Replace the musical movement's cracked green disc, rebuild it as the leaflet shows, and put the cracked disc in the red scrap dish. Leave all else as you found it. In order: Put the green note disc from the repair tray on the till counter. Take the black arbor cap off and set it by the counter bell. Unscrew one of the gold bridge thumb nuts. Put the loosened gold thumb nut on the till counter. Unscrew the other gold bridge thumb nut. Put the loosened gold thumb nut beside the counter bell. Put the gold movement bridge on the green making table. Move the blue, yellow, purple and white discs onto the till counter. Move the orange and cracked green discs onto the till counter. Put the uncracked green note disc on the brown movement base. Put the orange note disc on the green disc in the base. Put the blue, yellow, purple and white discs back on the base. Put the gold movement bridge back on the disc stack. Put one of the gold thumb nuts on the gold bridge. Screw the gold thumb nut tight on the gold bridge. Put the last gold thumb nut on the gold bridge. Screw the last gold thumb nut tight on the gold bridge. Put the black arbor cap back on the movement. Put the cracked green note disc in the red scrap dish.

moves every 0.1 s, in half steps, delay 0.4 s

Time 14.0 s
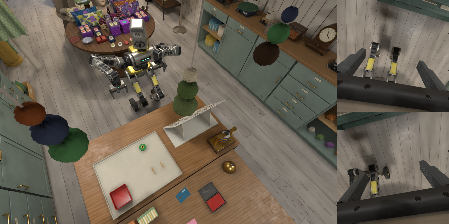C557 R404773470500600500416500447110e354726521 L482758518500600500415500447110e521735570

hold
R500498500 L500498500
R500490500e500490500 L500490500e500490500
R500478500e500478500 L500478500e500478500
R500468500e500468500 L500468500e502468499
R500462500e500460500 L500462500e500462500
R500454500e501456502 L500454500e498456501
R500448500e503456501 L500448500e494452501
R500452500e503458501 L500452500e496456500
R500458500e500460500 L500458500e500460500
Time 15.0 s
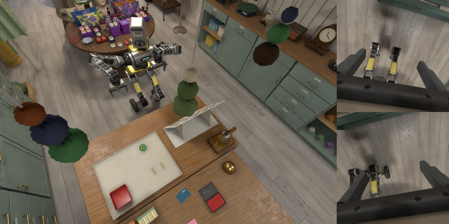C557 R404767470500600500416500447110e354720521 L482752518500600500415500447110e521728569

R500460500e500460500 L500460500e500460500
R500462500e500460500 L500462500e500460500
R500464500e500460500 L500464500e502462499
R500460500e500460500 L500460500e502460499
R500456500e500458500 L500456500e500458500
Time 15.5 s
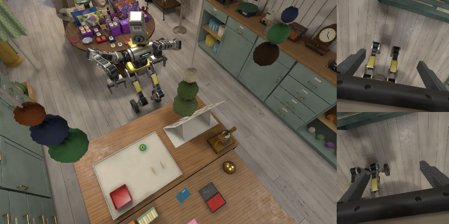C557 R404755470500600500415500447110e354708521 L482739518500600500415500447110e520717570

R500458500e500458500 L500458500e500458500
R500460500e500460500 L500460500e500458500
R500462500e500460500 L500462500e500460500
R500460500e500460500 L500460500e500460500
R500460500e500460500 L500460500e500460500
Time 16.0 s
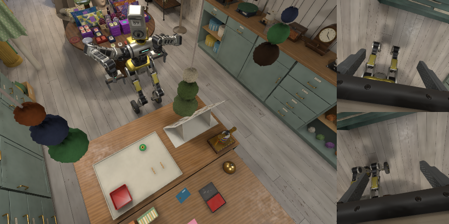C557 R404744470500600500415500447110e354697521 L482728518500600500415500447110e520705570

R500460500e500460500 L500460500e500460500
R500462500e500460500 L500462500e500460500
R500460500e500460500 L500462500e500460500
R500462500e499462498 L500462500e500462500
R500462500e499462498 L500462500e500462500
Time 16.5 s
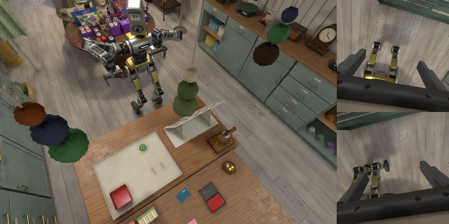C557 R404733470500600500415500447110e354686521 L482717518500600500415500447110e520694570

R500462500e500460500 L500462500e500462500
R500466500e500462500 L500466500e502462499
R500474500e497466497 L500474500e506468499
R500484500e497478497 L500484500e506480499
hold
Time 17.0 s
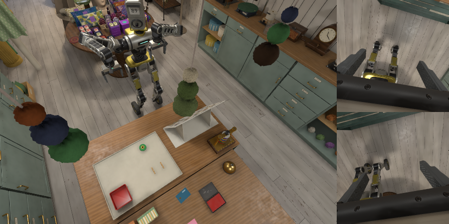C557 R404722470500600500415500447110e354676521 L482707518500600500415500447110e520684570

R500500500
hold
hold
hold
B500500499
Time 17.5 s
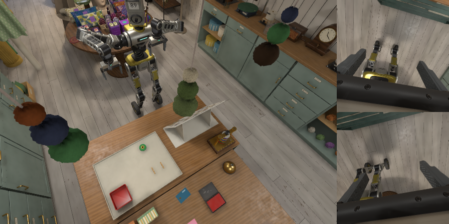C557 R404718470500600500416500447110e353671521 L482702518500600500415500447110e521679569

B502500495
B505500488
B508500479
B511500471
R497500499 L499500498 B514499464
B517499457
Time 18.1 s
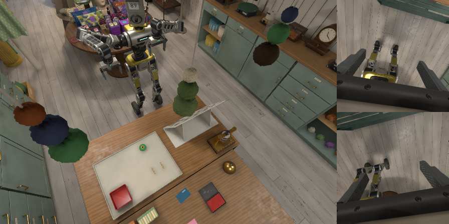C557 R403717470500600500415500447110e353671521 L481702517500600500415500447110e521679569

B519499450
B522499444
R498500501 L498500501 B524499439
B526499434
B527498429
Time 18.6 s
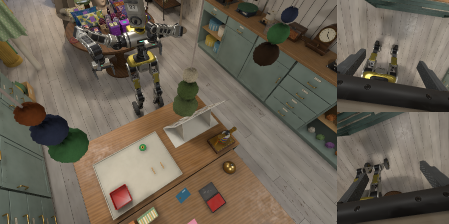C557 R388717468500600500409500459110e347671525 L473702505500600500409500459110e519679553

B529498425
B530498421
R500500500 B531498419
B531497418
B532497417
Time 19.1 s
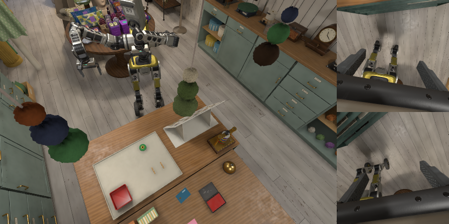C557 R362718471500600500402500483110e336671536 L452702486500600500402500483110e509679523

B532497416
B532498417
B531498419
B530498421
B529498424
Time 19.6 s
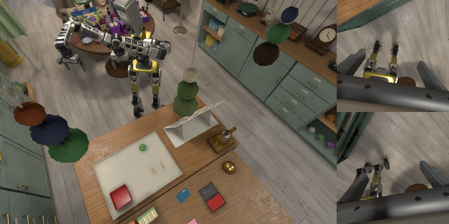C557 R327718486500600500401500517110e324671558 L418702469500600500401500517110e481679482

B528498427
B527498432
B525499437
B522499442
B519499448
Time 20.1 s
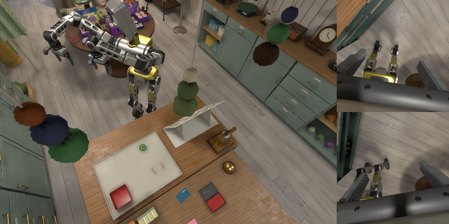C557 R304718507500600500411500545110e322671577 L385702465500600500411500545110e450679458

B517499455
B515500462
R501500497 B512500469
B509500477
L502498499 B506500485
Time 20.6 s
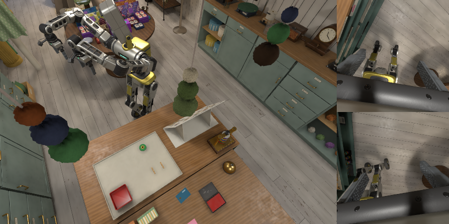C557 R291718526500600500422500562110e323671590 L362702468500600500422500562110e423679448

R502498499 B503500493
R501498497
L502500499
hold
hold
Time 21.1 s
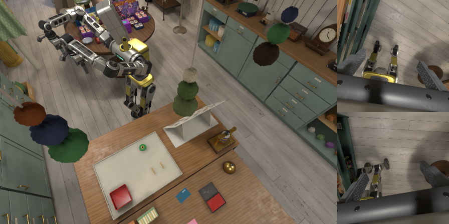C557 R287718533500600500427500568110e324671595 L354702470500600500427500568110e413679445

L510510489500498500460e516498486
L525520473500496500460e538494472
L546536452500492500465e568486456
L563550436500488500500e596480450
L571558425500486500500e603492446
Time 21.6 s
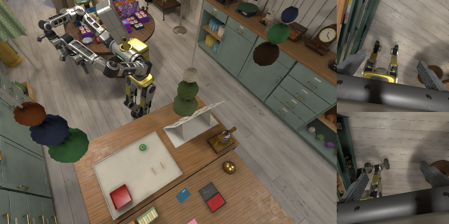C557 R287717533500600500427500568110e324671595 L355703469500600500427500568101e415679444

L574560422502486499500e596518445
L574562422502486499500e590536448
L573562420500486500500e589544455
L576562421500486500500e589544464
L576562421500486500500e589544473
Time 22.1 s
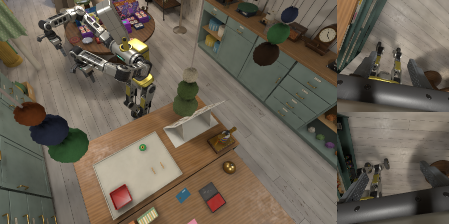C557 R287717533500600500427500568110e324671595 L371716452500600500420500560066e438678431

L576562421499484498500
L574562422499484498500
L574562422500486500500
L574562422500486500500
L576562421499486498500
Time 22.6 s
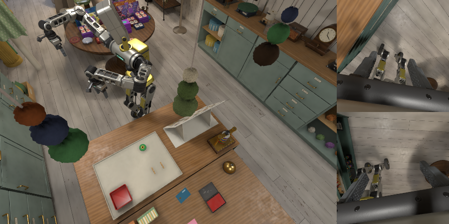C557 R287717533500600500427500568110e324671595 L392733430500600500412500548066e463690422

L574562422499486498500e565534512
L573562420500486500500e559532515
L573560420500486500500e553534515
L576562421499486498500
L576562421497484499500
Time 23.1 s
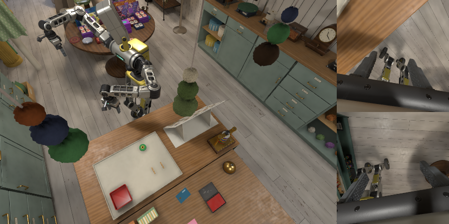C557 R287717533500600500427500568110e324671595 L412751409500600500407500536066e483703422

L574562422498484501500
L574562422500486500500
L574562422500486500500
L574562422498486501500
L572560423497486499500
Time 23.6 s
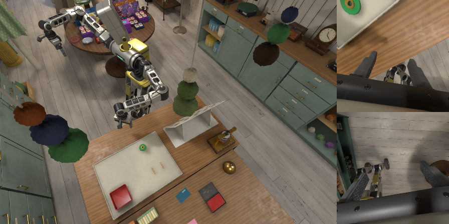C557 R287717533500600500427500568110e324671595 L433767388500600500403500522066e494711426

L566554428499488498500
L547542445500490500500
L530526464498494501500
L514512483
hold
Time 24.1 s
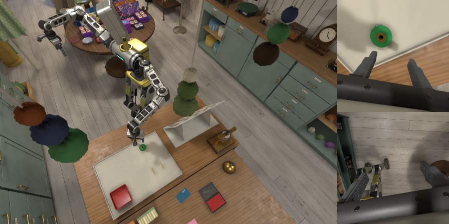C557 R287717533500600500427500568110e324671595 L451783370500600501401500511066e494714426

hold
L498498501500498500500
hold
hold
L498516501e497496497
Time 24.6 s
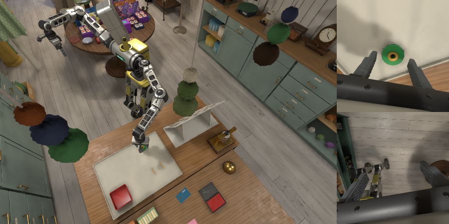C557 R287717533500600500427500568110e324671595 L457788363500600500400500507066e491716425

L500530500
L500532500
L501528502
L501516502
hold
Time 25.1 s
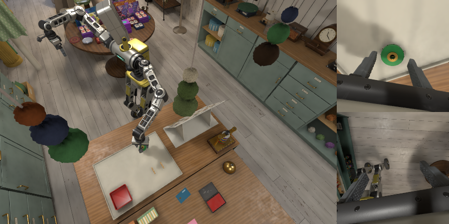C557 R287717533500600500427500568110e324671594 L457790363500600500400500507066e491716424

hold
L500500500500502500460
L500500500500502500460
L500500500500500500460
L500500500500500500490
L500500500500500500490
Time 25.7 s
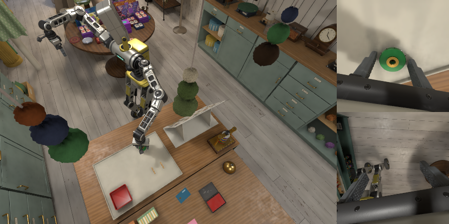C557 R287717533500600500427500568110e324671595 L457794363500600500400500507066e490717424

L500500500500500500490
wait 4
L498482501
L492460502
L473428508
L453406513500502500500
L439396517
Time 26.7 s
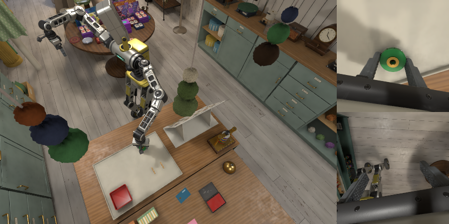C557 R287717533500600500427500568110e324671595 L457793363500600500400500507053e490717424

L433394517500502500500
L431394518500504500500
L431396518e462460489
L431396518502502499500
L431394518502502499500
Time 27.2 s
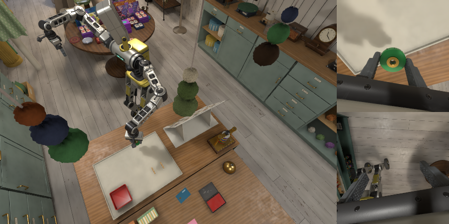C557 R287717533500600500427500568110e324671595 L446772366500600500400500508053e490712424

L432396520500504500500
L432396520500504500500
L433398517500504500500
L437406516
L451428514500502500500
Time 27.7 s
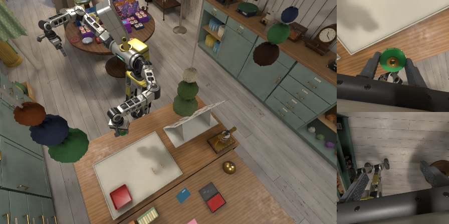C557 R287717533500600500427500568110e324671594 L428743371500600500401500511053e479702421

L469454510
L486478504
hold
hold
hold
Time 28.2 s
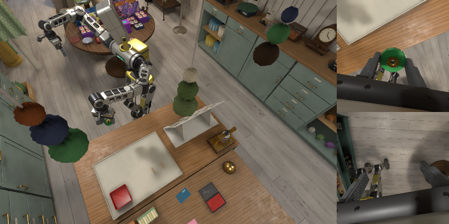C557 R287717533500600500427500568110e324671594 L412719376500600500401500514053e460690422

B499500499
B496500497
B492500493
B487500488
B483500483
B479500480
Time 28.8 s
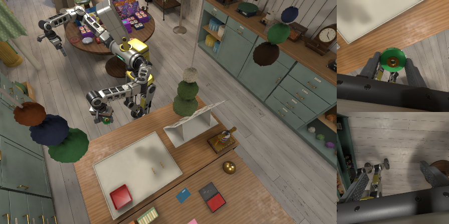C557 R288717534500600500427500568110e325671595 L411718376500600500401500514053e460689422

B475501476
R501500502 L498500501 B471501472
B467501469
B463501465
B459501461
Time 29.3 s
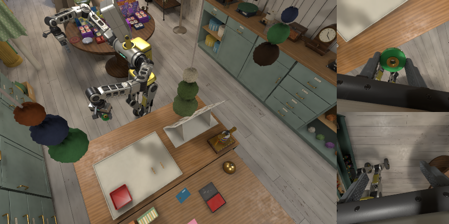C557 R293717548500600500431500572110e332671605 L408718383500600500402500520053e459689426

R501498502 B456502458
L501498502 B452502455
B449502451
B446503448
B443503446
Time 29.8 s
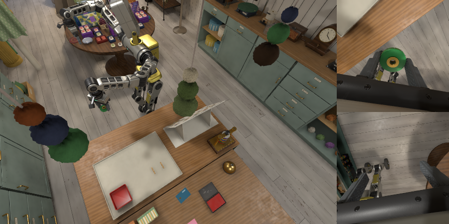C557 R312717583500600500442500582110e361671635 L401718403500600500406500534053e458689438

B440503443
B438503440
R503500501 B436504438
L500500500 B433504437
B431504435
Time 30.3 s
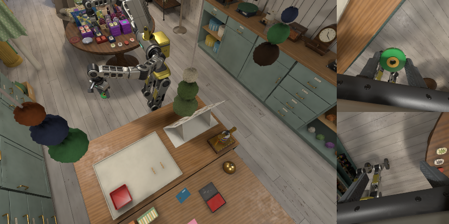C557 R346717624500600500460500592110e404671666 L397718430500600500415500552053e460689454

B430504433
L500498500 B428505431
B427505430
R502498499 B426505429
B425505428
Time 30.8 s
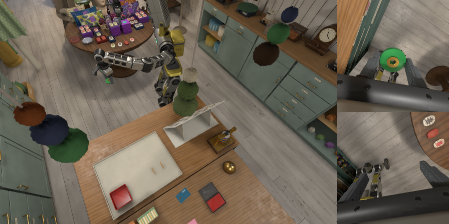C557 R391717661500600500480500598110e450671687 L399718461500600500428500569053e465689468

L500500500 B424505428
B424505428
B425505428
B425505427
B425505428
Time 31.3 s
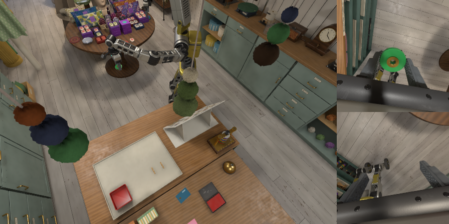C557 R463717694500600500510500600110e534671702 L412718500500600500451500587053e478689490

B425505429
B426505430
B428504431
B430504432
B431504434
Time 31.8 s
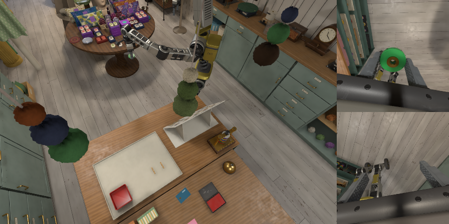C557 R528717704500600500534500594110e592671696 L431718529500600500474500597053e491689501

B432504436
B435504438
B437504439
B440503442
B442503445
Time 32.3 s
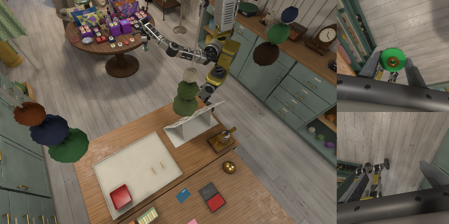C557 R603717696500600500559500581110e668671667 L461718554500600500502500600053e513689512

B445503448
B448502450
B452502453
B455502457
R498500501 L497500499 B458501460
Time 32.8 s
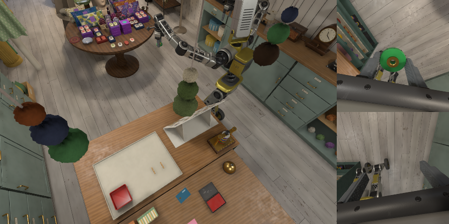C557 R657717676500600500575500566110e715671633 L488718568500600500523500597053e530689515

B462501464
R498500501 B466501467
B470501471
B474500475
B478500479
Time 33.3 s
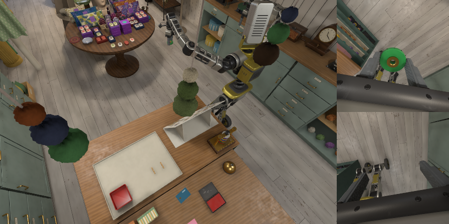C557 R694717654500600500584500554110e744671603 L510718574500600500538500592053e543689515

L500500500 B482500483
R496502502 L499502498 B486500487
B490500491
R498500501 B494500495
B497500500
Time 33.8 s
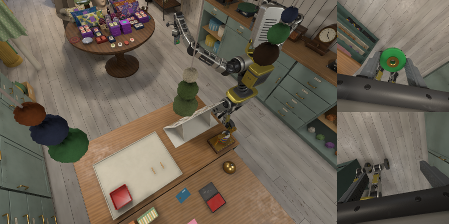C557 R711717640500600500589500546110e756671586 L522718576500600500546500589053e549689515

L498500501 B495500508
B489500519
B481500530
R498498496 L499498494 B475499540
B469499549
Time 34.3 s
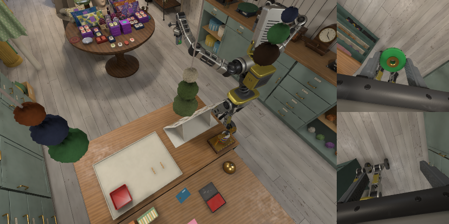C557 R715718636500600500589500545110e760671579 L524718574500600500547500588053e551689512

L501498497 B465498558
L501498497 B460498565
B457497570
L501498497 B454497574
R500500500 B453496578
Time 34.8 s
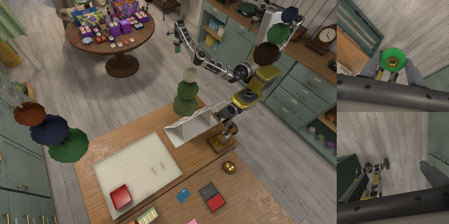C557 R700718629500600500581500559110e753671581 L522718537500600500533500595053e558689480

B452496580
B451496580
B452497578
B454497575
B457497571
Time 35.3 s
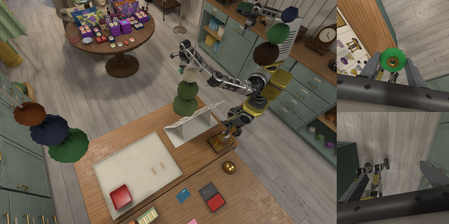C557 R677717611500600500561500579110e742671580 L532718472500600500505500600053e583689428

B460498566
B464498559
B469498551
L499500503 B475499542
R500502504 L498500505 B481500532
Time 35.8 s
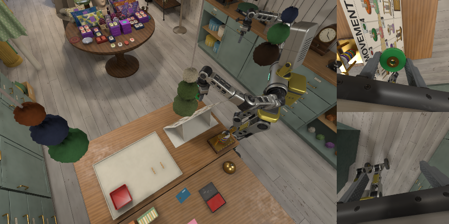C557 R661717588500600500537500593110e732671576 L560718415500600500477500597053e621689387

B487500521
R501500502 B493500511
L497500503
L497500503
hold
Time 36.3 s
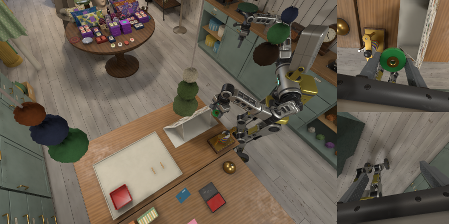C557 R656717574500600501523499597110e727671573 L580718389500600500463500593053e645689370

hold
hold
B501500503
B505500512
B509500524
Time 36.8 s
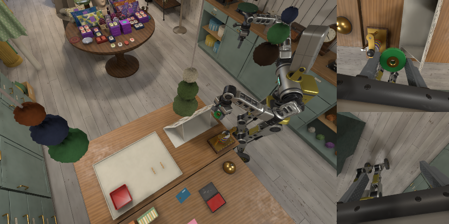C557 R656717574500600500523500597110e727671573 L581718388500600500463500593053e645689370

L498502496 B513500536
R497500497 B517501546
B521501555
L499500498 B524501563
B527502569
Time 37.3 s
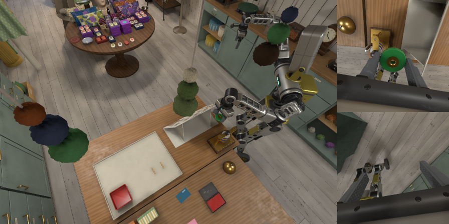C557 R645717570500600500516500599110e716671573 L582718379500600500457500590053e648689365

B528502574
R499500498 B529502577
R499500498 L502500499 B529502578
B529502577
B528502574
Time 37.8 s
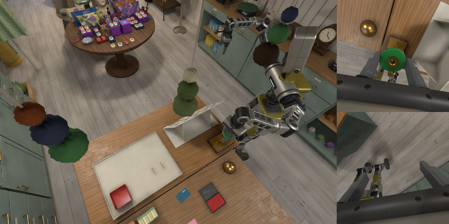C557 R607717547500600500492500600110e675671567 L592718347500600500436500577053e659689349

B526502569
B524502562
B521501554
R501500502 B517500545
R502500504 L499500503 B512500534
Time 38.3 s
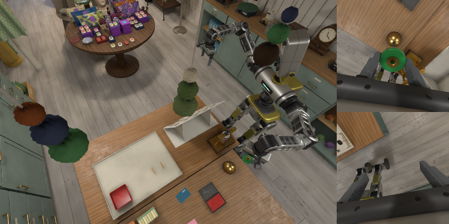C557 R573717513500600500467500594110e638671553 L611718317500600500419500558053e674689337

L499498503 B508500523
B504500511
R502500504 L498498501
hold
hold
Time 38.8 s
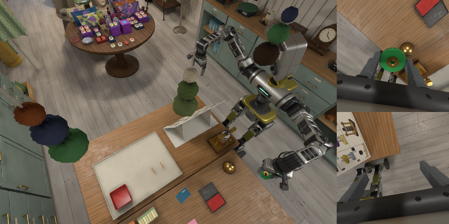C557 R556717486500600500450500587110e609671534 L628718299500600500410500543053e688689329

hold
hold
hold
L499518498
L497542495
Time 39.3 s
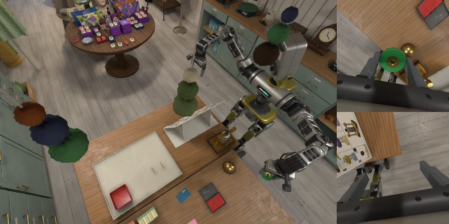C557 R556717486500600500450500587110e609671534 L628718299500600500409500542053e688689329

L495578489
L494606487500498500500
L493622485
L492624486
L492626486
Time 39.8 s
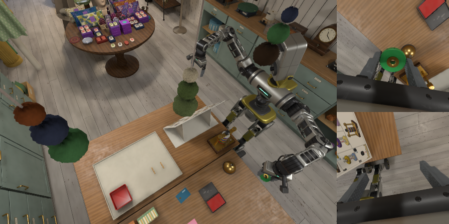C557 R556717486500600500450500587110e609671534 L627727298500600500409500542053e689693327

L493626485
L493626485500498500500
L493622485
L494612487e482540504
L495596489499500503500
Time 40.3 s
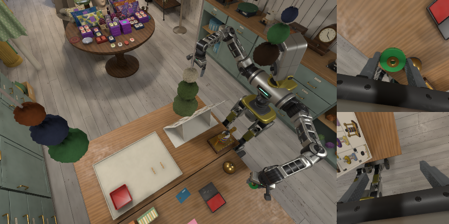C557 R556717486500600500450500587110e609671534 L626758294500600500409500542053e691705324

L497566493
L499538498
L498516501
L500506500
hold
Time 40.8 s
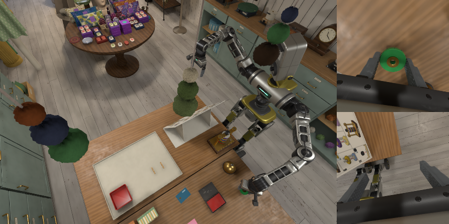C557 R556717486500600500450500587110e609671534 L624789291500600500409500541053e686719325

L500502500
hold
hold
L500502500500500500514
hold
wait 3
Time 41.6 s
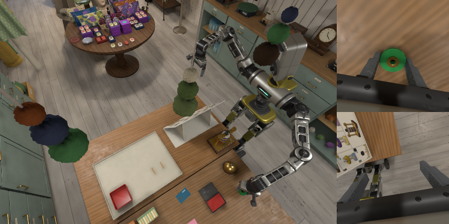C557 R556717486500600500450500587110e609671534 L624791291500600500409500541061e685720325

hold
L498480501
L495458509
L482436533500504500500
L465424558500508500500
L450428582500510500500
L443442597500510500479
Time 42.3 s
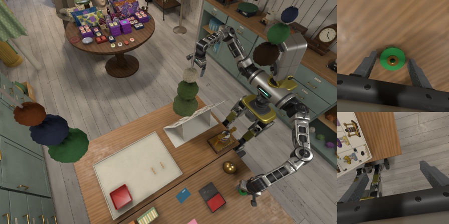C557 R556717486500600500450500587110e609671534 L623787291500600500409500541067e686718325

L445452605502510499500
L448456607502510499500
L459458611500510500500e468468517
L470456617500510500500e468468517
L482456618502510499500
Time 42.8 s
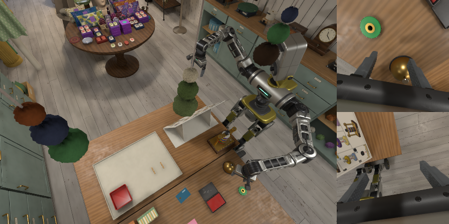C557 R556717486500600500450500587110e609671534 L611770313500600500412500548046e682710326

L489456620502512499500
L496456621500512500500
L502458620500510500500
L507460616502510499500
L510462608502510499500
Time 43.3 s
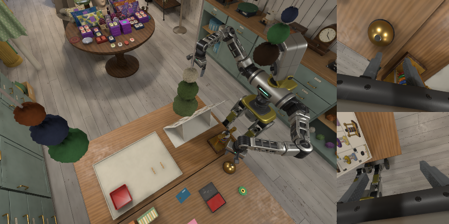C557 R556717486500600500450500587110e609671534 L603758345500600500418500557046e674703331

L507470583e478474523
L507482554500504500500
L503492525
L501498506
hold
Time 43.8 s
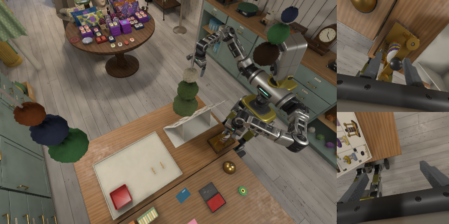C557 R556717486500600500450500587110e609671534 L604747374500600500423500563046e666696337

hold
L500510500
L502524499502500499500
L503540501502502499500
L503548501
L500540500
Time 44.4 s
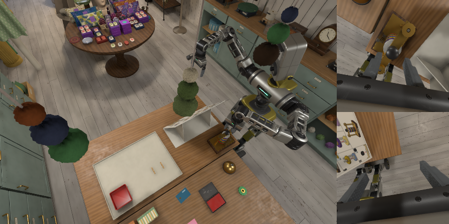C557 R556717486500600500450500587110e609671534 L605746377500600500423500564046e665695338

L500526500
L500512500
L500504500
hold
L500500500500500500460
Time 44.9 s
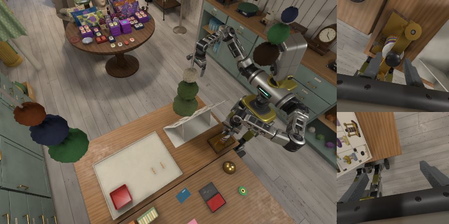C557 R556717486500600500450500587110e609671534 L605756377500600501424500565046e665700337

L500500500500500500460
L500500500500500500460
L500500500500500500490
L500500500500500500490
L500500500500500500490
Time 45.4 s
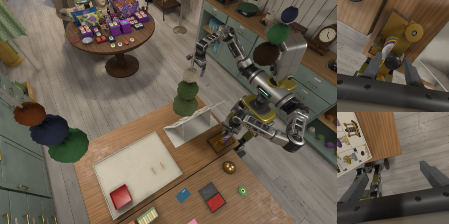C557 R556717486500600500450500587110e609671534 L605757377500600500424500565032e665701337

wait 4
L500492500
L500482500
L500466500
L500464500
L500476500
L500492500
hold
hold
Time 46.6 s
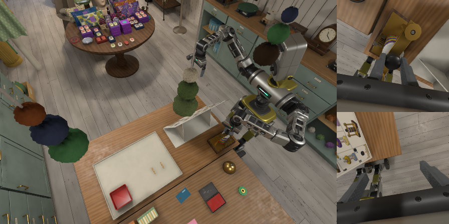C557 R556717486500600500450500587110e609671534 L605753377500600500424500565031e665698337

L497488493500502500500
L493480481500504500500
L480490452500506500500
L469508422500510500500
L461524401500512500500
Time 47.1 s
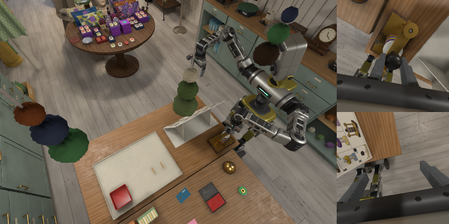C557 R556717486500600500450500587110e609671534 L605751377500600500424500565031e665698337

L460532393500512500500
L458538394498512501500e490520502
L460544398498514501500
L461558406498514501500
L466576417498514501500
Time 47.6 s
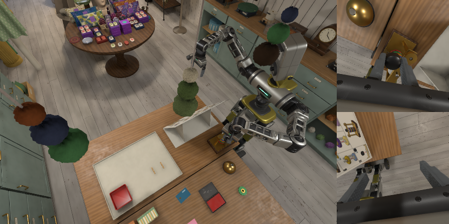C557 R556717486500600500450500587110e609671534 L597752356501600501431500572031e666701336

L473594437499514503500
L481604458499512503500
L490600478498510501500
L497588493498508501500
L497562499498506501500
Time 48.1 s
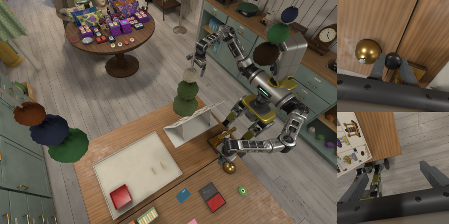C557 R556717486500600500450500587110e609671534 L588767333501600501439500579031e661708339

L498536501
L499514503
hold
L500500500
hold
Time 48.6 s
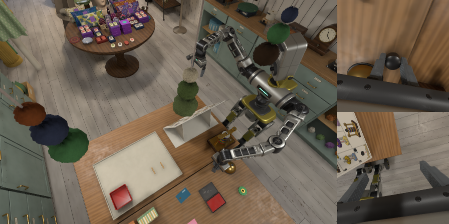C557 R556717486500600500450500587110e609671534 L587790329500600500446500584031e656722343

hold
L500500500500500500515
hold
hold
hold
hold
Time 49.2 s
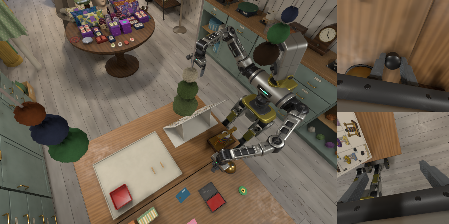C557 R556717486500600500450500587110e609671534 L587790329500600500445500584031e656722343

hold
L501484502
L501462506500502500500
L501432517500512500500
L502410534500524500500
L507402554500534500500
L508406571500538500503
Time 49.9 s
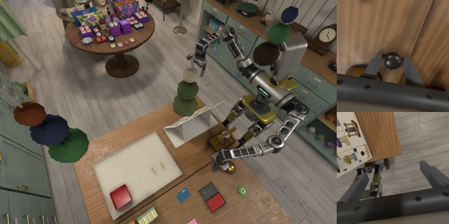C557 R556717486500600500450500587110e609671534 L587788329500600500446500584046e657720342

L509414582500540500500
L510420588502540499495
L511424592502540499500e497454512
L511430592500538500500
L511458581500532500500
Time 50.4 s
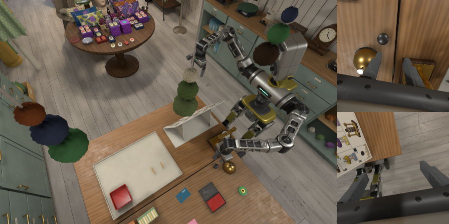C557 R556717486500600500450500587110e609671534 L588764343500600500470500595049e660707339

L508488565502526499500
L504514538501520497500
L500528515502514499500
L499522503500508500500
L500508500500502500500
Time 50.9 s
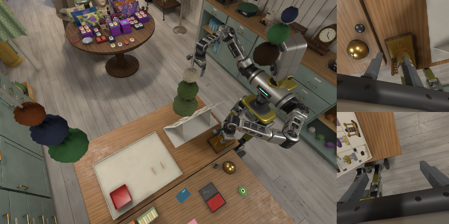C557 R556717486500600500450500587110e609671534 L591748366499600500504500600043e659699342

hold
hold
L500512500
L502524499
L502528499
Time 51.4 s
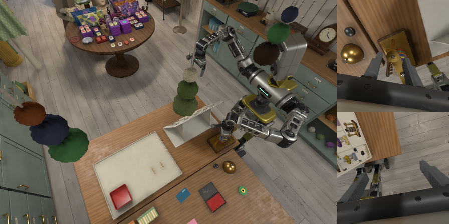C557 R556717486500600500450500587110e609671534 L591752369500600500513500599043e658701343

L500522500
L500512500
hold
hold
L500500500500500500460
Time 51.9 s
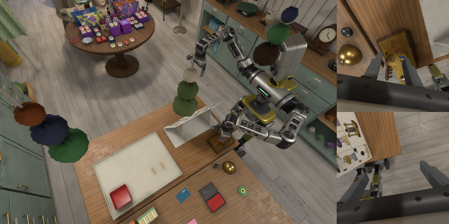C557 R556717486500600500450500587110e609671534 L591757369500600500512500599043e658703342

L500500500500500500460
L500500500500500500462
hold
hold
hold
L500500500500452500500
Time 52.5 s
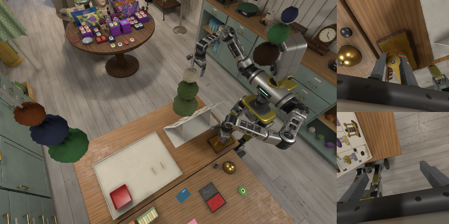C557 R556717486500600500450500587110e609671534 L591758369500600500512500599029e658704342

L501500502500402500500
L501500502500384500500
L501500502500384500500
L501500502500384500500e501488502
L500500500500382500500
L500500500500382500500
L500500500500384500500
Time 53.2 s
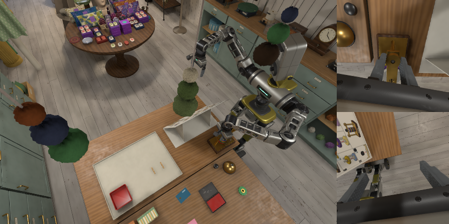C557 R556717486500600500450500587110e609671534 L591758369500600500448500585029e658703342

L500500500500384500500e500484504
L500500500500382500500
L500500500500382500500
L500500500500384500500
L501500502500384500500
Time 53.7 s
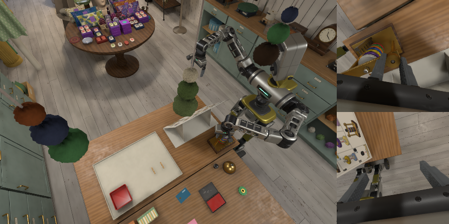C557 R556717486500600500450500587110e609671534 L591758369500600500400500493029e658700343

L501500502500382500500
L501500502500382500500
L501500502500384500500e501482506
L501500502500384500500
L501500502500384500500
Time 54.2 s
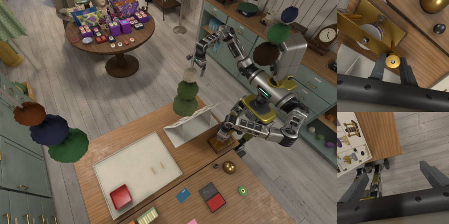C557 R556717486500600500450500587110e609671534 L591758369500600500450500413029e658697343

L501500502500384500500
L501500502500382500500
L501500502500382500500
L501500502500384500500
L501500502500384500500e501478511
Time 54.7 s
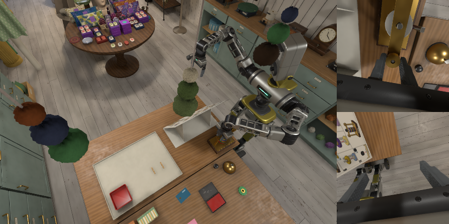C557 R556717486500600500450500587110e609671534 L591758369500600500563500422029e658693345

L501500502500384500500
L501500502500384500500
L501500502500390500500
L501500502500430500500
hold
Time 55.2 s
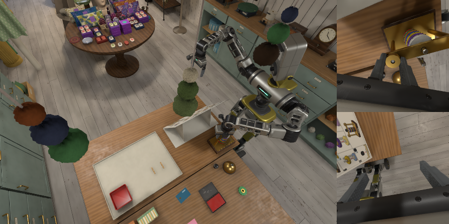C557 R556717486500600500450500587110e609671534 L591757369500600500598500520029e658688347

hold
hold
L501500502500500500515
L501500502500500500511
hold
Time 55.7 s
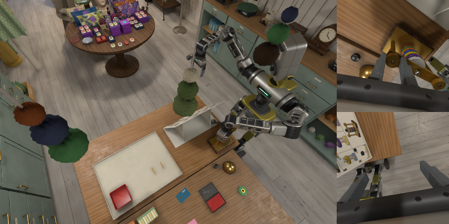C557 R556717486500600500450500587110e609671534 L591757369500600500567500574029e658686349

L499500498
L499500498500528500500
L499500498500576500500
L500500500500608500500
L500500500500618500500
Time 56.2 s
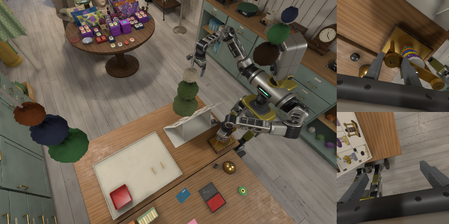C557 R556717486500600500450500587110e609671534 L591757369500600500567500575040e658686349

L500500500500620500500
L498500501500620500500
L500500500500618500500e499514494
L500500500500618500500
L500500500500620500500
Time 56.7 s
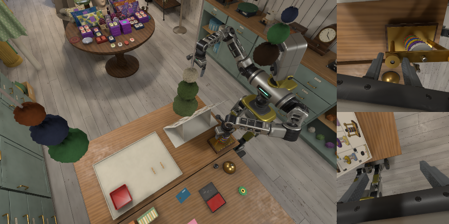C557 R556717486500600500450500587110e609671534 L591757369500600500600500503040e658691346

L500500500500620500500
L500500500500620500500e500510496
L500500500500620500500
L500500500500620500500
L500502500500620500500
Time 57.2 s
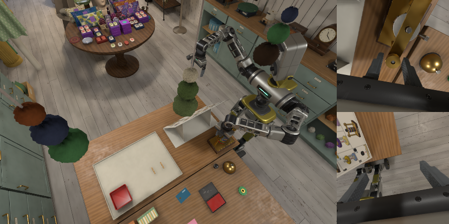C557 R556717486500600500450500587110e609671534 L591757369500600500547500412040e658695344

L500500500500620500500
L500500500500620500500
L500500500500618500500e499508498
L500500500500618500500
L500500500500620500500
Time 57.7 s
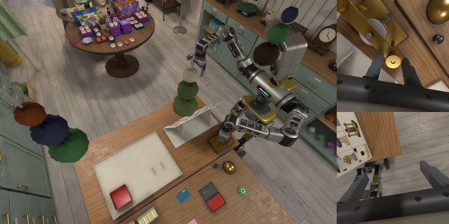C557 R556717486500600500450500587110e609671534 L591757369500600500450500413040e658698343

L500500500500620500500
L500500500500620500500
L500500500500620500500e496502502
L500500500500592500460
L500500500500546500500
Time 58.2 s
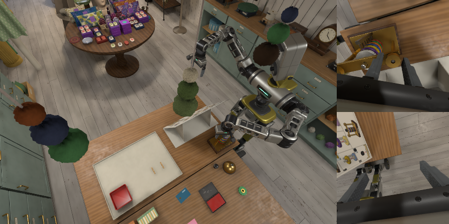C557 R556717486500600500450500587110e609671534 L591757369500600500402500518040e658701342

hold
hold
L500500500500472500500
L500500500500426500500
L500500500500392500500
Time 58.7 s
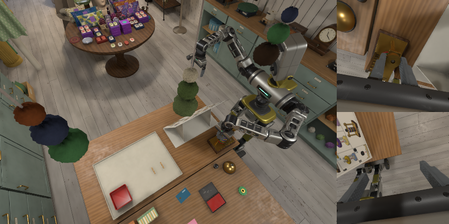C557 R556717486500600500450500587110e609671534 L591757369500600500441500581029e658702342

L500500500500382500500
L500500500502380499500
L500500500502380499500
L500500500500380500500e500484504
L500500500500380500500
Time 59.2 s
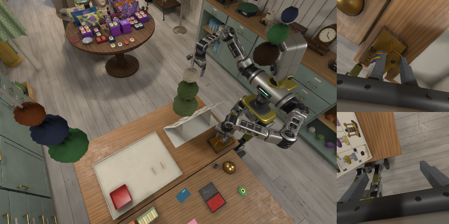C557 R556717486500600500450500587110e609671534 L591757369500600500406500535029e658701342

L500500500500380500500
L500500500500380500500
L500500500500380500500
L501500502502380499500e500486504
L501500502502380499500
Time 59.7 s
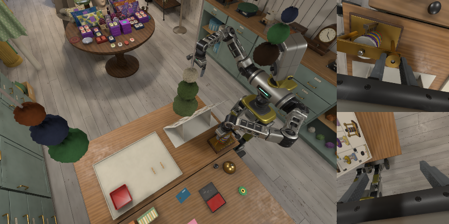C557 R556717486500600500450500587110e609671534 L591757369500600500427500431029e658698343

L501500502502380499500
L501500502502380499500
L501500502502380499500
L501500502502380499500e502480508
L501500502500380500500
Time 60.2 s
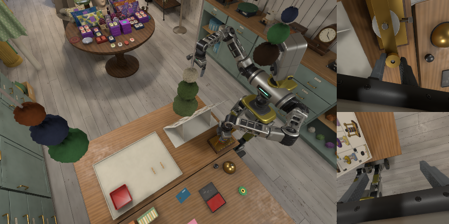C557 R556717486500600500450500587110e609671534 L591757369500600500530500405029e658695344

L501500502500380500500
L501500502500382500500
L501500502500382500500
L501500502500380500500
L501500502500406500500
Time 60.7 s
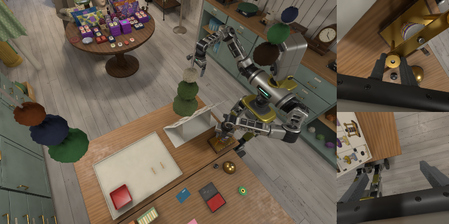C557 R556717486500600500450500587110e609671534 L591757369500600500599500486029e658690346

L501500502500454500500
hold
hold
L499500503500502500515
L499500503500502500511
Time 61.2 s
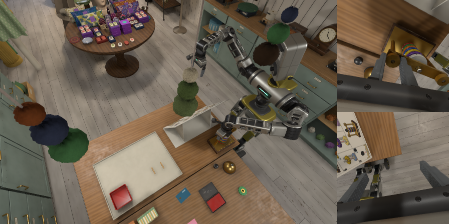C557 R556717486500600500450500587110e609671534 L591757369500600500568500573029e658687348

L500500500
hold
L499500498500508500500
L500500500500550500500
L500500500500594500500
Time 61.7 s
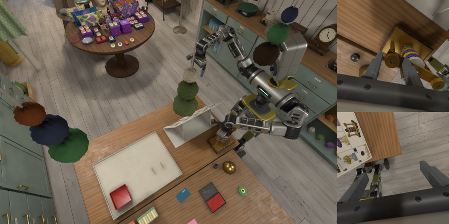C557 R556717486500600500450500587110e609671534 L591757369500600500567500574040e658687348

L500500500500614500500
L500500500500618500500e501512493
L499500498501620502500
L500500500500620500500
L500500500500620500500
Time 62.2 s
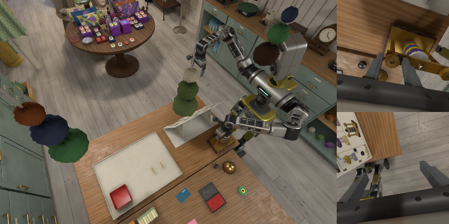C557 R556717486500600500450500587110e609671534 L591757369500600500593500536040e658690347

L500500500500620500500
L500500500500620500500
L500500500500620500500
L499500498500620500500e501506497
L500500500501620502500
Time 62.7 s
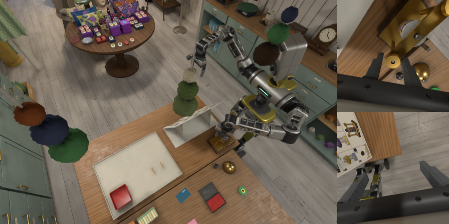C557 R556717486500600500450500587110e609671534 L591757369500600500573500432040e658694345

L500500500501618502500
L500502500500618500500
L500500500500620500500
L500500500500620500500
L500500500500620500500
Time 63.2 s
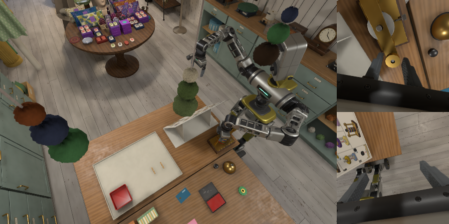C557 R556717486500600500450500587110e609671534 L591757369500600500471500404040e659697343

L500500500500620500500
L500500500500620500500e498502501
L500500500500620500500
L500500500500620500500
L500502500500610500460
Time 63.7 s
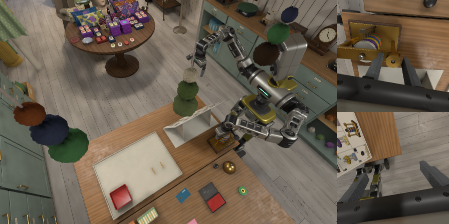C557 R556717486500600500450500587110e609671534 L591757369500600500401500484040e658701342

L500500500500570500500
L500500500500526500500
hold
L500500500500492500500
L500500500500450500500
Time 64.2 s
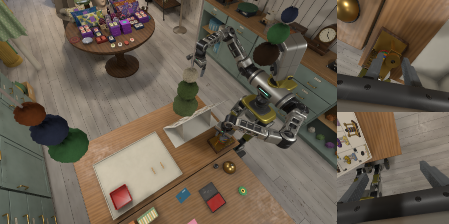C557 R556717486500600500450500587110e609671534 L591757369500600500437500578029e658702342

L500500500500404500500
L500500500500384500500
L500500500500382500500e503488501
L500500500500380500500
L500500500500380500500
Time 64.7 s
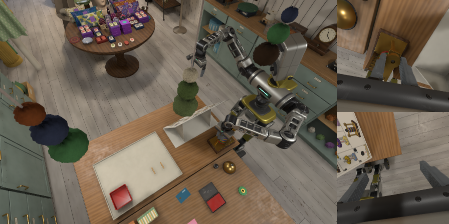C557 R556717486500600500450500587110e609671534 L591757369500600500423500564029e658702342

L500500500500380500500
L500500500500380500500e500484504
L500500500500380500500
L500500500500380500500
L500500500500380500500
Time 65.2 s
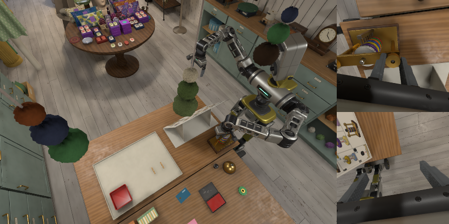C557 R556717486500600500450500587110e609671534 L591757369500600500409500459029e658700343

L501500502500380500500
L501500502500380500500
L501500502500380500500e499484507
L501500502500380500500
L501500502502380499500
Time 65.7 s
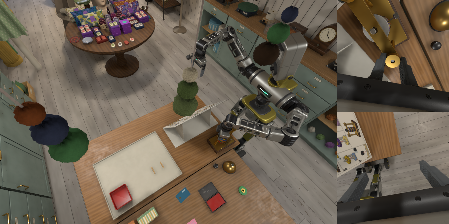C557 R556717486500600500450500587110e609671534 L591757369500600500497500400029e658696344

L501500502502382499500
L501500502500382500500e501478511
L501500502500380500500
L501500502500380500500
L501500502500380500500
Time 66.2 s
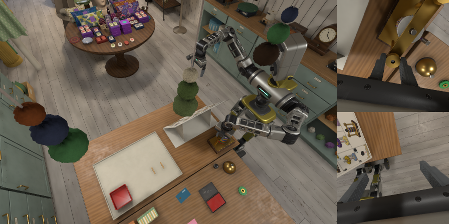C557 R556717486500600500450500587110e609671534 L591757369500600500583500444029e659693345

L501500502500388500500
L501500502500430500500
L500500500500474500500
hold
hold
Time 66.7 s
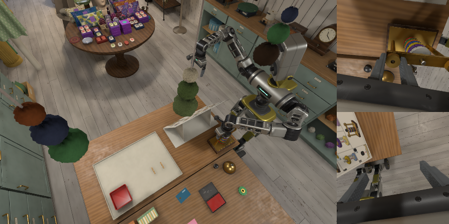C557 R556717485500600500450500587110e609671534 L591757369500600500581500559029e659687348

L501500502500502500515
L501500502500500500511
L500500500500500500500
hold
L499500498500508500500
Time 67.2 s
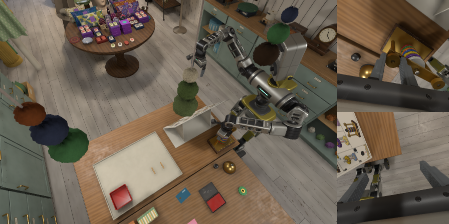C557 R556717486500600500450500587110e609671534 L591757369500600500567500574029e658687348

L500500500500550500500
L500500500500594500500
L500500500500616500500
L500500500500620500500
L500500500500620500500e499512494
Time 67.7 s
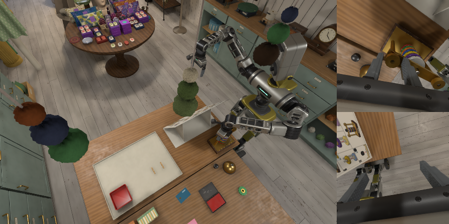C557 R556717486500600500450500587110e609671534 L591757369500600500572500570040e658687348

L500500500500618500500
L498500501500618500500
L499500498500620500500
L500500500500620500500
L500500500501620502500
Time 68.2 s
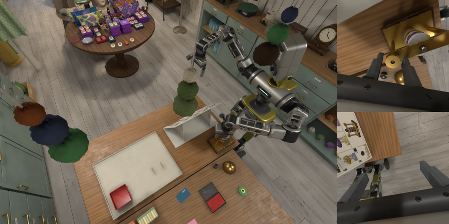C557 R556717486500600500450500587110e609671534 L591757369500600500595500470040e658692345

L500500500500620500500
L500500500500620500500e499508498
L500500500500620500500
L500500500500620500500
L500500500500620500500
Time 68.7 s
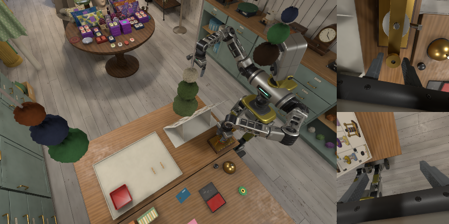C557 R556717486500600500450500587110e609671534 L591757369500600500526500403040e658696344

L500500500500620500500
L500500500500618500500
L500500500500618500500e503506497
L500502500500620500500
L500502500500620500500
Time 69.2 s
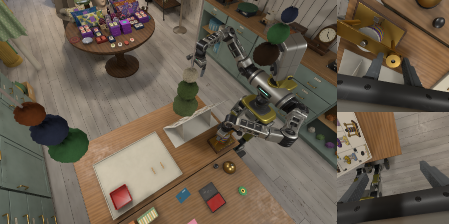C557 R556717486500600500450500587110e609671534 L591757369500600500417500443040e658700343

L500500500500620500500
L500498500500612500460
L500500500500570500500
L500500500500526500500
hold
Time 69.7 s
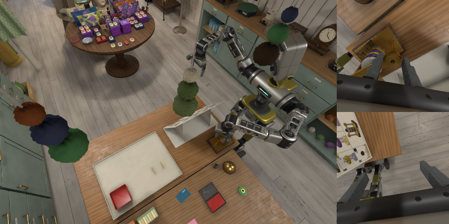C557 R556717486500600500450500587110e609671534 L591757369500600500413500549040e658702342

hold
hold
L500500500500450500500e501490502
L500500500500400500500
L500500500500382500500
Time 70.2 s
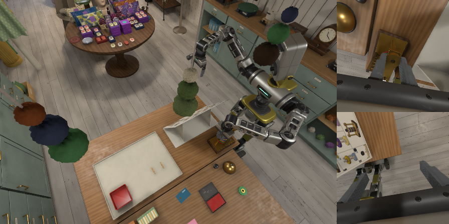C557 R556717486500600500450500587110e609671534 L591757369500600500441500581028e658703342

L500500500500380500500
L500500500500380500500
L500500500500380500500e500484504
L500500500500380500500
L500500500500380500500
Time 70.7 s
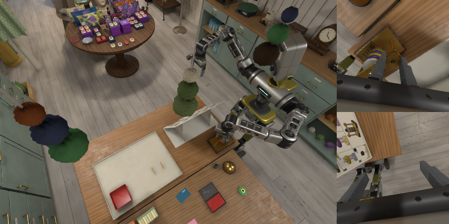C557 R556717486500600500450500587110e609671534 L591757369500600500401500514028e658701342

L500500500500380500500
L500500500500380500500
L500498500500380500500
L501498502500380500500
L501498502500380500500e503480505
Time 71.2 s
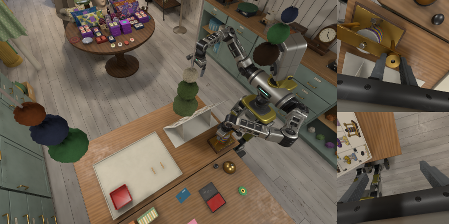C557 R556717486500600500450500587110e609671534 L591757369500600500444500417028e658698343

L501498502500380500500
L501498502500380500500
L501498502500380500500
L501498502500380500500
L501498502500380500500
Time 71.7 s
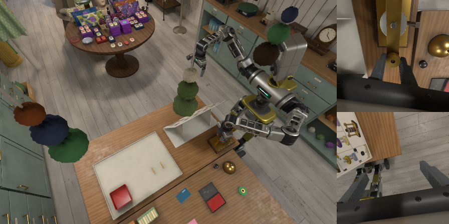C557 R556717485500600500450500587110e609671534 L591757369500600500551500414028e658694345

L501498502500382500500e502482508
L501498502500382500500
L501498502500380500500
L501498502501388502500
L498500501501430502500
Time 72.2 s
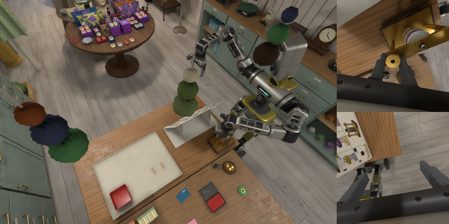C557 R556717486500600500450500587110e609671534 L591757369500600500600500508028e658690346

L500500500502474499500
hold
hold
L498494501
L498490501
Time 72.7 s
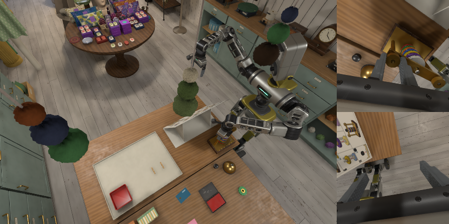C557 R556717486500600500450500587110e609671534 L591756369500600500567500574028e659687348

hold
hold
hold
hold
hold
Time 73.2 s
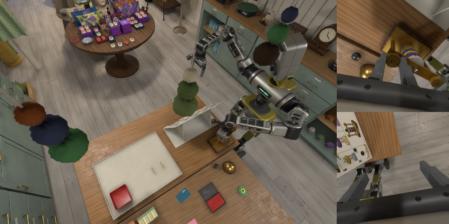C557 R556717486500600500450500587110e609671534 L591755369500600500567500574028e659687348

L501482502
L500466500500502500500
L503464497500512500500
L508474490500528500500
L522492466500554500500e525496478
L536510444500578500500
L547526430500594500500
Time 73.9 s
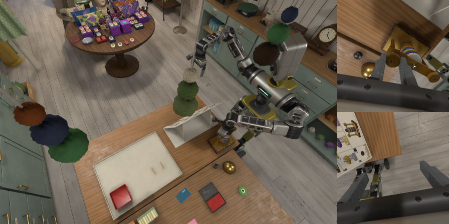C557 R556717486500600500450500587110e609671534 L591750369500600500570500572028e660685348

L551536424500604500500
L551538424500608500500
L551540424500608500500
L551540424498608501500
L552538421498610501500
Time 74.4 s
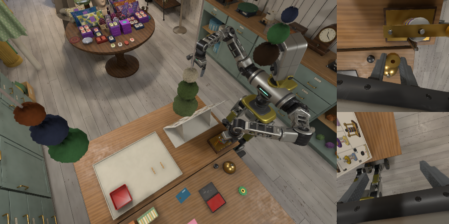C557 R556717486500600500450500587110e609671534 L601753354500600501600500507028e671689337

L553538423500610500500e556528472
L551540424500610500500e554524478
L549546425500610500500
L546552428500610500500
L541562437500608500500
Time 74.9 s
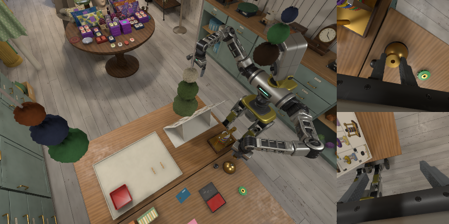C557 R556717486500600500450500587110e609671534 L614763336500600500566500425028e683697328

L535570447498604501500
L525568464498586501500
L513560481500562500500
L505546491500534500500
L501532497e494508501
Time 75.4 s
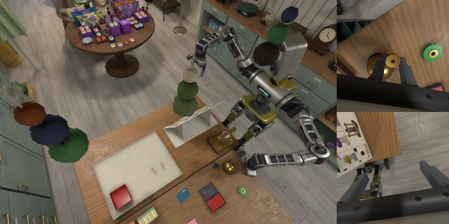C557 R556717486500600500450500587110e609671534 L627780316500600500463500407028e697708323

Le494498501
L498502501
hold
hold
L501500502500500500515
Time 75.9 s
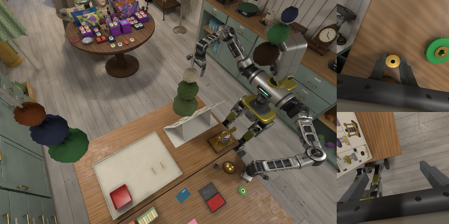C557 R556717486500600500450500587110e609671534 L629790313500600500437500422028e696712322

hold
hold
hold
hold
hold
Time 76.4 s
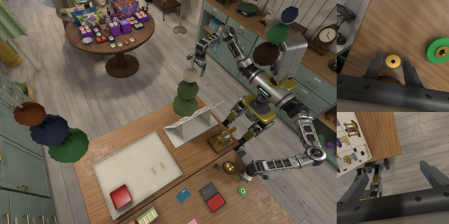C557 R556717486500600500450500587110e609671534 L629791313500600500437500422043e696711322

L500482500500502500500
L500460504500510500500
L497438523500542500500
L493426543500578500500
L491428566500602500500
L489434586500610500500e495474504
L488444598500614500500e485472507
L486454603502616499500e471476509
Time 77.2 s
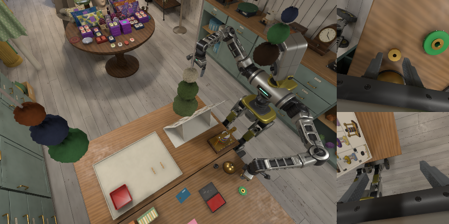C557 R556717486500600500450500587110e609671534 L629783315500600500427500431043e698709322

L487458605501616497500e463480510
L487458605500614500500e460476514
L487458605500614500500
L486458608502616499500
L485460606502616499500
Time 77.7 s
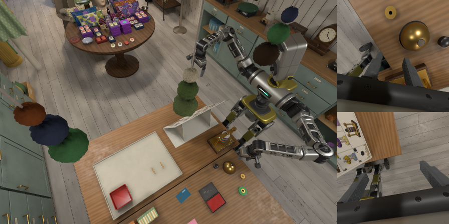C557 R556717486500600500450500587110e609671534 L626766338500600500404500526043e696702324

L487462605500612500500e441478529
L490468597500604500500e442480531
L491478586502592499500e446488531
L493500556502568499500
L496516526500542500500
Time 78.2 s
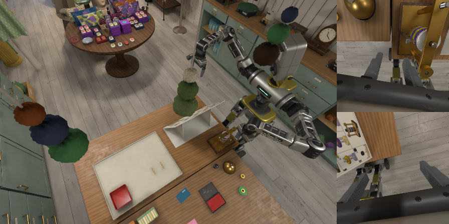C557 R556717486500600500450500587110e609671534 L621754370500600500489500599043e679695330

L499514507500520500500
hold
hold
L499514498501500502500
L499526498
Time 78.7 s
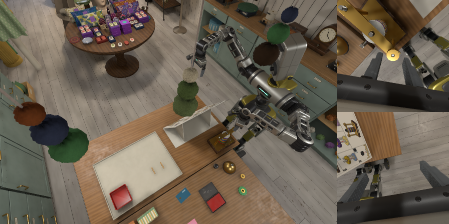C557 R556717486500600500450500587110e609671534 L619751385500600500549500587043e671695335

L499530498
L499524498
L500514500
hold
hold
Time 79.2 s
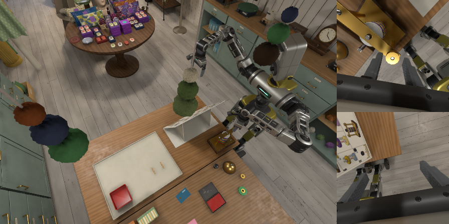C557 R556717486500600500450500587110e609671534 L619756385500600500552500585043e670697334

L500500500502500499460
L500500500502500499460
L500500500500500500460
hold
hold
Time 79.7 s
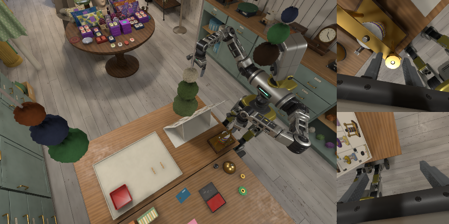C557 R556717486500600500450500587110e609671534 L619758385500600501552500585041e670698334

hold
L500498500500452500500
L500498500500402500500e502484504
L500498500499384498500
L500498500499384498500
L500498500500382500500e503480505
L500498500500382500500
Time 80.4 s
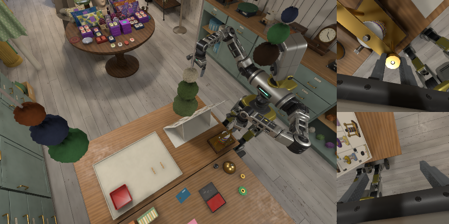C557 R556717486500600500450500587110e609671534 L619758385500600501530499595028e670697334

L500498500500382500500
L500498500500382500500e500480509
L500498500500382500500
L500498500500382500500
L500498500500384500500e502480508
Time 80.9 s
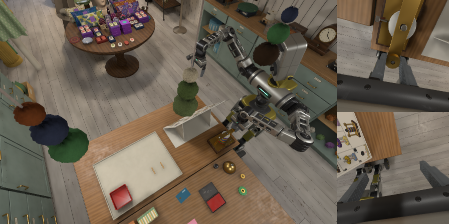C557 R556717486500600500450500587110e609671534 L619758385500600500429500571027e671693335

L500498500500384500500
L500498500500382500500
L500498500500382500500e501476513
L500498500500382500500
L501498502502382499500
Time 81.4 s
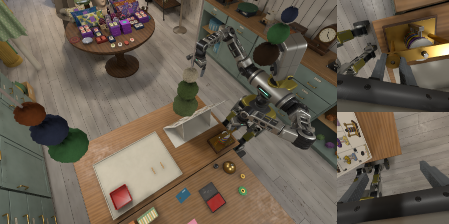C557 R556717486500600500450500587110e609671534 L619758385500600500405500470027e671687337

L501498502502382499500e502472514
L501498502502382499500
L501498502502384499500
L501498502502384499500
L499498503502382499500e501470522
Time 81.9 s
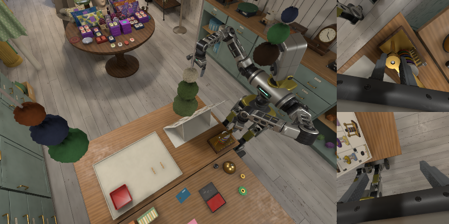C557 R556717486500600500450500587110e609671534 L619758385500600500473500404027e672683340

L499498503500382500500
L498498501500382500500
L498498501500382500500
L498498501500384500500
L498498501500392500500e502468532
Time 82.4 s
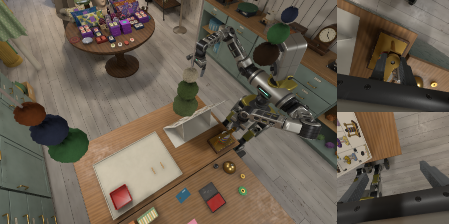C557 R556717485500600500450500587110e609671534 L619758385500600500580500441027e672673346

L498498501500430500500
hold
hold
hold
L498498501500500500514
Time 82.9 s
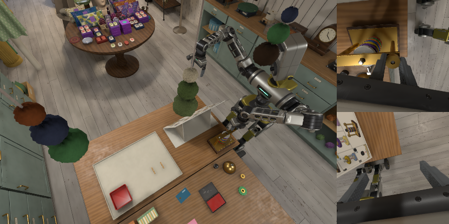C557 R556717486500600500450500587110e609671534 L619758385500600500592500538027e672666353

L498498501500500500513
hold
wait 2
L502500499500502500500
L502502499500528500500
L502500499500576500500
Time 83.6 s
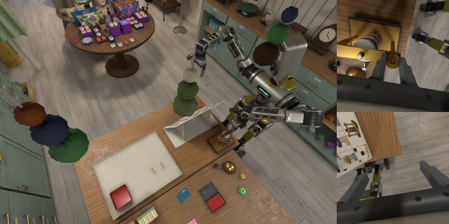C557 R556717486500600500450500587110e609671534 L619758385500600500590500543040e672666353

L502500499500608500500
L499500498500618500500
L500500500500618500500
L500500500500618500500e499528478
L500500500500620500500
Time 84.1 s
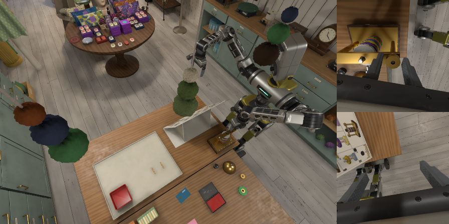C557 R556717486500600500450500587110e609671534 L619757385500600500600500508040e672670349

L500500500500620500500
L500500500500620500500
L500500500500620500500e498524486
L500500500500618500500
L500500500501618502500
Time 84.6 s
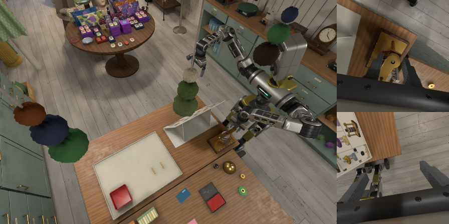C557 R556717486500600500450500587110e609671534 L619757385500600500551500414040e672678342

L500502500500620500500e499522487
L500502500500620500500
L498500501500620500500
L500500500500618500500e498518492
L500500500500618500500
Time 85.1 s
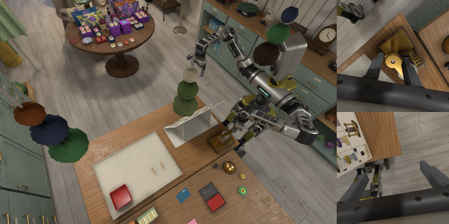C557 R556717486500600500450500587110e609671534 L619757385500600500445500416040e671685338

L502500499500620500500
L500500500500620500500e499518494
L500500500500620500500
L501500502500620500500
L500500500500618500500e498514496
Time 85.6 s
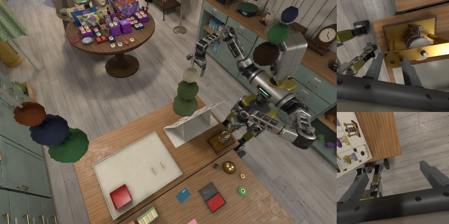C557 R556717486500600500450500587110e609671534 L619758385500600500401500512040e671691336

L500500500500592500460
L500500500500546500500
hold
hold
L500500500500472500500
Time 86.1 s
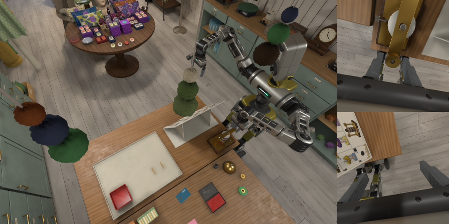C557 R556717486500600500450500587110e609671534 L619758385500600500465500594040e671695335

L500500500500426500500
L500500500500394500500e501482506
L500500500500382500500
L500500500500380500500
L500500500500380500500e501482506
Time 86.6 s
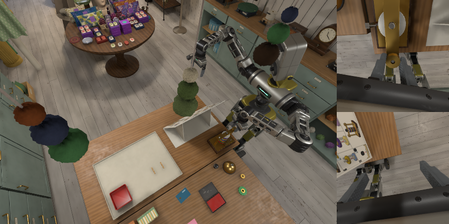C557 R556717486500600500450500587110e609671534 L619758385500600500462500592027e671695335

L500500500500380500500
L500500500500380500500e502478508
L500500500500380500500
L500500500500380500500e502476510
L500500500502382499500
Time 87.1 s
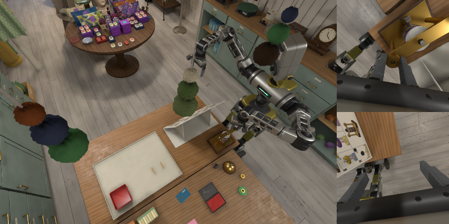C557 R556717486500600500450500587110e609671534 L619757385500600500402500519027e671691336

L500500500502382499500
L498500501500380500500e502474514
L498500501500380500500
L500500500500380500500
L500500500500380500500e503472516
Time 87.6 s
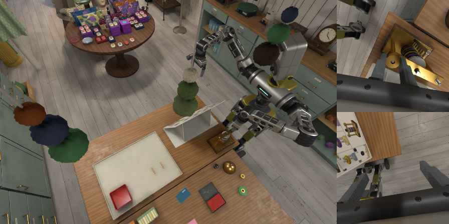C557 R556717486500600500450500587110e609671534 L619757385500600500449500414027e672684339

L500500500500380500500
L500500500500380500500
L500500500500380500500e502468523
L500500500500382500500
L500500500500382500500
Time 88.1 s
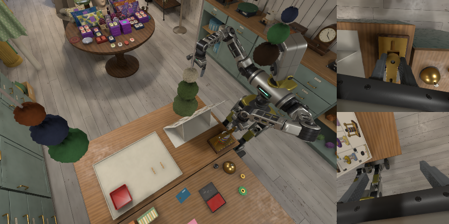C557 R556717486500600500450500587110e609671534 L619757385500600500555500416027e672676344

L500500500500380500500
L500500500500406500500e502472528
L500500500500454500500
hold
hold
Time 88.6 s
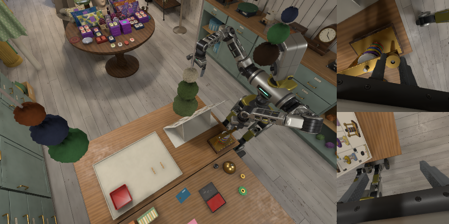C557 R556717486500600500450500587110e609671534 L619757385500600500599500512027e672668350

L500500500500500500514
L500500500500500500513
hold
hold
L500500500500510500500
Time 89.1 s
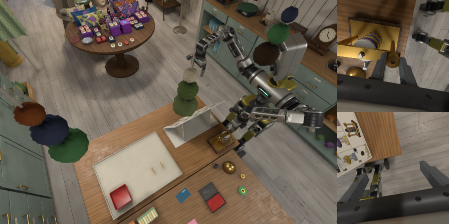C557 R556717486500600500450500587110e609671534 L619757385500600500590500543027e672666352

L500500500500550500500
L500500500500594500500
L499500498501614502500
L500500500501618502500
L500502500500620500500e496528478
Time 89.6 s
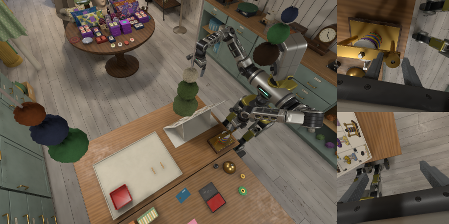C557 R556717486500600500450500587110e609671534 L619757385500600500593500536040e672668351

L500502500500620500500
L500500500500620500500
L500500500498620501500
L500500500498618501500
L500500500500618500500e499522487
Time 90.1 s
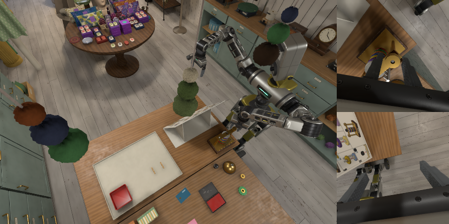C557 R556717486500600500450500587110e609671534 L619757385500600500576500436040e672676343

L500500500500620500500
L500500500500620500500
L500500500500620500500
L500500500500620500500e498518492
L500500500500618500500
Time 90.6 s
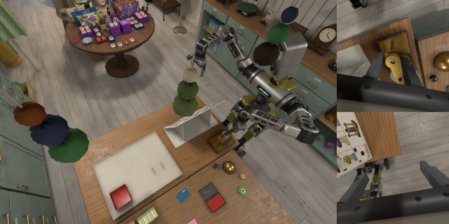C557 R556717486500600500450500587110e609671534 L619757385500600500476500403040e672683339

L498500501500618500500
L500502500500620500500
L500500500500620500500e497516497
L500500500500620500500
L501500502500620500500
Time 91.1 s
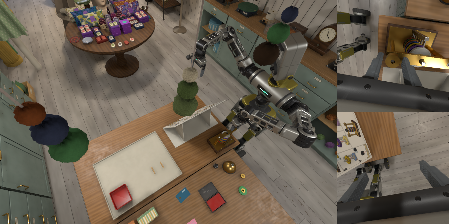C557 R556717486500600500450500587110e609671534 L619757385500600500405500468040e671688337

L500500500500618500500e498514496
L500500500500610500460
L500500500500570500500
L500500500500526500500
hold
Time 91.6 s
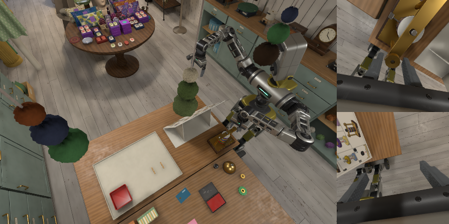C557 R556717486500600500450500587110e609671534 L619757385500600500438500579040e671694335

L500500500500492500500
L500500500500450500500
L500500500500406500500e502484504
L500500500500384500500
L500500500500380500500
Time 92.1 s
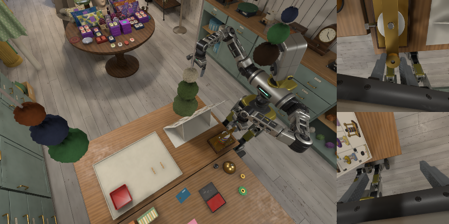C557 R556717486500600500450500587110e609671534 L619757385500600500476500597028e671695335

L500500500500380500500e502480508
L500500500500382500500
L500500500502382499500
L500500500502380499500e502478508
L498500501500380500500
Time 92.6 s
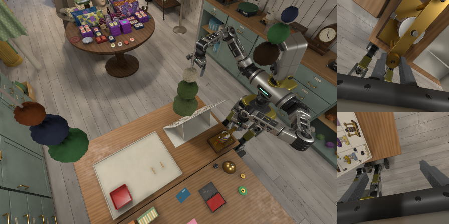C557 R556717486500600500450500587110e609671534 L619757385500600500408500540027e671691336

L498500501500380500500
L498500501500380500500e502478510
L498500501500380500500
L498500501500380500500
L498500501500380500500e502472514
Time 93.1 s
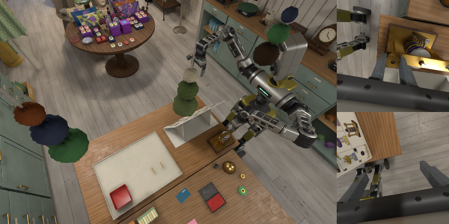C557 R556717486500600500450500587110e609671534 L619757385500600500423500436027e671686338

L498500501500380500500
L498500501500380500500
L498500501500382500500e503470521
L498500501500382500500
L500500500500380500500
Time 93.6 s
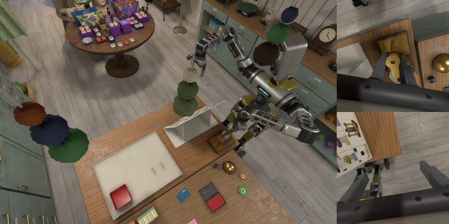C557 R556717486500600500450500587110e609671534 L619757385500600500513500401027e672680341

L500500500500380500500
L500500500500380500500e503466530
L500500500500388500500
L500500500500430500500
hold
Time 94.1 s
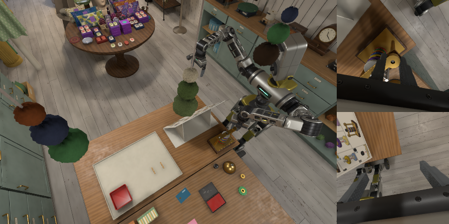C557 R556717486500600500450500587110e609671534 L619757385500600500595500468027e672673346

L500500500501496502500
hold
hold
L500500500500500500514
L500500500500500500513
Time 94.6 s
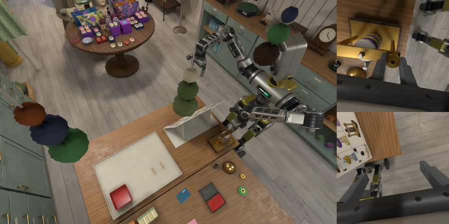C557 R556717486500600500450500587110e609671534 L619757385500600500591500542027e673667352

hold
hold
L499500498500508500500
L500500500500550500500
L500500500500594500500
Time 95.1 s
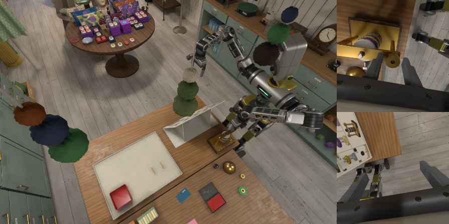C557 R556717486500600500450500587110e609671534 L619757385500600500590500543040e672667352

L500500500500616500500
L500500500500620500500
L500500500500620500500e499528478
L500502500500618500500
L500502500500618500500
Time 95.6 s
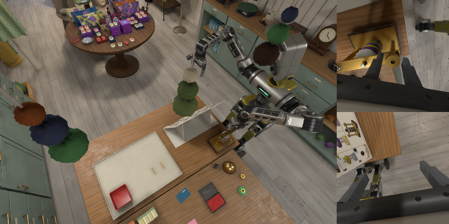C557 R556717486500600500450500587110e609671534 L619757385500600500599500486040e672672347

L500500500501620502500
L500500500501620502500e500522485
L500500500500620500500
L500500500500620500500
L500500500500618500500
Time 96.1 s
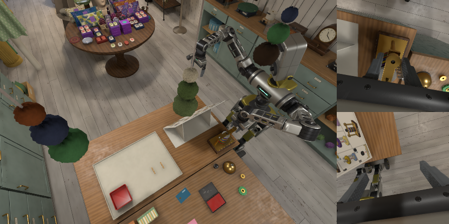C557 R556717486500600500450500587110e609671534 L619757385500600500541500409040e672678342

L500500500500618500500e498522490
L500500500500620500500
L500500500500620500500
L500500500500618500500e497516495
L500500500500618500500
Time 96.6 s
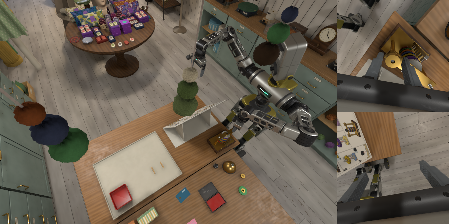C557 R556717486500600500450500587110e609671534 L619757385500600500436500423040e672685338

L500500500500620500500
L500502500500620500500e497516495
L500502500500620500500
L500500500500620500500
L500500500500610500460
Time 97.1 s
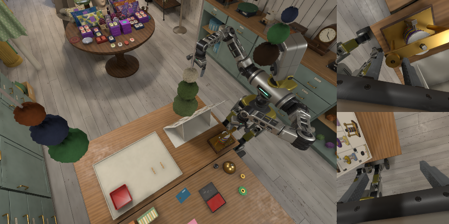C557 R556717486500600500450500587110e609671534 L619757385500600500406500534040e671692336

L500500500500570500500
hold
hold
hold
L500500500500500500500
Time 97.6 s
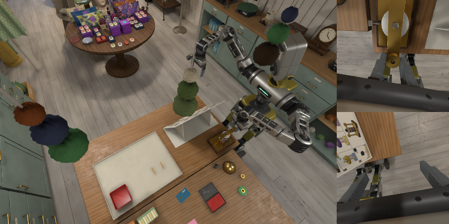C557 R556717486500600500450500587110e609671534 L619757385500600500471500596028e670696335

Le503492501
hold
hold
L500500500500450500500
L500500500500400500500
L500500500500382500500e503482505
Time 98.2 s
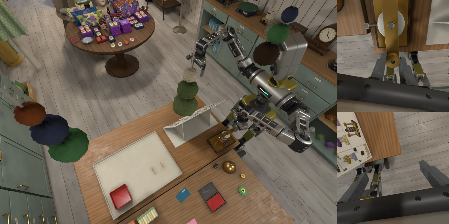C557 R556717486500600500450500587110e609671534 L619757385500600500476500597027e670696335

L500500500500382500500
L500500500500380500500
L500498500500380500500e503480505
L500498500500380500500
L500498500500382500500e503478507
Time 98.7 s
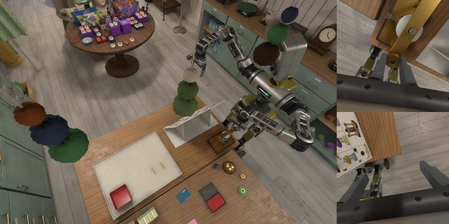C557 R556717486500600500450500587110e609671534 L619757385500600500414500550027e671692336

L500498500500382500500
L500498500500380500500e502476510
L500498500500380500500
L498498501500380500500
L498498501500380500500e502472514
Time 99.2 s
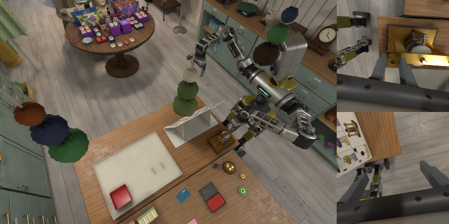C557 R556717486500600500450500587110e609671534 L619757385500600500417500445027e671687337

L498498501500380500500
L500498500500380500500
L500498500500380500500e504472518
L500498500500380500500
L500498500500380500500
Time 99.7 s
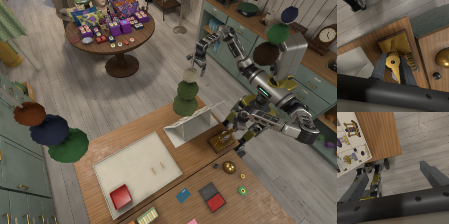C557 R556717486500600500450500587110e609671534 L619757385500600500513500401027e672681341

L500498500500382500500e502468523
L500498500500382500500
L500498500500380500500
L500498500500388500500
L500500500500430500500
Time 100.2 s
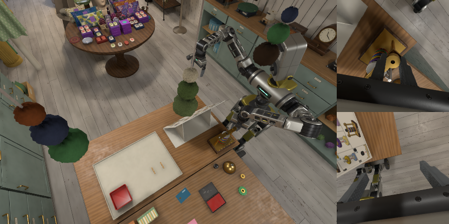C557 R556717486500600500450500587110e609671534 L619757385500600500591500458027e672675345

hold
hold
L500500500500500500500
hold
hold
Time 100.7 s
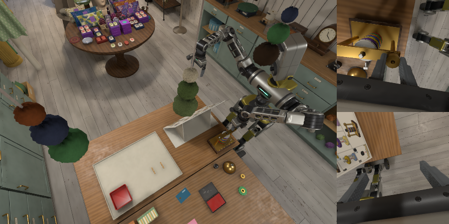C557 R556717486500600500450500587110e609671534 L619757385500600500591500542027e673667351

L500494500
L500490500
hold
hold
hold
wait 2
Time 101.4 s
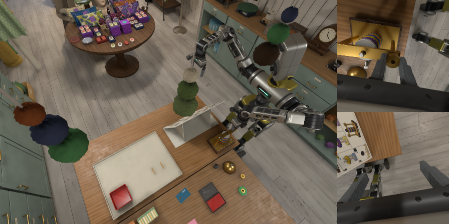C557 R556717486500600500450500587110e609671534 L619756385500600500591500542027e673667351

L500482500
L499466498
L498462492500502500500
L498472481500506500500
L492490449500512500500
L484506417500516500500
L481520396502518499500e516566433
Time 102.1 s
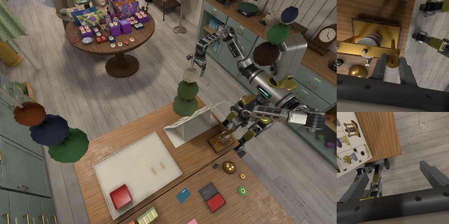C557 R556717486500600500450500587110e609671534 L619751385500600500591500542027e676665351

L481526388500520500500e516574433
L480530384498520501500e514572445
L479528387498520501500e510562460
L481530386498520501500e505548473
L481530386498520501500
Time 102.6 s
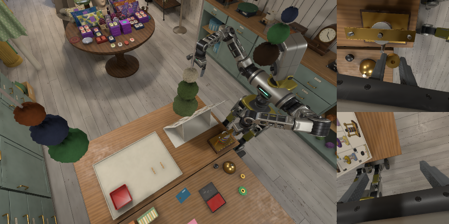C557 R556717486500600500450500587110e609671534 L616751366500600501595499530027e680677338

L480534388498520501500
L479540391498520501500
L479548393498520501500
L480556399498520501500
L481570410498520501500
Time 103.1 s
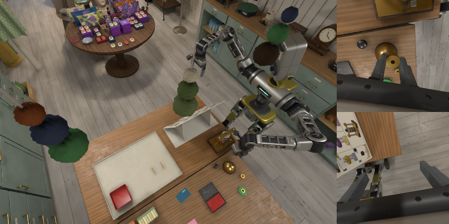C557 R556717486500600500450500587110e609671534 L611759335500600501599500511027e681691331

L481582425499520503500
L486584449499518503500
L490578474498514501500
L493556490
L495532498
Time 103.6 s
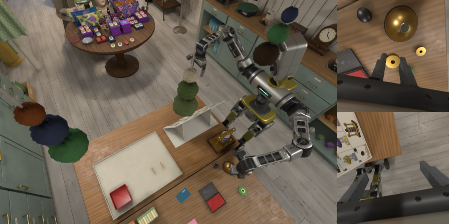C557 R556717486500600500450500587110e609671534 L607775308501600501600499493027e671707332

L496514502
hold
hold
hold
L500502500501500502516
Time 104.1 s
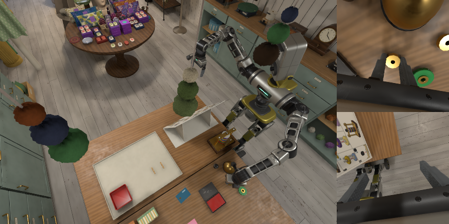C557 R556717486500600500450500587110e609671534 L605791302500600500599500485027e667716334

hold
L500500500500500500500
hold
hold
hold
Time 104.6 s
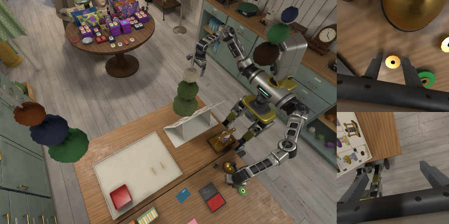C557 R556717486500600500450500587110e609671534 L605791302499600500599501485043e667716334

L500482500
L500462504500502500500
L499434522500514500500
L500416544500526500500
L501412570500530500500e533430491
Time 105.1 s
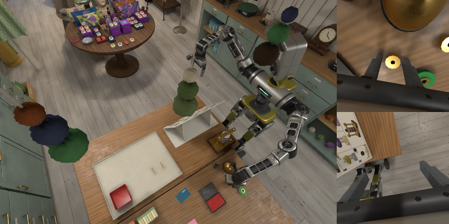C557 R556717486500600500450500587110e609671534 L605790302500600500599500485043e667715333

L501422590502532499497
L501436603502534499500
L501446607500534500500
L501452612502534499500
L500456615502536499500
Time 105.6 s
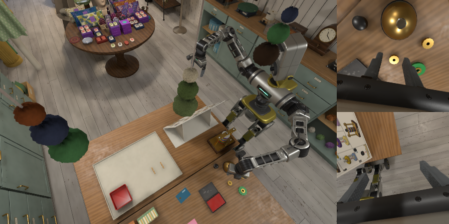C557 R556717486500600500450500587110e609671534 L605771314499600500594500467042e673703331

L499458617502536499500
L501458616502534499500e481462526
L501460616500534500500e477464531
L500468615500534500500
L500492601502530499500
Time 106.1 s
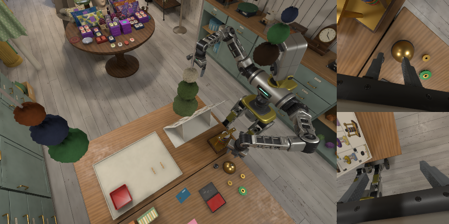C557 R556717486500600500450500587110e609671534 L605756346499600500576500435040e676690334

L501516583502526499500
L501530550502520499500
L500532520500512500500
L500522504500506500500
L500510500
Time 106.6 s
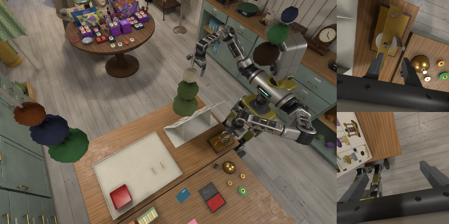C557 R556717486500600500450500587110e609671534 L605751373500600500556500417040e670684340

hold
hold
L500508500
L500518500
L500520500
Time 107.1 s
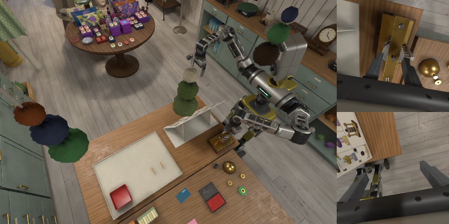C557 R556717486500600500450500587110e609671534 L605756377500600500549500413040e666686342

L499518498
hold
L500502500
hold
L500500500500500500460
L500500500
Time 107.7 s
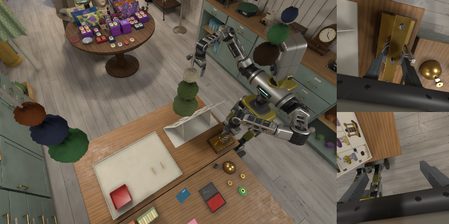C557 R556717486500600500450500587110e609671534 L605760377500600500549500413040e665688341

hold
hold
hold
hold
L500484500
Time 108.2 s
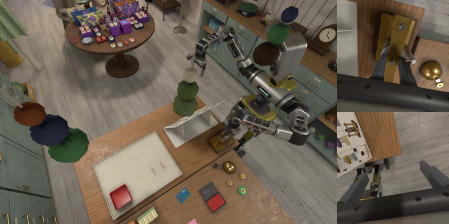C557 R556717486500600500450500587110e609671534 L605760377500600500549500413026e665688341

L500466500
L500456500
L500458500
L500472500
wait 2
L489498494500490500500
L472496487500478500500
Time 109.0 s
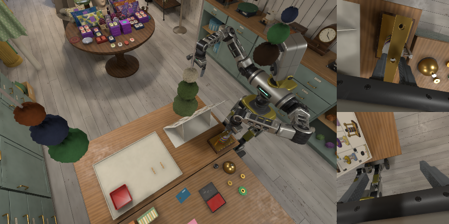C557 R556717486500600500450500587110e609671534 L605753377500600500549500413026e667685342

L445492477500462500500
L423488467500446500500e457504535
L405496460500434500500e443514548
L401510457498426501500e434530557
L412544461499424503500e434550552
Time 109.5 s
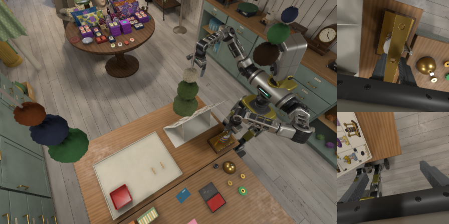C557 R556717486500600500450500587110e609671534 L602751376500600500556500417026e666685343

L429574469499424503500e442564546
L456600481498424501500e460568532
L481612491498424501500e474562516
L495616498498424501500e483556510
L500612500500426500500
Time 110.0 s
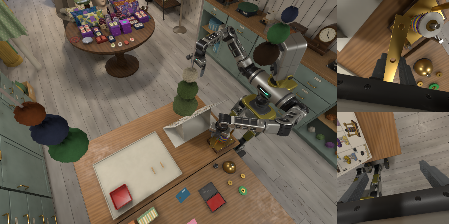C557 R556717486500600500450500587110e609671534 L577756365500600501596500471026e647696358

L500596500500442500500
L501576502500460500500
L501550502501478502500
L500530500
L501512497
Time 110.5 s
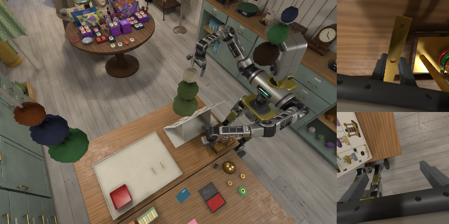C557 R556717486500600500450500587110e609671534 L573783363500600500594500534026e642709361

hold
hold
L500500500500500500514
hold
hold
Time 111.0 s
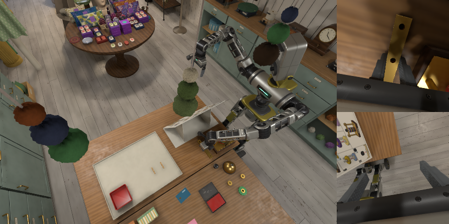C557 R556717486500600500450500587110e609671534 L573796363500600501585500552026e641717363

hold
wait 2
L500484500
L500462500
L500430500
L500406500500502500500
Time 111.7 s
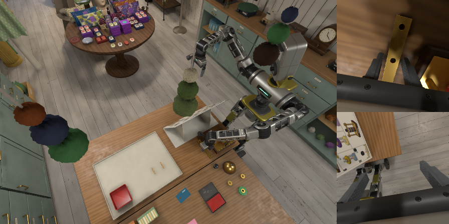C557 R556717486500600500450500587110e609671534 L573796363500600500586500552040e641717363

L500388500
L503382503499502498526
L511384506
L525390511
L551406521
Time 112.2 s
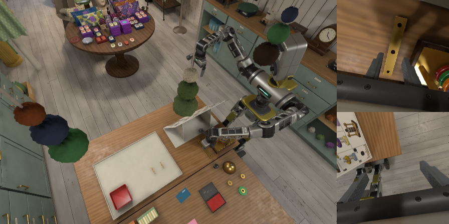C557 R556717486500600500450500587110e609671534 L573782363499600500586500551040e643708360

L576428531502502499500
L595462540e571430459
L602494545
L594528543
L577548533
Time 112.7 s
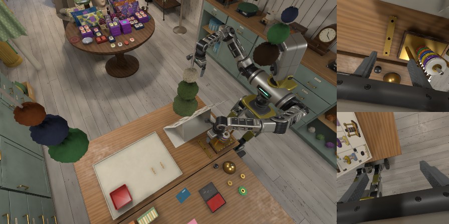C557 R556717486500600500450500587110e609671534 L579753365500600500586500551066e650689357

L546552519502502499500
L517542508
L503524503
hold
L500502500
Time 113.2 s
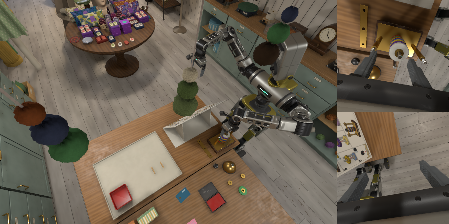C557 R556717486500600500450500587110e609671534 L604754376500600500587500550066e667678346

hold
hold
hold
L500518500
L500540500497500499500
L500562500
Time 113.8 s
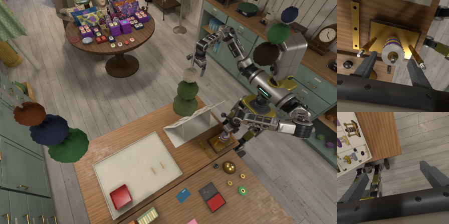C557 R556717486500600500450500587110e609671534 L605759377500600501587500549066e666679346

L501570502
L500560500
L500538500
L500518500
hold
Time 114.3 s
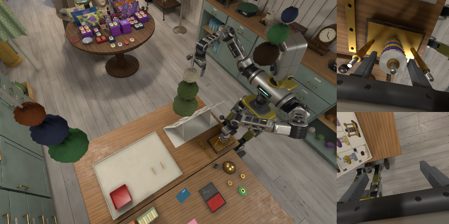C557 R556717486500600500450500587110e609671534 L605770377500600500587500549066e662684346

hold
L500498500500500500460
L500498500500498500460
L500500500500498500460
L500500500500500500490
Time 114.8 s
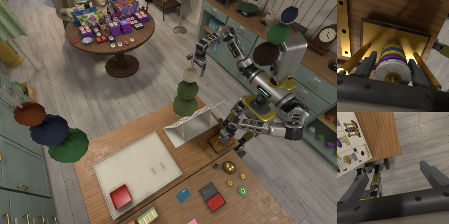C557 R556717486500600500450500587110e609671534 L605776377500600499587500549066e660686346

L500500500500502500490
L500500500500500500490
hold
hold
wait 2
L500486500
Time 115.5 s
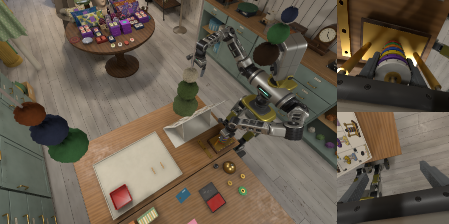C557 R556717486500600500450500587110e609671534 L605776377500600499587500550054e660686346

L500468500
L498442501
L500424500
L500414500
L500418500
L500436500
L500460500
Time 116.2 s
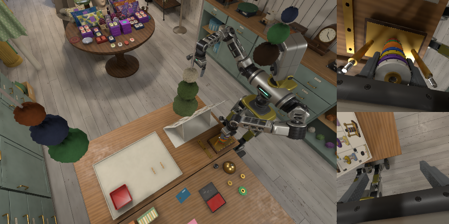C557 R556717486500600500450500587110e609671534 L605765377500600499587500550054e664682346

L500480500
hold
hold
hold
L504488494
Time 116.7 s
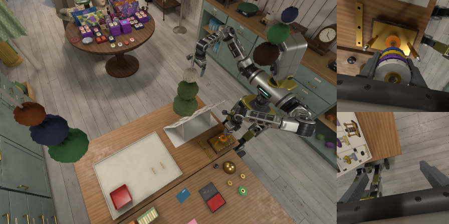C557 R556717486500600500450500587110e609671534 L605750377500600499587500550054e667676347

L513480485
L534494464
L555518442
L568536427e570512450
L572544421e576522450
L571546419e579548442
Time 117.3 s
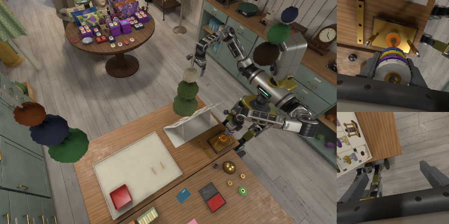C557 R556717486500600500450500587110e609671534 L609749373500600499587500550054e672675344

L567546416500498500500e583570440
L560548411e581580447
L551550406e575574461
L541548402e561566474
L533548399
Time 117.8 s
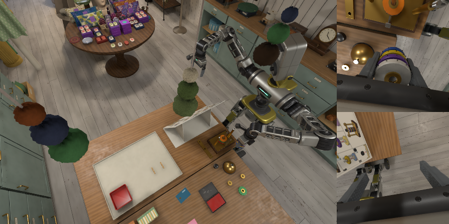C557 R556717486500600500450500587110e609671534 L627760352500600500587500550054e693686329

L524548394500498500500
L517546393
L512546391
L509546395e494530496
L507546409
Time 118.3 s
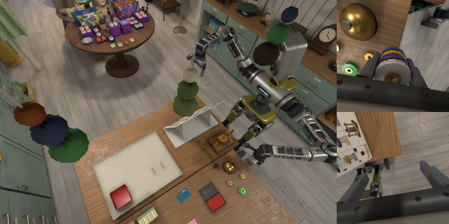C557 R556717486500600500450500587110e609671534 L638774325500600501586500551054e708702323

L503544430
L500534461498498501500
L498524486
L497510497
L498502501
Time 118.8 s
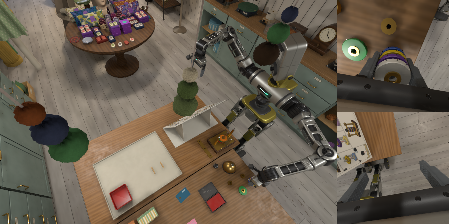C557 R556717485500600500450500587110e609671534 L641786301500600501586499551054e707708322

hold
hold
L498502501500500500514
L498502501500500500512
hold
hold
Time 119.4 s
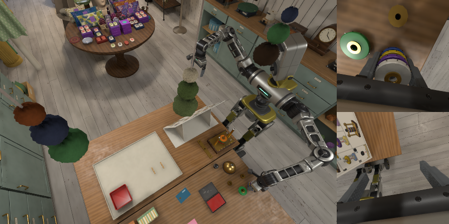C557 R556717486500600500450500587110e609671534 L641790298500600500585500552054e705711322

hold
hold
L500484500
L499462503
L493436514
L486422531
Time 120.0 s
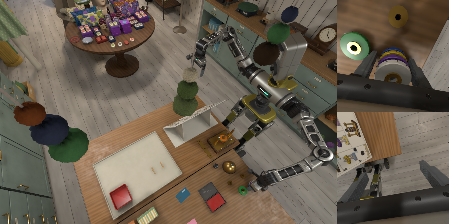C557 R556717486500600500450500587110e609671534 L641790298500600500585500552066e705711322

L473432561494502496500
L462452586490502492500
L456464600487500491500e453468508
L455470602488500492500e442462513
L455472604488500492500
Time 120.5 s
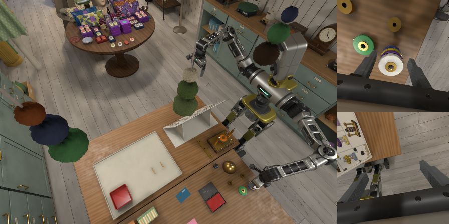C557 R556717486500600500450500587110e609671534 L638775305501600498586501551066e706705322

L455472604488500492500
L453472603488502492500
L453472603487502491500
L455470604487500491500
L455470602488500492500e409470561
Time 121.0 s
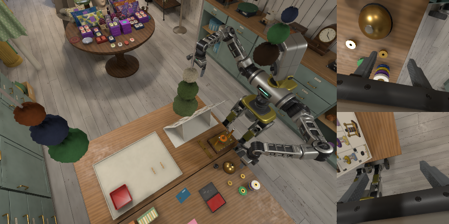C557 R556717486500600500450500587110e609671534 L626766332508599485586500551066e690697326

L455472602488502492500e412472571
L456476601488502492500
L460494591489502494500
L467518572490500493500
L482554541490500493500
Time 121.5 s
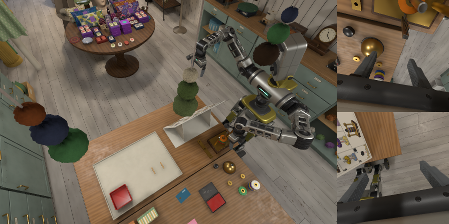C557 R556717486500600500450500587110e609671534 L614759357515595474586500550066e670690337

L492580517489502496500
L499572503492502497500
L499548498495500498500
L499524498
hold
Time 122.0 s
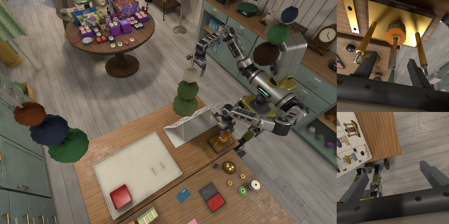C557 R556717486500600500450500587110e609671534 L606765376521591464587500550066e651691355

hold
hold
L501520502
L501542502
L501548502499500498500
L500540500
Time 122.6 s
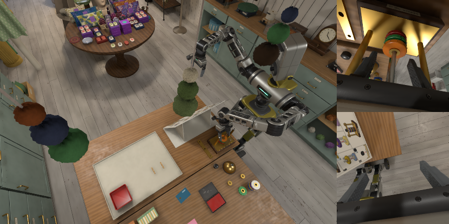C557 R556717486500600500450500587110e609671534 L606774376522589461587500550066e647697357

L500522500
L500508500
hold
L500500500500500500460
L500500500500500500460
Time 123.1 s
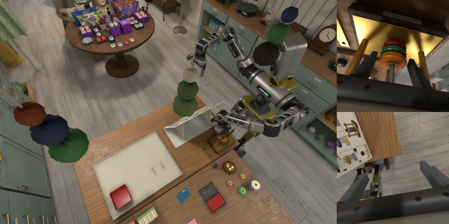C557 R556717486500600500450500587110e609671534 L606783376523589460587500550066e645703358

L500500500500500500460
L500500500500500500490
L500500500500500500490
L500500500500500500490
hold
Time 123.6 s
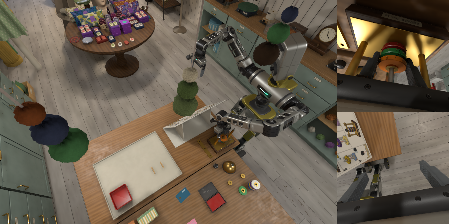C557 R556717486500600500450500587110e609671534 L606783376523589460587500550053e645703358

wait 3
L500484500
L500468500
L500446500
L500428500
L500418500
L500420500
L500422500
L500424500
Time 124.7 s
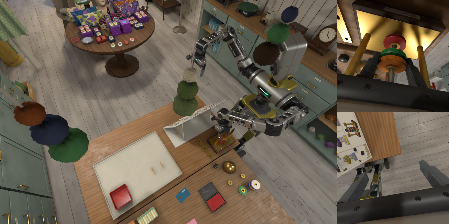C557 R556717486500600500450500587110e609671534 L606773376523589460587500550053e647697357

L502438499e513464505
L500458500e510468508
L500480500e506480508
hold
hold
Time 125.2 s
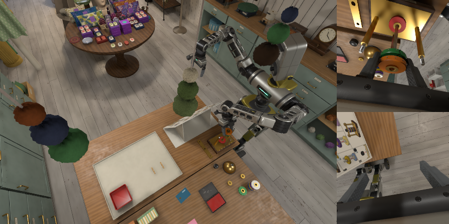C557 R556717486500600500450500587110e609671534 L606753376523589461587500550053e651686358

hold
L499486489
L499478474500502500500
L497494442
L498518409
L498534386500502500500
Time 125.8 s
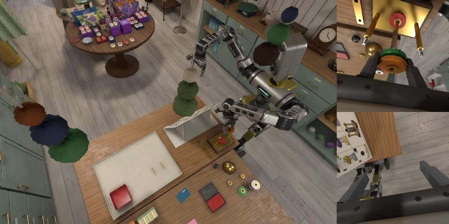C557 R556717486500600500450500587110e609671534 L606750376523589460587500549053e652683358

L499540382
L500540381500502500500
L502540380500502500500
L509542379498504501500
L516542381
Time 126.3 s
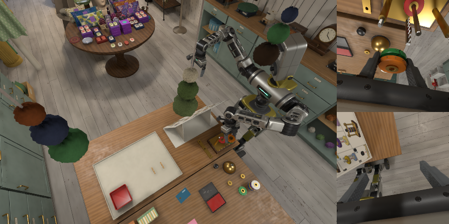C557 R556717485500600500450500587110e609671534 L606753354522589460588500548053e659687348

L523542382
L528542384501502502500
L535542385500504500500e539540465
L543540388e538540467
L549540392498502501500e540530473
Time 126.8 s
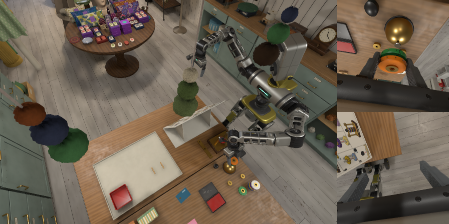C557 R556717486500600500450500587110e609671534 L608763325522589460589499546053e665694339

L553540394499502503500e539528475
L555542395e537544476
L555540395500504500500e527542483
L550542407e516536492
L541542426498502501500
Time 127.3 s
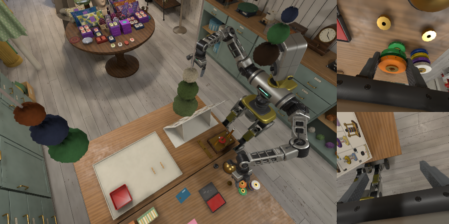C557 R556717486500600500450500587110e609671534 L620776291520589459590500544053e676705329

L524536456
L508528483
L497514499
hold
hold
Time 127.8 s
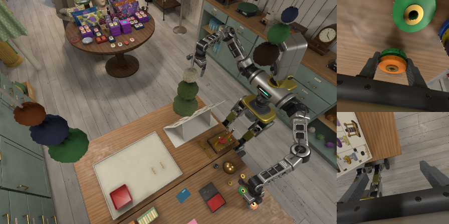C557 R556717486500600500450500587110e609671534 L633786269520589459590500543053e680714327

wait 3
L498502501
hold
hold
L500502500500500500514
L500502500500500500513
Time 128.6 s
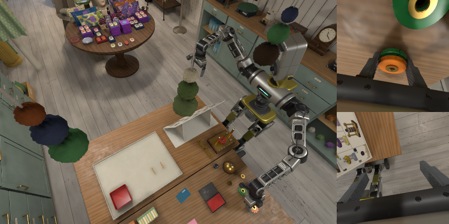C557 R556717486500600500450500587110e609671534 L634790266519589459591500542053e680717327

hold
hold
hold
hold
hold
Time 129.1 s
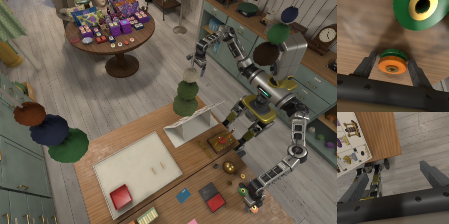C557 R556717486500600500450500587110e609671534 L634790266519589459591500542066e679717327

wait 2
L502498499
hold
L500500500
hold
L500498500
L500486500
L499470503500498500500
L494450511500492500500
L488440527500480500500
L475454556500460500500
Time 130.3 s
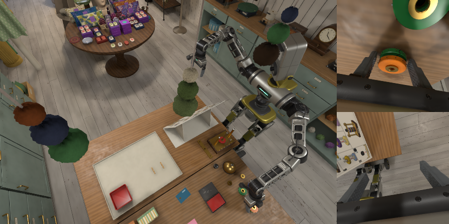C557 R556717486500600500450500587110e609671534 L634790266519589459591500542066e680717327

L465478582500444500500
L468506588502440499500
L474524578502446499500
L485532553500466500500
L494528529
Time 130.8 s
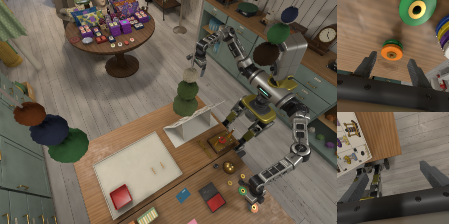C557 R556717486500600500450500587110e609671534 L631778273525589462582500557066e678711328

L499516512
L501506502
hold
hold
L500514500502500499500
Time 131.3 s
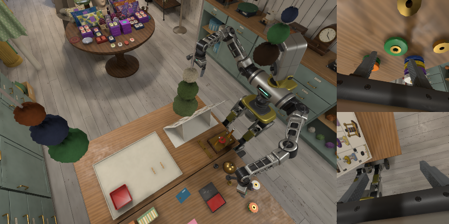C557 R556717486500600500450500587110e609671534 L625784290537589475556500583066e667715333

L500528500
L500530500
L499524498
L499514498
hold
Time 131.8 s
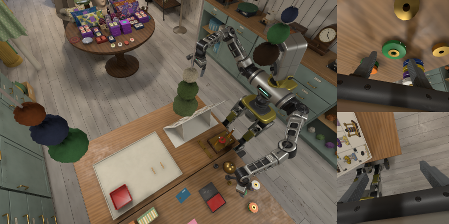C557 R556717486500600500450500587110e609671534 L625787290538589475556499583066e666717334

hold
L500500500500500500460
L500500500500500500460
L500500500500500500460
L500500500500500500490
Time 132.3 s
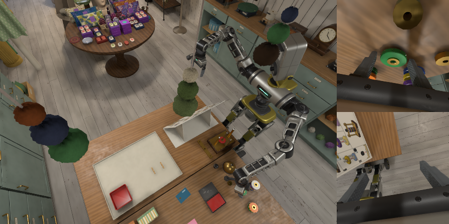C557 R556717486500600500450500587110e609671534 L625790290538589475556499583066e666720335

L500500500500500500490
L500500500500500500490
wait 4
L501484511
L502468523
L507458549500506500500
L510456575500512500500
L513454595500514500500
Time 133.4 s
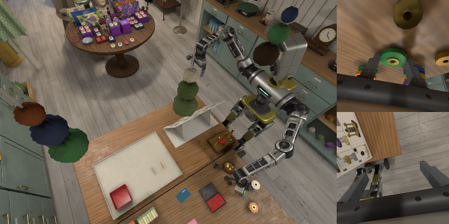C557 R556717486500600500450500587110e609671534 L625789291538589475556499583052e666718334

L512452609502514499500e531450490
L510450617502516499500
L504450619501516497500
L492448618501516497500
L481448617502516499500
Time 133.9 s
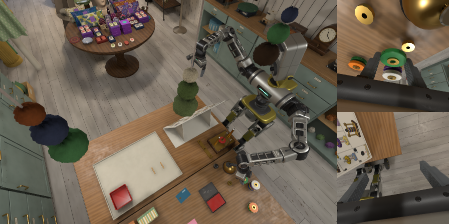C557 R556717486500600500450500587110e609671534 L627779308535589471563500578052e675708329

L469448615500516500500
L459448611500516500500e440464547
L451450608502518499500e434450563
L445450605502518499500e435444578
L442456599500516500500e439452583
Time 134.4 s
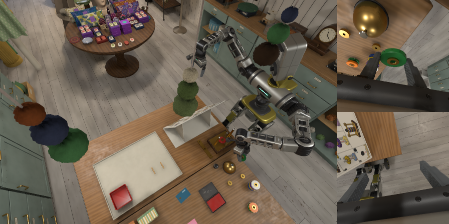C557 R556717486500600500450500587110e609671534 L625765340530589466574500567052e675698332

L444462594500514500500e447460586
L457482570501512502500e461472569
L474508540501510502500
L490516516
L497510503
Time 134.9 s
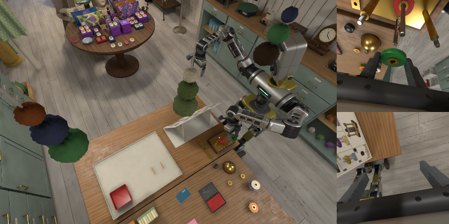C557 R556717486500600500450500587110e609671534 L611752368525589462584500554052e658686349

hold
L500500500
hold
L500502500
L501504502499500498500
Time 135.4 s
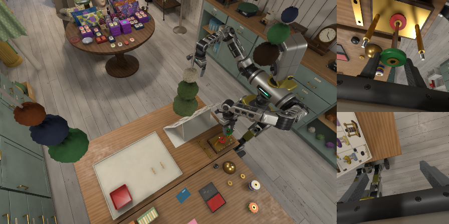C557 R556717486500600500450500587110e609671534 L606753376522589461587500550052e651684359

L503508501
L502514499
L500532500
L500554500
L500570500
L500578500
L500582500
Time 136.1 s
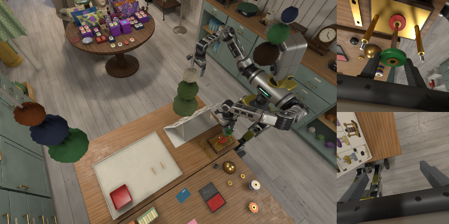C557 R556717486500600500450500587110e609671534 L606755376523589461587500550052e650686359

L498582501
L500566500
L500542500
L501522502
hold
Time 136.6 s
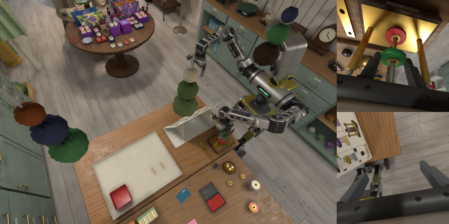C557 R556717486500600500450500587110e609671534 L606775376523589461587499550052e646697359

hold
L500500500500500500515
hold
hold
hold
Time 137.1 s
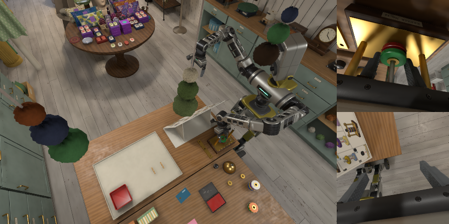C557 R556717486500600500450500587110e609671534 L606784376523589460587500550052e644700360

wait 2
L500480500
L500454500
L500418500
L501392497
L507384481
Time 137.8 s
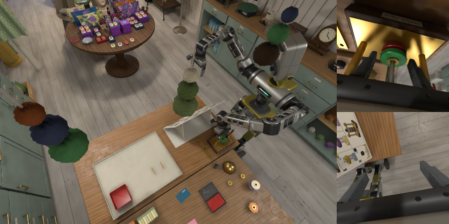C557 R556717486500600500450500587110e609671534 L606783376523589460587500550067e645700360

L518396459
L534434425
L544472399
L543500383500502500500
L538510377e567502441
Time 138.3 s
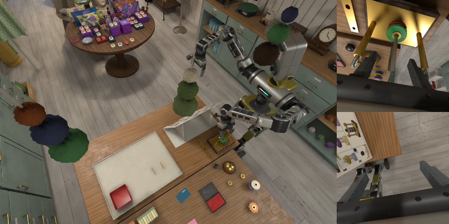C557 R556717486500600500450500587110e609671534 L607761374522589460587500549067e650688358

L533516375500502500500
L528520375500504500500
L526522374
L523520373497502499500e548538460
L523520373497504499500
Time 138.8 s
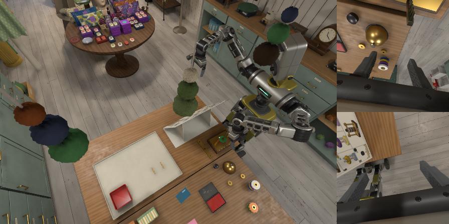C557 R556717486500600500450500587110e609671534 L618754344522589461587500549067e671684339

L523520373500504500500e539542469
L525520372e532542474
L526522374498502501500
L524524375498504501500
L523532377
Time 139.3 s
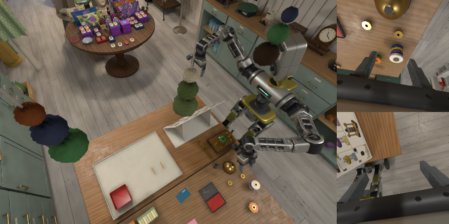C557 R556717486500600500450500587110e609671534 L625759310521589460589499546067e684693329

L519554392498504501500
L513572413
L505566445
L500550476
L496526495
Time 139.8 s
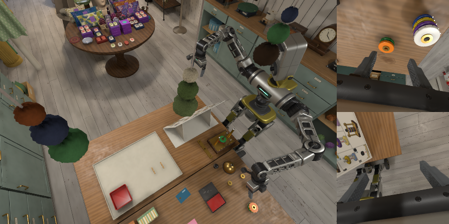C557 R556717486500600500450500587110e609671534 L632767276520589460590499544067e686704326

hold
hold
hold
hold
hold
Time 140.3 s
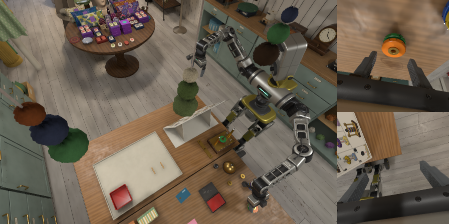C557 R556717486500600500450500587110e609671534 L634780266520589459590500543067e682711326

L500514500
L499526498
L499530498
L500524500
L498514501
hold
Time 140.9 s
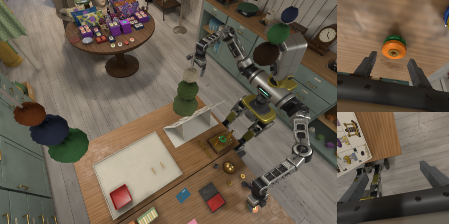C557 R556717486500600500450500587110e609671534 L634783266519589459590500543067e681713327

hold
L501500502500500500460
L501500502500500500460
L502500499500500500460
L499500498500500500490
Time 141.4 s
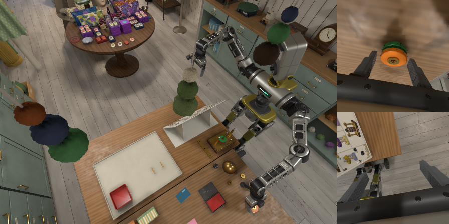C557 R556717486500600500450500587110e609671534 L634786266519589459590500543067e680715327

L500500500500500500490
L500500500500502500490
hold
L500500500
hold
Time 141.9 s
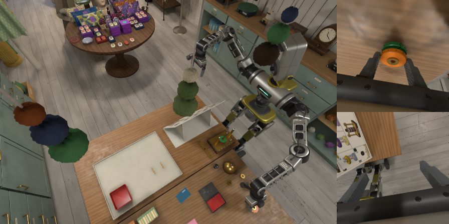C557 R556717486500600500450500587110e609671534 L634786266519589459590500543053e680715327

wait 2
L499482503
L496464511
L490446540501498502500
L484438571
L478444596500498500500e515450500
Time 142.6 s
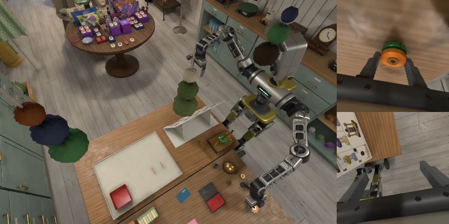C557 R556717486500600500450500587110e609671534 L634785266519589459591500542053e681714327

L473460609501496497500e502456508
L472468616
L470470617502496499500
L470468617
L471470619
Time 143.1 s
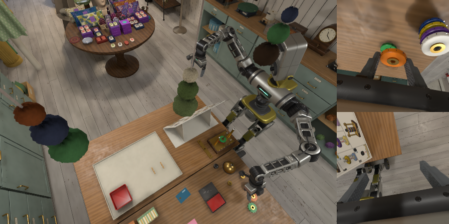C557 R556717486500600500450500587110e609671534 L629771286519589459590501543053e685702326

L471470619500498500500
L470470617500496500500
L470470617502496499500e450474534
L470470617
L472470616502498499500
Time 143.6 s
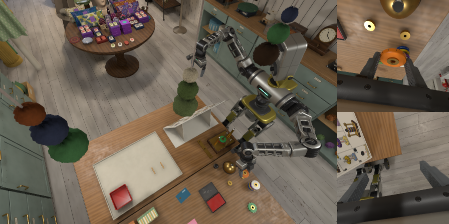C557 R556717486500600500450500587110e609671534 L621763317520589459589501545053e679696330

L472470616500498500500
L472470616500496500500
L471472614e445472567
L472476607e450466574
L478486596500498500500e458470572
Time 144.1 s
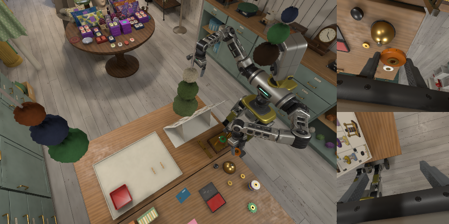C557 R556717486500600500450500587110e609671534 L613754349521589460588500548053e665690341

L485504564e470482554
L492520530e482496528
L498518510e492502510
hold
hold
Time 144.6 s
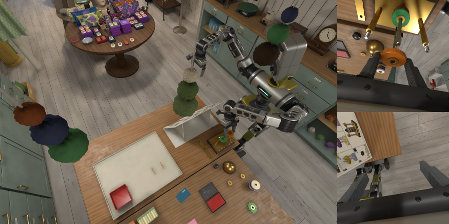C557 R556717486500600500450500587110e609671534 L606750375522589460587500550053e652683358

hold
L500502500
L500504500
L500510500
L500518500
L500532500
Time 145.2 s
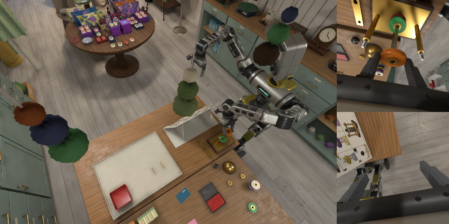C557 R556717486500600500450500587110e609671534 L606752376522589461587500550053e651683360

L500546500
L500562500
L500572500
L500574500
L500570500
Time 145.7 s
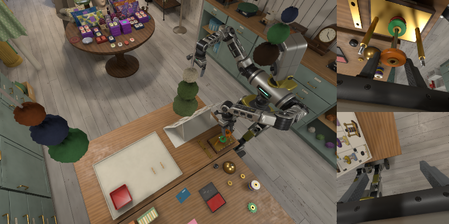C557 R556717486500600500450500587110e609671534 L606760376522589461587500550053e650687359

L500552500
L498532501
hold
L500504500
hold
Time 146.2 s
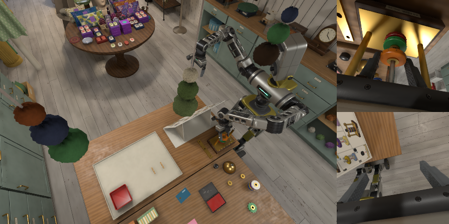C557 R556717486500600500450500587110e609671534 L606778376523589461587500550053e646696360

hold
L500500500502500499514
L500500500502500499513
hold
hold
hold
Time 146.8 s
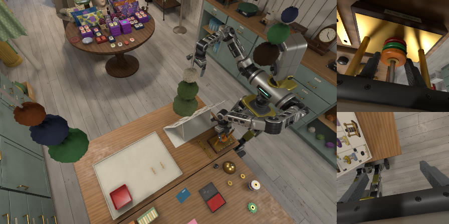C557 R556717486500600500450500587110e609671534 L606780376522589461587500550065e645698360

hold
L500480500
L500456500
L502422499
L504398494
L513396472
L528414445
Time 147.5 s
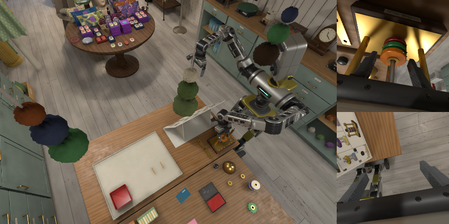C557 R556717486500600500450500587110e609671534 L606777376522589461587500550066e646695359

L541452417506498504500
L548486399515498509500
L551508391518498510500
L550516389518500510500
L548520390518500510500e602524434
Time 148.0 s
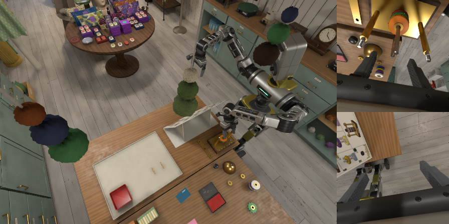C557 R556717486500600500450500587110e609671534 L609754370522589461587500549066e655684354

L548520388518498510500e598528446
L548520388518498510500e595532457
L548522388518498510500
L547524391518500510500
L546528393516500510500
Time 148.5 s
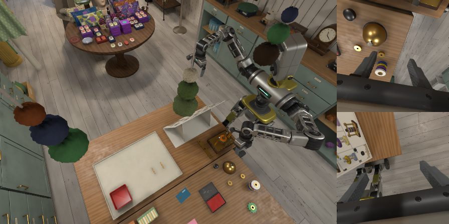C557 R556717486500600500450500587110e609671534 L624756338513597478586500550066e687688330

L542540399516498510500
L537554413516498510500
L525552440
L513540470
L504522489
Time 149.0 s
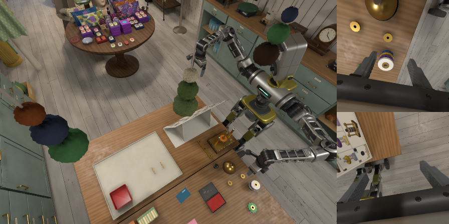C557 R556717486500600500450500587110e609671534 L635762312505600493586500551066e704697324

hold
hold
hold
hold
hold
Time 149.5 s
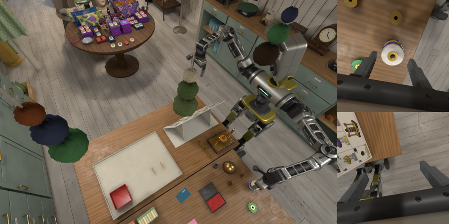C557 R556717486500600500450500587110e609671534 L641773298500600500585500552066e708704322

L498500501
hold
L498500501
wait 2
L500518500
L500540500
L502562499503502501500
L502572499
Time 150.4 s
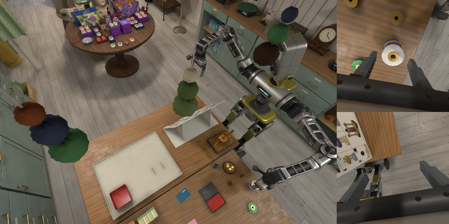C557 R556717486500600500450500587110e609671534 L641773298500600500585500552066e707704322

L500560500500500500500
L500538500
L500518500
hold
hold
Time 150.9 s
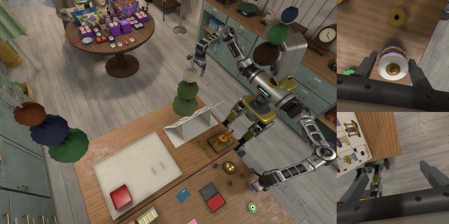C557 R556717485500600500450500587110e609671534 L641788298500600501586500551066e705709322

L500498500500500500460
L502498499500500500460
L502500499500500500460
L500500500500500500490
L500500500500500500490
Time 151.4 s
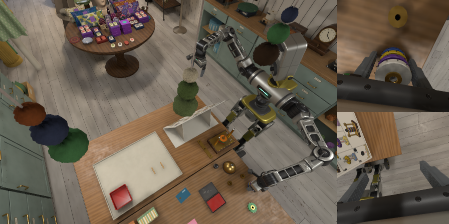C557 R556717486500600500450500587110e609671534 L641790298500600501586500551057e704710322

L500500500500500500490
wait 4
L497484508
L491468519
L477452550
L464446580
L455444598e478468506
L453448603e468466508
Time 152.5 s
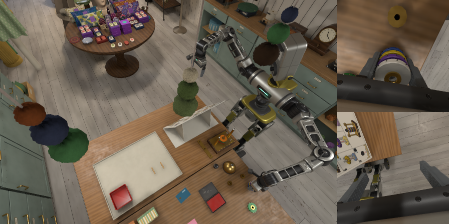C557 R556717485500600500450500587110e609671534 L641788299500600501586500551054e705708322

L454448605e460470509
L454448605500502500500e453470513
L454448605e448466517
L454448605e444464521
L454448605e442462527
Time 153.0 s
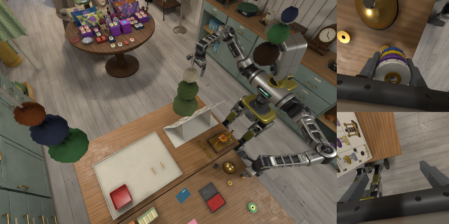C557 R556717486500600500450500587110e609671534 L632776319500600500586500551054e701702323

L453448603
L453448603
L455448602
L458456596500502500500
L462468586
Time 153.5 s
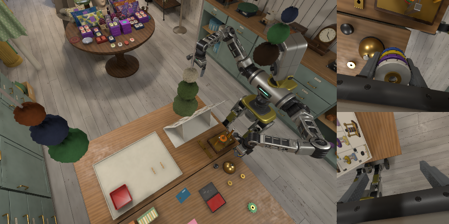C557 R556717486500600500450500587110e609671534 L618761350500600500586500551054e683691330

L474492558
L487512530
L495514509
hold
hold
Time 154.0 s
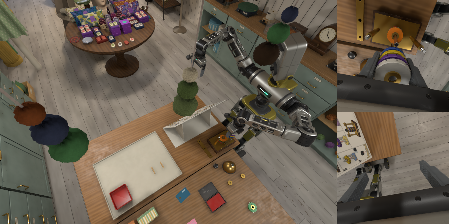C557 R556717486500600500450500587110e609671534 L607750373500600499587500550054e669685340

L500498500
L500500500
L500502500
L500506500501502502500
L500512500
L502522499
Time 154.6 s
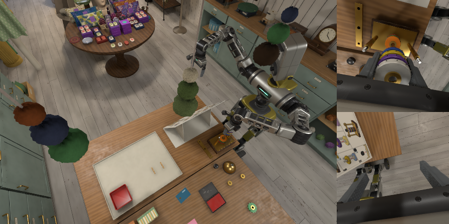C557 R556717486500600500450500587110e609671534 L605752377500600500587500550054e666686341

L501542502
L500562500
L500574500
L500576500e483530501
L500560500e486524502
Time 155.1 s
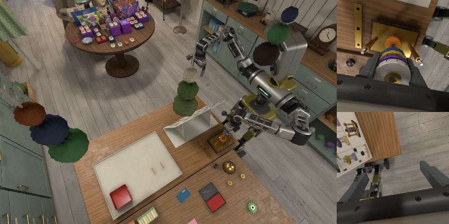C557 R556717486500600500450500587110e609671534 L605756377499600500587501549054e666689341

L500536500e492514502
L500514500
hold
hold
L500500500500500500514
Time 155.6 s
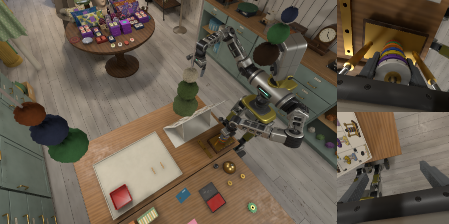C557 R556717486500600500450500587110e609671534 L605774377500600500587500549054e662696340

L500500500500500500512
hold
hold
hold
hold
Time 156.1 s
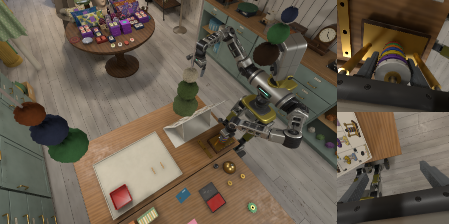C557 R556717486500600500450500587110e609671534 L605775377499600500587501549066e662696340

hold
L500482500
L500458500
L500424500
L497398499
L481396491
L459414482501498497500
L426450468
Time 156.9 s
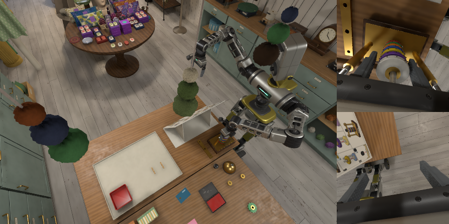C557 R556717486500600500450500587110e609671534 L605769377499600500587500549066e664692340

L399482458500498500474
L400502456
L411510459
L426530468
L446568479
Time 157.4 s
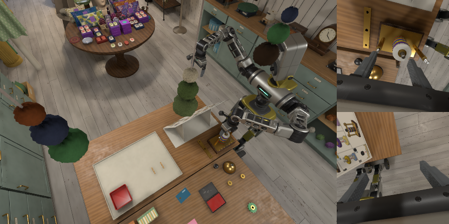C557 R556717486500600500450500587110e609671534 L593748372500600501587499550063e658688347

L467602486498498501500
L485620491
L497624497
L500624500498498501500
L500606500
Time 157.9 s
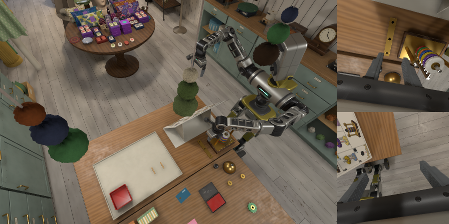C557 R556717486500600500450500587110e609671534 L574758364500600501586499551040e645702359

L498574501
L499542498
L500518500
hold
hold
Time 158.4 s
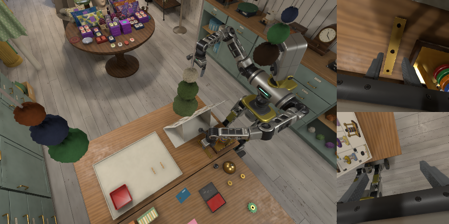C557 R556717486500600500450500587110e609671534 L573788363500600500585499552040e642717360

L500500500
L502504499
L502512499
L502520499
L502520499
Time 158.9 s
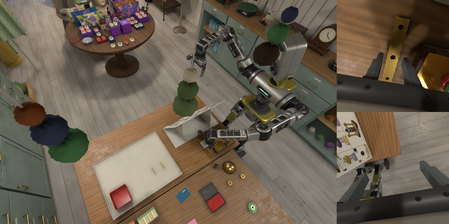C557 R556717486500600500450500587110e609671534 L573792363500600500585500552040e642718361

L500516500
hold
hold
L500500500500500500460
hold
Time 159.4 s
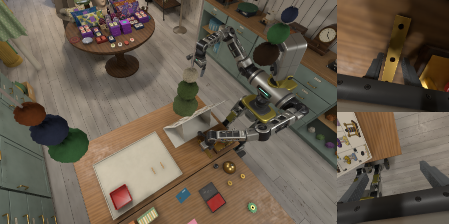C557 R556717486500600500450500587110e609671534 L573796363500600500585500552040e642721361

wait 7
L502500499
hold
hold
L500484500
L500464500500506500500
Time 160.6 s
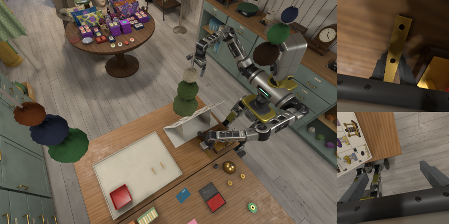C557 R556717486500600500450500587110e609671534 L573796363500600500585500552026e642721361

L500434500501526502500
L500410500500548500500
L499392498500564500500
L501386502500570500500
L505384502500572500500
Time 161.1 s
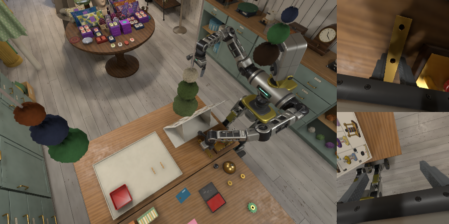C557 R556717486500600500450500587110e609671534 L573791363500600500588500548026e643717359

L514390507500572500500
L542414520500570500500e536438468
L572442533500568500500
L595464540500568500500
L601478544500570500500
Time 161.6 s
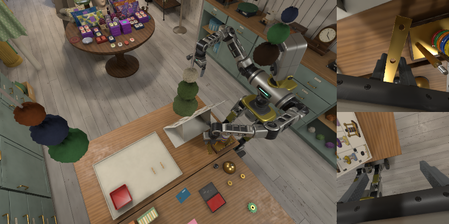C557 R556717486500600500450500587110e609671534 L574762363500600500599500488026e646701356

L596492542501566497500
L583502537501558497500
L553514524502542499500
L524522513502526499500
L507516506
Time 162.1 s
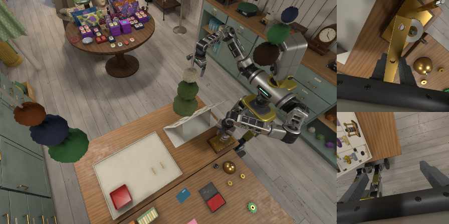C557 R556717486500600500450500587110e609671534 L593750371499600500576501435026e660691344

L501506502500502500500
L500500500
hold
hold
L500502500
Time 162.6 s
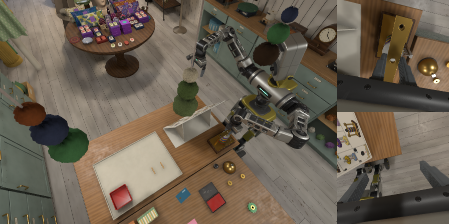C557 R556717486500600500450500587110e609671534 L605753377500600500550500413026e666692339

L502504499499502498500
L502510499
L501512502
L501508502
L500502500
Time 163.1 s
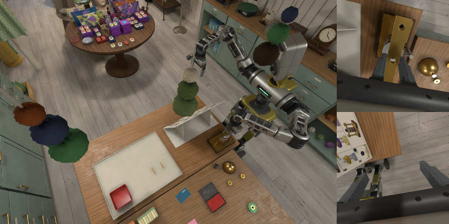C557 R556717486500600500450500587110e609671534 L605754377500600500549500413026e666693339

hold
hold
L500508500
L500516500
L502520499
L500516500
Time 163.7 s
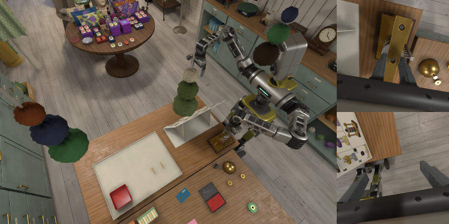C557 R556717486500600500450500587110e609671534 L605756377501600500549500413026e665694339

L500508500
hold
hold
L500500500500500500515
L500500500500500500514
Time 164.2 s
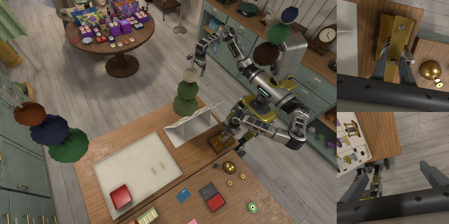C557 R556717486500600500450500587110e609671534 L605760377500600500549500413026e665695338

hold
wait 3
L500484500
L500464496500498500500
L499446478500490500500
L501442455500482500500
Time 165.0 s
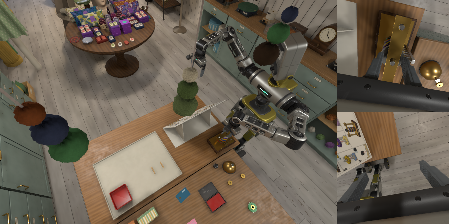C557 R556717486500600500450500587110e609671534 L605760377500600500549500413040e665695338

L500468423500476500500e535484484
L498504400500470500503e536504477
L497532389500466500500
L499546388500464500500
L500552390500464500500
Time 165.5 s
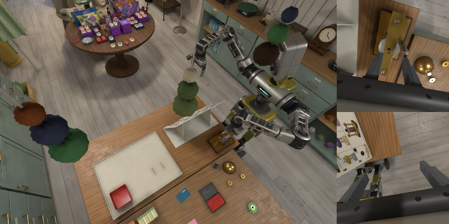C557 R556717486500600500450500587110e609671534 L605749370500600500557500418040e670691336

L500552390498466501500
L500552390498466501500
L497552389498464501500
L498552391500464500500
L497554393500466500500
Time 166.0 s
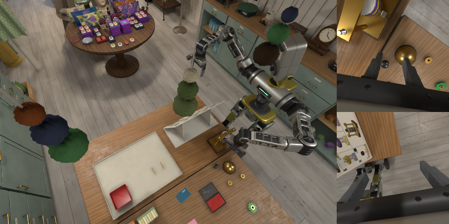C557 R556717486500600500450500587110e609671534 L605759341500600501580500440043e677699330

L498562404498466501500
L499568421498468501500
L498558453498478501500
L497542479498486501500
L497522497
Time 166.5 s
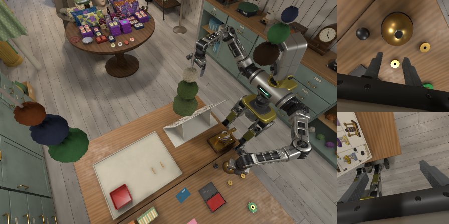C557 R556717486500600500450500587110e609671534 L605772314500600501594500466043e675707330

hold
L498500501500500500500
hold
hold
hold
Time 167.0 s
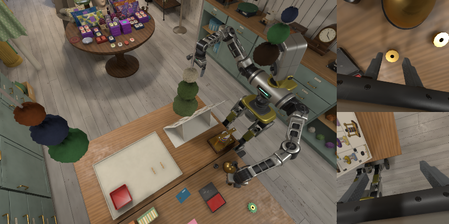C557 R556717486500600500450500587110e609671534 L606785302500600500599500485043e669716332

hold
L500510500
L500522500
L499526503
L499522503
L500512500
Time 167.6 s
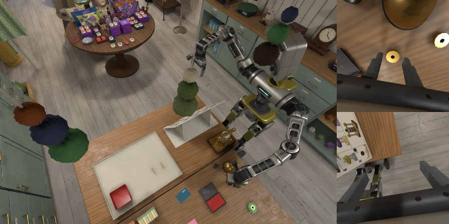C557 R556717486500600500450500587110e609671534 L605786302500600500599500485043e669716332

hold
hold
L500502500500500500460
L500502500500500500460
L500500500500500500460
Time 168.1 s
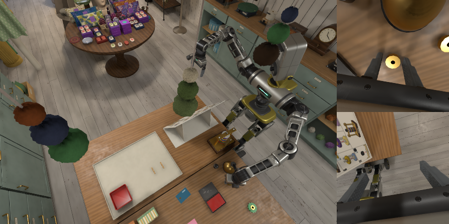C557 R556717486500600500450500587110e609671534 L605791302500600500599500484043e668719333

hold
hold
hold
L500500500500500500490
L500500500500500500490
L500500500500500500490
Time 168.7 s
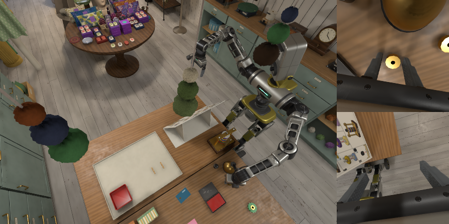C557 R556717486500600500450500587110e609671534 L605791302500600500599500484027e668719333

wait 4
L500482500
L500458504500498500500
L504428522500490500500
L508408547500486500500e540434482
L515408575500482500500e544432482
L517422595502480499500e541440488
L520440610502480499500
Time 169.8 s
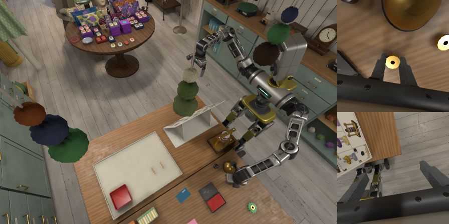C557 R556717486500600500450500587110e609671534 L605785303500600500599500486027e671714331

L520450616502482499500
L522458620502482499500
L523464622502480499500
L522468624502480499500
L520468625502480499500
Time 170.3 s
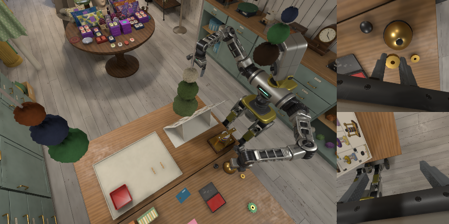C557 R556717486500600500450500587110e609671534 L609765323499600500600501501027e680700328

L521468627502480499500
L522470624501482497500e471460529
L521474618502482499500
L519484604502484499500
L513504571502488499500
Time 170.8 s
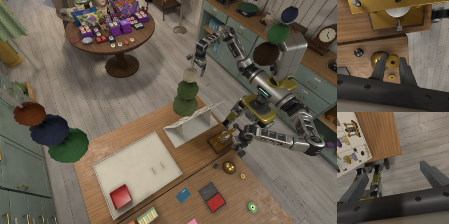C557 R556717486500600500450500587110e609671534 L615755359499600500598501521027e680690331

L507520539502492499500
L502518514
L500506504
hold
hold
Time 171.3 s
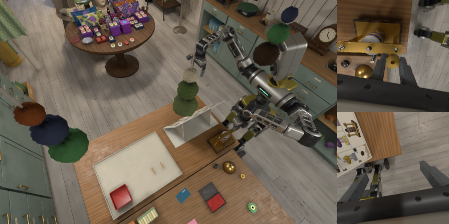C557 R556717486500600500450500587110e609671534 L619751384500600500594500535027e673684338

L500502500
L500504500498500501500
L500510500
L500514500
L500516500
L500514500
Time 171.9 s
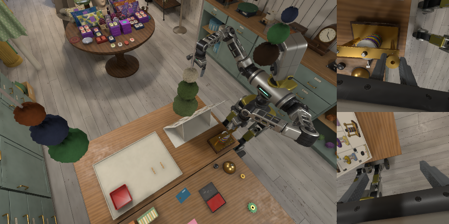C557 R556717486500600500450500587110e609671534 L619753385500600500594500535027e672685338

L501510502
hold
hold
L500500500500548500500
L500500500500596500500
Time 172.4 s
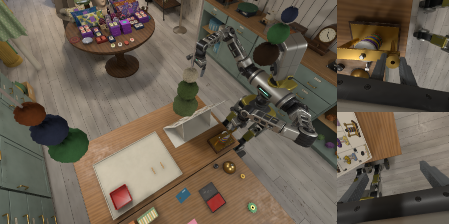C557 R556717486500600500450500587110e609671534 L619757385500600500593500536027e671686338

L500500500500612500500
L500500500500614500500e499516494
L500500500500616500500
L500500500500616500500
L500500500500616500500
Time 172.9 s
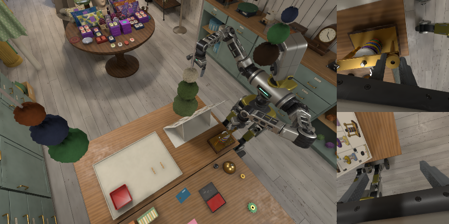C557 R556717486500600500450500587110e609671534 L619757385500600500600500501027e671688337

L500500500500616500500e498512496
L500500500500614500500
L498500501500614500500
L498500501500616500500
L498500501500616500500
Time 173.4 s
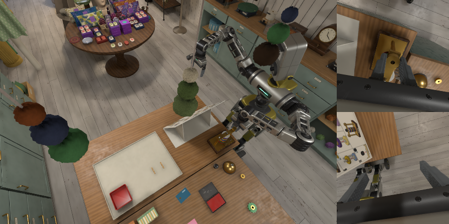C557 R556717486500600500450500587110e609671534 L620757385500600500539500408027e671694335

L498500501500616500500e499510498
L498500501500616500500
L498500501500616500500
L498500501500616500500
L498500501500616500500e497508499
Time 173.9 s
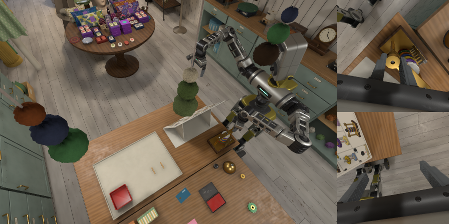C557 R556717485500600500450500587110e609671534 L620757385500600500438500422027e670698334

L499500503500616500500
L499500503500614500500
L499500503500614500500
L499500503500616500500
L499500503500616500500e501506497
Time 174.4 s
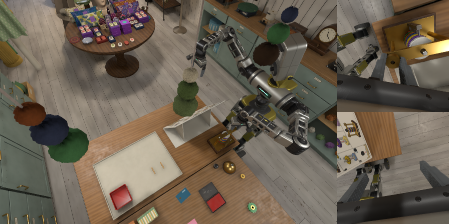C557 R556717486500600500450500587110e609671534 L619757385500600500402500518027e670701334

L499498503500616500500
L501498502500616500500
L501498502500616500500
L501498502500608500500
L501498502500568500500
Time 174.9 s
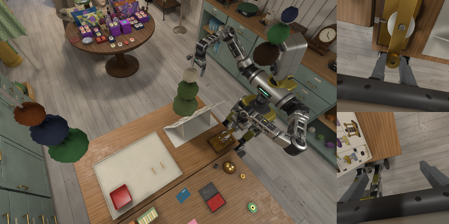C557 R556717486500600500450500587110e609671534 L619757385500600500469500595027e669704333

L501498502500524500500
hold
hold
L500498500500500500514
L500498500500500500513
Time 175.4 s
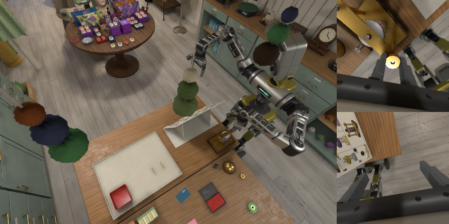C557 R556717486500600500450500587110e609671534 L619757385500600500550500587027e669707333

hold
hold
L500502500500474500500e504492498
L502502499500426500500
L502502499500392500500
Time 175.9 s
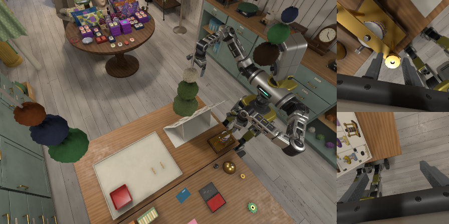C557 R556717486500600500450500587110e609671534 L619757385500600500550500587040e669707333

L500500500500382500500
L500500500500382500500e501486502
L500500500500382500500
L500500500502380499500
L500500500500380500500
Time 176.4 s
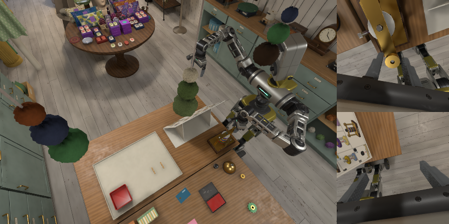C557 R556717486500600500450500587110e609671534 L619757385500600500484500599040e669705333

L500500500500382500500e504484500
L500500500501382502500
L500500500500380500500
L500500500500380500500
L500500500500382500500e502484504
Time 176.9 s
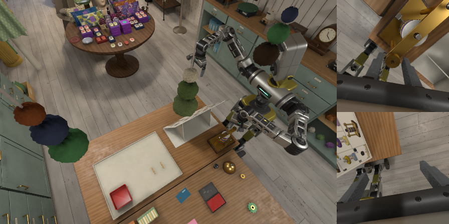C557 R556717486500600500450500587110e609671534 L619757385500600500404500529040e669701334

L500500500500382500500
L500498500500380500500
L500500500500380500500
L500500500500382500500e503482503
L500500500500382500500
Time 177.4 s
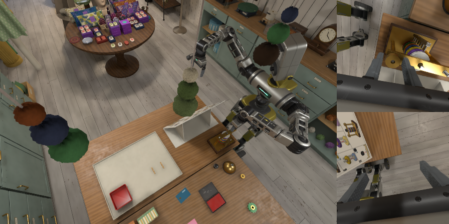C557 R556717486500600500450500587110e609671534 L619757385500600500431500427040e670698334

L500498500500380500500
L500500500500380500500
L500500500500382500500e502478508
L501500502500382500500
L500500500500408500460
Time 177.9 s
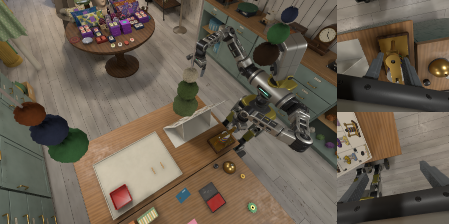C557 R556717486500600500450500587110e609671534 L619757385500600500535500406040e671694335

L500500500500454500500
hold
hold
L500500500500528500500
L500500500500574500500
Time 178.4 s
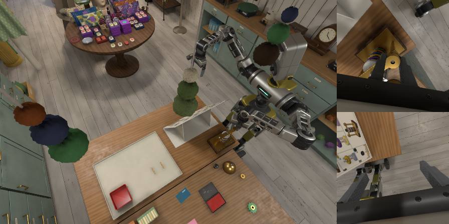C557 R556717486500600500450500587110e609671534 L619757385500600500594500466027e671690336

L500500500500606500500
L500500500500618500500
L498500501500620500500e498512496
L498500501500620500500
L498500501500620500500
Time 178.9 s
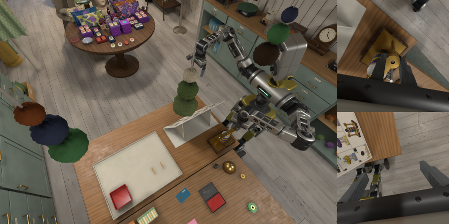C557 R556717486500600500450500587110e609671534 L619757385500600500569500428027e671692335

L498500501500618500500
L498500501500618500500
L498500501500620500500e497508499
L498500501500620500500
L499500503500620500500
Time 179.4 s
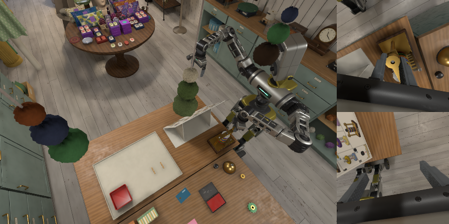C557 R556717485500600500450500587110e609671534 L619757385500600500466500406027e670697334

L499500503500618500500
L499500503500618500500
L499500503500620500500e499508498
L499500503500620500500
L501500502500620500500
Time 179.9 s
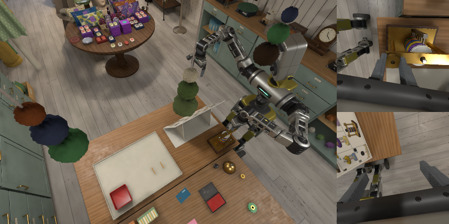C557 R556717485500600500450500587110e609671534 L619757385500600500401500489027e670701334

L501500502500620500500
L501500502500620500500e501508497
L501500502500620500500
L501500502500618500500
L501500502500618500500
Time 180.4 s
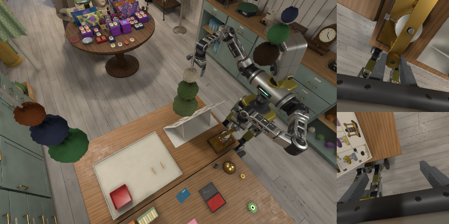C557 R556717486500600500450500587110e609671534 L619757385500600500447500584027e669704333

L501500502500594500500
L500500500500546500500
L500500500500512500500
hold
hold
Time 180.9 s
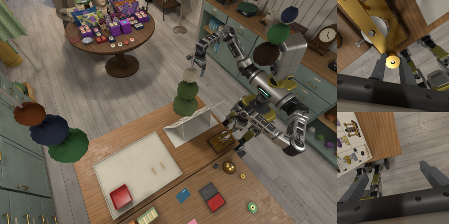C557 R556717486500600500450500587110e609671534 L619757385500600500546500589027e669707333

L502500499500500500514
L502500499500500500513
L500500500
hold
L500500500500472500500e499490503
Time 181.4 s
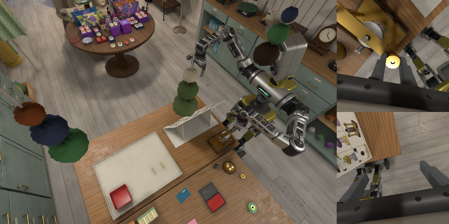C557 R556717486500600500450500587110e609671534 L619757385500600500550500586041e669707333

L500500500500426500500
L500500500500394500500
L500500500500382500500
L500500500500380500500e503486501
L500500500500380500500
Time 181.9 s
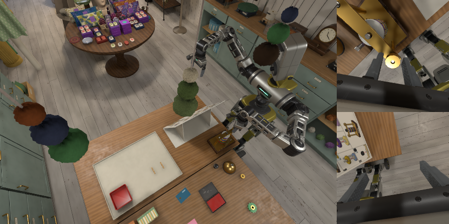C557 R556717486500600500450500587110e609671534 L619757385500600500527500596040e669705333

L500500500502382499500
L500500500502382499500
L500500500500380500500e503486501
L500500500500380500500
L500500500500382500500
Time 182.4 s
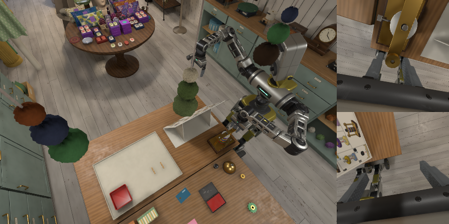C557 R556717486500600500450500587110e609671534 L619757385500600500426500568040e669703333

L500500500500382500500
L500500500500380500500e502482504
L500500500500380500500
L500500500500382500500
L500500500500382500500
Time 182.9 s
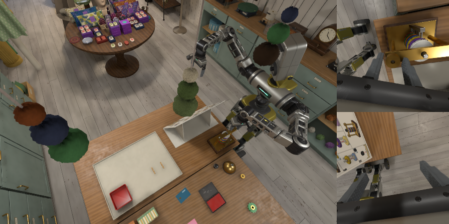C557 R556717486500600500450500587110e609671534 L619757385500600500403500475040e670701334

L500500500500380500500
L500500500500380500500e503480505
L500500500500382500500
L500498500500382500500
L500500500500380500500
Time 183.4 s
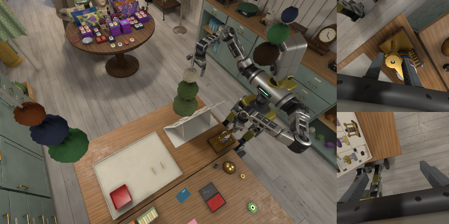C557 R556717486500600500450500587110e609671534 L619757385500600500491500400040e670697334

L500500500500380500500
L501500502500408500460e501480506
L501500502500456500500
L500500500500488500500
hold
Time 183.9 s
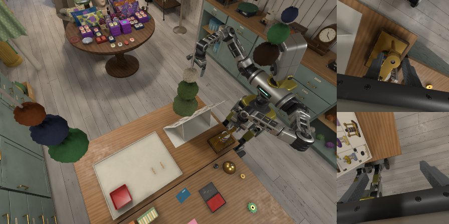C557 R556717486500600500450500587110e609671534 L619757385500600500586500448040e671692336

L500500500500528500500
L500500500500574500500
L500500500500606500500
L500500500500618500500
L498500501500620500500
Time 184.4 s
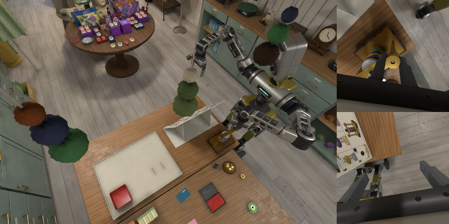C557 R556717486500600500450500587110e609671534 L619757385500600500591500459027e671691336

L498500501500620500500e496512500
L498500501500620500500
L498500501500618500500
L498500501500618500500
L498500501500620500500
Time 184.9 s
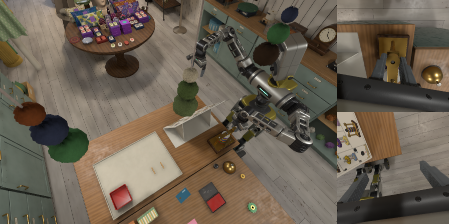C557 R556717485500600500450500587110e609671534 L619758385500600500520500402027e671695335

L498500501500620500500e497508499
L499500503500620500500
L499500503500620500500
L499500503501618502500
L499500503501618502500
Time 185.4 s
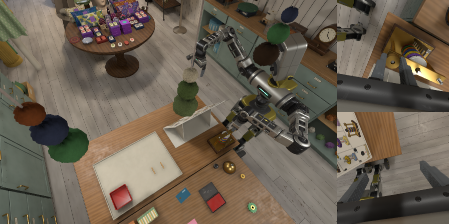C557 R556717485500600500450500587110e609671534 L619758385500600500415500448027e670699334

L499500503500620500500e499508498
L501500502501620502500
L501500502501620502500
L501500502500620500500
L501500502500620500500e498504501
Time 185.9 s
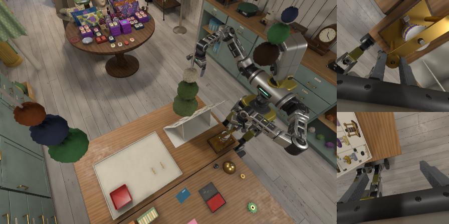C557 R556717486500600500450500587110e609671534 L619758385500600500415500553027e669703333

L501500502500620500500
L501500502500618500500
L501500502500592500500
L500500500500546500500
hold
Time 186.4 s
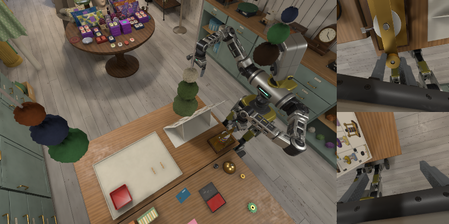C557 R556717486500600500450500587110e609671534 L619758385500600500510500599027e669705333

hold
L500500500500500500514
L500500500500500500513
hold
hold
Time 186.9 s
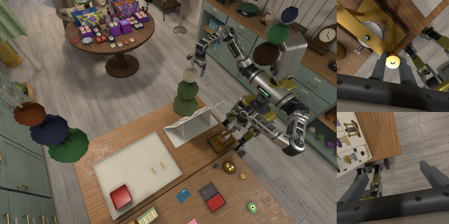C557 R556717486500600500450500587110e609671534 L619758385500600500550500586027e669707333

L500500500500492500500
L500500500500452500500
L500500500500408500500e501486502
L500500500500388500500
L500500500500386500500
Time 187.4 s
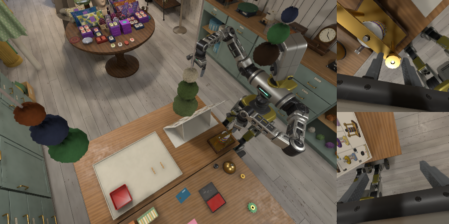C557 R556717486500600500450500587110e609671534 L619758385500600500550500587040e669707333

L500500500500386500500
L500500500500384500500
L500500500501384502500e504486500
L500500500501384502500
L502498499500384500500
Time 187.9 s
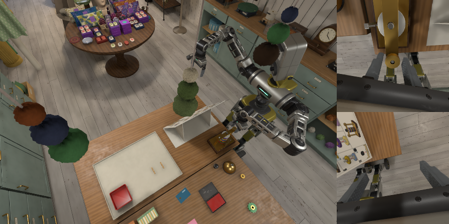C557 R556717486500600500450500587110e609671534 L619758385500600500456500590040e669704333

L500500500502384499500
L500500500500386500500e501488502
L500500500500386500500
L501500502500384500500
L500500500500384500500e502484504
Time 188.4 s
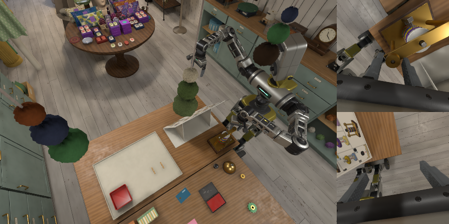C557 R556717486500600500450500587110e609671534 L619758385500600500400500503040e670702334

L500500500500386500500
L500500500500384500500
L500500500500384500500
L500500500500384500500e502482504
L500500500500386500500
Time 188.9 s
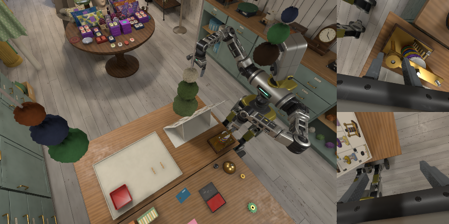C557 R556717486500600500450500587110e609671534 L619758385500600500450500413040e670698334

L500498500500386500500
L500500500500384500500
L500500500500384500500e504480505
L500500500500386500500
L500500500500394500460
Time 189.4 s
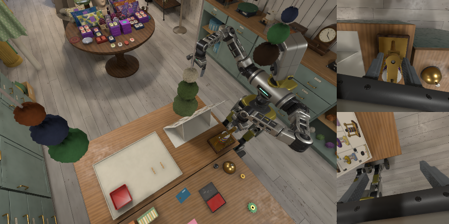C557 R556717486500600500450500587110e609671534 L619758385500600500543500410040e670695335

L500500500500432500500
L500500500500474500500
hold
L500500500500508500500
L500500500500550500500
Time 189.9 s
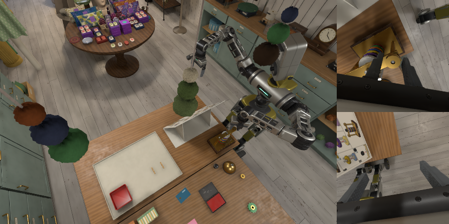C557 R556717486500600500450500587110e609671534 L619758385500600500600500491029e671690336

L500500500500594500500e500510496
L500500500500616500500
L500500500500620500500
L500500500500620500500
L500500500500618500500
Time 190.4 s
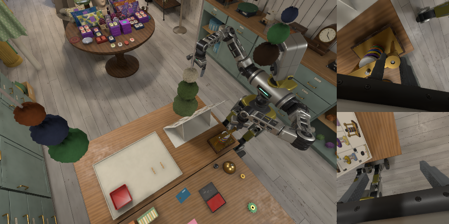C557 R556717486500600500450500587110e609671534 L619758385500600500595500469029e671691336

L498500501500618500500e497508499
L498500501500620500500
L498500501500620500500
L498500501500618500500
L498500501500618500500
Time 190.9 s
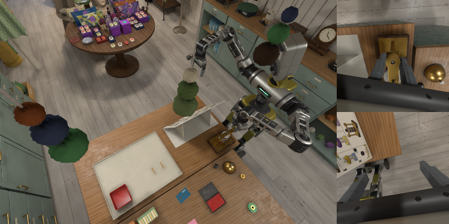C557 R556717486500600500450500587110e609671534 L619758385500600500504500400029e670696335

L498500501500620500500
L498500501500620500500e499508498
L499500503500620500500
L499500503500620500500
L499500503500618500500
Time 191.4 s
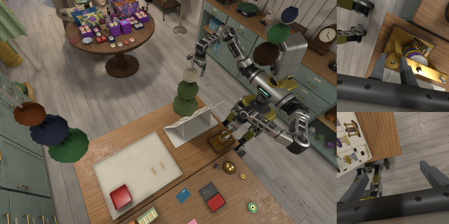C557 R556717486500600500450500587110e609671534 L619758385500600500412500452029e670700334

L501500502500618500500
L501500502500620500500e501508497
L501500502500620500500
L501500502500620500500
L501500502500620500500
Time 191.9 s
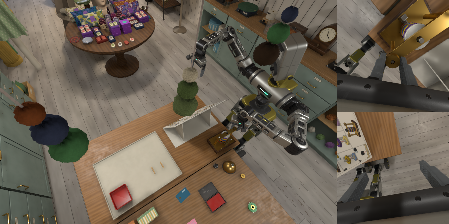C557 R556717485500600500450500587110e609671534 L619758385500600500412500548029e669703333

L500500500500614500500e498506501
L498500501500570500500
L498500501500526500500
hold
hold
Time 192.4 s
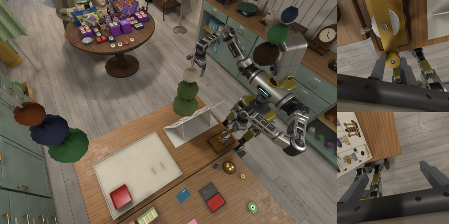C557 R556717486500600500450500587110e609671534 L619758385500600500504500600028e669706333

L500500500500532500500
L500500500500556500500
L500500500500546500500
hold
hold
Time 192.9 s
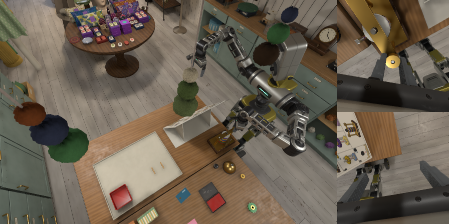C557 R556717486500600500450500587110e609671534 L619758385500600500530500595027e669706333

hold
L500500500500504500515
hold
hold
hold
hold
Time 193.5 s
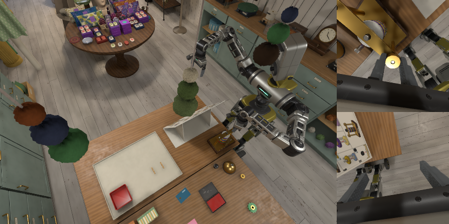C557 R556717486500600500450500587110e609671534 L619758385500600500547500588029e669707333

hold
L500482500500498500500
L501462493500492500500
L504452470500462500500
L507458444500428500500e542474481
L510488416500404500500e556486474
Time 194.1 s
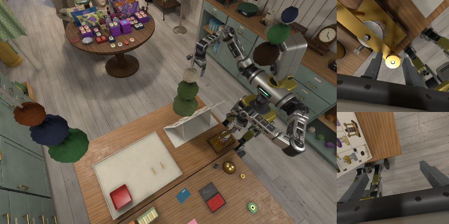C557 R556717486500600500450500587110e609671534 L619758385500600500549500587044e669706333

L512518397499392498500
L514540392502386499500
L514548392500384500500
L513552395500386500500
L513550395500386500500
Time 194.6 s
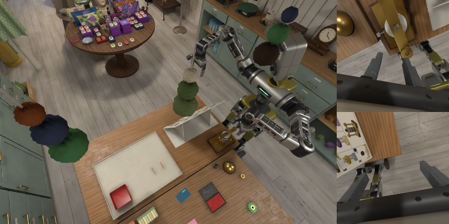C557 R556717486500600500450500587110e609671534 L621750371500600500493500600044e681703328

L513550395500386500500e542518490
L513552395499386498500e534512493
L513552395497386499500
L513554399498386501500
L511560414498394501500
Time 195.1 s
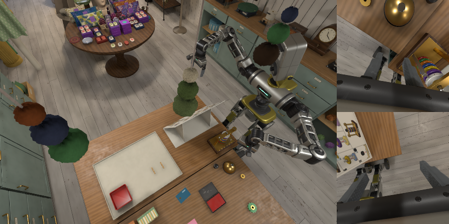C557 R556717486500600500450500587110e609671534 L625762345500600501414499551044e694709323

L509564432500406500500
L505554463500432500500
L500538487498458501500
L499518498498480501500
L500506500
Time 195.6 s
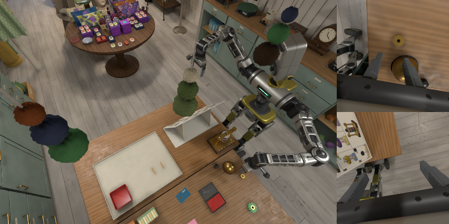C557 R556717486500600500450500587110e609671534 L629778316500600500418501443044e700715322

hold
hold
L500512500
L500522500
L500526500
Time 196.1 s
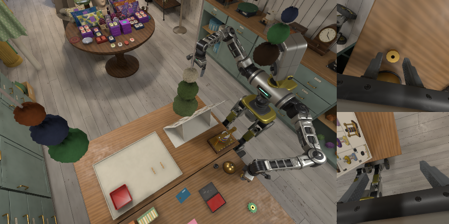C557 R556717486500600500450500587110e609671534 L629785313500600500437500422044e700717322

L498522501
L500514500
hold
hold
L500498500500500500460
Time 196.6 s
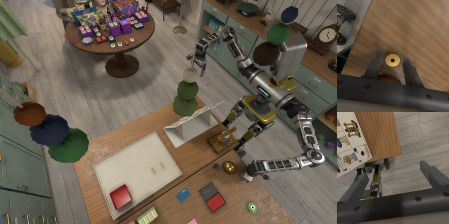C557 R556717486500600500450500587110e609671534 L629790313500600500437500422044e699719322

L500498500500500500460
L500500500500500500471
hold
hold
hold
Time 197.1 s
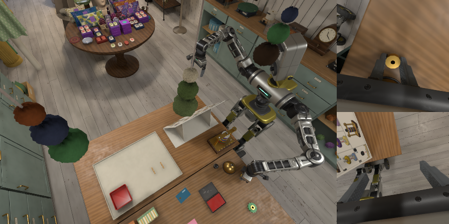C557 R556717486500600500450500587110e609671534 L629791313500600500437500422028e699719322

L498482501500496500500
L499460503500486500500
L493434510500454500500e504472498
L488420521500422500500e496462502
L474414538500400500500
L462420557500390500500
L453434570500388500500
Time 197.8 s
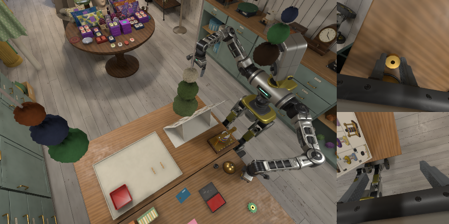C557 R556717486500600500450500587110e609671534 L629785313500600500444500417028e699716322

L450450578502388499500
L445460582502388499500
L444466583500388500500
L443466586500388500500e432472529
L442466588500386500500e431468536
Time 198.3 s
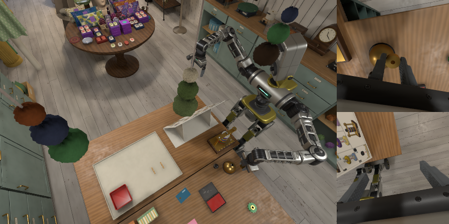C557 R556717486500600500450500587110e609671534 L620765327500600500536500407028e690709324

L440466589500384500500
L442468588500384500500
L444474583501392502500
L449482576501402502500
L465500553500424500500
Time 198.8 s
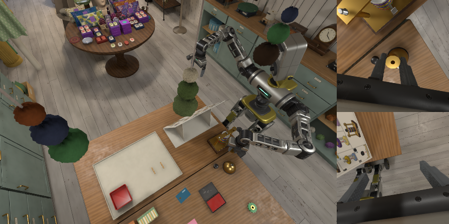C557 R556717486500600500450500587110e609671534 L604755350500600500599500485028e671702333

L483516525500450500500
L494518507503474501500
hold
hold
hold
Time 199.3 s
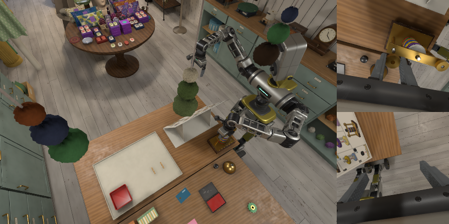C557 R556717486500600500450500587110e609671533 L592751368500600499579500561028e659698343

L500502500498500501500
L500506500
L500510500
L500514500
L500516500
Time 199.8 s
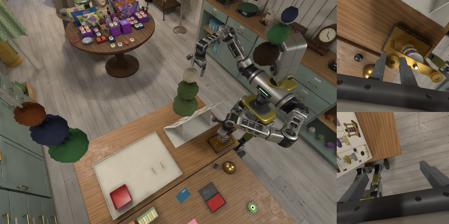C557 R556717486500600500450500587110e609671534 L591753369500600501571500570028e658699343

L500514500
L502508499
hold
hold
L500502500499548498500
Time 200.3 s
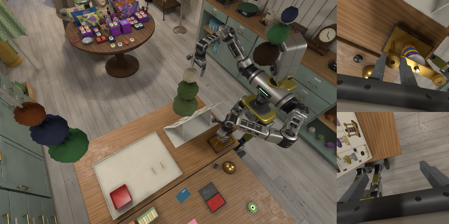C557 R556717486500600500450500587110e609671534 L591756369500600500571500570028e658701342

L500502500499596498500
L500502500500616500500
L500502500500618500500
L500500500500616500500
L500500500500616500500
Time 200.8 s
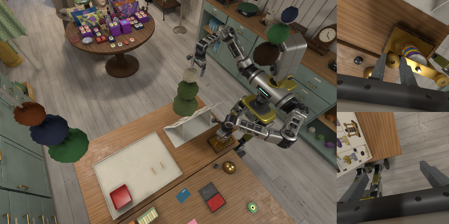C557 R556717486500600500450500587110e609671534 L591757369500600500586500551027e658702342

L500500500500616500500
L500500500500616500500e498498501
L500500500500616500500
L500500500500618500500
L500500500500618500500
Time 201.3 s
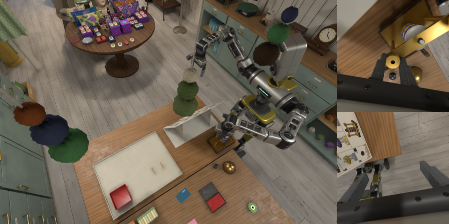C557 R556717486500600500450500587110e609671534 L591757369500600500585500448027e658704342

L500500500500616500500
L500500500500616500500
L500500500500616500500
L500500500500616500500
L500500500500618500500
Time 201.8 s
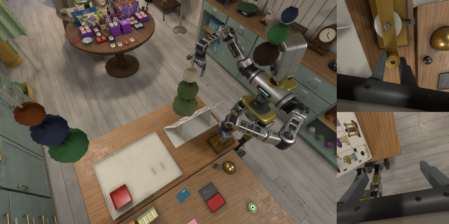C557 R556717486500600500450500587110e609671534 L591757369500600500493500400027e658705342

L500500500500618500500
L500500500500616500500
L500500500500616500500
L500500500500616500500
L500500500500616500500
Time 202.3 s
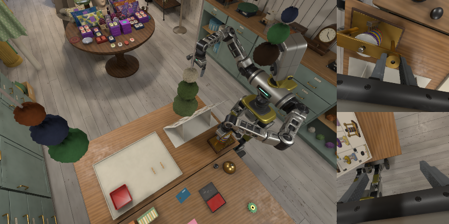C557 R556717486500600500450500587110e609671534 L591757369500600500408500460027e658707342

L500500500500618500500
L500500500500618500500
L500500500500616500500e502498499
L500500500500616500500
L500500500500610500500
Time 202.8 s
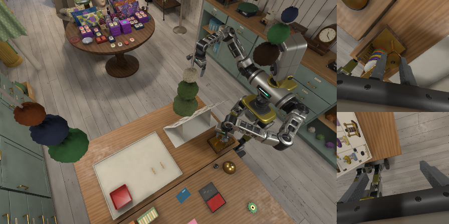C557 R556717486500600500450500587110e609671534 L591757369500600500421500562027e657709342

L500500500500568500500
L500498500500524500500
hold
hold
hold
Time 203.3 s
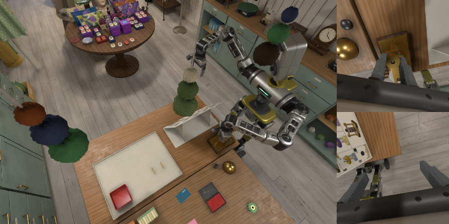C557 R556717486500600500450500587110e609671534 L591757369500600500506500600027e657709342

hold
L500500500500502500514
L500500500500502500513
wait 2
L500500500500472500500
L500500500500426500500
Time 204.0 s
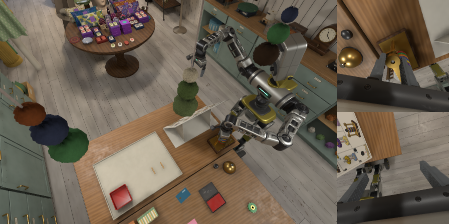C557 R556717486500600500450500587110e609671534 L591757369500600500517500598041e657709342

L500500500500394500500
L500500500500382500500
L500500500500380500500
L500500500500382500500
L500500500500382500500e504492498
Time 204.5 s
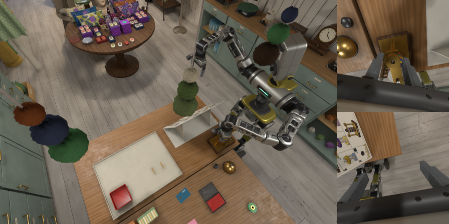C557 R556717486500600500450500587110e609671534 L591757369500600500471500596040e657709342

L500500500500382500500
L500500500501382502500
L500500500500380500500
L500500500500380500500
L500500500500382500500
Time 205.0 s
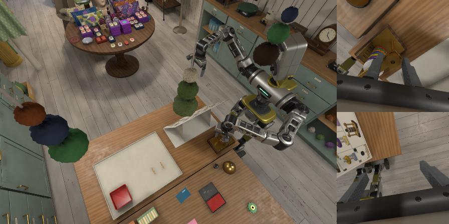C557 R556717486500600500450500587110e609671534 L591757369500600500401500517040e657707342

L500500500500382500500e501488502
L500500500500382500500
L500498500500382500500
L500498500500380500500
L500500500500380500500
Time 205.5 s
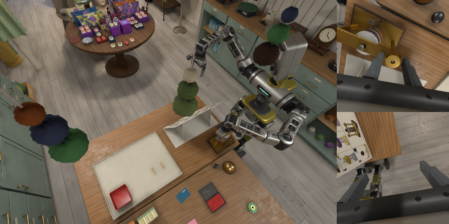C557 R556717486500600500450500587110e609671534 L591757369500600500441500419040e658706342

L500502500500382500500
L500500500500382500500
L500500500500382500500
L500500500500382500500
L500500500500382500500
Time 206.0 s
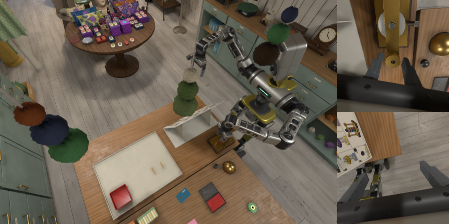C557 R556717486500600500450500587110e609671534 L591757369500600500546500411040e658704342

L500500500500408500460
L500500500500454500500
hold
hold
L500500500500528500500
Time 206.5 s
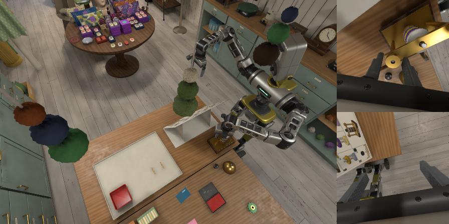C557 R556717486500600500450500587110e609671534 L591757369500600500599500488040e658703342

L500500500500574500500
L500500500500606500500
L500500500500616500500
L500500500500618500500e500500500
L500500500500620500500
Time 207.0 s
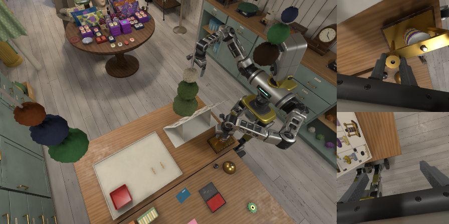C557 R556717486500600500450500587110e609671534 L591757369500600500597500474027e658704342

L500500500500620500500
L500500500500618500500
L500500500500618500500
L500500500500620500500
L500500500500620500500
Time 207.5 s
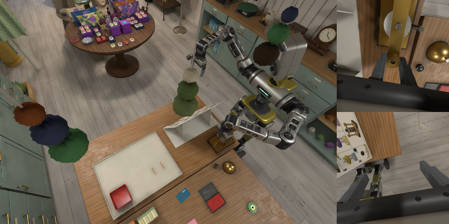C557 R556717486500600500450500587110e609671534 L591757369500600500521500402027e658705342

L500500500500618500500
L500500500500618500500
L500500500500618500500
L500500500500620500500
L500500500500620500500
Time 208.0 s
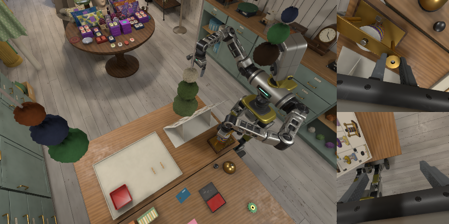C557 R556717486500600500450500587110e609671534 L591757369500600500429500429027e658706342

L500500500500618500500
L500500500500618500500e502498499
L500500500500620500500
L500500500500620500500
L500500500500618500500
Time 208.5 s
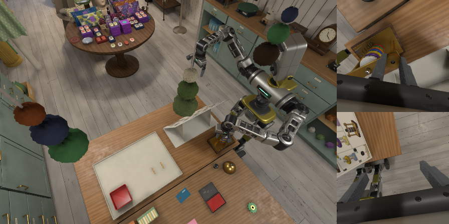C557 R556717486500600500450500587110e609671534 L591757369500600500409500542027e657708342

L500500500500618500500
L500500500500592500500
L500500500500546500500
hold
hold
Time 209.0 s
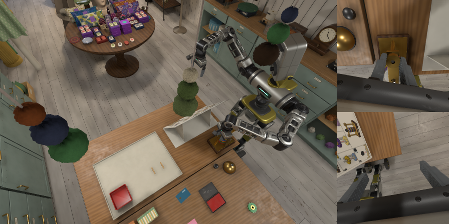C557 R556717486500600500450500587110e609671534 L591757369500600500497500600027e657709342

L500500500500500500515
L500500500500500500513
hold
hold
L500500500500492500500
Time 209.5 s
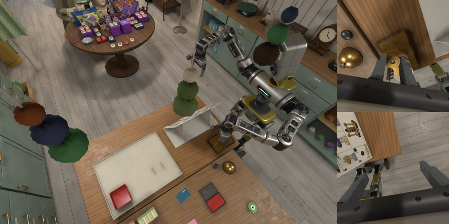C557 R556717486500600500450500587110e609671534 L591757369500600500517500599042e657709342

L500500500500450500500
L500500500500406500500
L500500500500386500500
L500500500500382500500
L500500500500380500500e504492498
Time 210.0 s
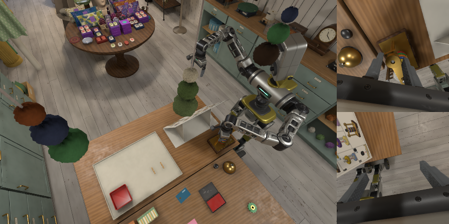C557 R556717486500600500450500587110e609671534 L591758369500600500502500600040e657709342

L500500500500382500500
L500500500501382502500
L500500500501382502500
L500500500500380500500
L500500500500380500500
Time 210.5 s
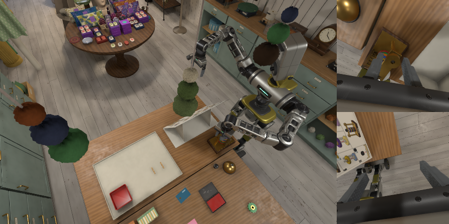C557 R556717486500600500450500587110e609670534 L591757369500600500412500548040e657708342

L500500500500382500500
L500500500500382500500e501490502
L500500500500382500500
L500498500500382500500
L500500500500380500500
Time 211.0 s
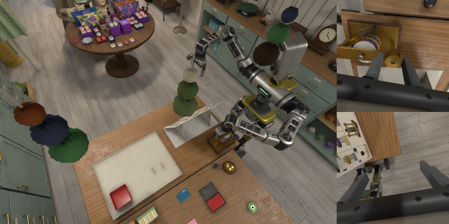C557 R556717486500600500450500587110e609671534 L591757369500600500412500452040e658707341

L500502500500380500500
L500500500500382500500
L500498500500382500500
L500500500500382500500
L500500500500382500500e501486502
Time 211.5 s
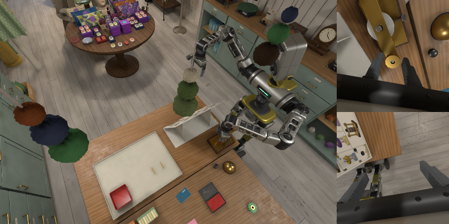C557 R556717486500600500450500587110e609671534 L591758369500600500515500401040e658705342

L500500500500382500500
L500500500500388500460
L500500500500430500500
L500500500500474500500
hold
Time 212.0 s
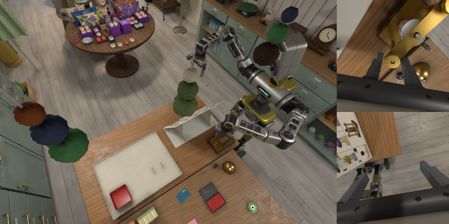C557 R556717486500600500450500587110e609671534 L591757369500600500595500468040e658703342

L500500500500508500500
L500500500500550500500
L500500500500594500500
L500500500500616500500
L500500500500618500500
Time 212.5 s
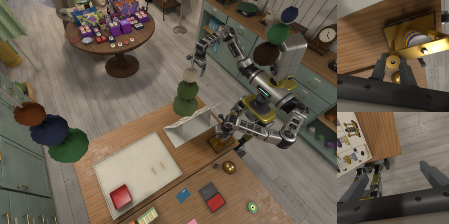C557 R556717486500600500450500587110e609671534 L591758369500600500600500499027e658703342

L500500500500618500500
L500500500500620500500
L500500500500620500500
L500500500500618500500
L500500500500618500500
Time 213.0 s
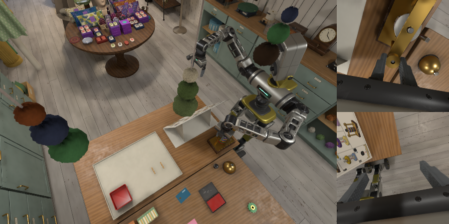C557 R556717486500600500450500587110e609671534 L591758369500600500552500415027e658705342

L500500500500618500500
L500500500500620500500
L500500500500620500500
L500500500500618500500
L500500500500618500500
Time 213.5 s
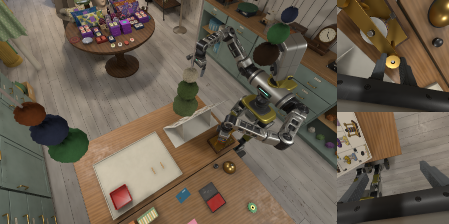C557 R556717486500600500450500587110e609671534 L591758369500600500447500415027e658707342

L500500500500620500500e500498500
L500500500500620500500
L500500500500618500500
L500500500500618500500
L500500500500620500500
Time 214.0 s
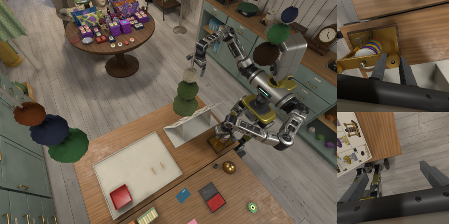C557 R556717486500600500450500587110e609671534 L591758369500600500401500510027e658708342

L500500500500620500500
L500500500500618500500
L500500500500610500500
L500500500500570500500
L500500500500526500500
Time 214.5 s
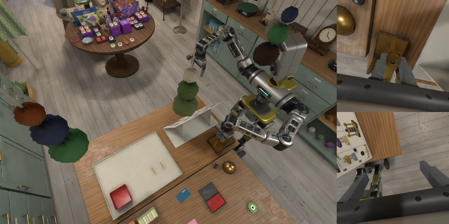C557 R556717486500600500450500587110e609671534 L591758369500600500465500594027e658709341

hold
hold
L500500500500500500515
L500500500500500500513
hold
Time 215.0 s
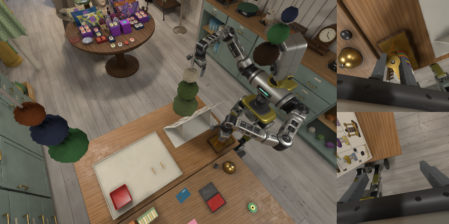C557 R556717486500600500450500587110e609671534 L591758369500600500517500599027e657709341

hold
L500500500500492500500
L500500500500452500500
L500500500500408500500
L500500500500388500500
L500500500500386500500e502492499
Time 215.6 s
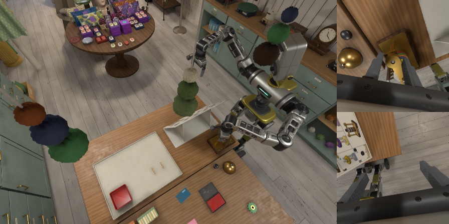C557 R556717486500600500450500587110e609671534 L591758369500600500517500599040e657709341

L500500500500386500500
L500500500500386500500
L500500500500384500500
L498498501500384500500
L500500500500386500500
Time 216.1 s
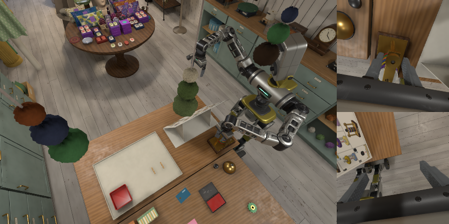C557 R556717486500600500450500587110e609671534 L591758369500600500443500582040e658709341

L500500500500386500500
L500500500501384502500e502492499
L500500500500384500500
L502500499500386500500
L500500500500386500500
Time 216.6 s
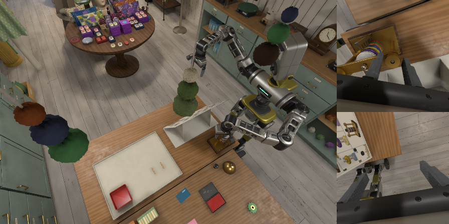C557 R556717486500600500450500587110e609671534 L591758369500600500401500490040e657708342

L500500500500384500500
L500500500500384500500
L500500500500386500500
L500500500500386500500e501488502
L500500500500384500500
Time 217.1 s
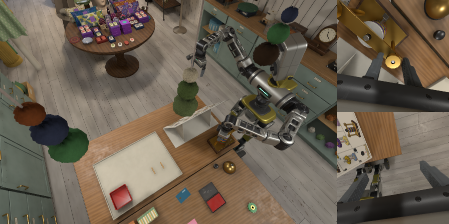C557 R556717486500600500450500587110e609671534 L591758369500600500472500404040e658706342

L500500500500384500500
L500500500500386500500
L500500500500386500500
L500500500500386500500
L500500500500392500460
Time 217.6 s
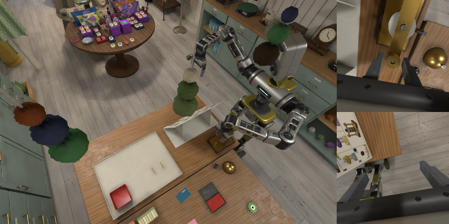C557 R556717486500600500450500587110e609671534 L591758369500600500571500430040e658704342

L500500500500432500500
L500500500500476500500
hold
L500500500500508500500
L500500500500550500500
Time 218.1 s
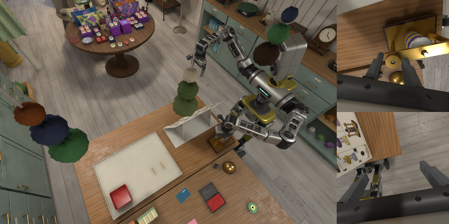C557 R556717486500600500450500587110e609671534 L591758369500600500597500523029e658703342

L500500500500594500500
L500500500500614500500
L500500500500618500500
L500500500500618500500
L500500500500618500500
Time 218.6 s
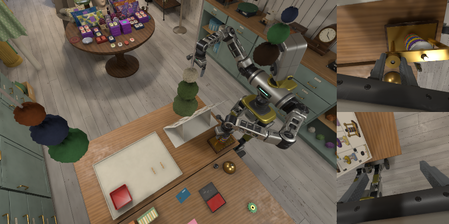C557 R556717486500600500450500587110e609671534 L591758369500600500600500502029e658704342

L500500500500620500500
L500500500500620500500e500498500
L500500500500618500500
L500500500500618500500
L500500500500620500500
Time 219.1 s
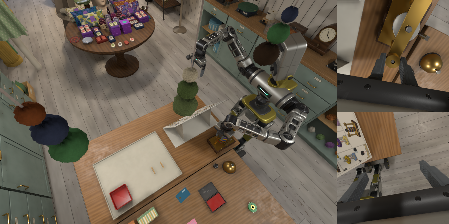C557 R556717486500600500450500587110e609671534 L591758369500600500547500412029e658706342

L500500500500620500500
L500500500500618500500
L500500500500618500500
L500500500500618500500
L500500500500620500500
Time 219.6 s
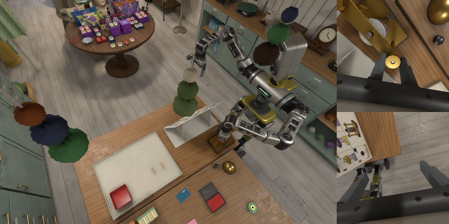C557 R556717486500600500450500587110e609671534 L591758369500600500442500419029e658707342

L500500500500620500500
L500500500500618500500
L500500500500618500500
L500500500500620500500
L500500500500620500500
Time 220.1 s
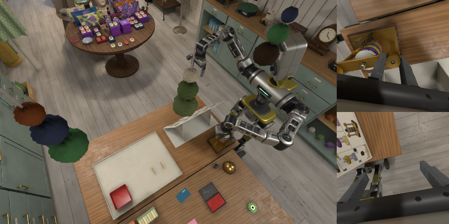C557 R556717486500600500450500587110e609671534 L591758369500600500401500515029e657708342

L500500500500612500500
L500500500500570500500
L500500500500526500500
hold
hold
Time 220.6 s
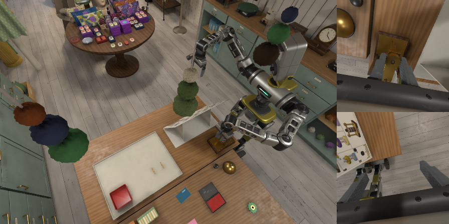C557 R556717486500600500450500587110e609671534 L591758369500600500469500595028e657709341

L500500500500532500500
L500500500500556500500
L500500500500544500500
hold
hold
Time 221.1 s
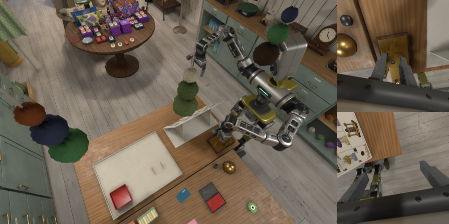C557 R556717486500600500450500587110e609671534 L591758369500600500490500600027e657710341

hold
L500500500500516500500
L500500500500528500500
L500500500500522500500
hold
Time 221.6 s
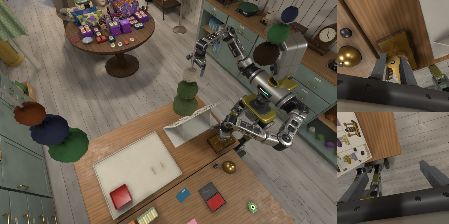C557 R556717486500600500450500587110e609671534 L591758369500600500513500599028e657710341

hold
L500500500500504500515
hold
L500500500500502500500
hold
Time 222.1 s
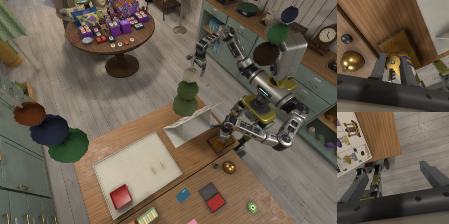C557 R556717486500600500450500587110e609671534 L591758369500600500525500597029e657710341

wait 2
L500484500
L498466496500498500500
L487452486500488500500
L474458472500474500500
L457496454500464500500
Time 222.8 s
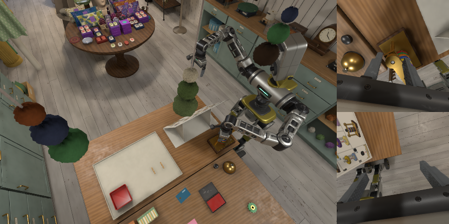C557 R556717486500600500450500587110e609671534 L591758369500600500526500597044e657709342

L446538439500458500505
L455570426500452500500
L473582418498450501500
L496586414498450501497
L514586415498450501500
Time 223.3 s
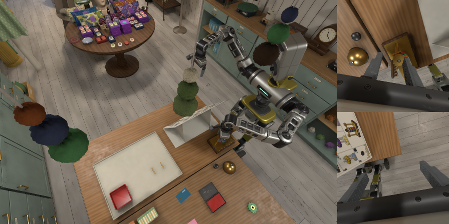C557 R556717486500600500450500587110e609671534 L586750363500600500510500600044e655706345

L526582418500450500500
L531570424500456500500
L526550446498468501500
L518532467498480501500
L509516485500490500500
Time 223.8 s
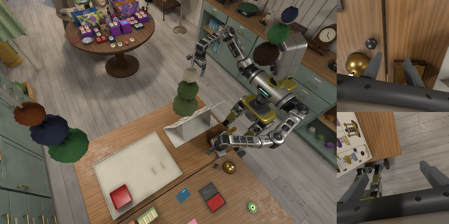C557 R556717486500600500450500587110e609671534 L581773340500600500460500592046e654718345

hold
L500500500
hold
L500502500
L500516500
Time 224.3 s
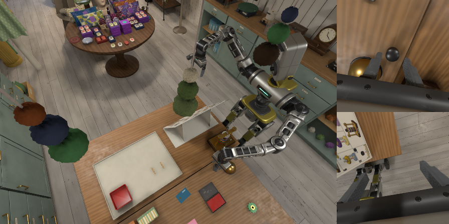C557 R556717486500600500450500587110e609671534 L587783329500600500441500581046e657722342

L500530500499500503500
L500534500
L500530500
L501518502
hold
L500500500
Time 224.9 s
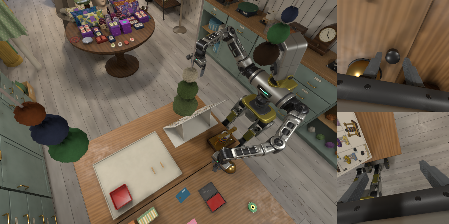C557 R556717486500600500450500587110e609671534 L587787329499600500441500581046e658724342

L500500500500500500460
L500500500500500500460
L500500500500500500460
L500500500500500500490
L500500500500500500490
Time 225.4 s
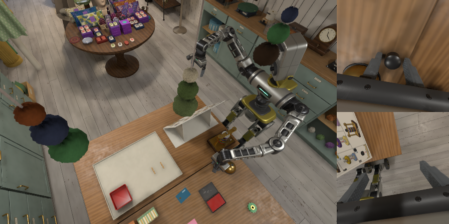C557 R556717486500600500450500587110e609671534 L587791329499600500441500581046e657725342

L500500500500500500490
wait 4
L500484500
L501462502
L502432510500494500500
L508412523502486499500
L517402541502482499500
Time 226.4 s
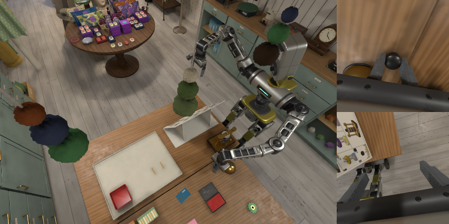C557 R556717486500600500450500587110e609671534 L587790329499600500441500581031e658725342

Re499500498 L524406557501482497500e524448480
L530418574499482498500
L533430586502482499500
L536438593502482499500
L539444594501480497500
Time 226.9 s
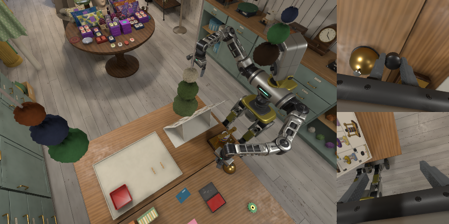C557 R556717486500600500450500587110e609671534 L588772334499600500434499575031e661717338

L539450599501480497500
L537456600502482499500
L534480588502486499500
L528506571502488499500
L515526542502490499500
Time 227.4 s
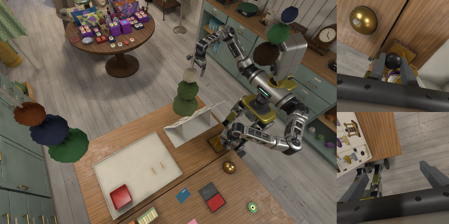C557 R556717486500600500450500587110e609671534 L597753357500600499422500563031e666707335

L506532517502492499500
L502522504
L500508500
hold
hold
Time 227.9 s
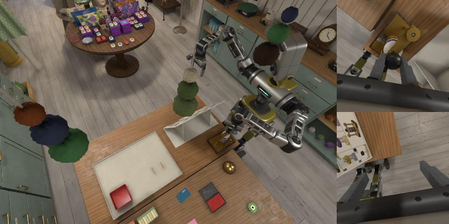C557 R556717486500600500450500587110e609671534 L605750377500600500415500552031e664704337

L500504500
L498506501
L500508500
L500510500
L500512500
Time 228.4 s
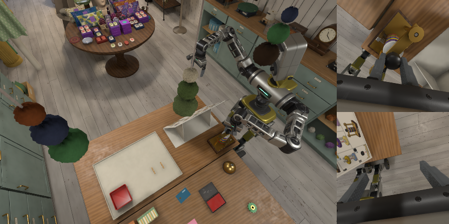C557 R556717486500600500450500587110e609671534 L605753377500600500414500550031e664706336

L500512500
L500516500
L500518500
L500516500
L500518500
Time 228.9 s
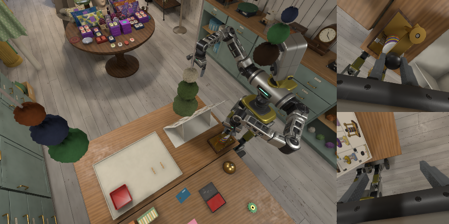C557 R556717486500600500450500587110e609671534 L605756377500600500414500550031e664707336

L500522500
L500524500
hold
hold
L500516500
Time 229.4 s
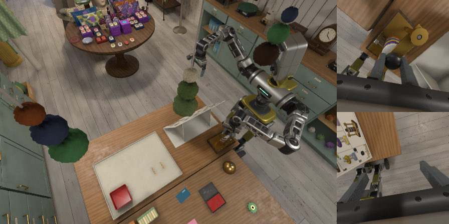C557 R556717486500600500450500587110e609671534 L605758377499600500414500550031e664708336

L500508500
L501502502
L501498502
L498496501
L498496501500500500500
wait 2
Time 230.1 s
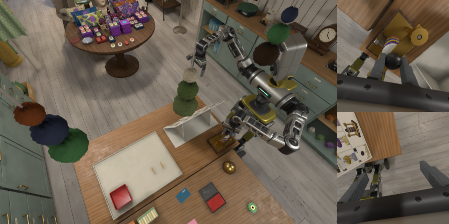C557 R556717486500600500450500587110e609671534 L605758377500600500414500550031e664708336

L500496500500500500515
hold
hold
hold
hold
hold
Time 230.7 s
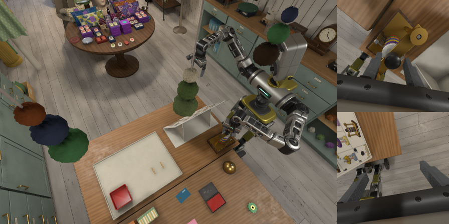C557 R556717486500600500450500587110e609671534 L605757377500600500414500551046e664708336

L500484500
L500466496
L500452471495500503500
L502450442487500506500e527466487
L502474409484500509500
L501502387481500511520
L501526378479500512500
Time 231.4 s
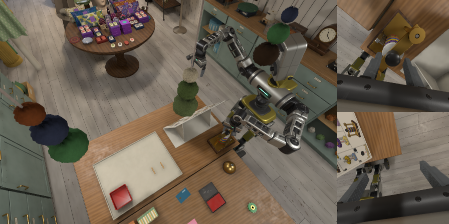C557 R556717486500600500450500587110e609671534 L605752376500600500414500551046e665705336

L504538379479502512500
L510542383479502512500
L515544385480500514500
L521544387480500514500
L528544388479500512500
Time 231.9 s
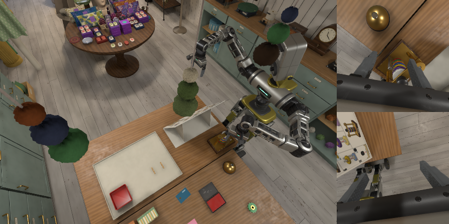C557 R556717486500600500450500587110e609671534 L606751349490598483414500551066e678705328

L536544391479500512500
L541542393479500512500e571516487
L546542395480500514500
L550542398480500514500
L555542400479500512500
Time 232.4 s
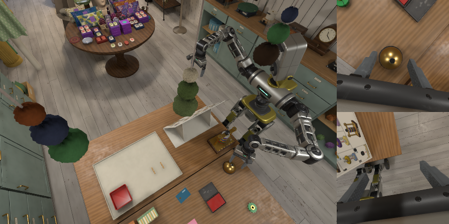C557 R556717486500600500450500587110e609671534 L612762318479592465414500551066e696712323

L556540402479500512500
L558540405481500511500
L555536413483500510500
L541526437486500508500
L526516462492500506500
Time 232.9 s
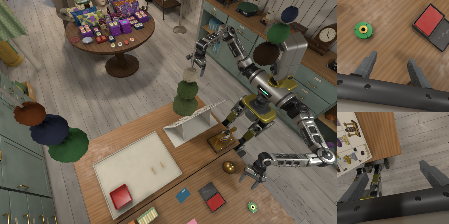C557 R556717486500600500450500587110e609671534 L625774290470580449414500551066e715717322

L511508482495500504500
hold
hold
hold
hold
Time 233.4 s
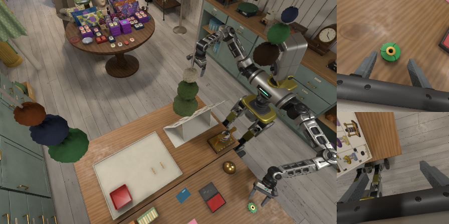C557 R556717486500600500450500587110e609671534 L636781273464571440414500551066e723719323

hold
L497498499
hold
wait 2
L496508495
L492518486
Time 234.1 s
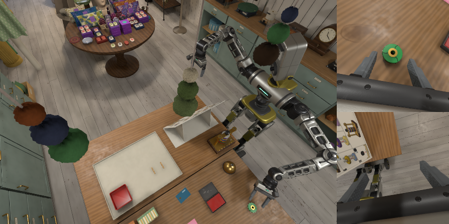C557 R556717486500600500450500587110e609671534 L636781272463571439414500551066e723719323

L487530477
L483536473
L486528478
L492518486
L497508493
hold
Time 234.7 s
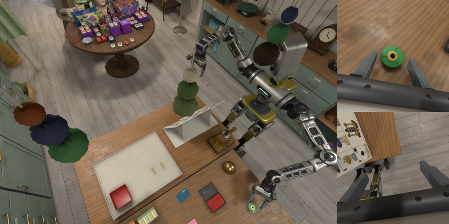C557 R556717486500600500450500587110e609671534 L634787268463571439414500551066e717721322

hold
L500500500499500498460
L500500500499500498460
L500500500500500500460
L500500500500500500490
L500500500500500500490
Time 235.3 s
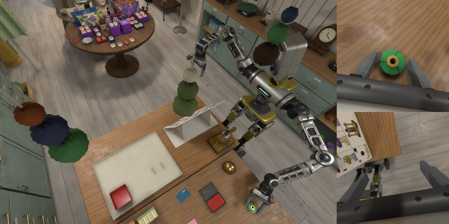C557 R556717486500600500450500587110e609671534 L632789266464571439414500551066e715722322

L500500500500500500490
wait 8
L501484502
L501460502
L499426507500498500500
L499400516500496500500e520468500
L495386522500494500500e517466499
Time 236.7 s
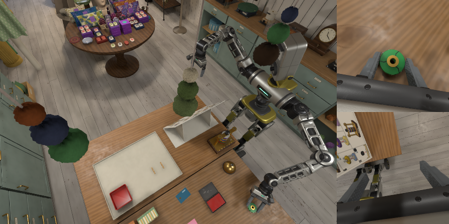C557 R556717486500600500450500587110e609671534 L632789266464571439414500551053e715722322

L496382524500494500500e510472502
L496382524500494500500e505472502
L496380524500492500500
L496380524500492500500
L494380525500494500500
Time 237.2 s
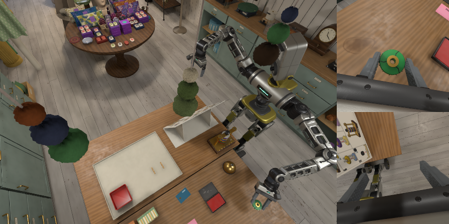C557 R556717486500600500450500587110e609671534 L632765270466571438413500549053e720715322

L494384525500494500500
L496392524500494500500
L497418517500496500500
L498448510
L500478504500498500500
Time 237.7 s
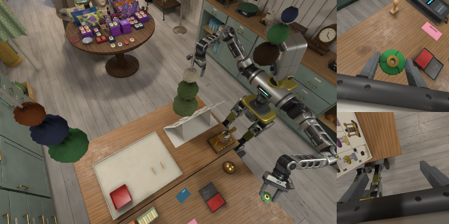C557 R556717486500600500450500587110e609671534 L631733277469571436410500543053e717707322

L500494500
hold
hold
hold
B497500495
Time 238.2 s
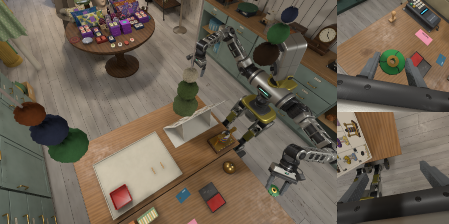C557 R556717486500600500450500587110e609671534 L630718280471571436409500541053e714703323

B491500487
B484500477
L502496504 B478501468
R502500504 B472501460
L499498503 B467501452
R503498503 B462502444
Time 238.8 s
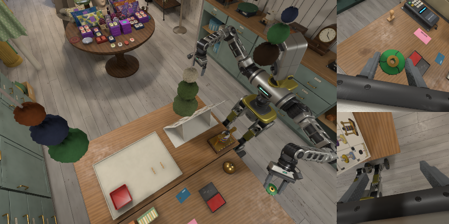C557 R560717492500600500453500588110e615671538 L627718284469571437410500544053e712703324

L499498503 B458503438
B454503432
B451503427
R501500502 B448504423
L501498502 B447504421
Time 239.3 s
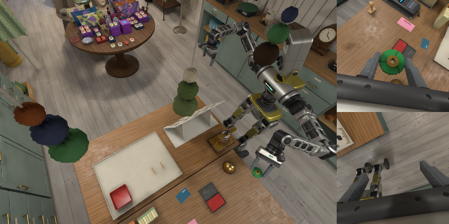C557 R588717524500600500471500596110e650671559 L613717307458571444420500560053e704703330

L502500499500502500500 B446504419
L500500500 B445504419
B445504419
B446504421
B448504423
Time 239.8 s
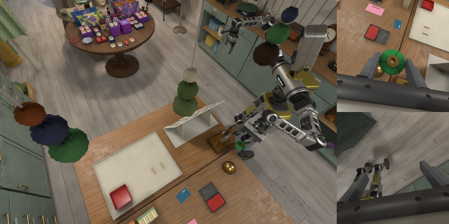C557 R639717561500600500500500600110e710671577 L601717346443571458441500581053e695703342

B451504427
B454503432
L499500498 B458502438
B463502444
L499500498 B468502452
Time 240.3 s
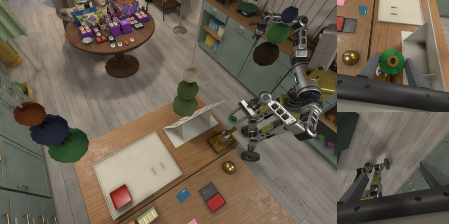C557 R701717582500600500529500596110e772671576 L602717387433571477467500595053e690703356

L498502496 B473501460
R497500499 B479500468
B485500477
R496502500 B491500487
L498502496500498500500
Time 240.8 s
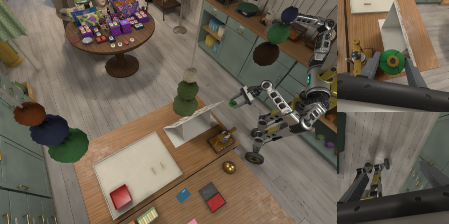C557 R745717585500600500547500588110e813671565 L609717414430571491487500599053e689703365

R496500500 B505500498
B513500497
B521500496
B529500494
B536500492
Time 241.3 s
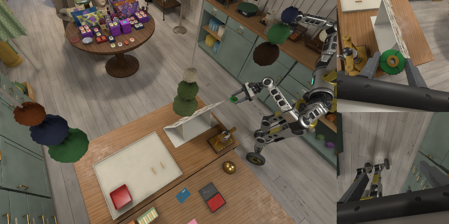C557 R754717585500600500551500586110e822671562 L611717420429571494491500600053e688703368

B543499491
B549499490
L499500503 B555499489
B559500488
B563500487
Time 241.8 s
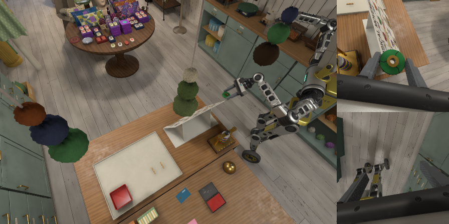C557 R743717595500600500553500584110e810671570 L595717433429571495493500600053e672703379

B567499486
B570499485
B571499485
B571499485
B571499485
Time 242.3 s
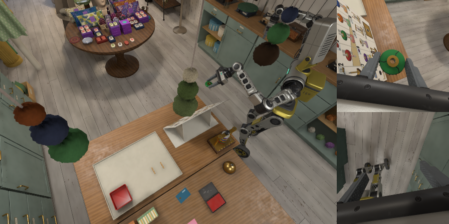C557 R722717614500600500557500582110e788671586 L567717460429571499498500600053e641703402

B570499486
B567499486
B564499487
B560499487
B556499488
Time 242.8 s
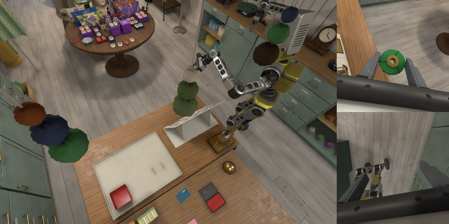C557 R701717636500600500562500579110e768671603 L538717490429571502503500600053e613703426

B550500490
B544500491
B537500492
B530500494
B522500496
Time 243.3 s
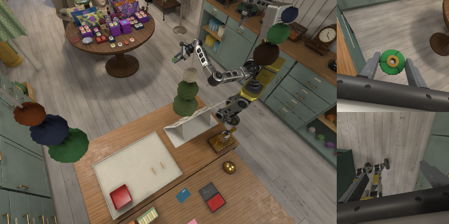C557 R680718660500600500565500576110e743671625 L510718522430571506508500600053e578703457

B515500497
hold
hold
hold
hold
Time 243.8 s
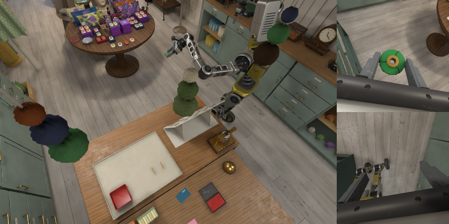C557 R672718669500600500567500574110e735671633 L500718535430571507510500599053e567703468

hold
hold
B501500501
B504500503
B508500505
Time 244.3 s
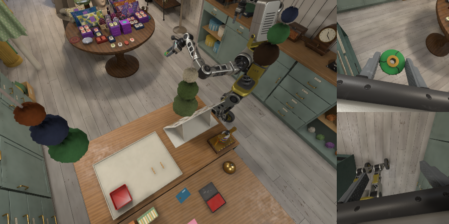C557 R672717670500600500567500574110e734671634 L499717536430571507510500599053e566703470

B511500507
B514500509
B518500512
B522500514
B525501516
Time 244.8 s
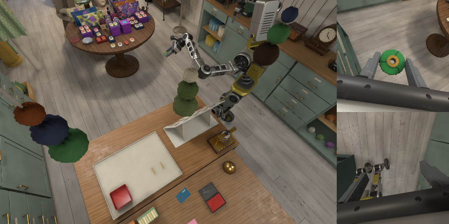C557 R668717672500600500566500575110e731671637 L497717535430571506509500600053e564703470

B528501518
B531501521
R498500501 L499500498 B534500523
B537501525
B540501526
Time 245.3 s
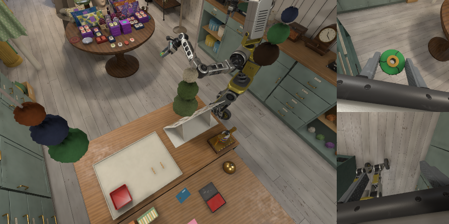C557 R651717678500600500562500579110e715671647 L488717533429571503504500600053e559703471

B543501528
B545501530
B548501533
R499500498 B551502534
B554502536
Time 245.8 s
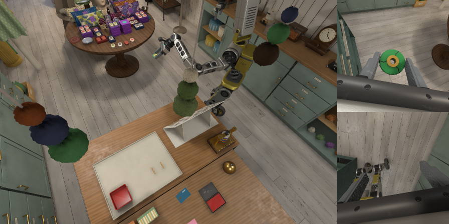C557 R621717688500600500554500584110e688671663 L473717527429571496494500600053e549703473

B556502537
B559502539
B561502540
B563502541
B564503543
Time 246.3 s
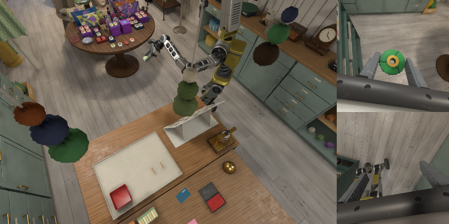C557 R583717696500600500544500590110e657671677 L455717519430571488482500598053e538703474

B566503544
L501500497 B568503545
B570503546
B571503547
B572503548
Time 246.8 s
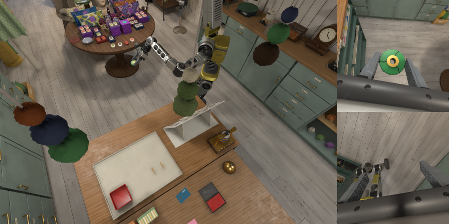C557 R532717699500600500529500596110e609671692 L433717505433571477467500594053e522703473

B573503549
B574503550
B575504550
B576504550
B576503550
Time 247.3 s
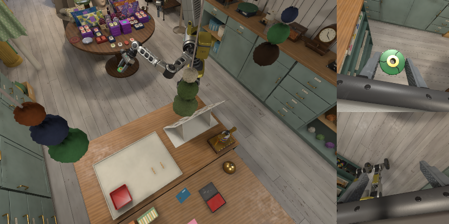C557 R468717692500600500510500599110e539671700 L409717482439571464449500586053e501703468

B576503551
R500500500 B577504551
B577504551
B577503551
B576503551
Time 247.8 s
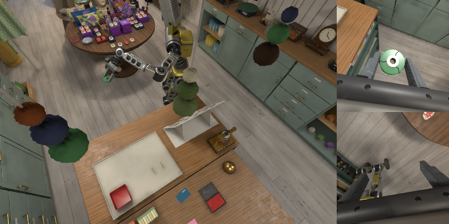C557 R407717674500600500491500600110e476671695 L390717456447571453434500575053e483703460

B576504550
B575504550
B575503549
B574503549
B573503548
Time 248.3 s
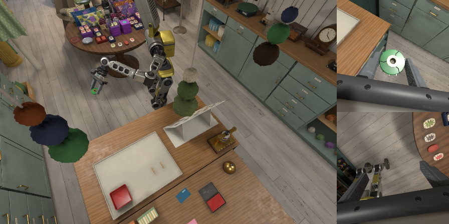C557 R352717644500600500472500596110e415671677 L376717426457571444421500561053e467703448

B571503548
B570503547
B569503546
B567503544
B565503543
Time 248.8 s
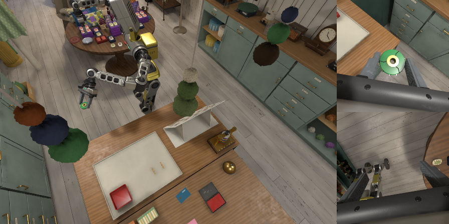C557 R304717605500600500455500589110e360671650 L368717396468571437411500545053e454703434

B563502542
B561502541
B559502539
L500500500 B557502538
B555502536
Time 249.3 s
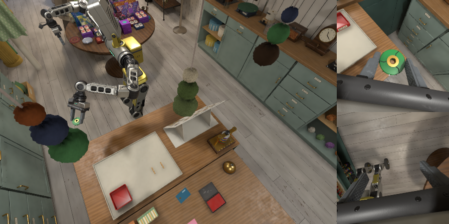C557 R268717563500600500441500580110e316671617 L366717367479571433405500530053e444703419

B553502535
B550501533
B547501531
B544501529
B541501527
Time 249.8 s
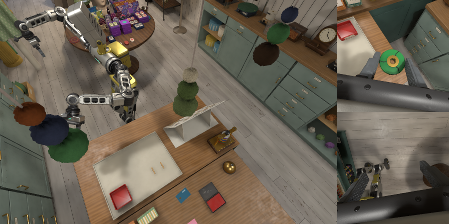C557 R244717523500600500430500571110e283671583 L368717343489571430401500516053e438703406

L500500500 B538501526
B535501524
R501500502 B532501521
B529500519
B526500517
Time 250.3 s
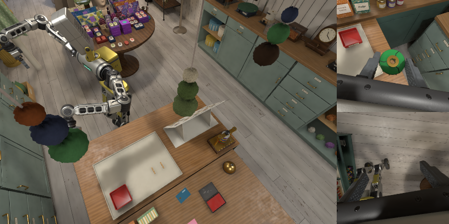C557 R229717491500600500422500563110e261671555 L372718325496571429400500505053e435703395

R499500503 L498498501 B523500515
B519500513
B516500511
B512500508
B509500505
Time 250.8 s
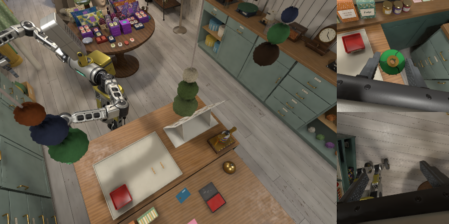C557 R221718469500600500418500557110e249671535 L375718314501571429400500498053e433703388

B506500503
hold
hold
hold
hold
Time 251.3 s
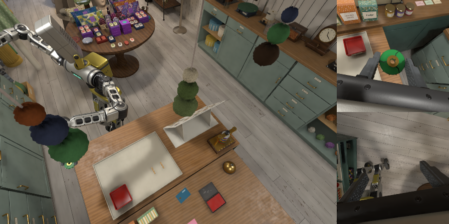C557 R218717460500600500417500555110e244671527 L377717309503571429400500495053e432703385

R500500500
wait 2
L511512495
L525530487
L544554476
L561574465
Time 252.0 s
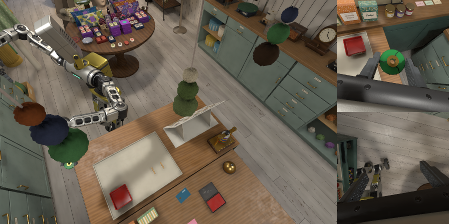C557 R218717460500600500417500555110e244671527 L377717309503571429400500495053e432703385

L569586459
L573588458
L574588460502500499500
L574590460
L571590459501498502500
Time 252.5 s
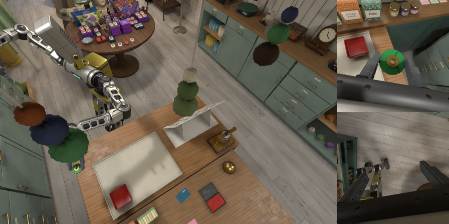C557 R218717460500600500417500555110e244671527 L388731303503571429400500495053e439709389

L571588459
L574588460500500500500
L574588460
L569586459
L564580462500500500500
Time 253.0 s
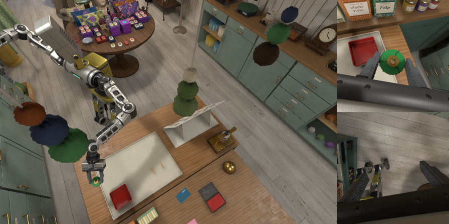C557 R218717460500600500417500555110e244671527 L407755292504572430400500494053e443715392

L548560471
L531538481
L514516492
hold
hold
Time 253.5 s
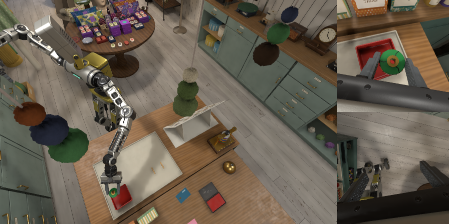C557 R218717460500600500417500555110e244671527 L426778282504572431400500495053e438721388

hold
hold
L498512501
L501524502502498499500
L501538502
L500544500e482512490
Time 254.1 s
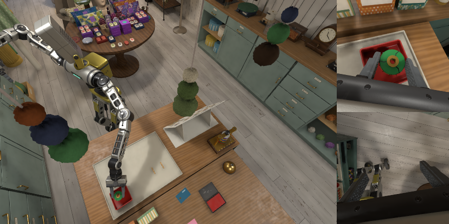C557 R218717460500600500417500555110e244671527 L429781280504572430400500495053e437722387

L500538500e484512490
L502522499e490510493
L501512502e497506497
Le499500498
hold
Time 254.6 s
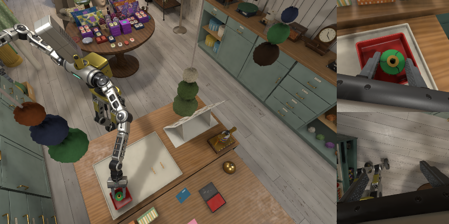C557 R218717460500600500417500555110e244671527 L429790280504572431400500494053e433725385

hold
L500502500503500501514
L500502500503500501504
hold
hold
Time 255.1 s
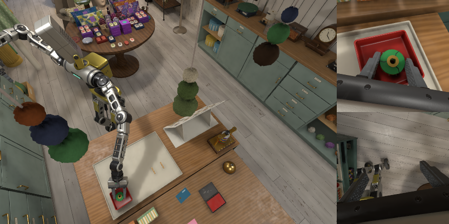C557 R218717460500600500417500555110e244671527 L429792280504572431400500494053e433725385

hold
hold
L499484503
L499464507
L499436518500498500500
L496412526503496501500
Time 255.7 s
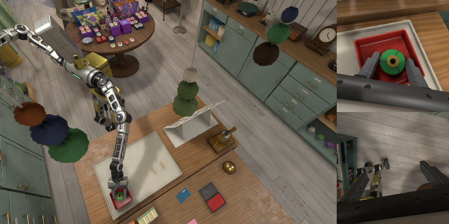C557 R218717460500600500417500555110e244671527 L429792280504573432400500494057e432725385

L495398533507490501500
L493394538509488500523
L494398540509486500500
L495406537510488502500
L495430527507492501500
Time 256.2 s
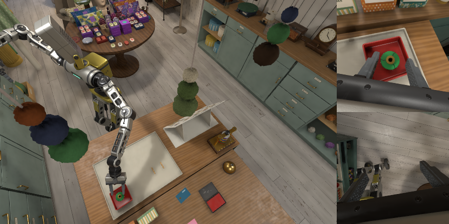C557 R218717460500600500417500555110e244671527 L429776284506574433400500491057e440719389

L495458518504494500500
L497482508
L499494503
hold
hold
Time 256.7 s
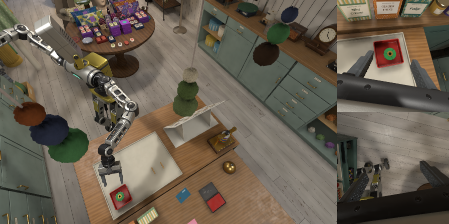C557 R218717460500600500417500555110e244671527 L427753294512578439402500481080e446714395

hold
hold
hold
hold
hold
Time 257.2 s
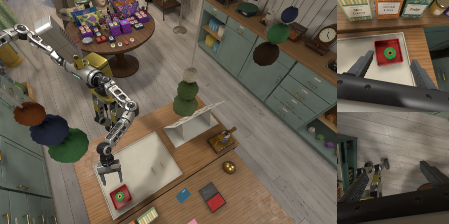C557 R218717460500600500417500555110e244671527 L427751294512579439402500480080e446714395

hold
hold
hold
hold
hold
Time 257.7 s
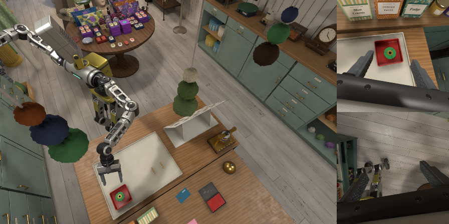C557 R218717460500600500417500555110e244671527 L427751294512579439402500480080e446714395

done
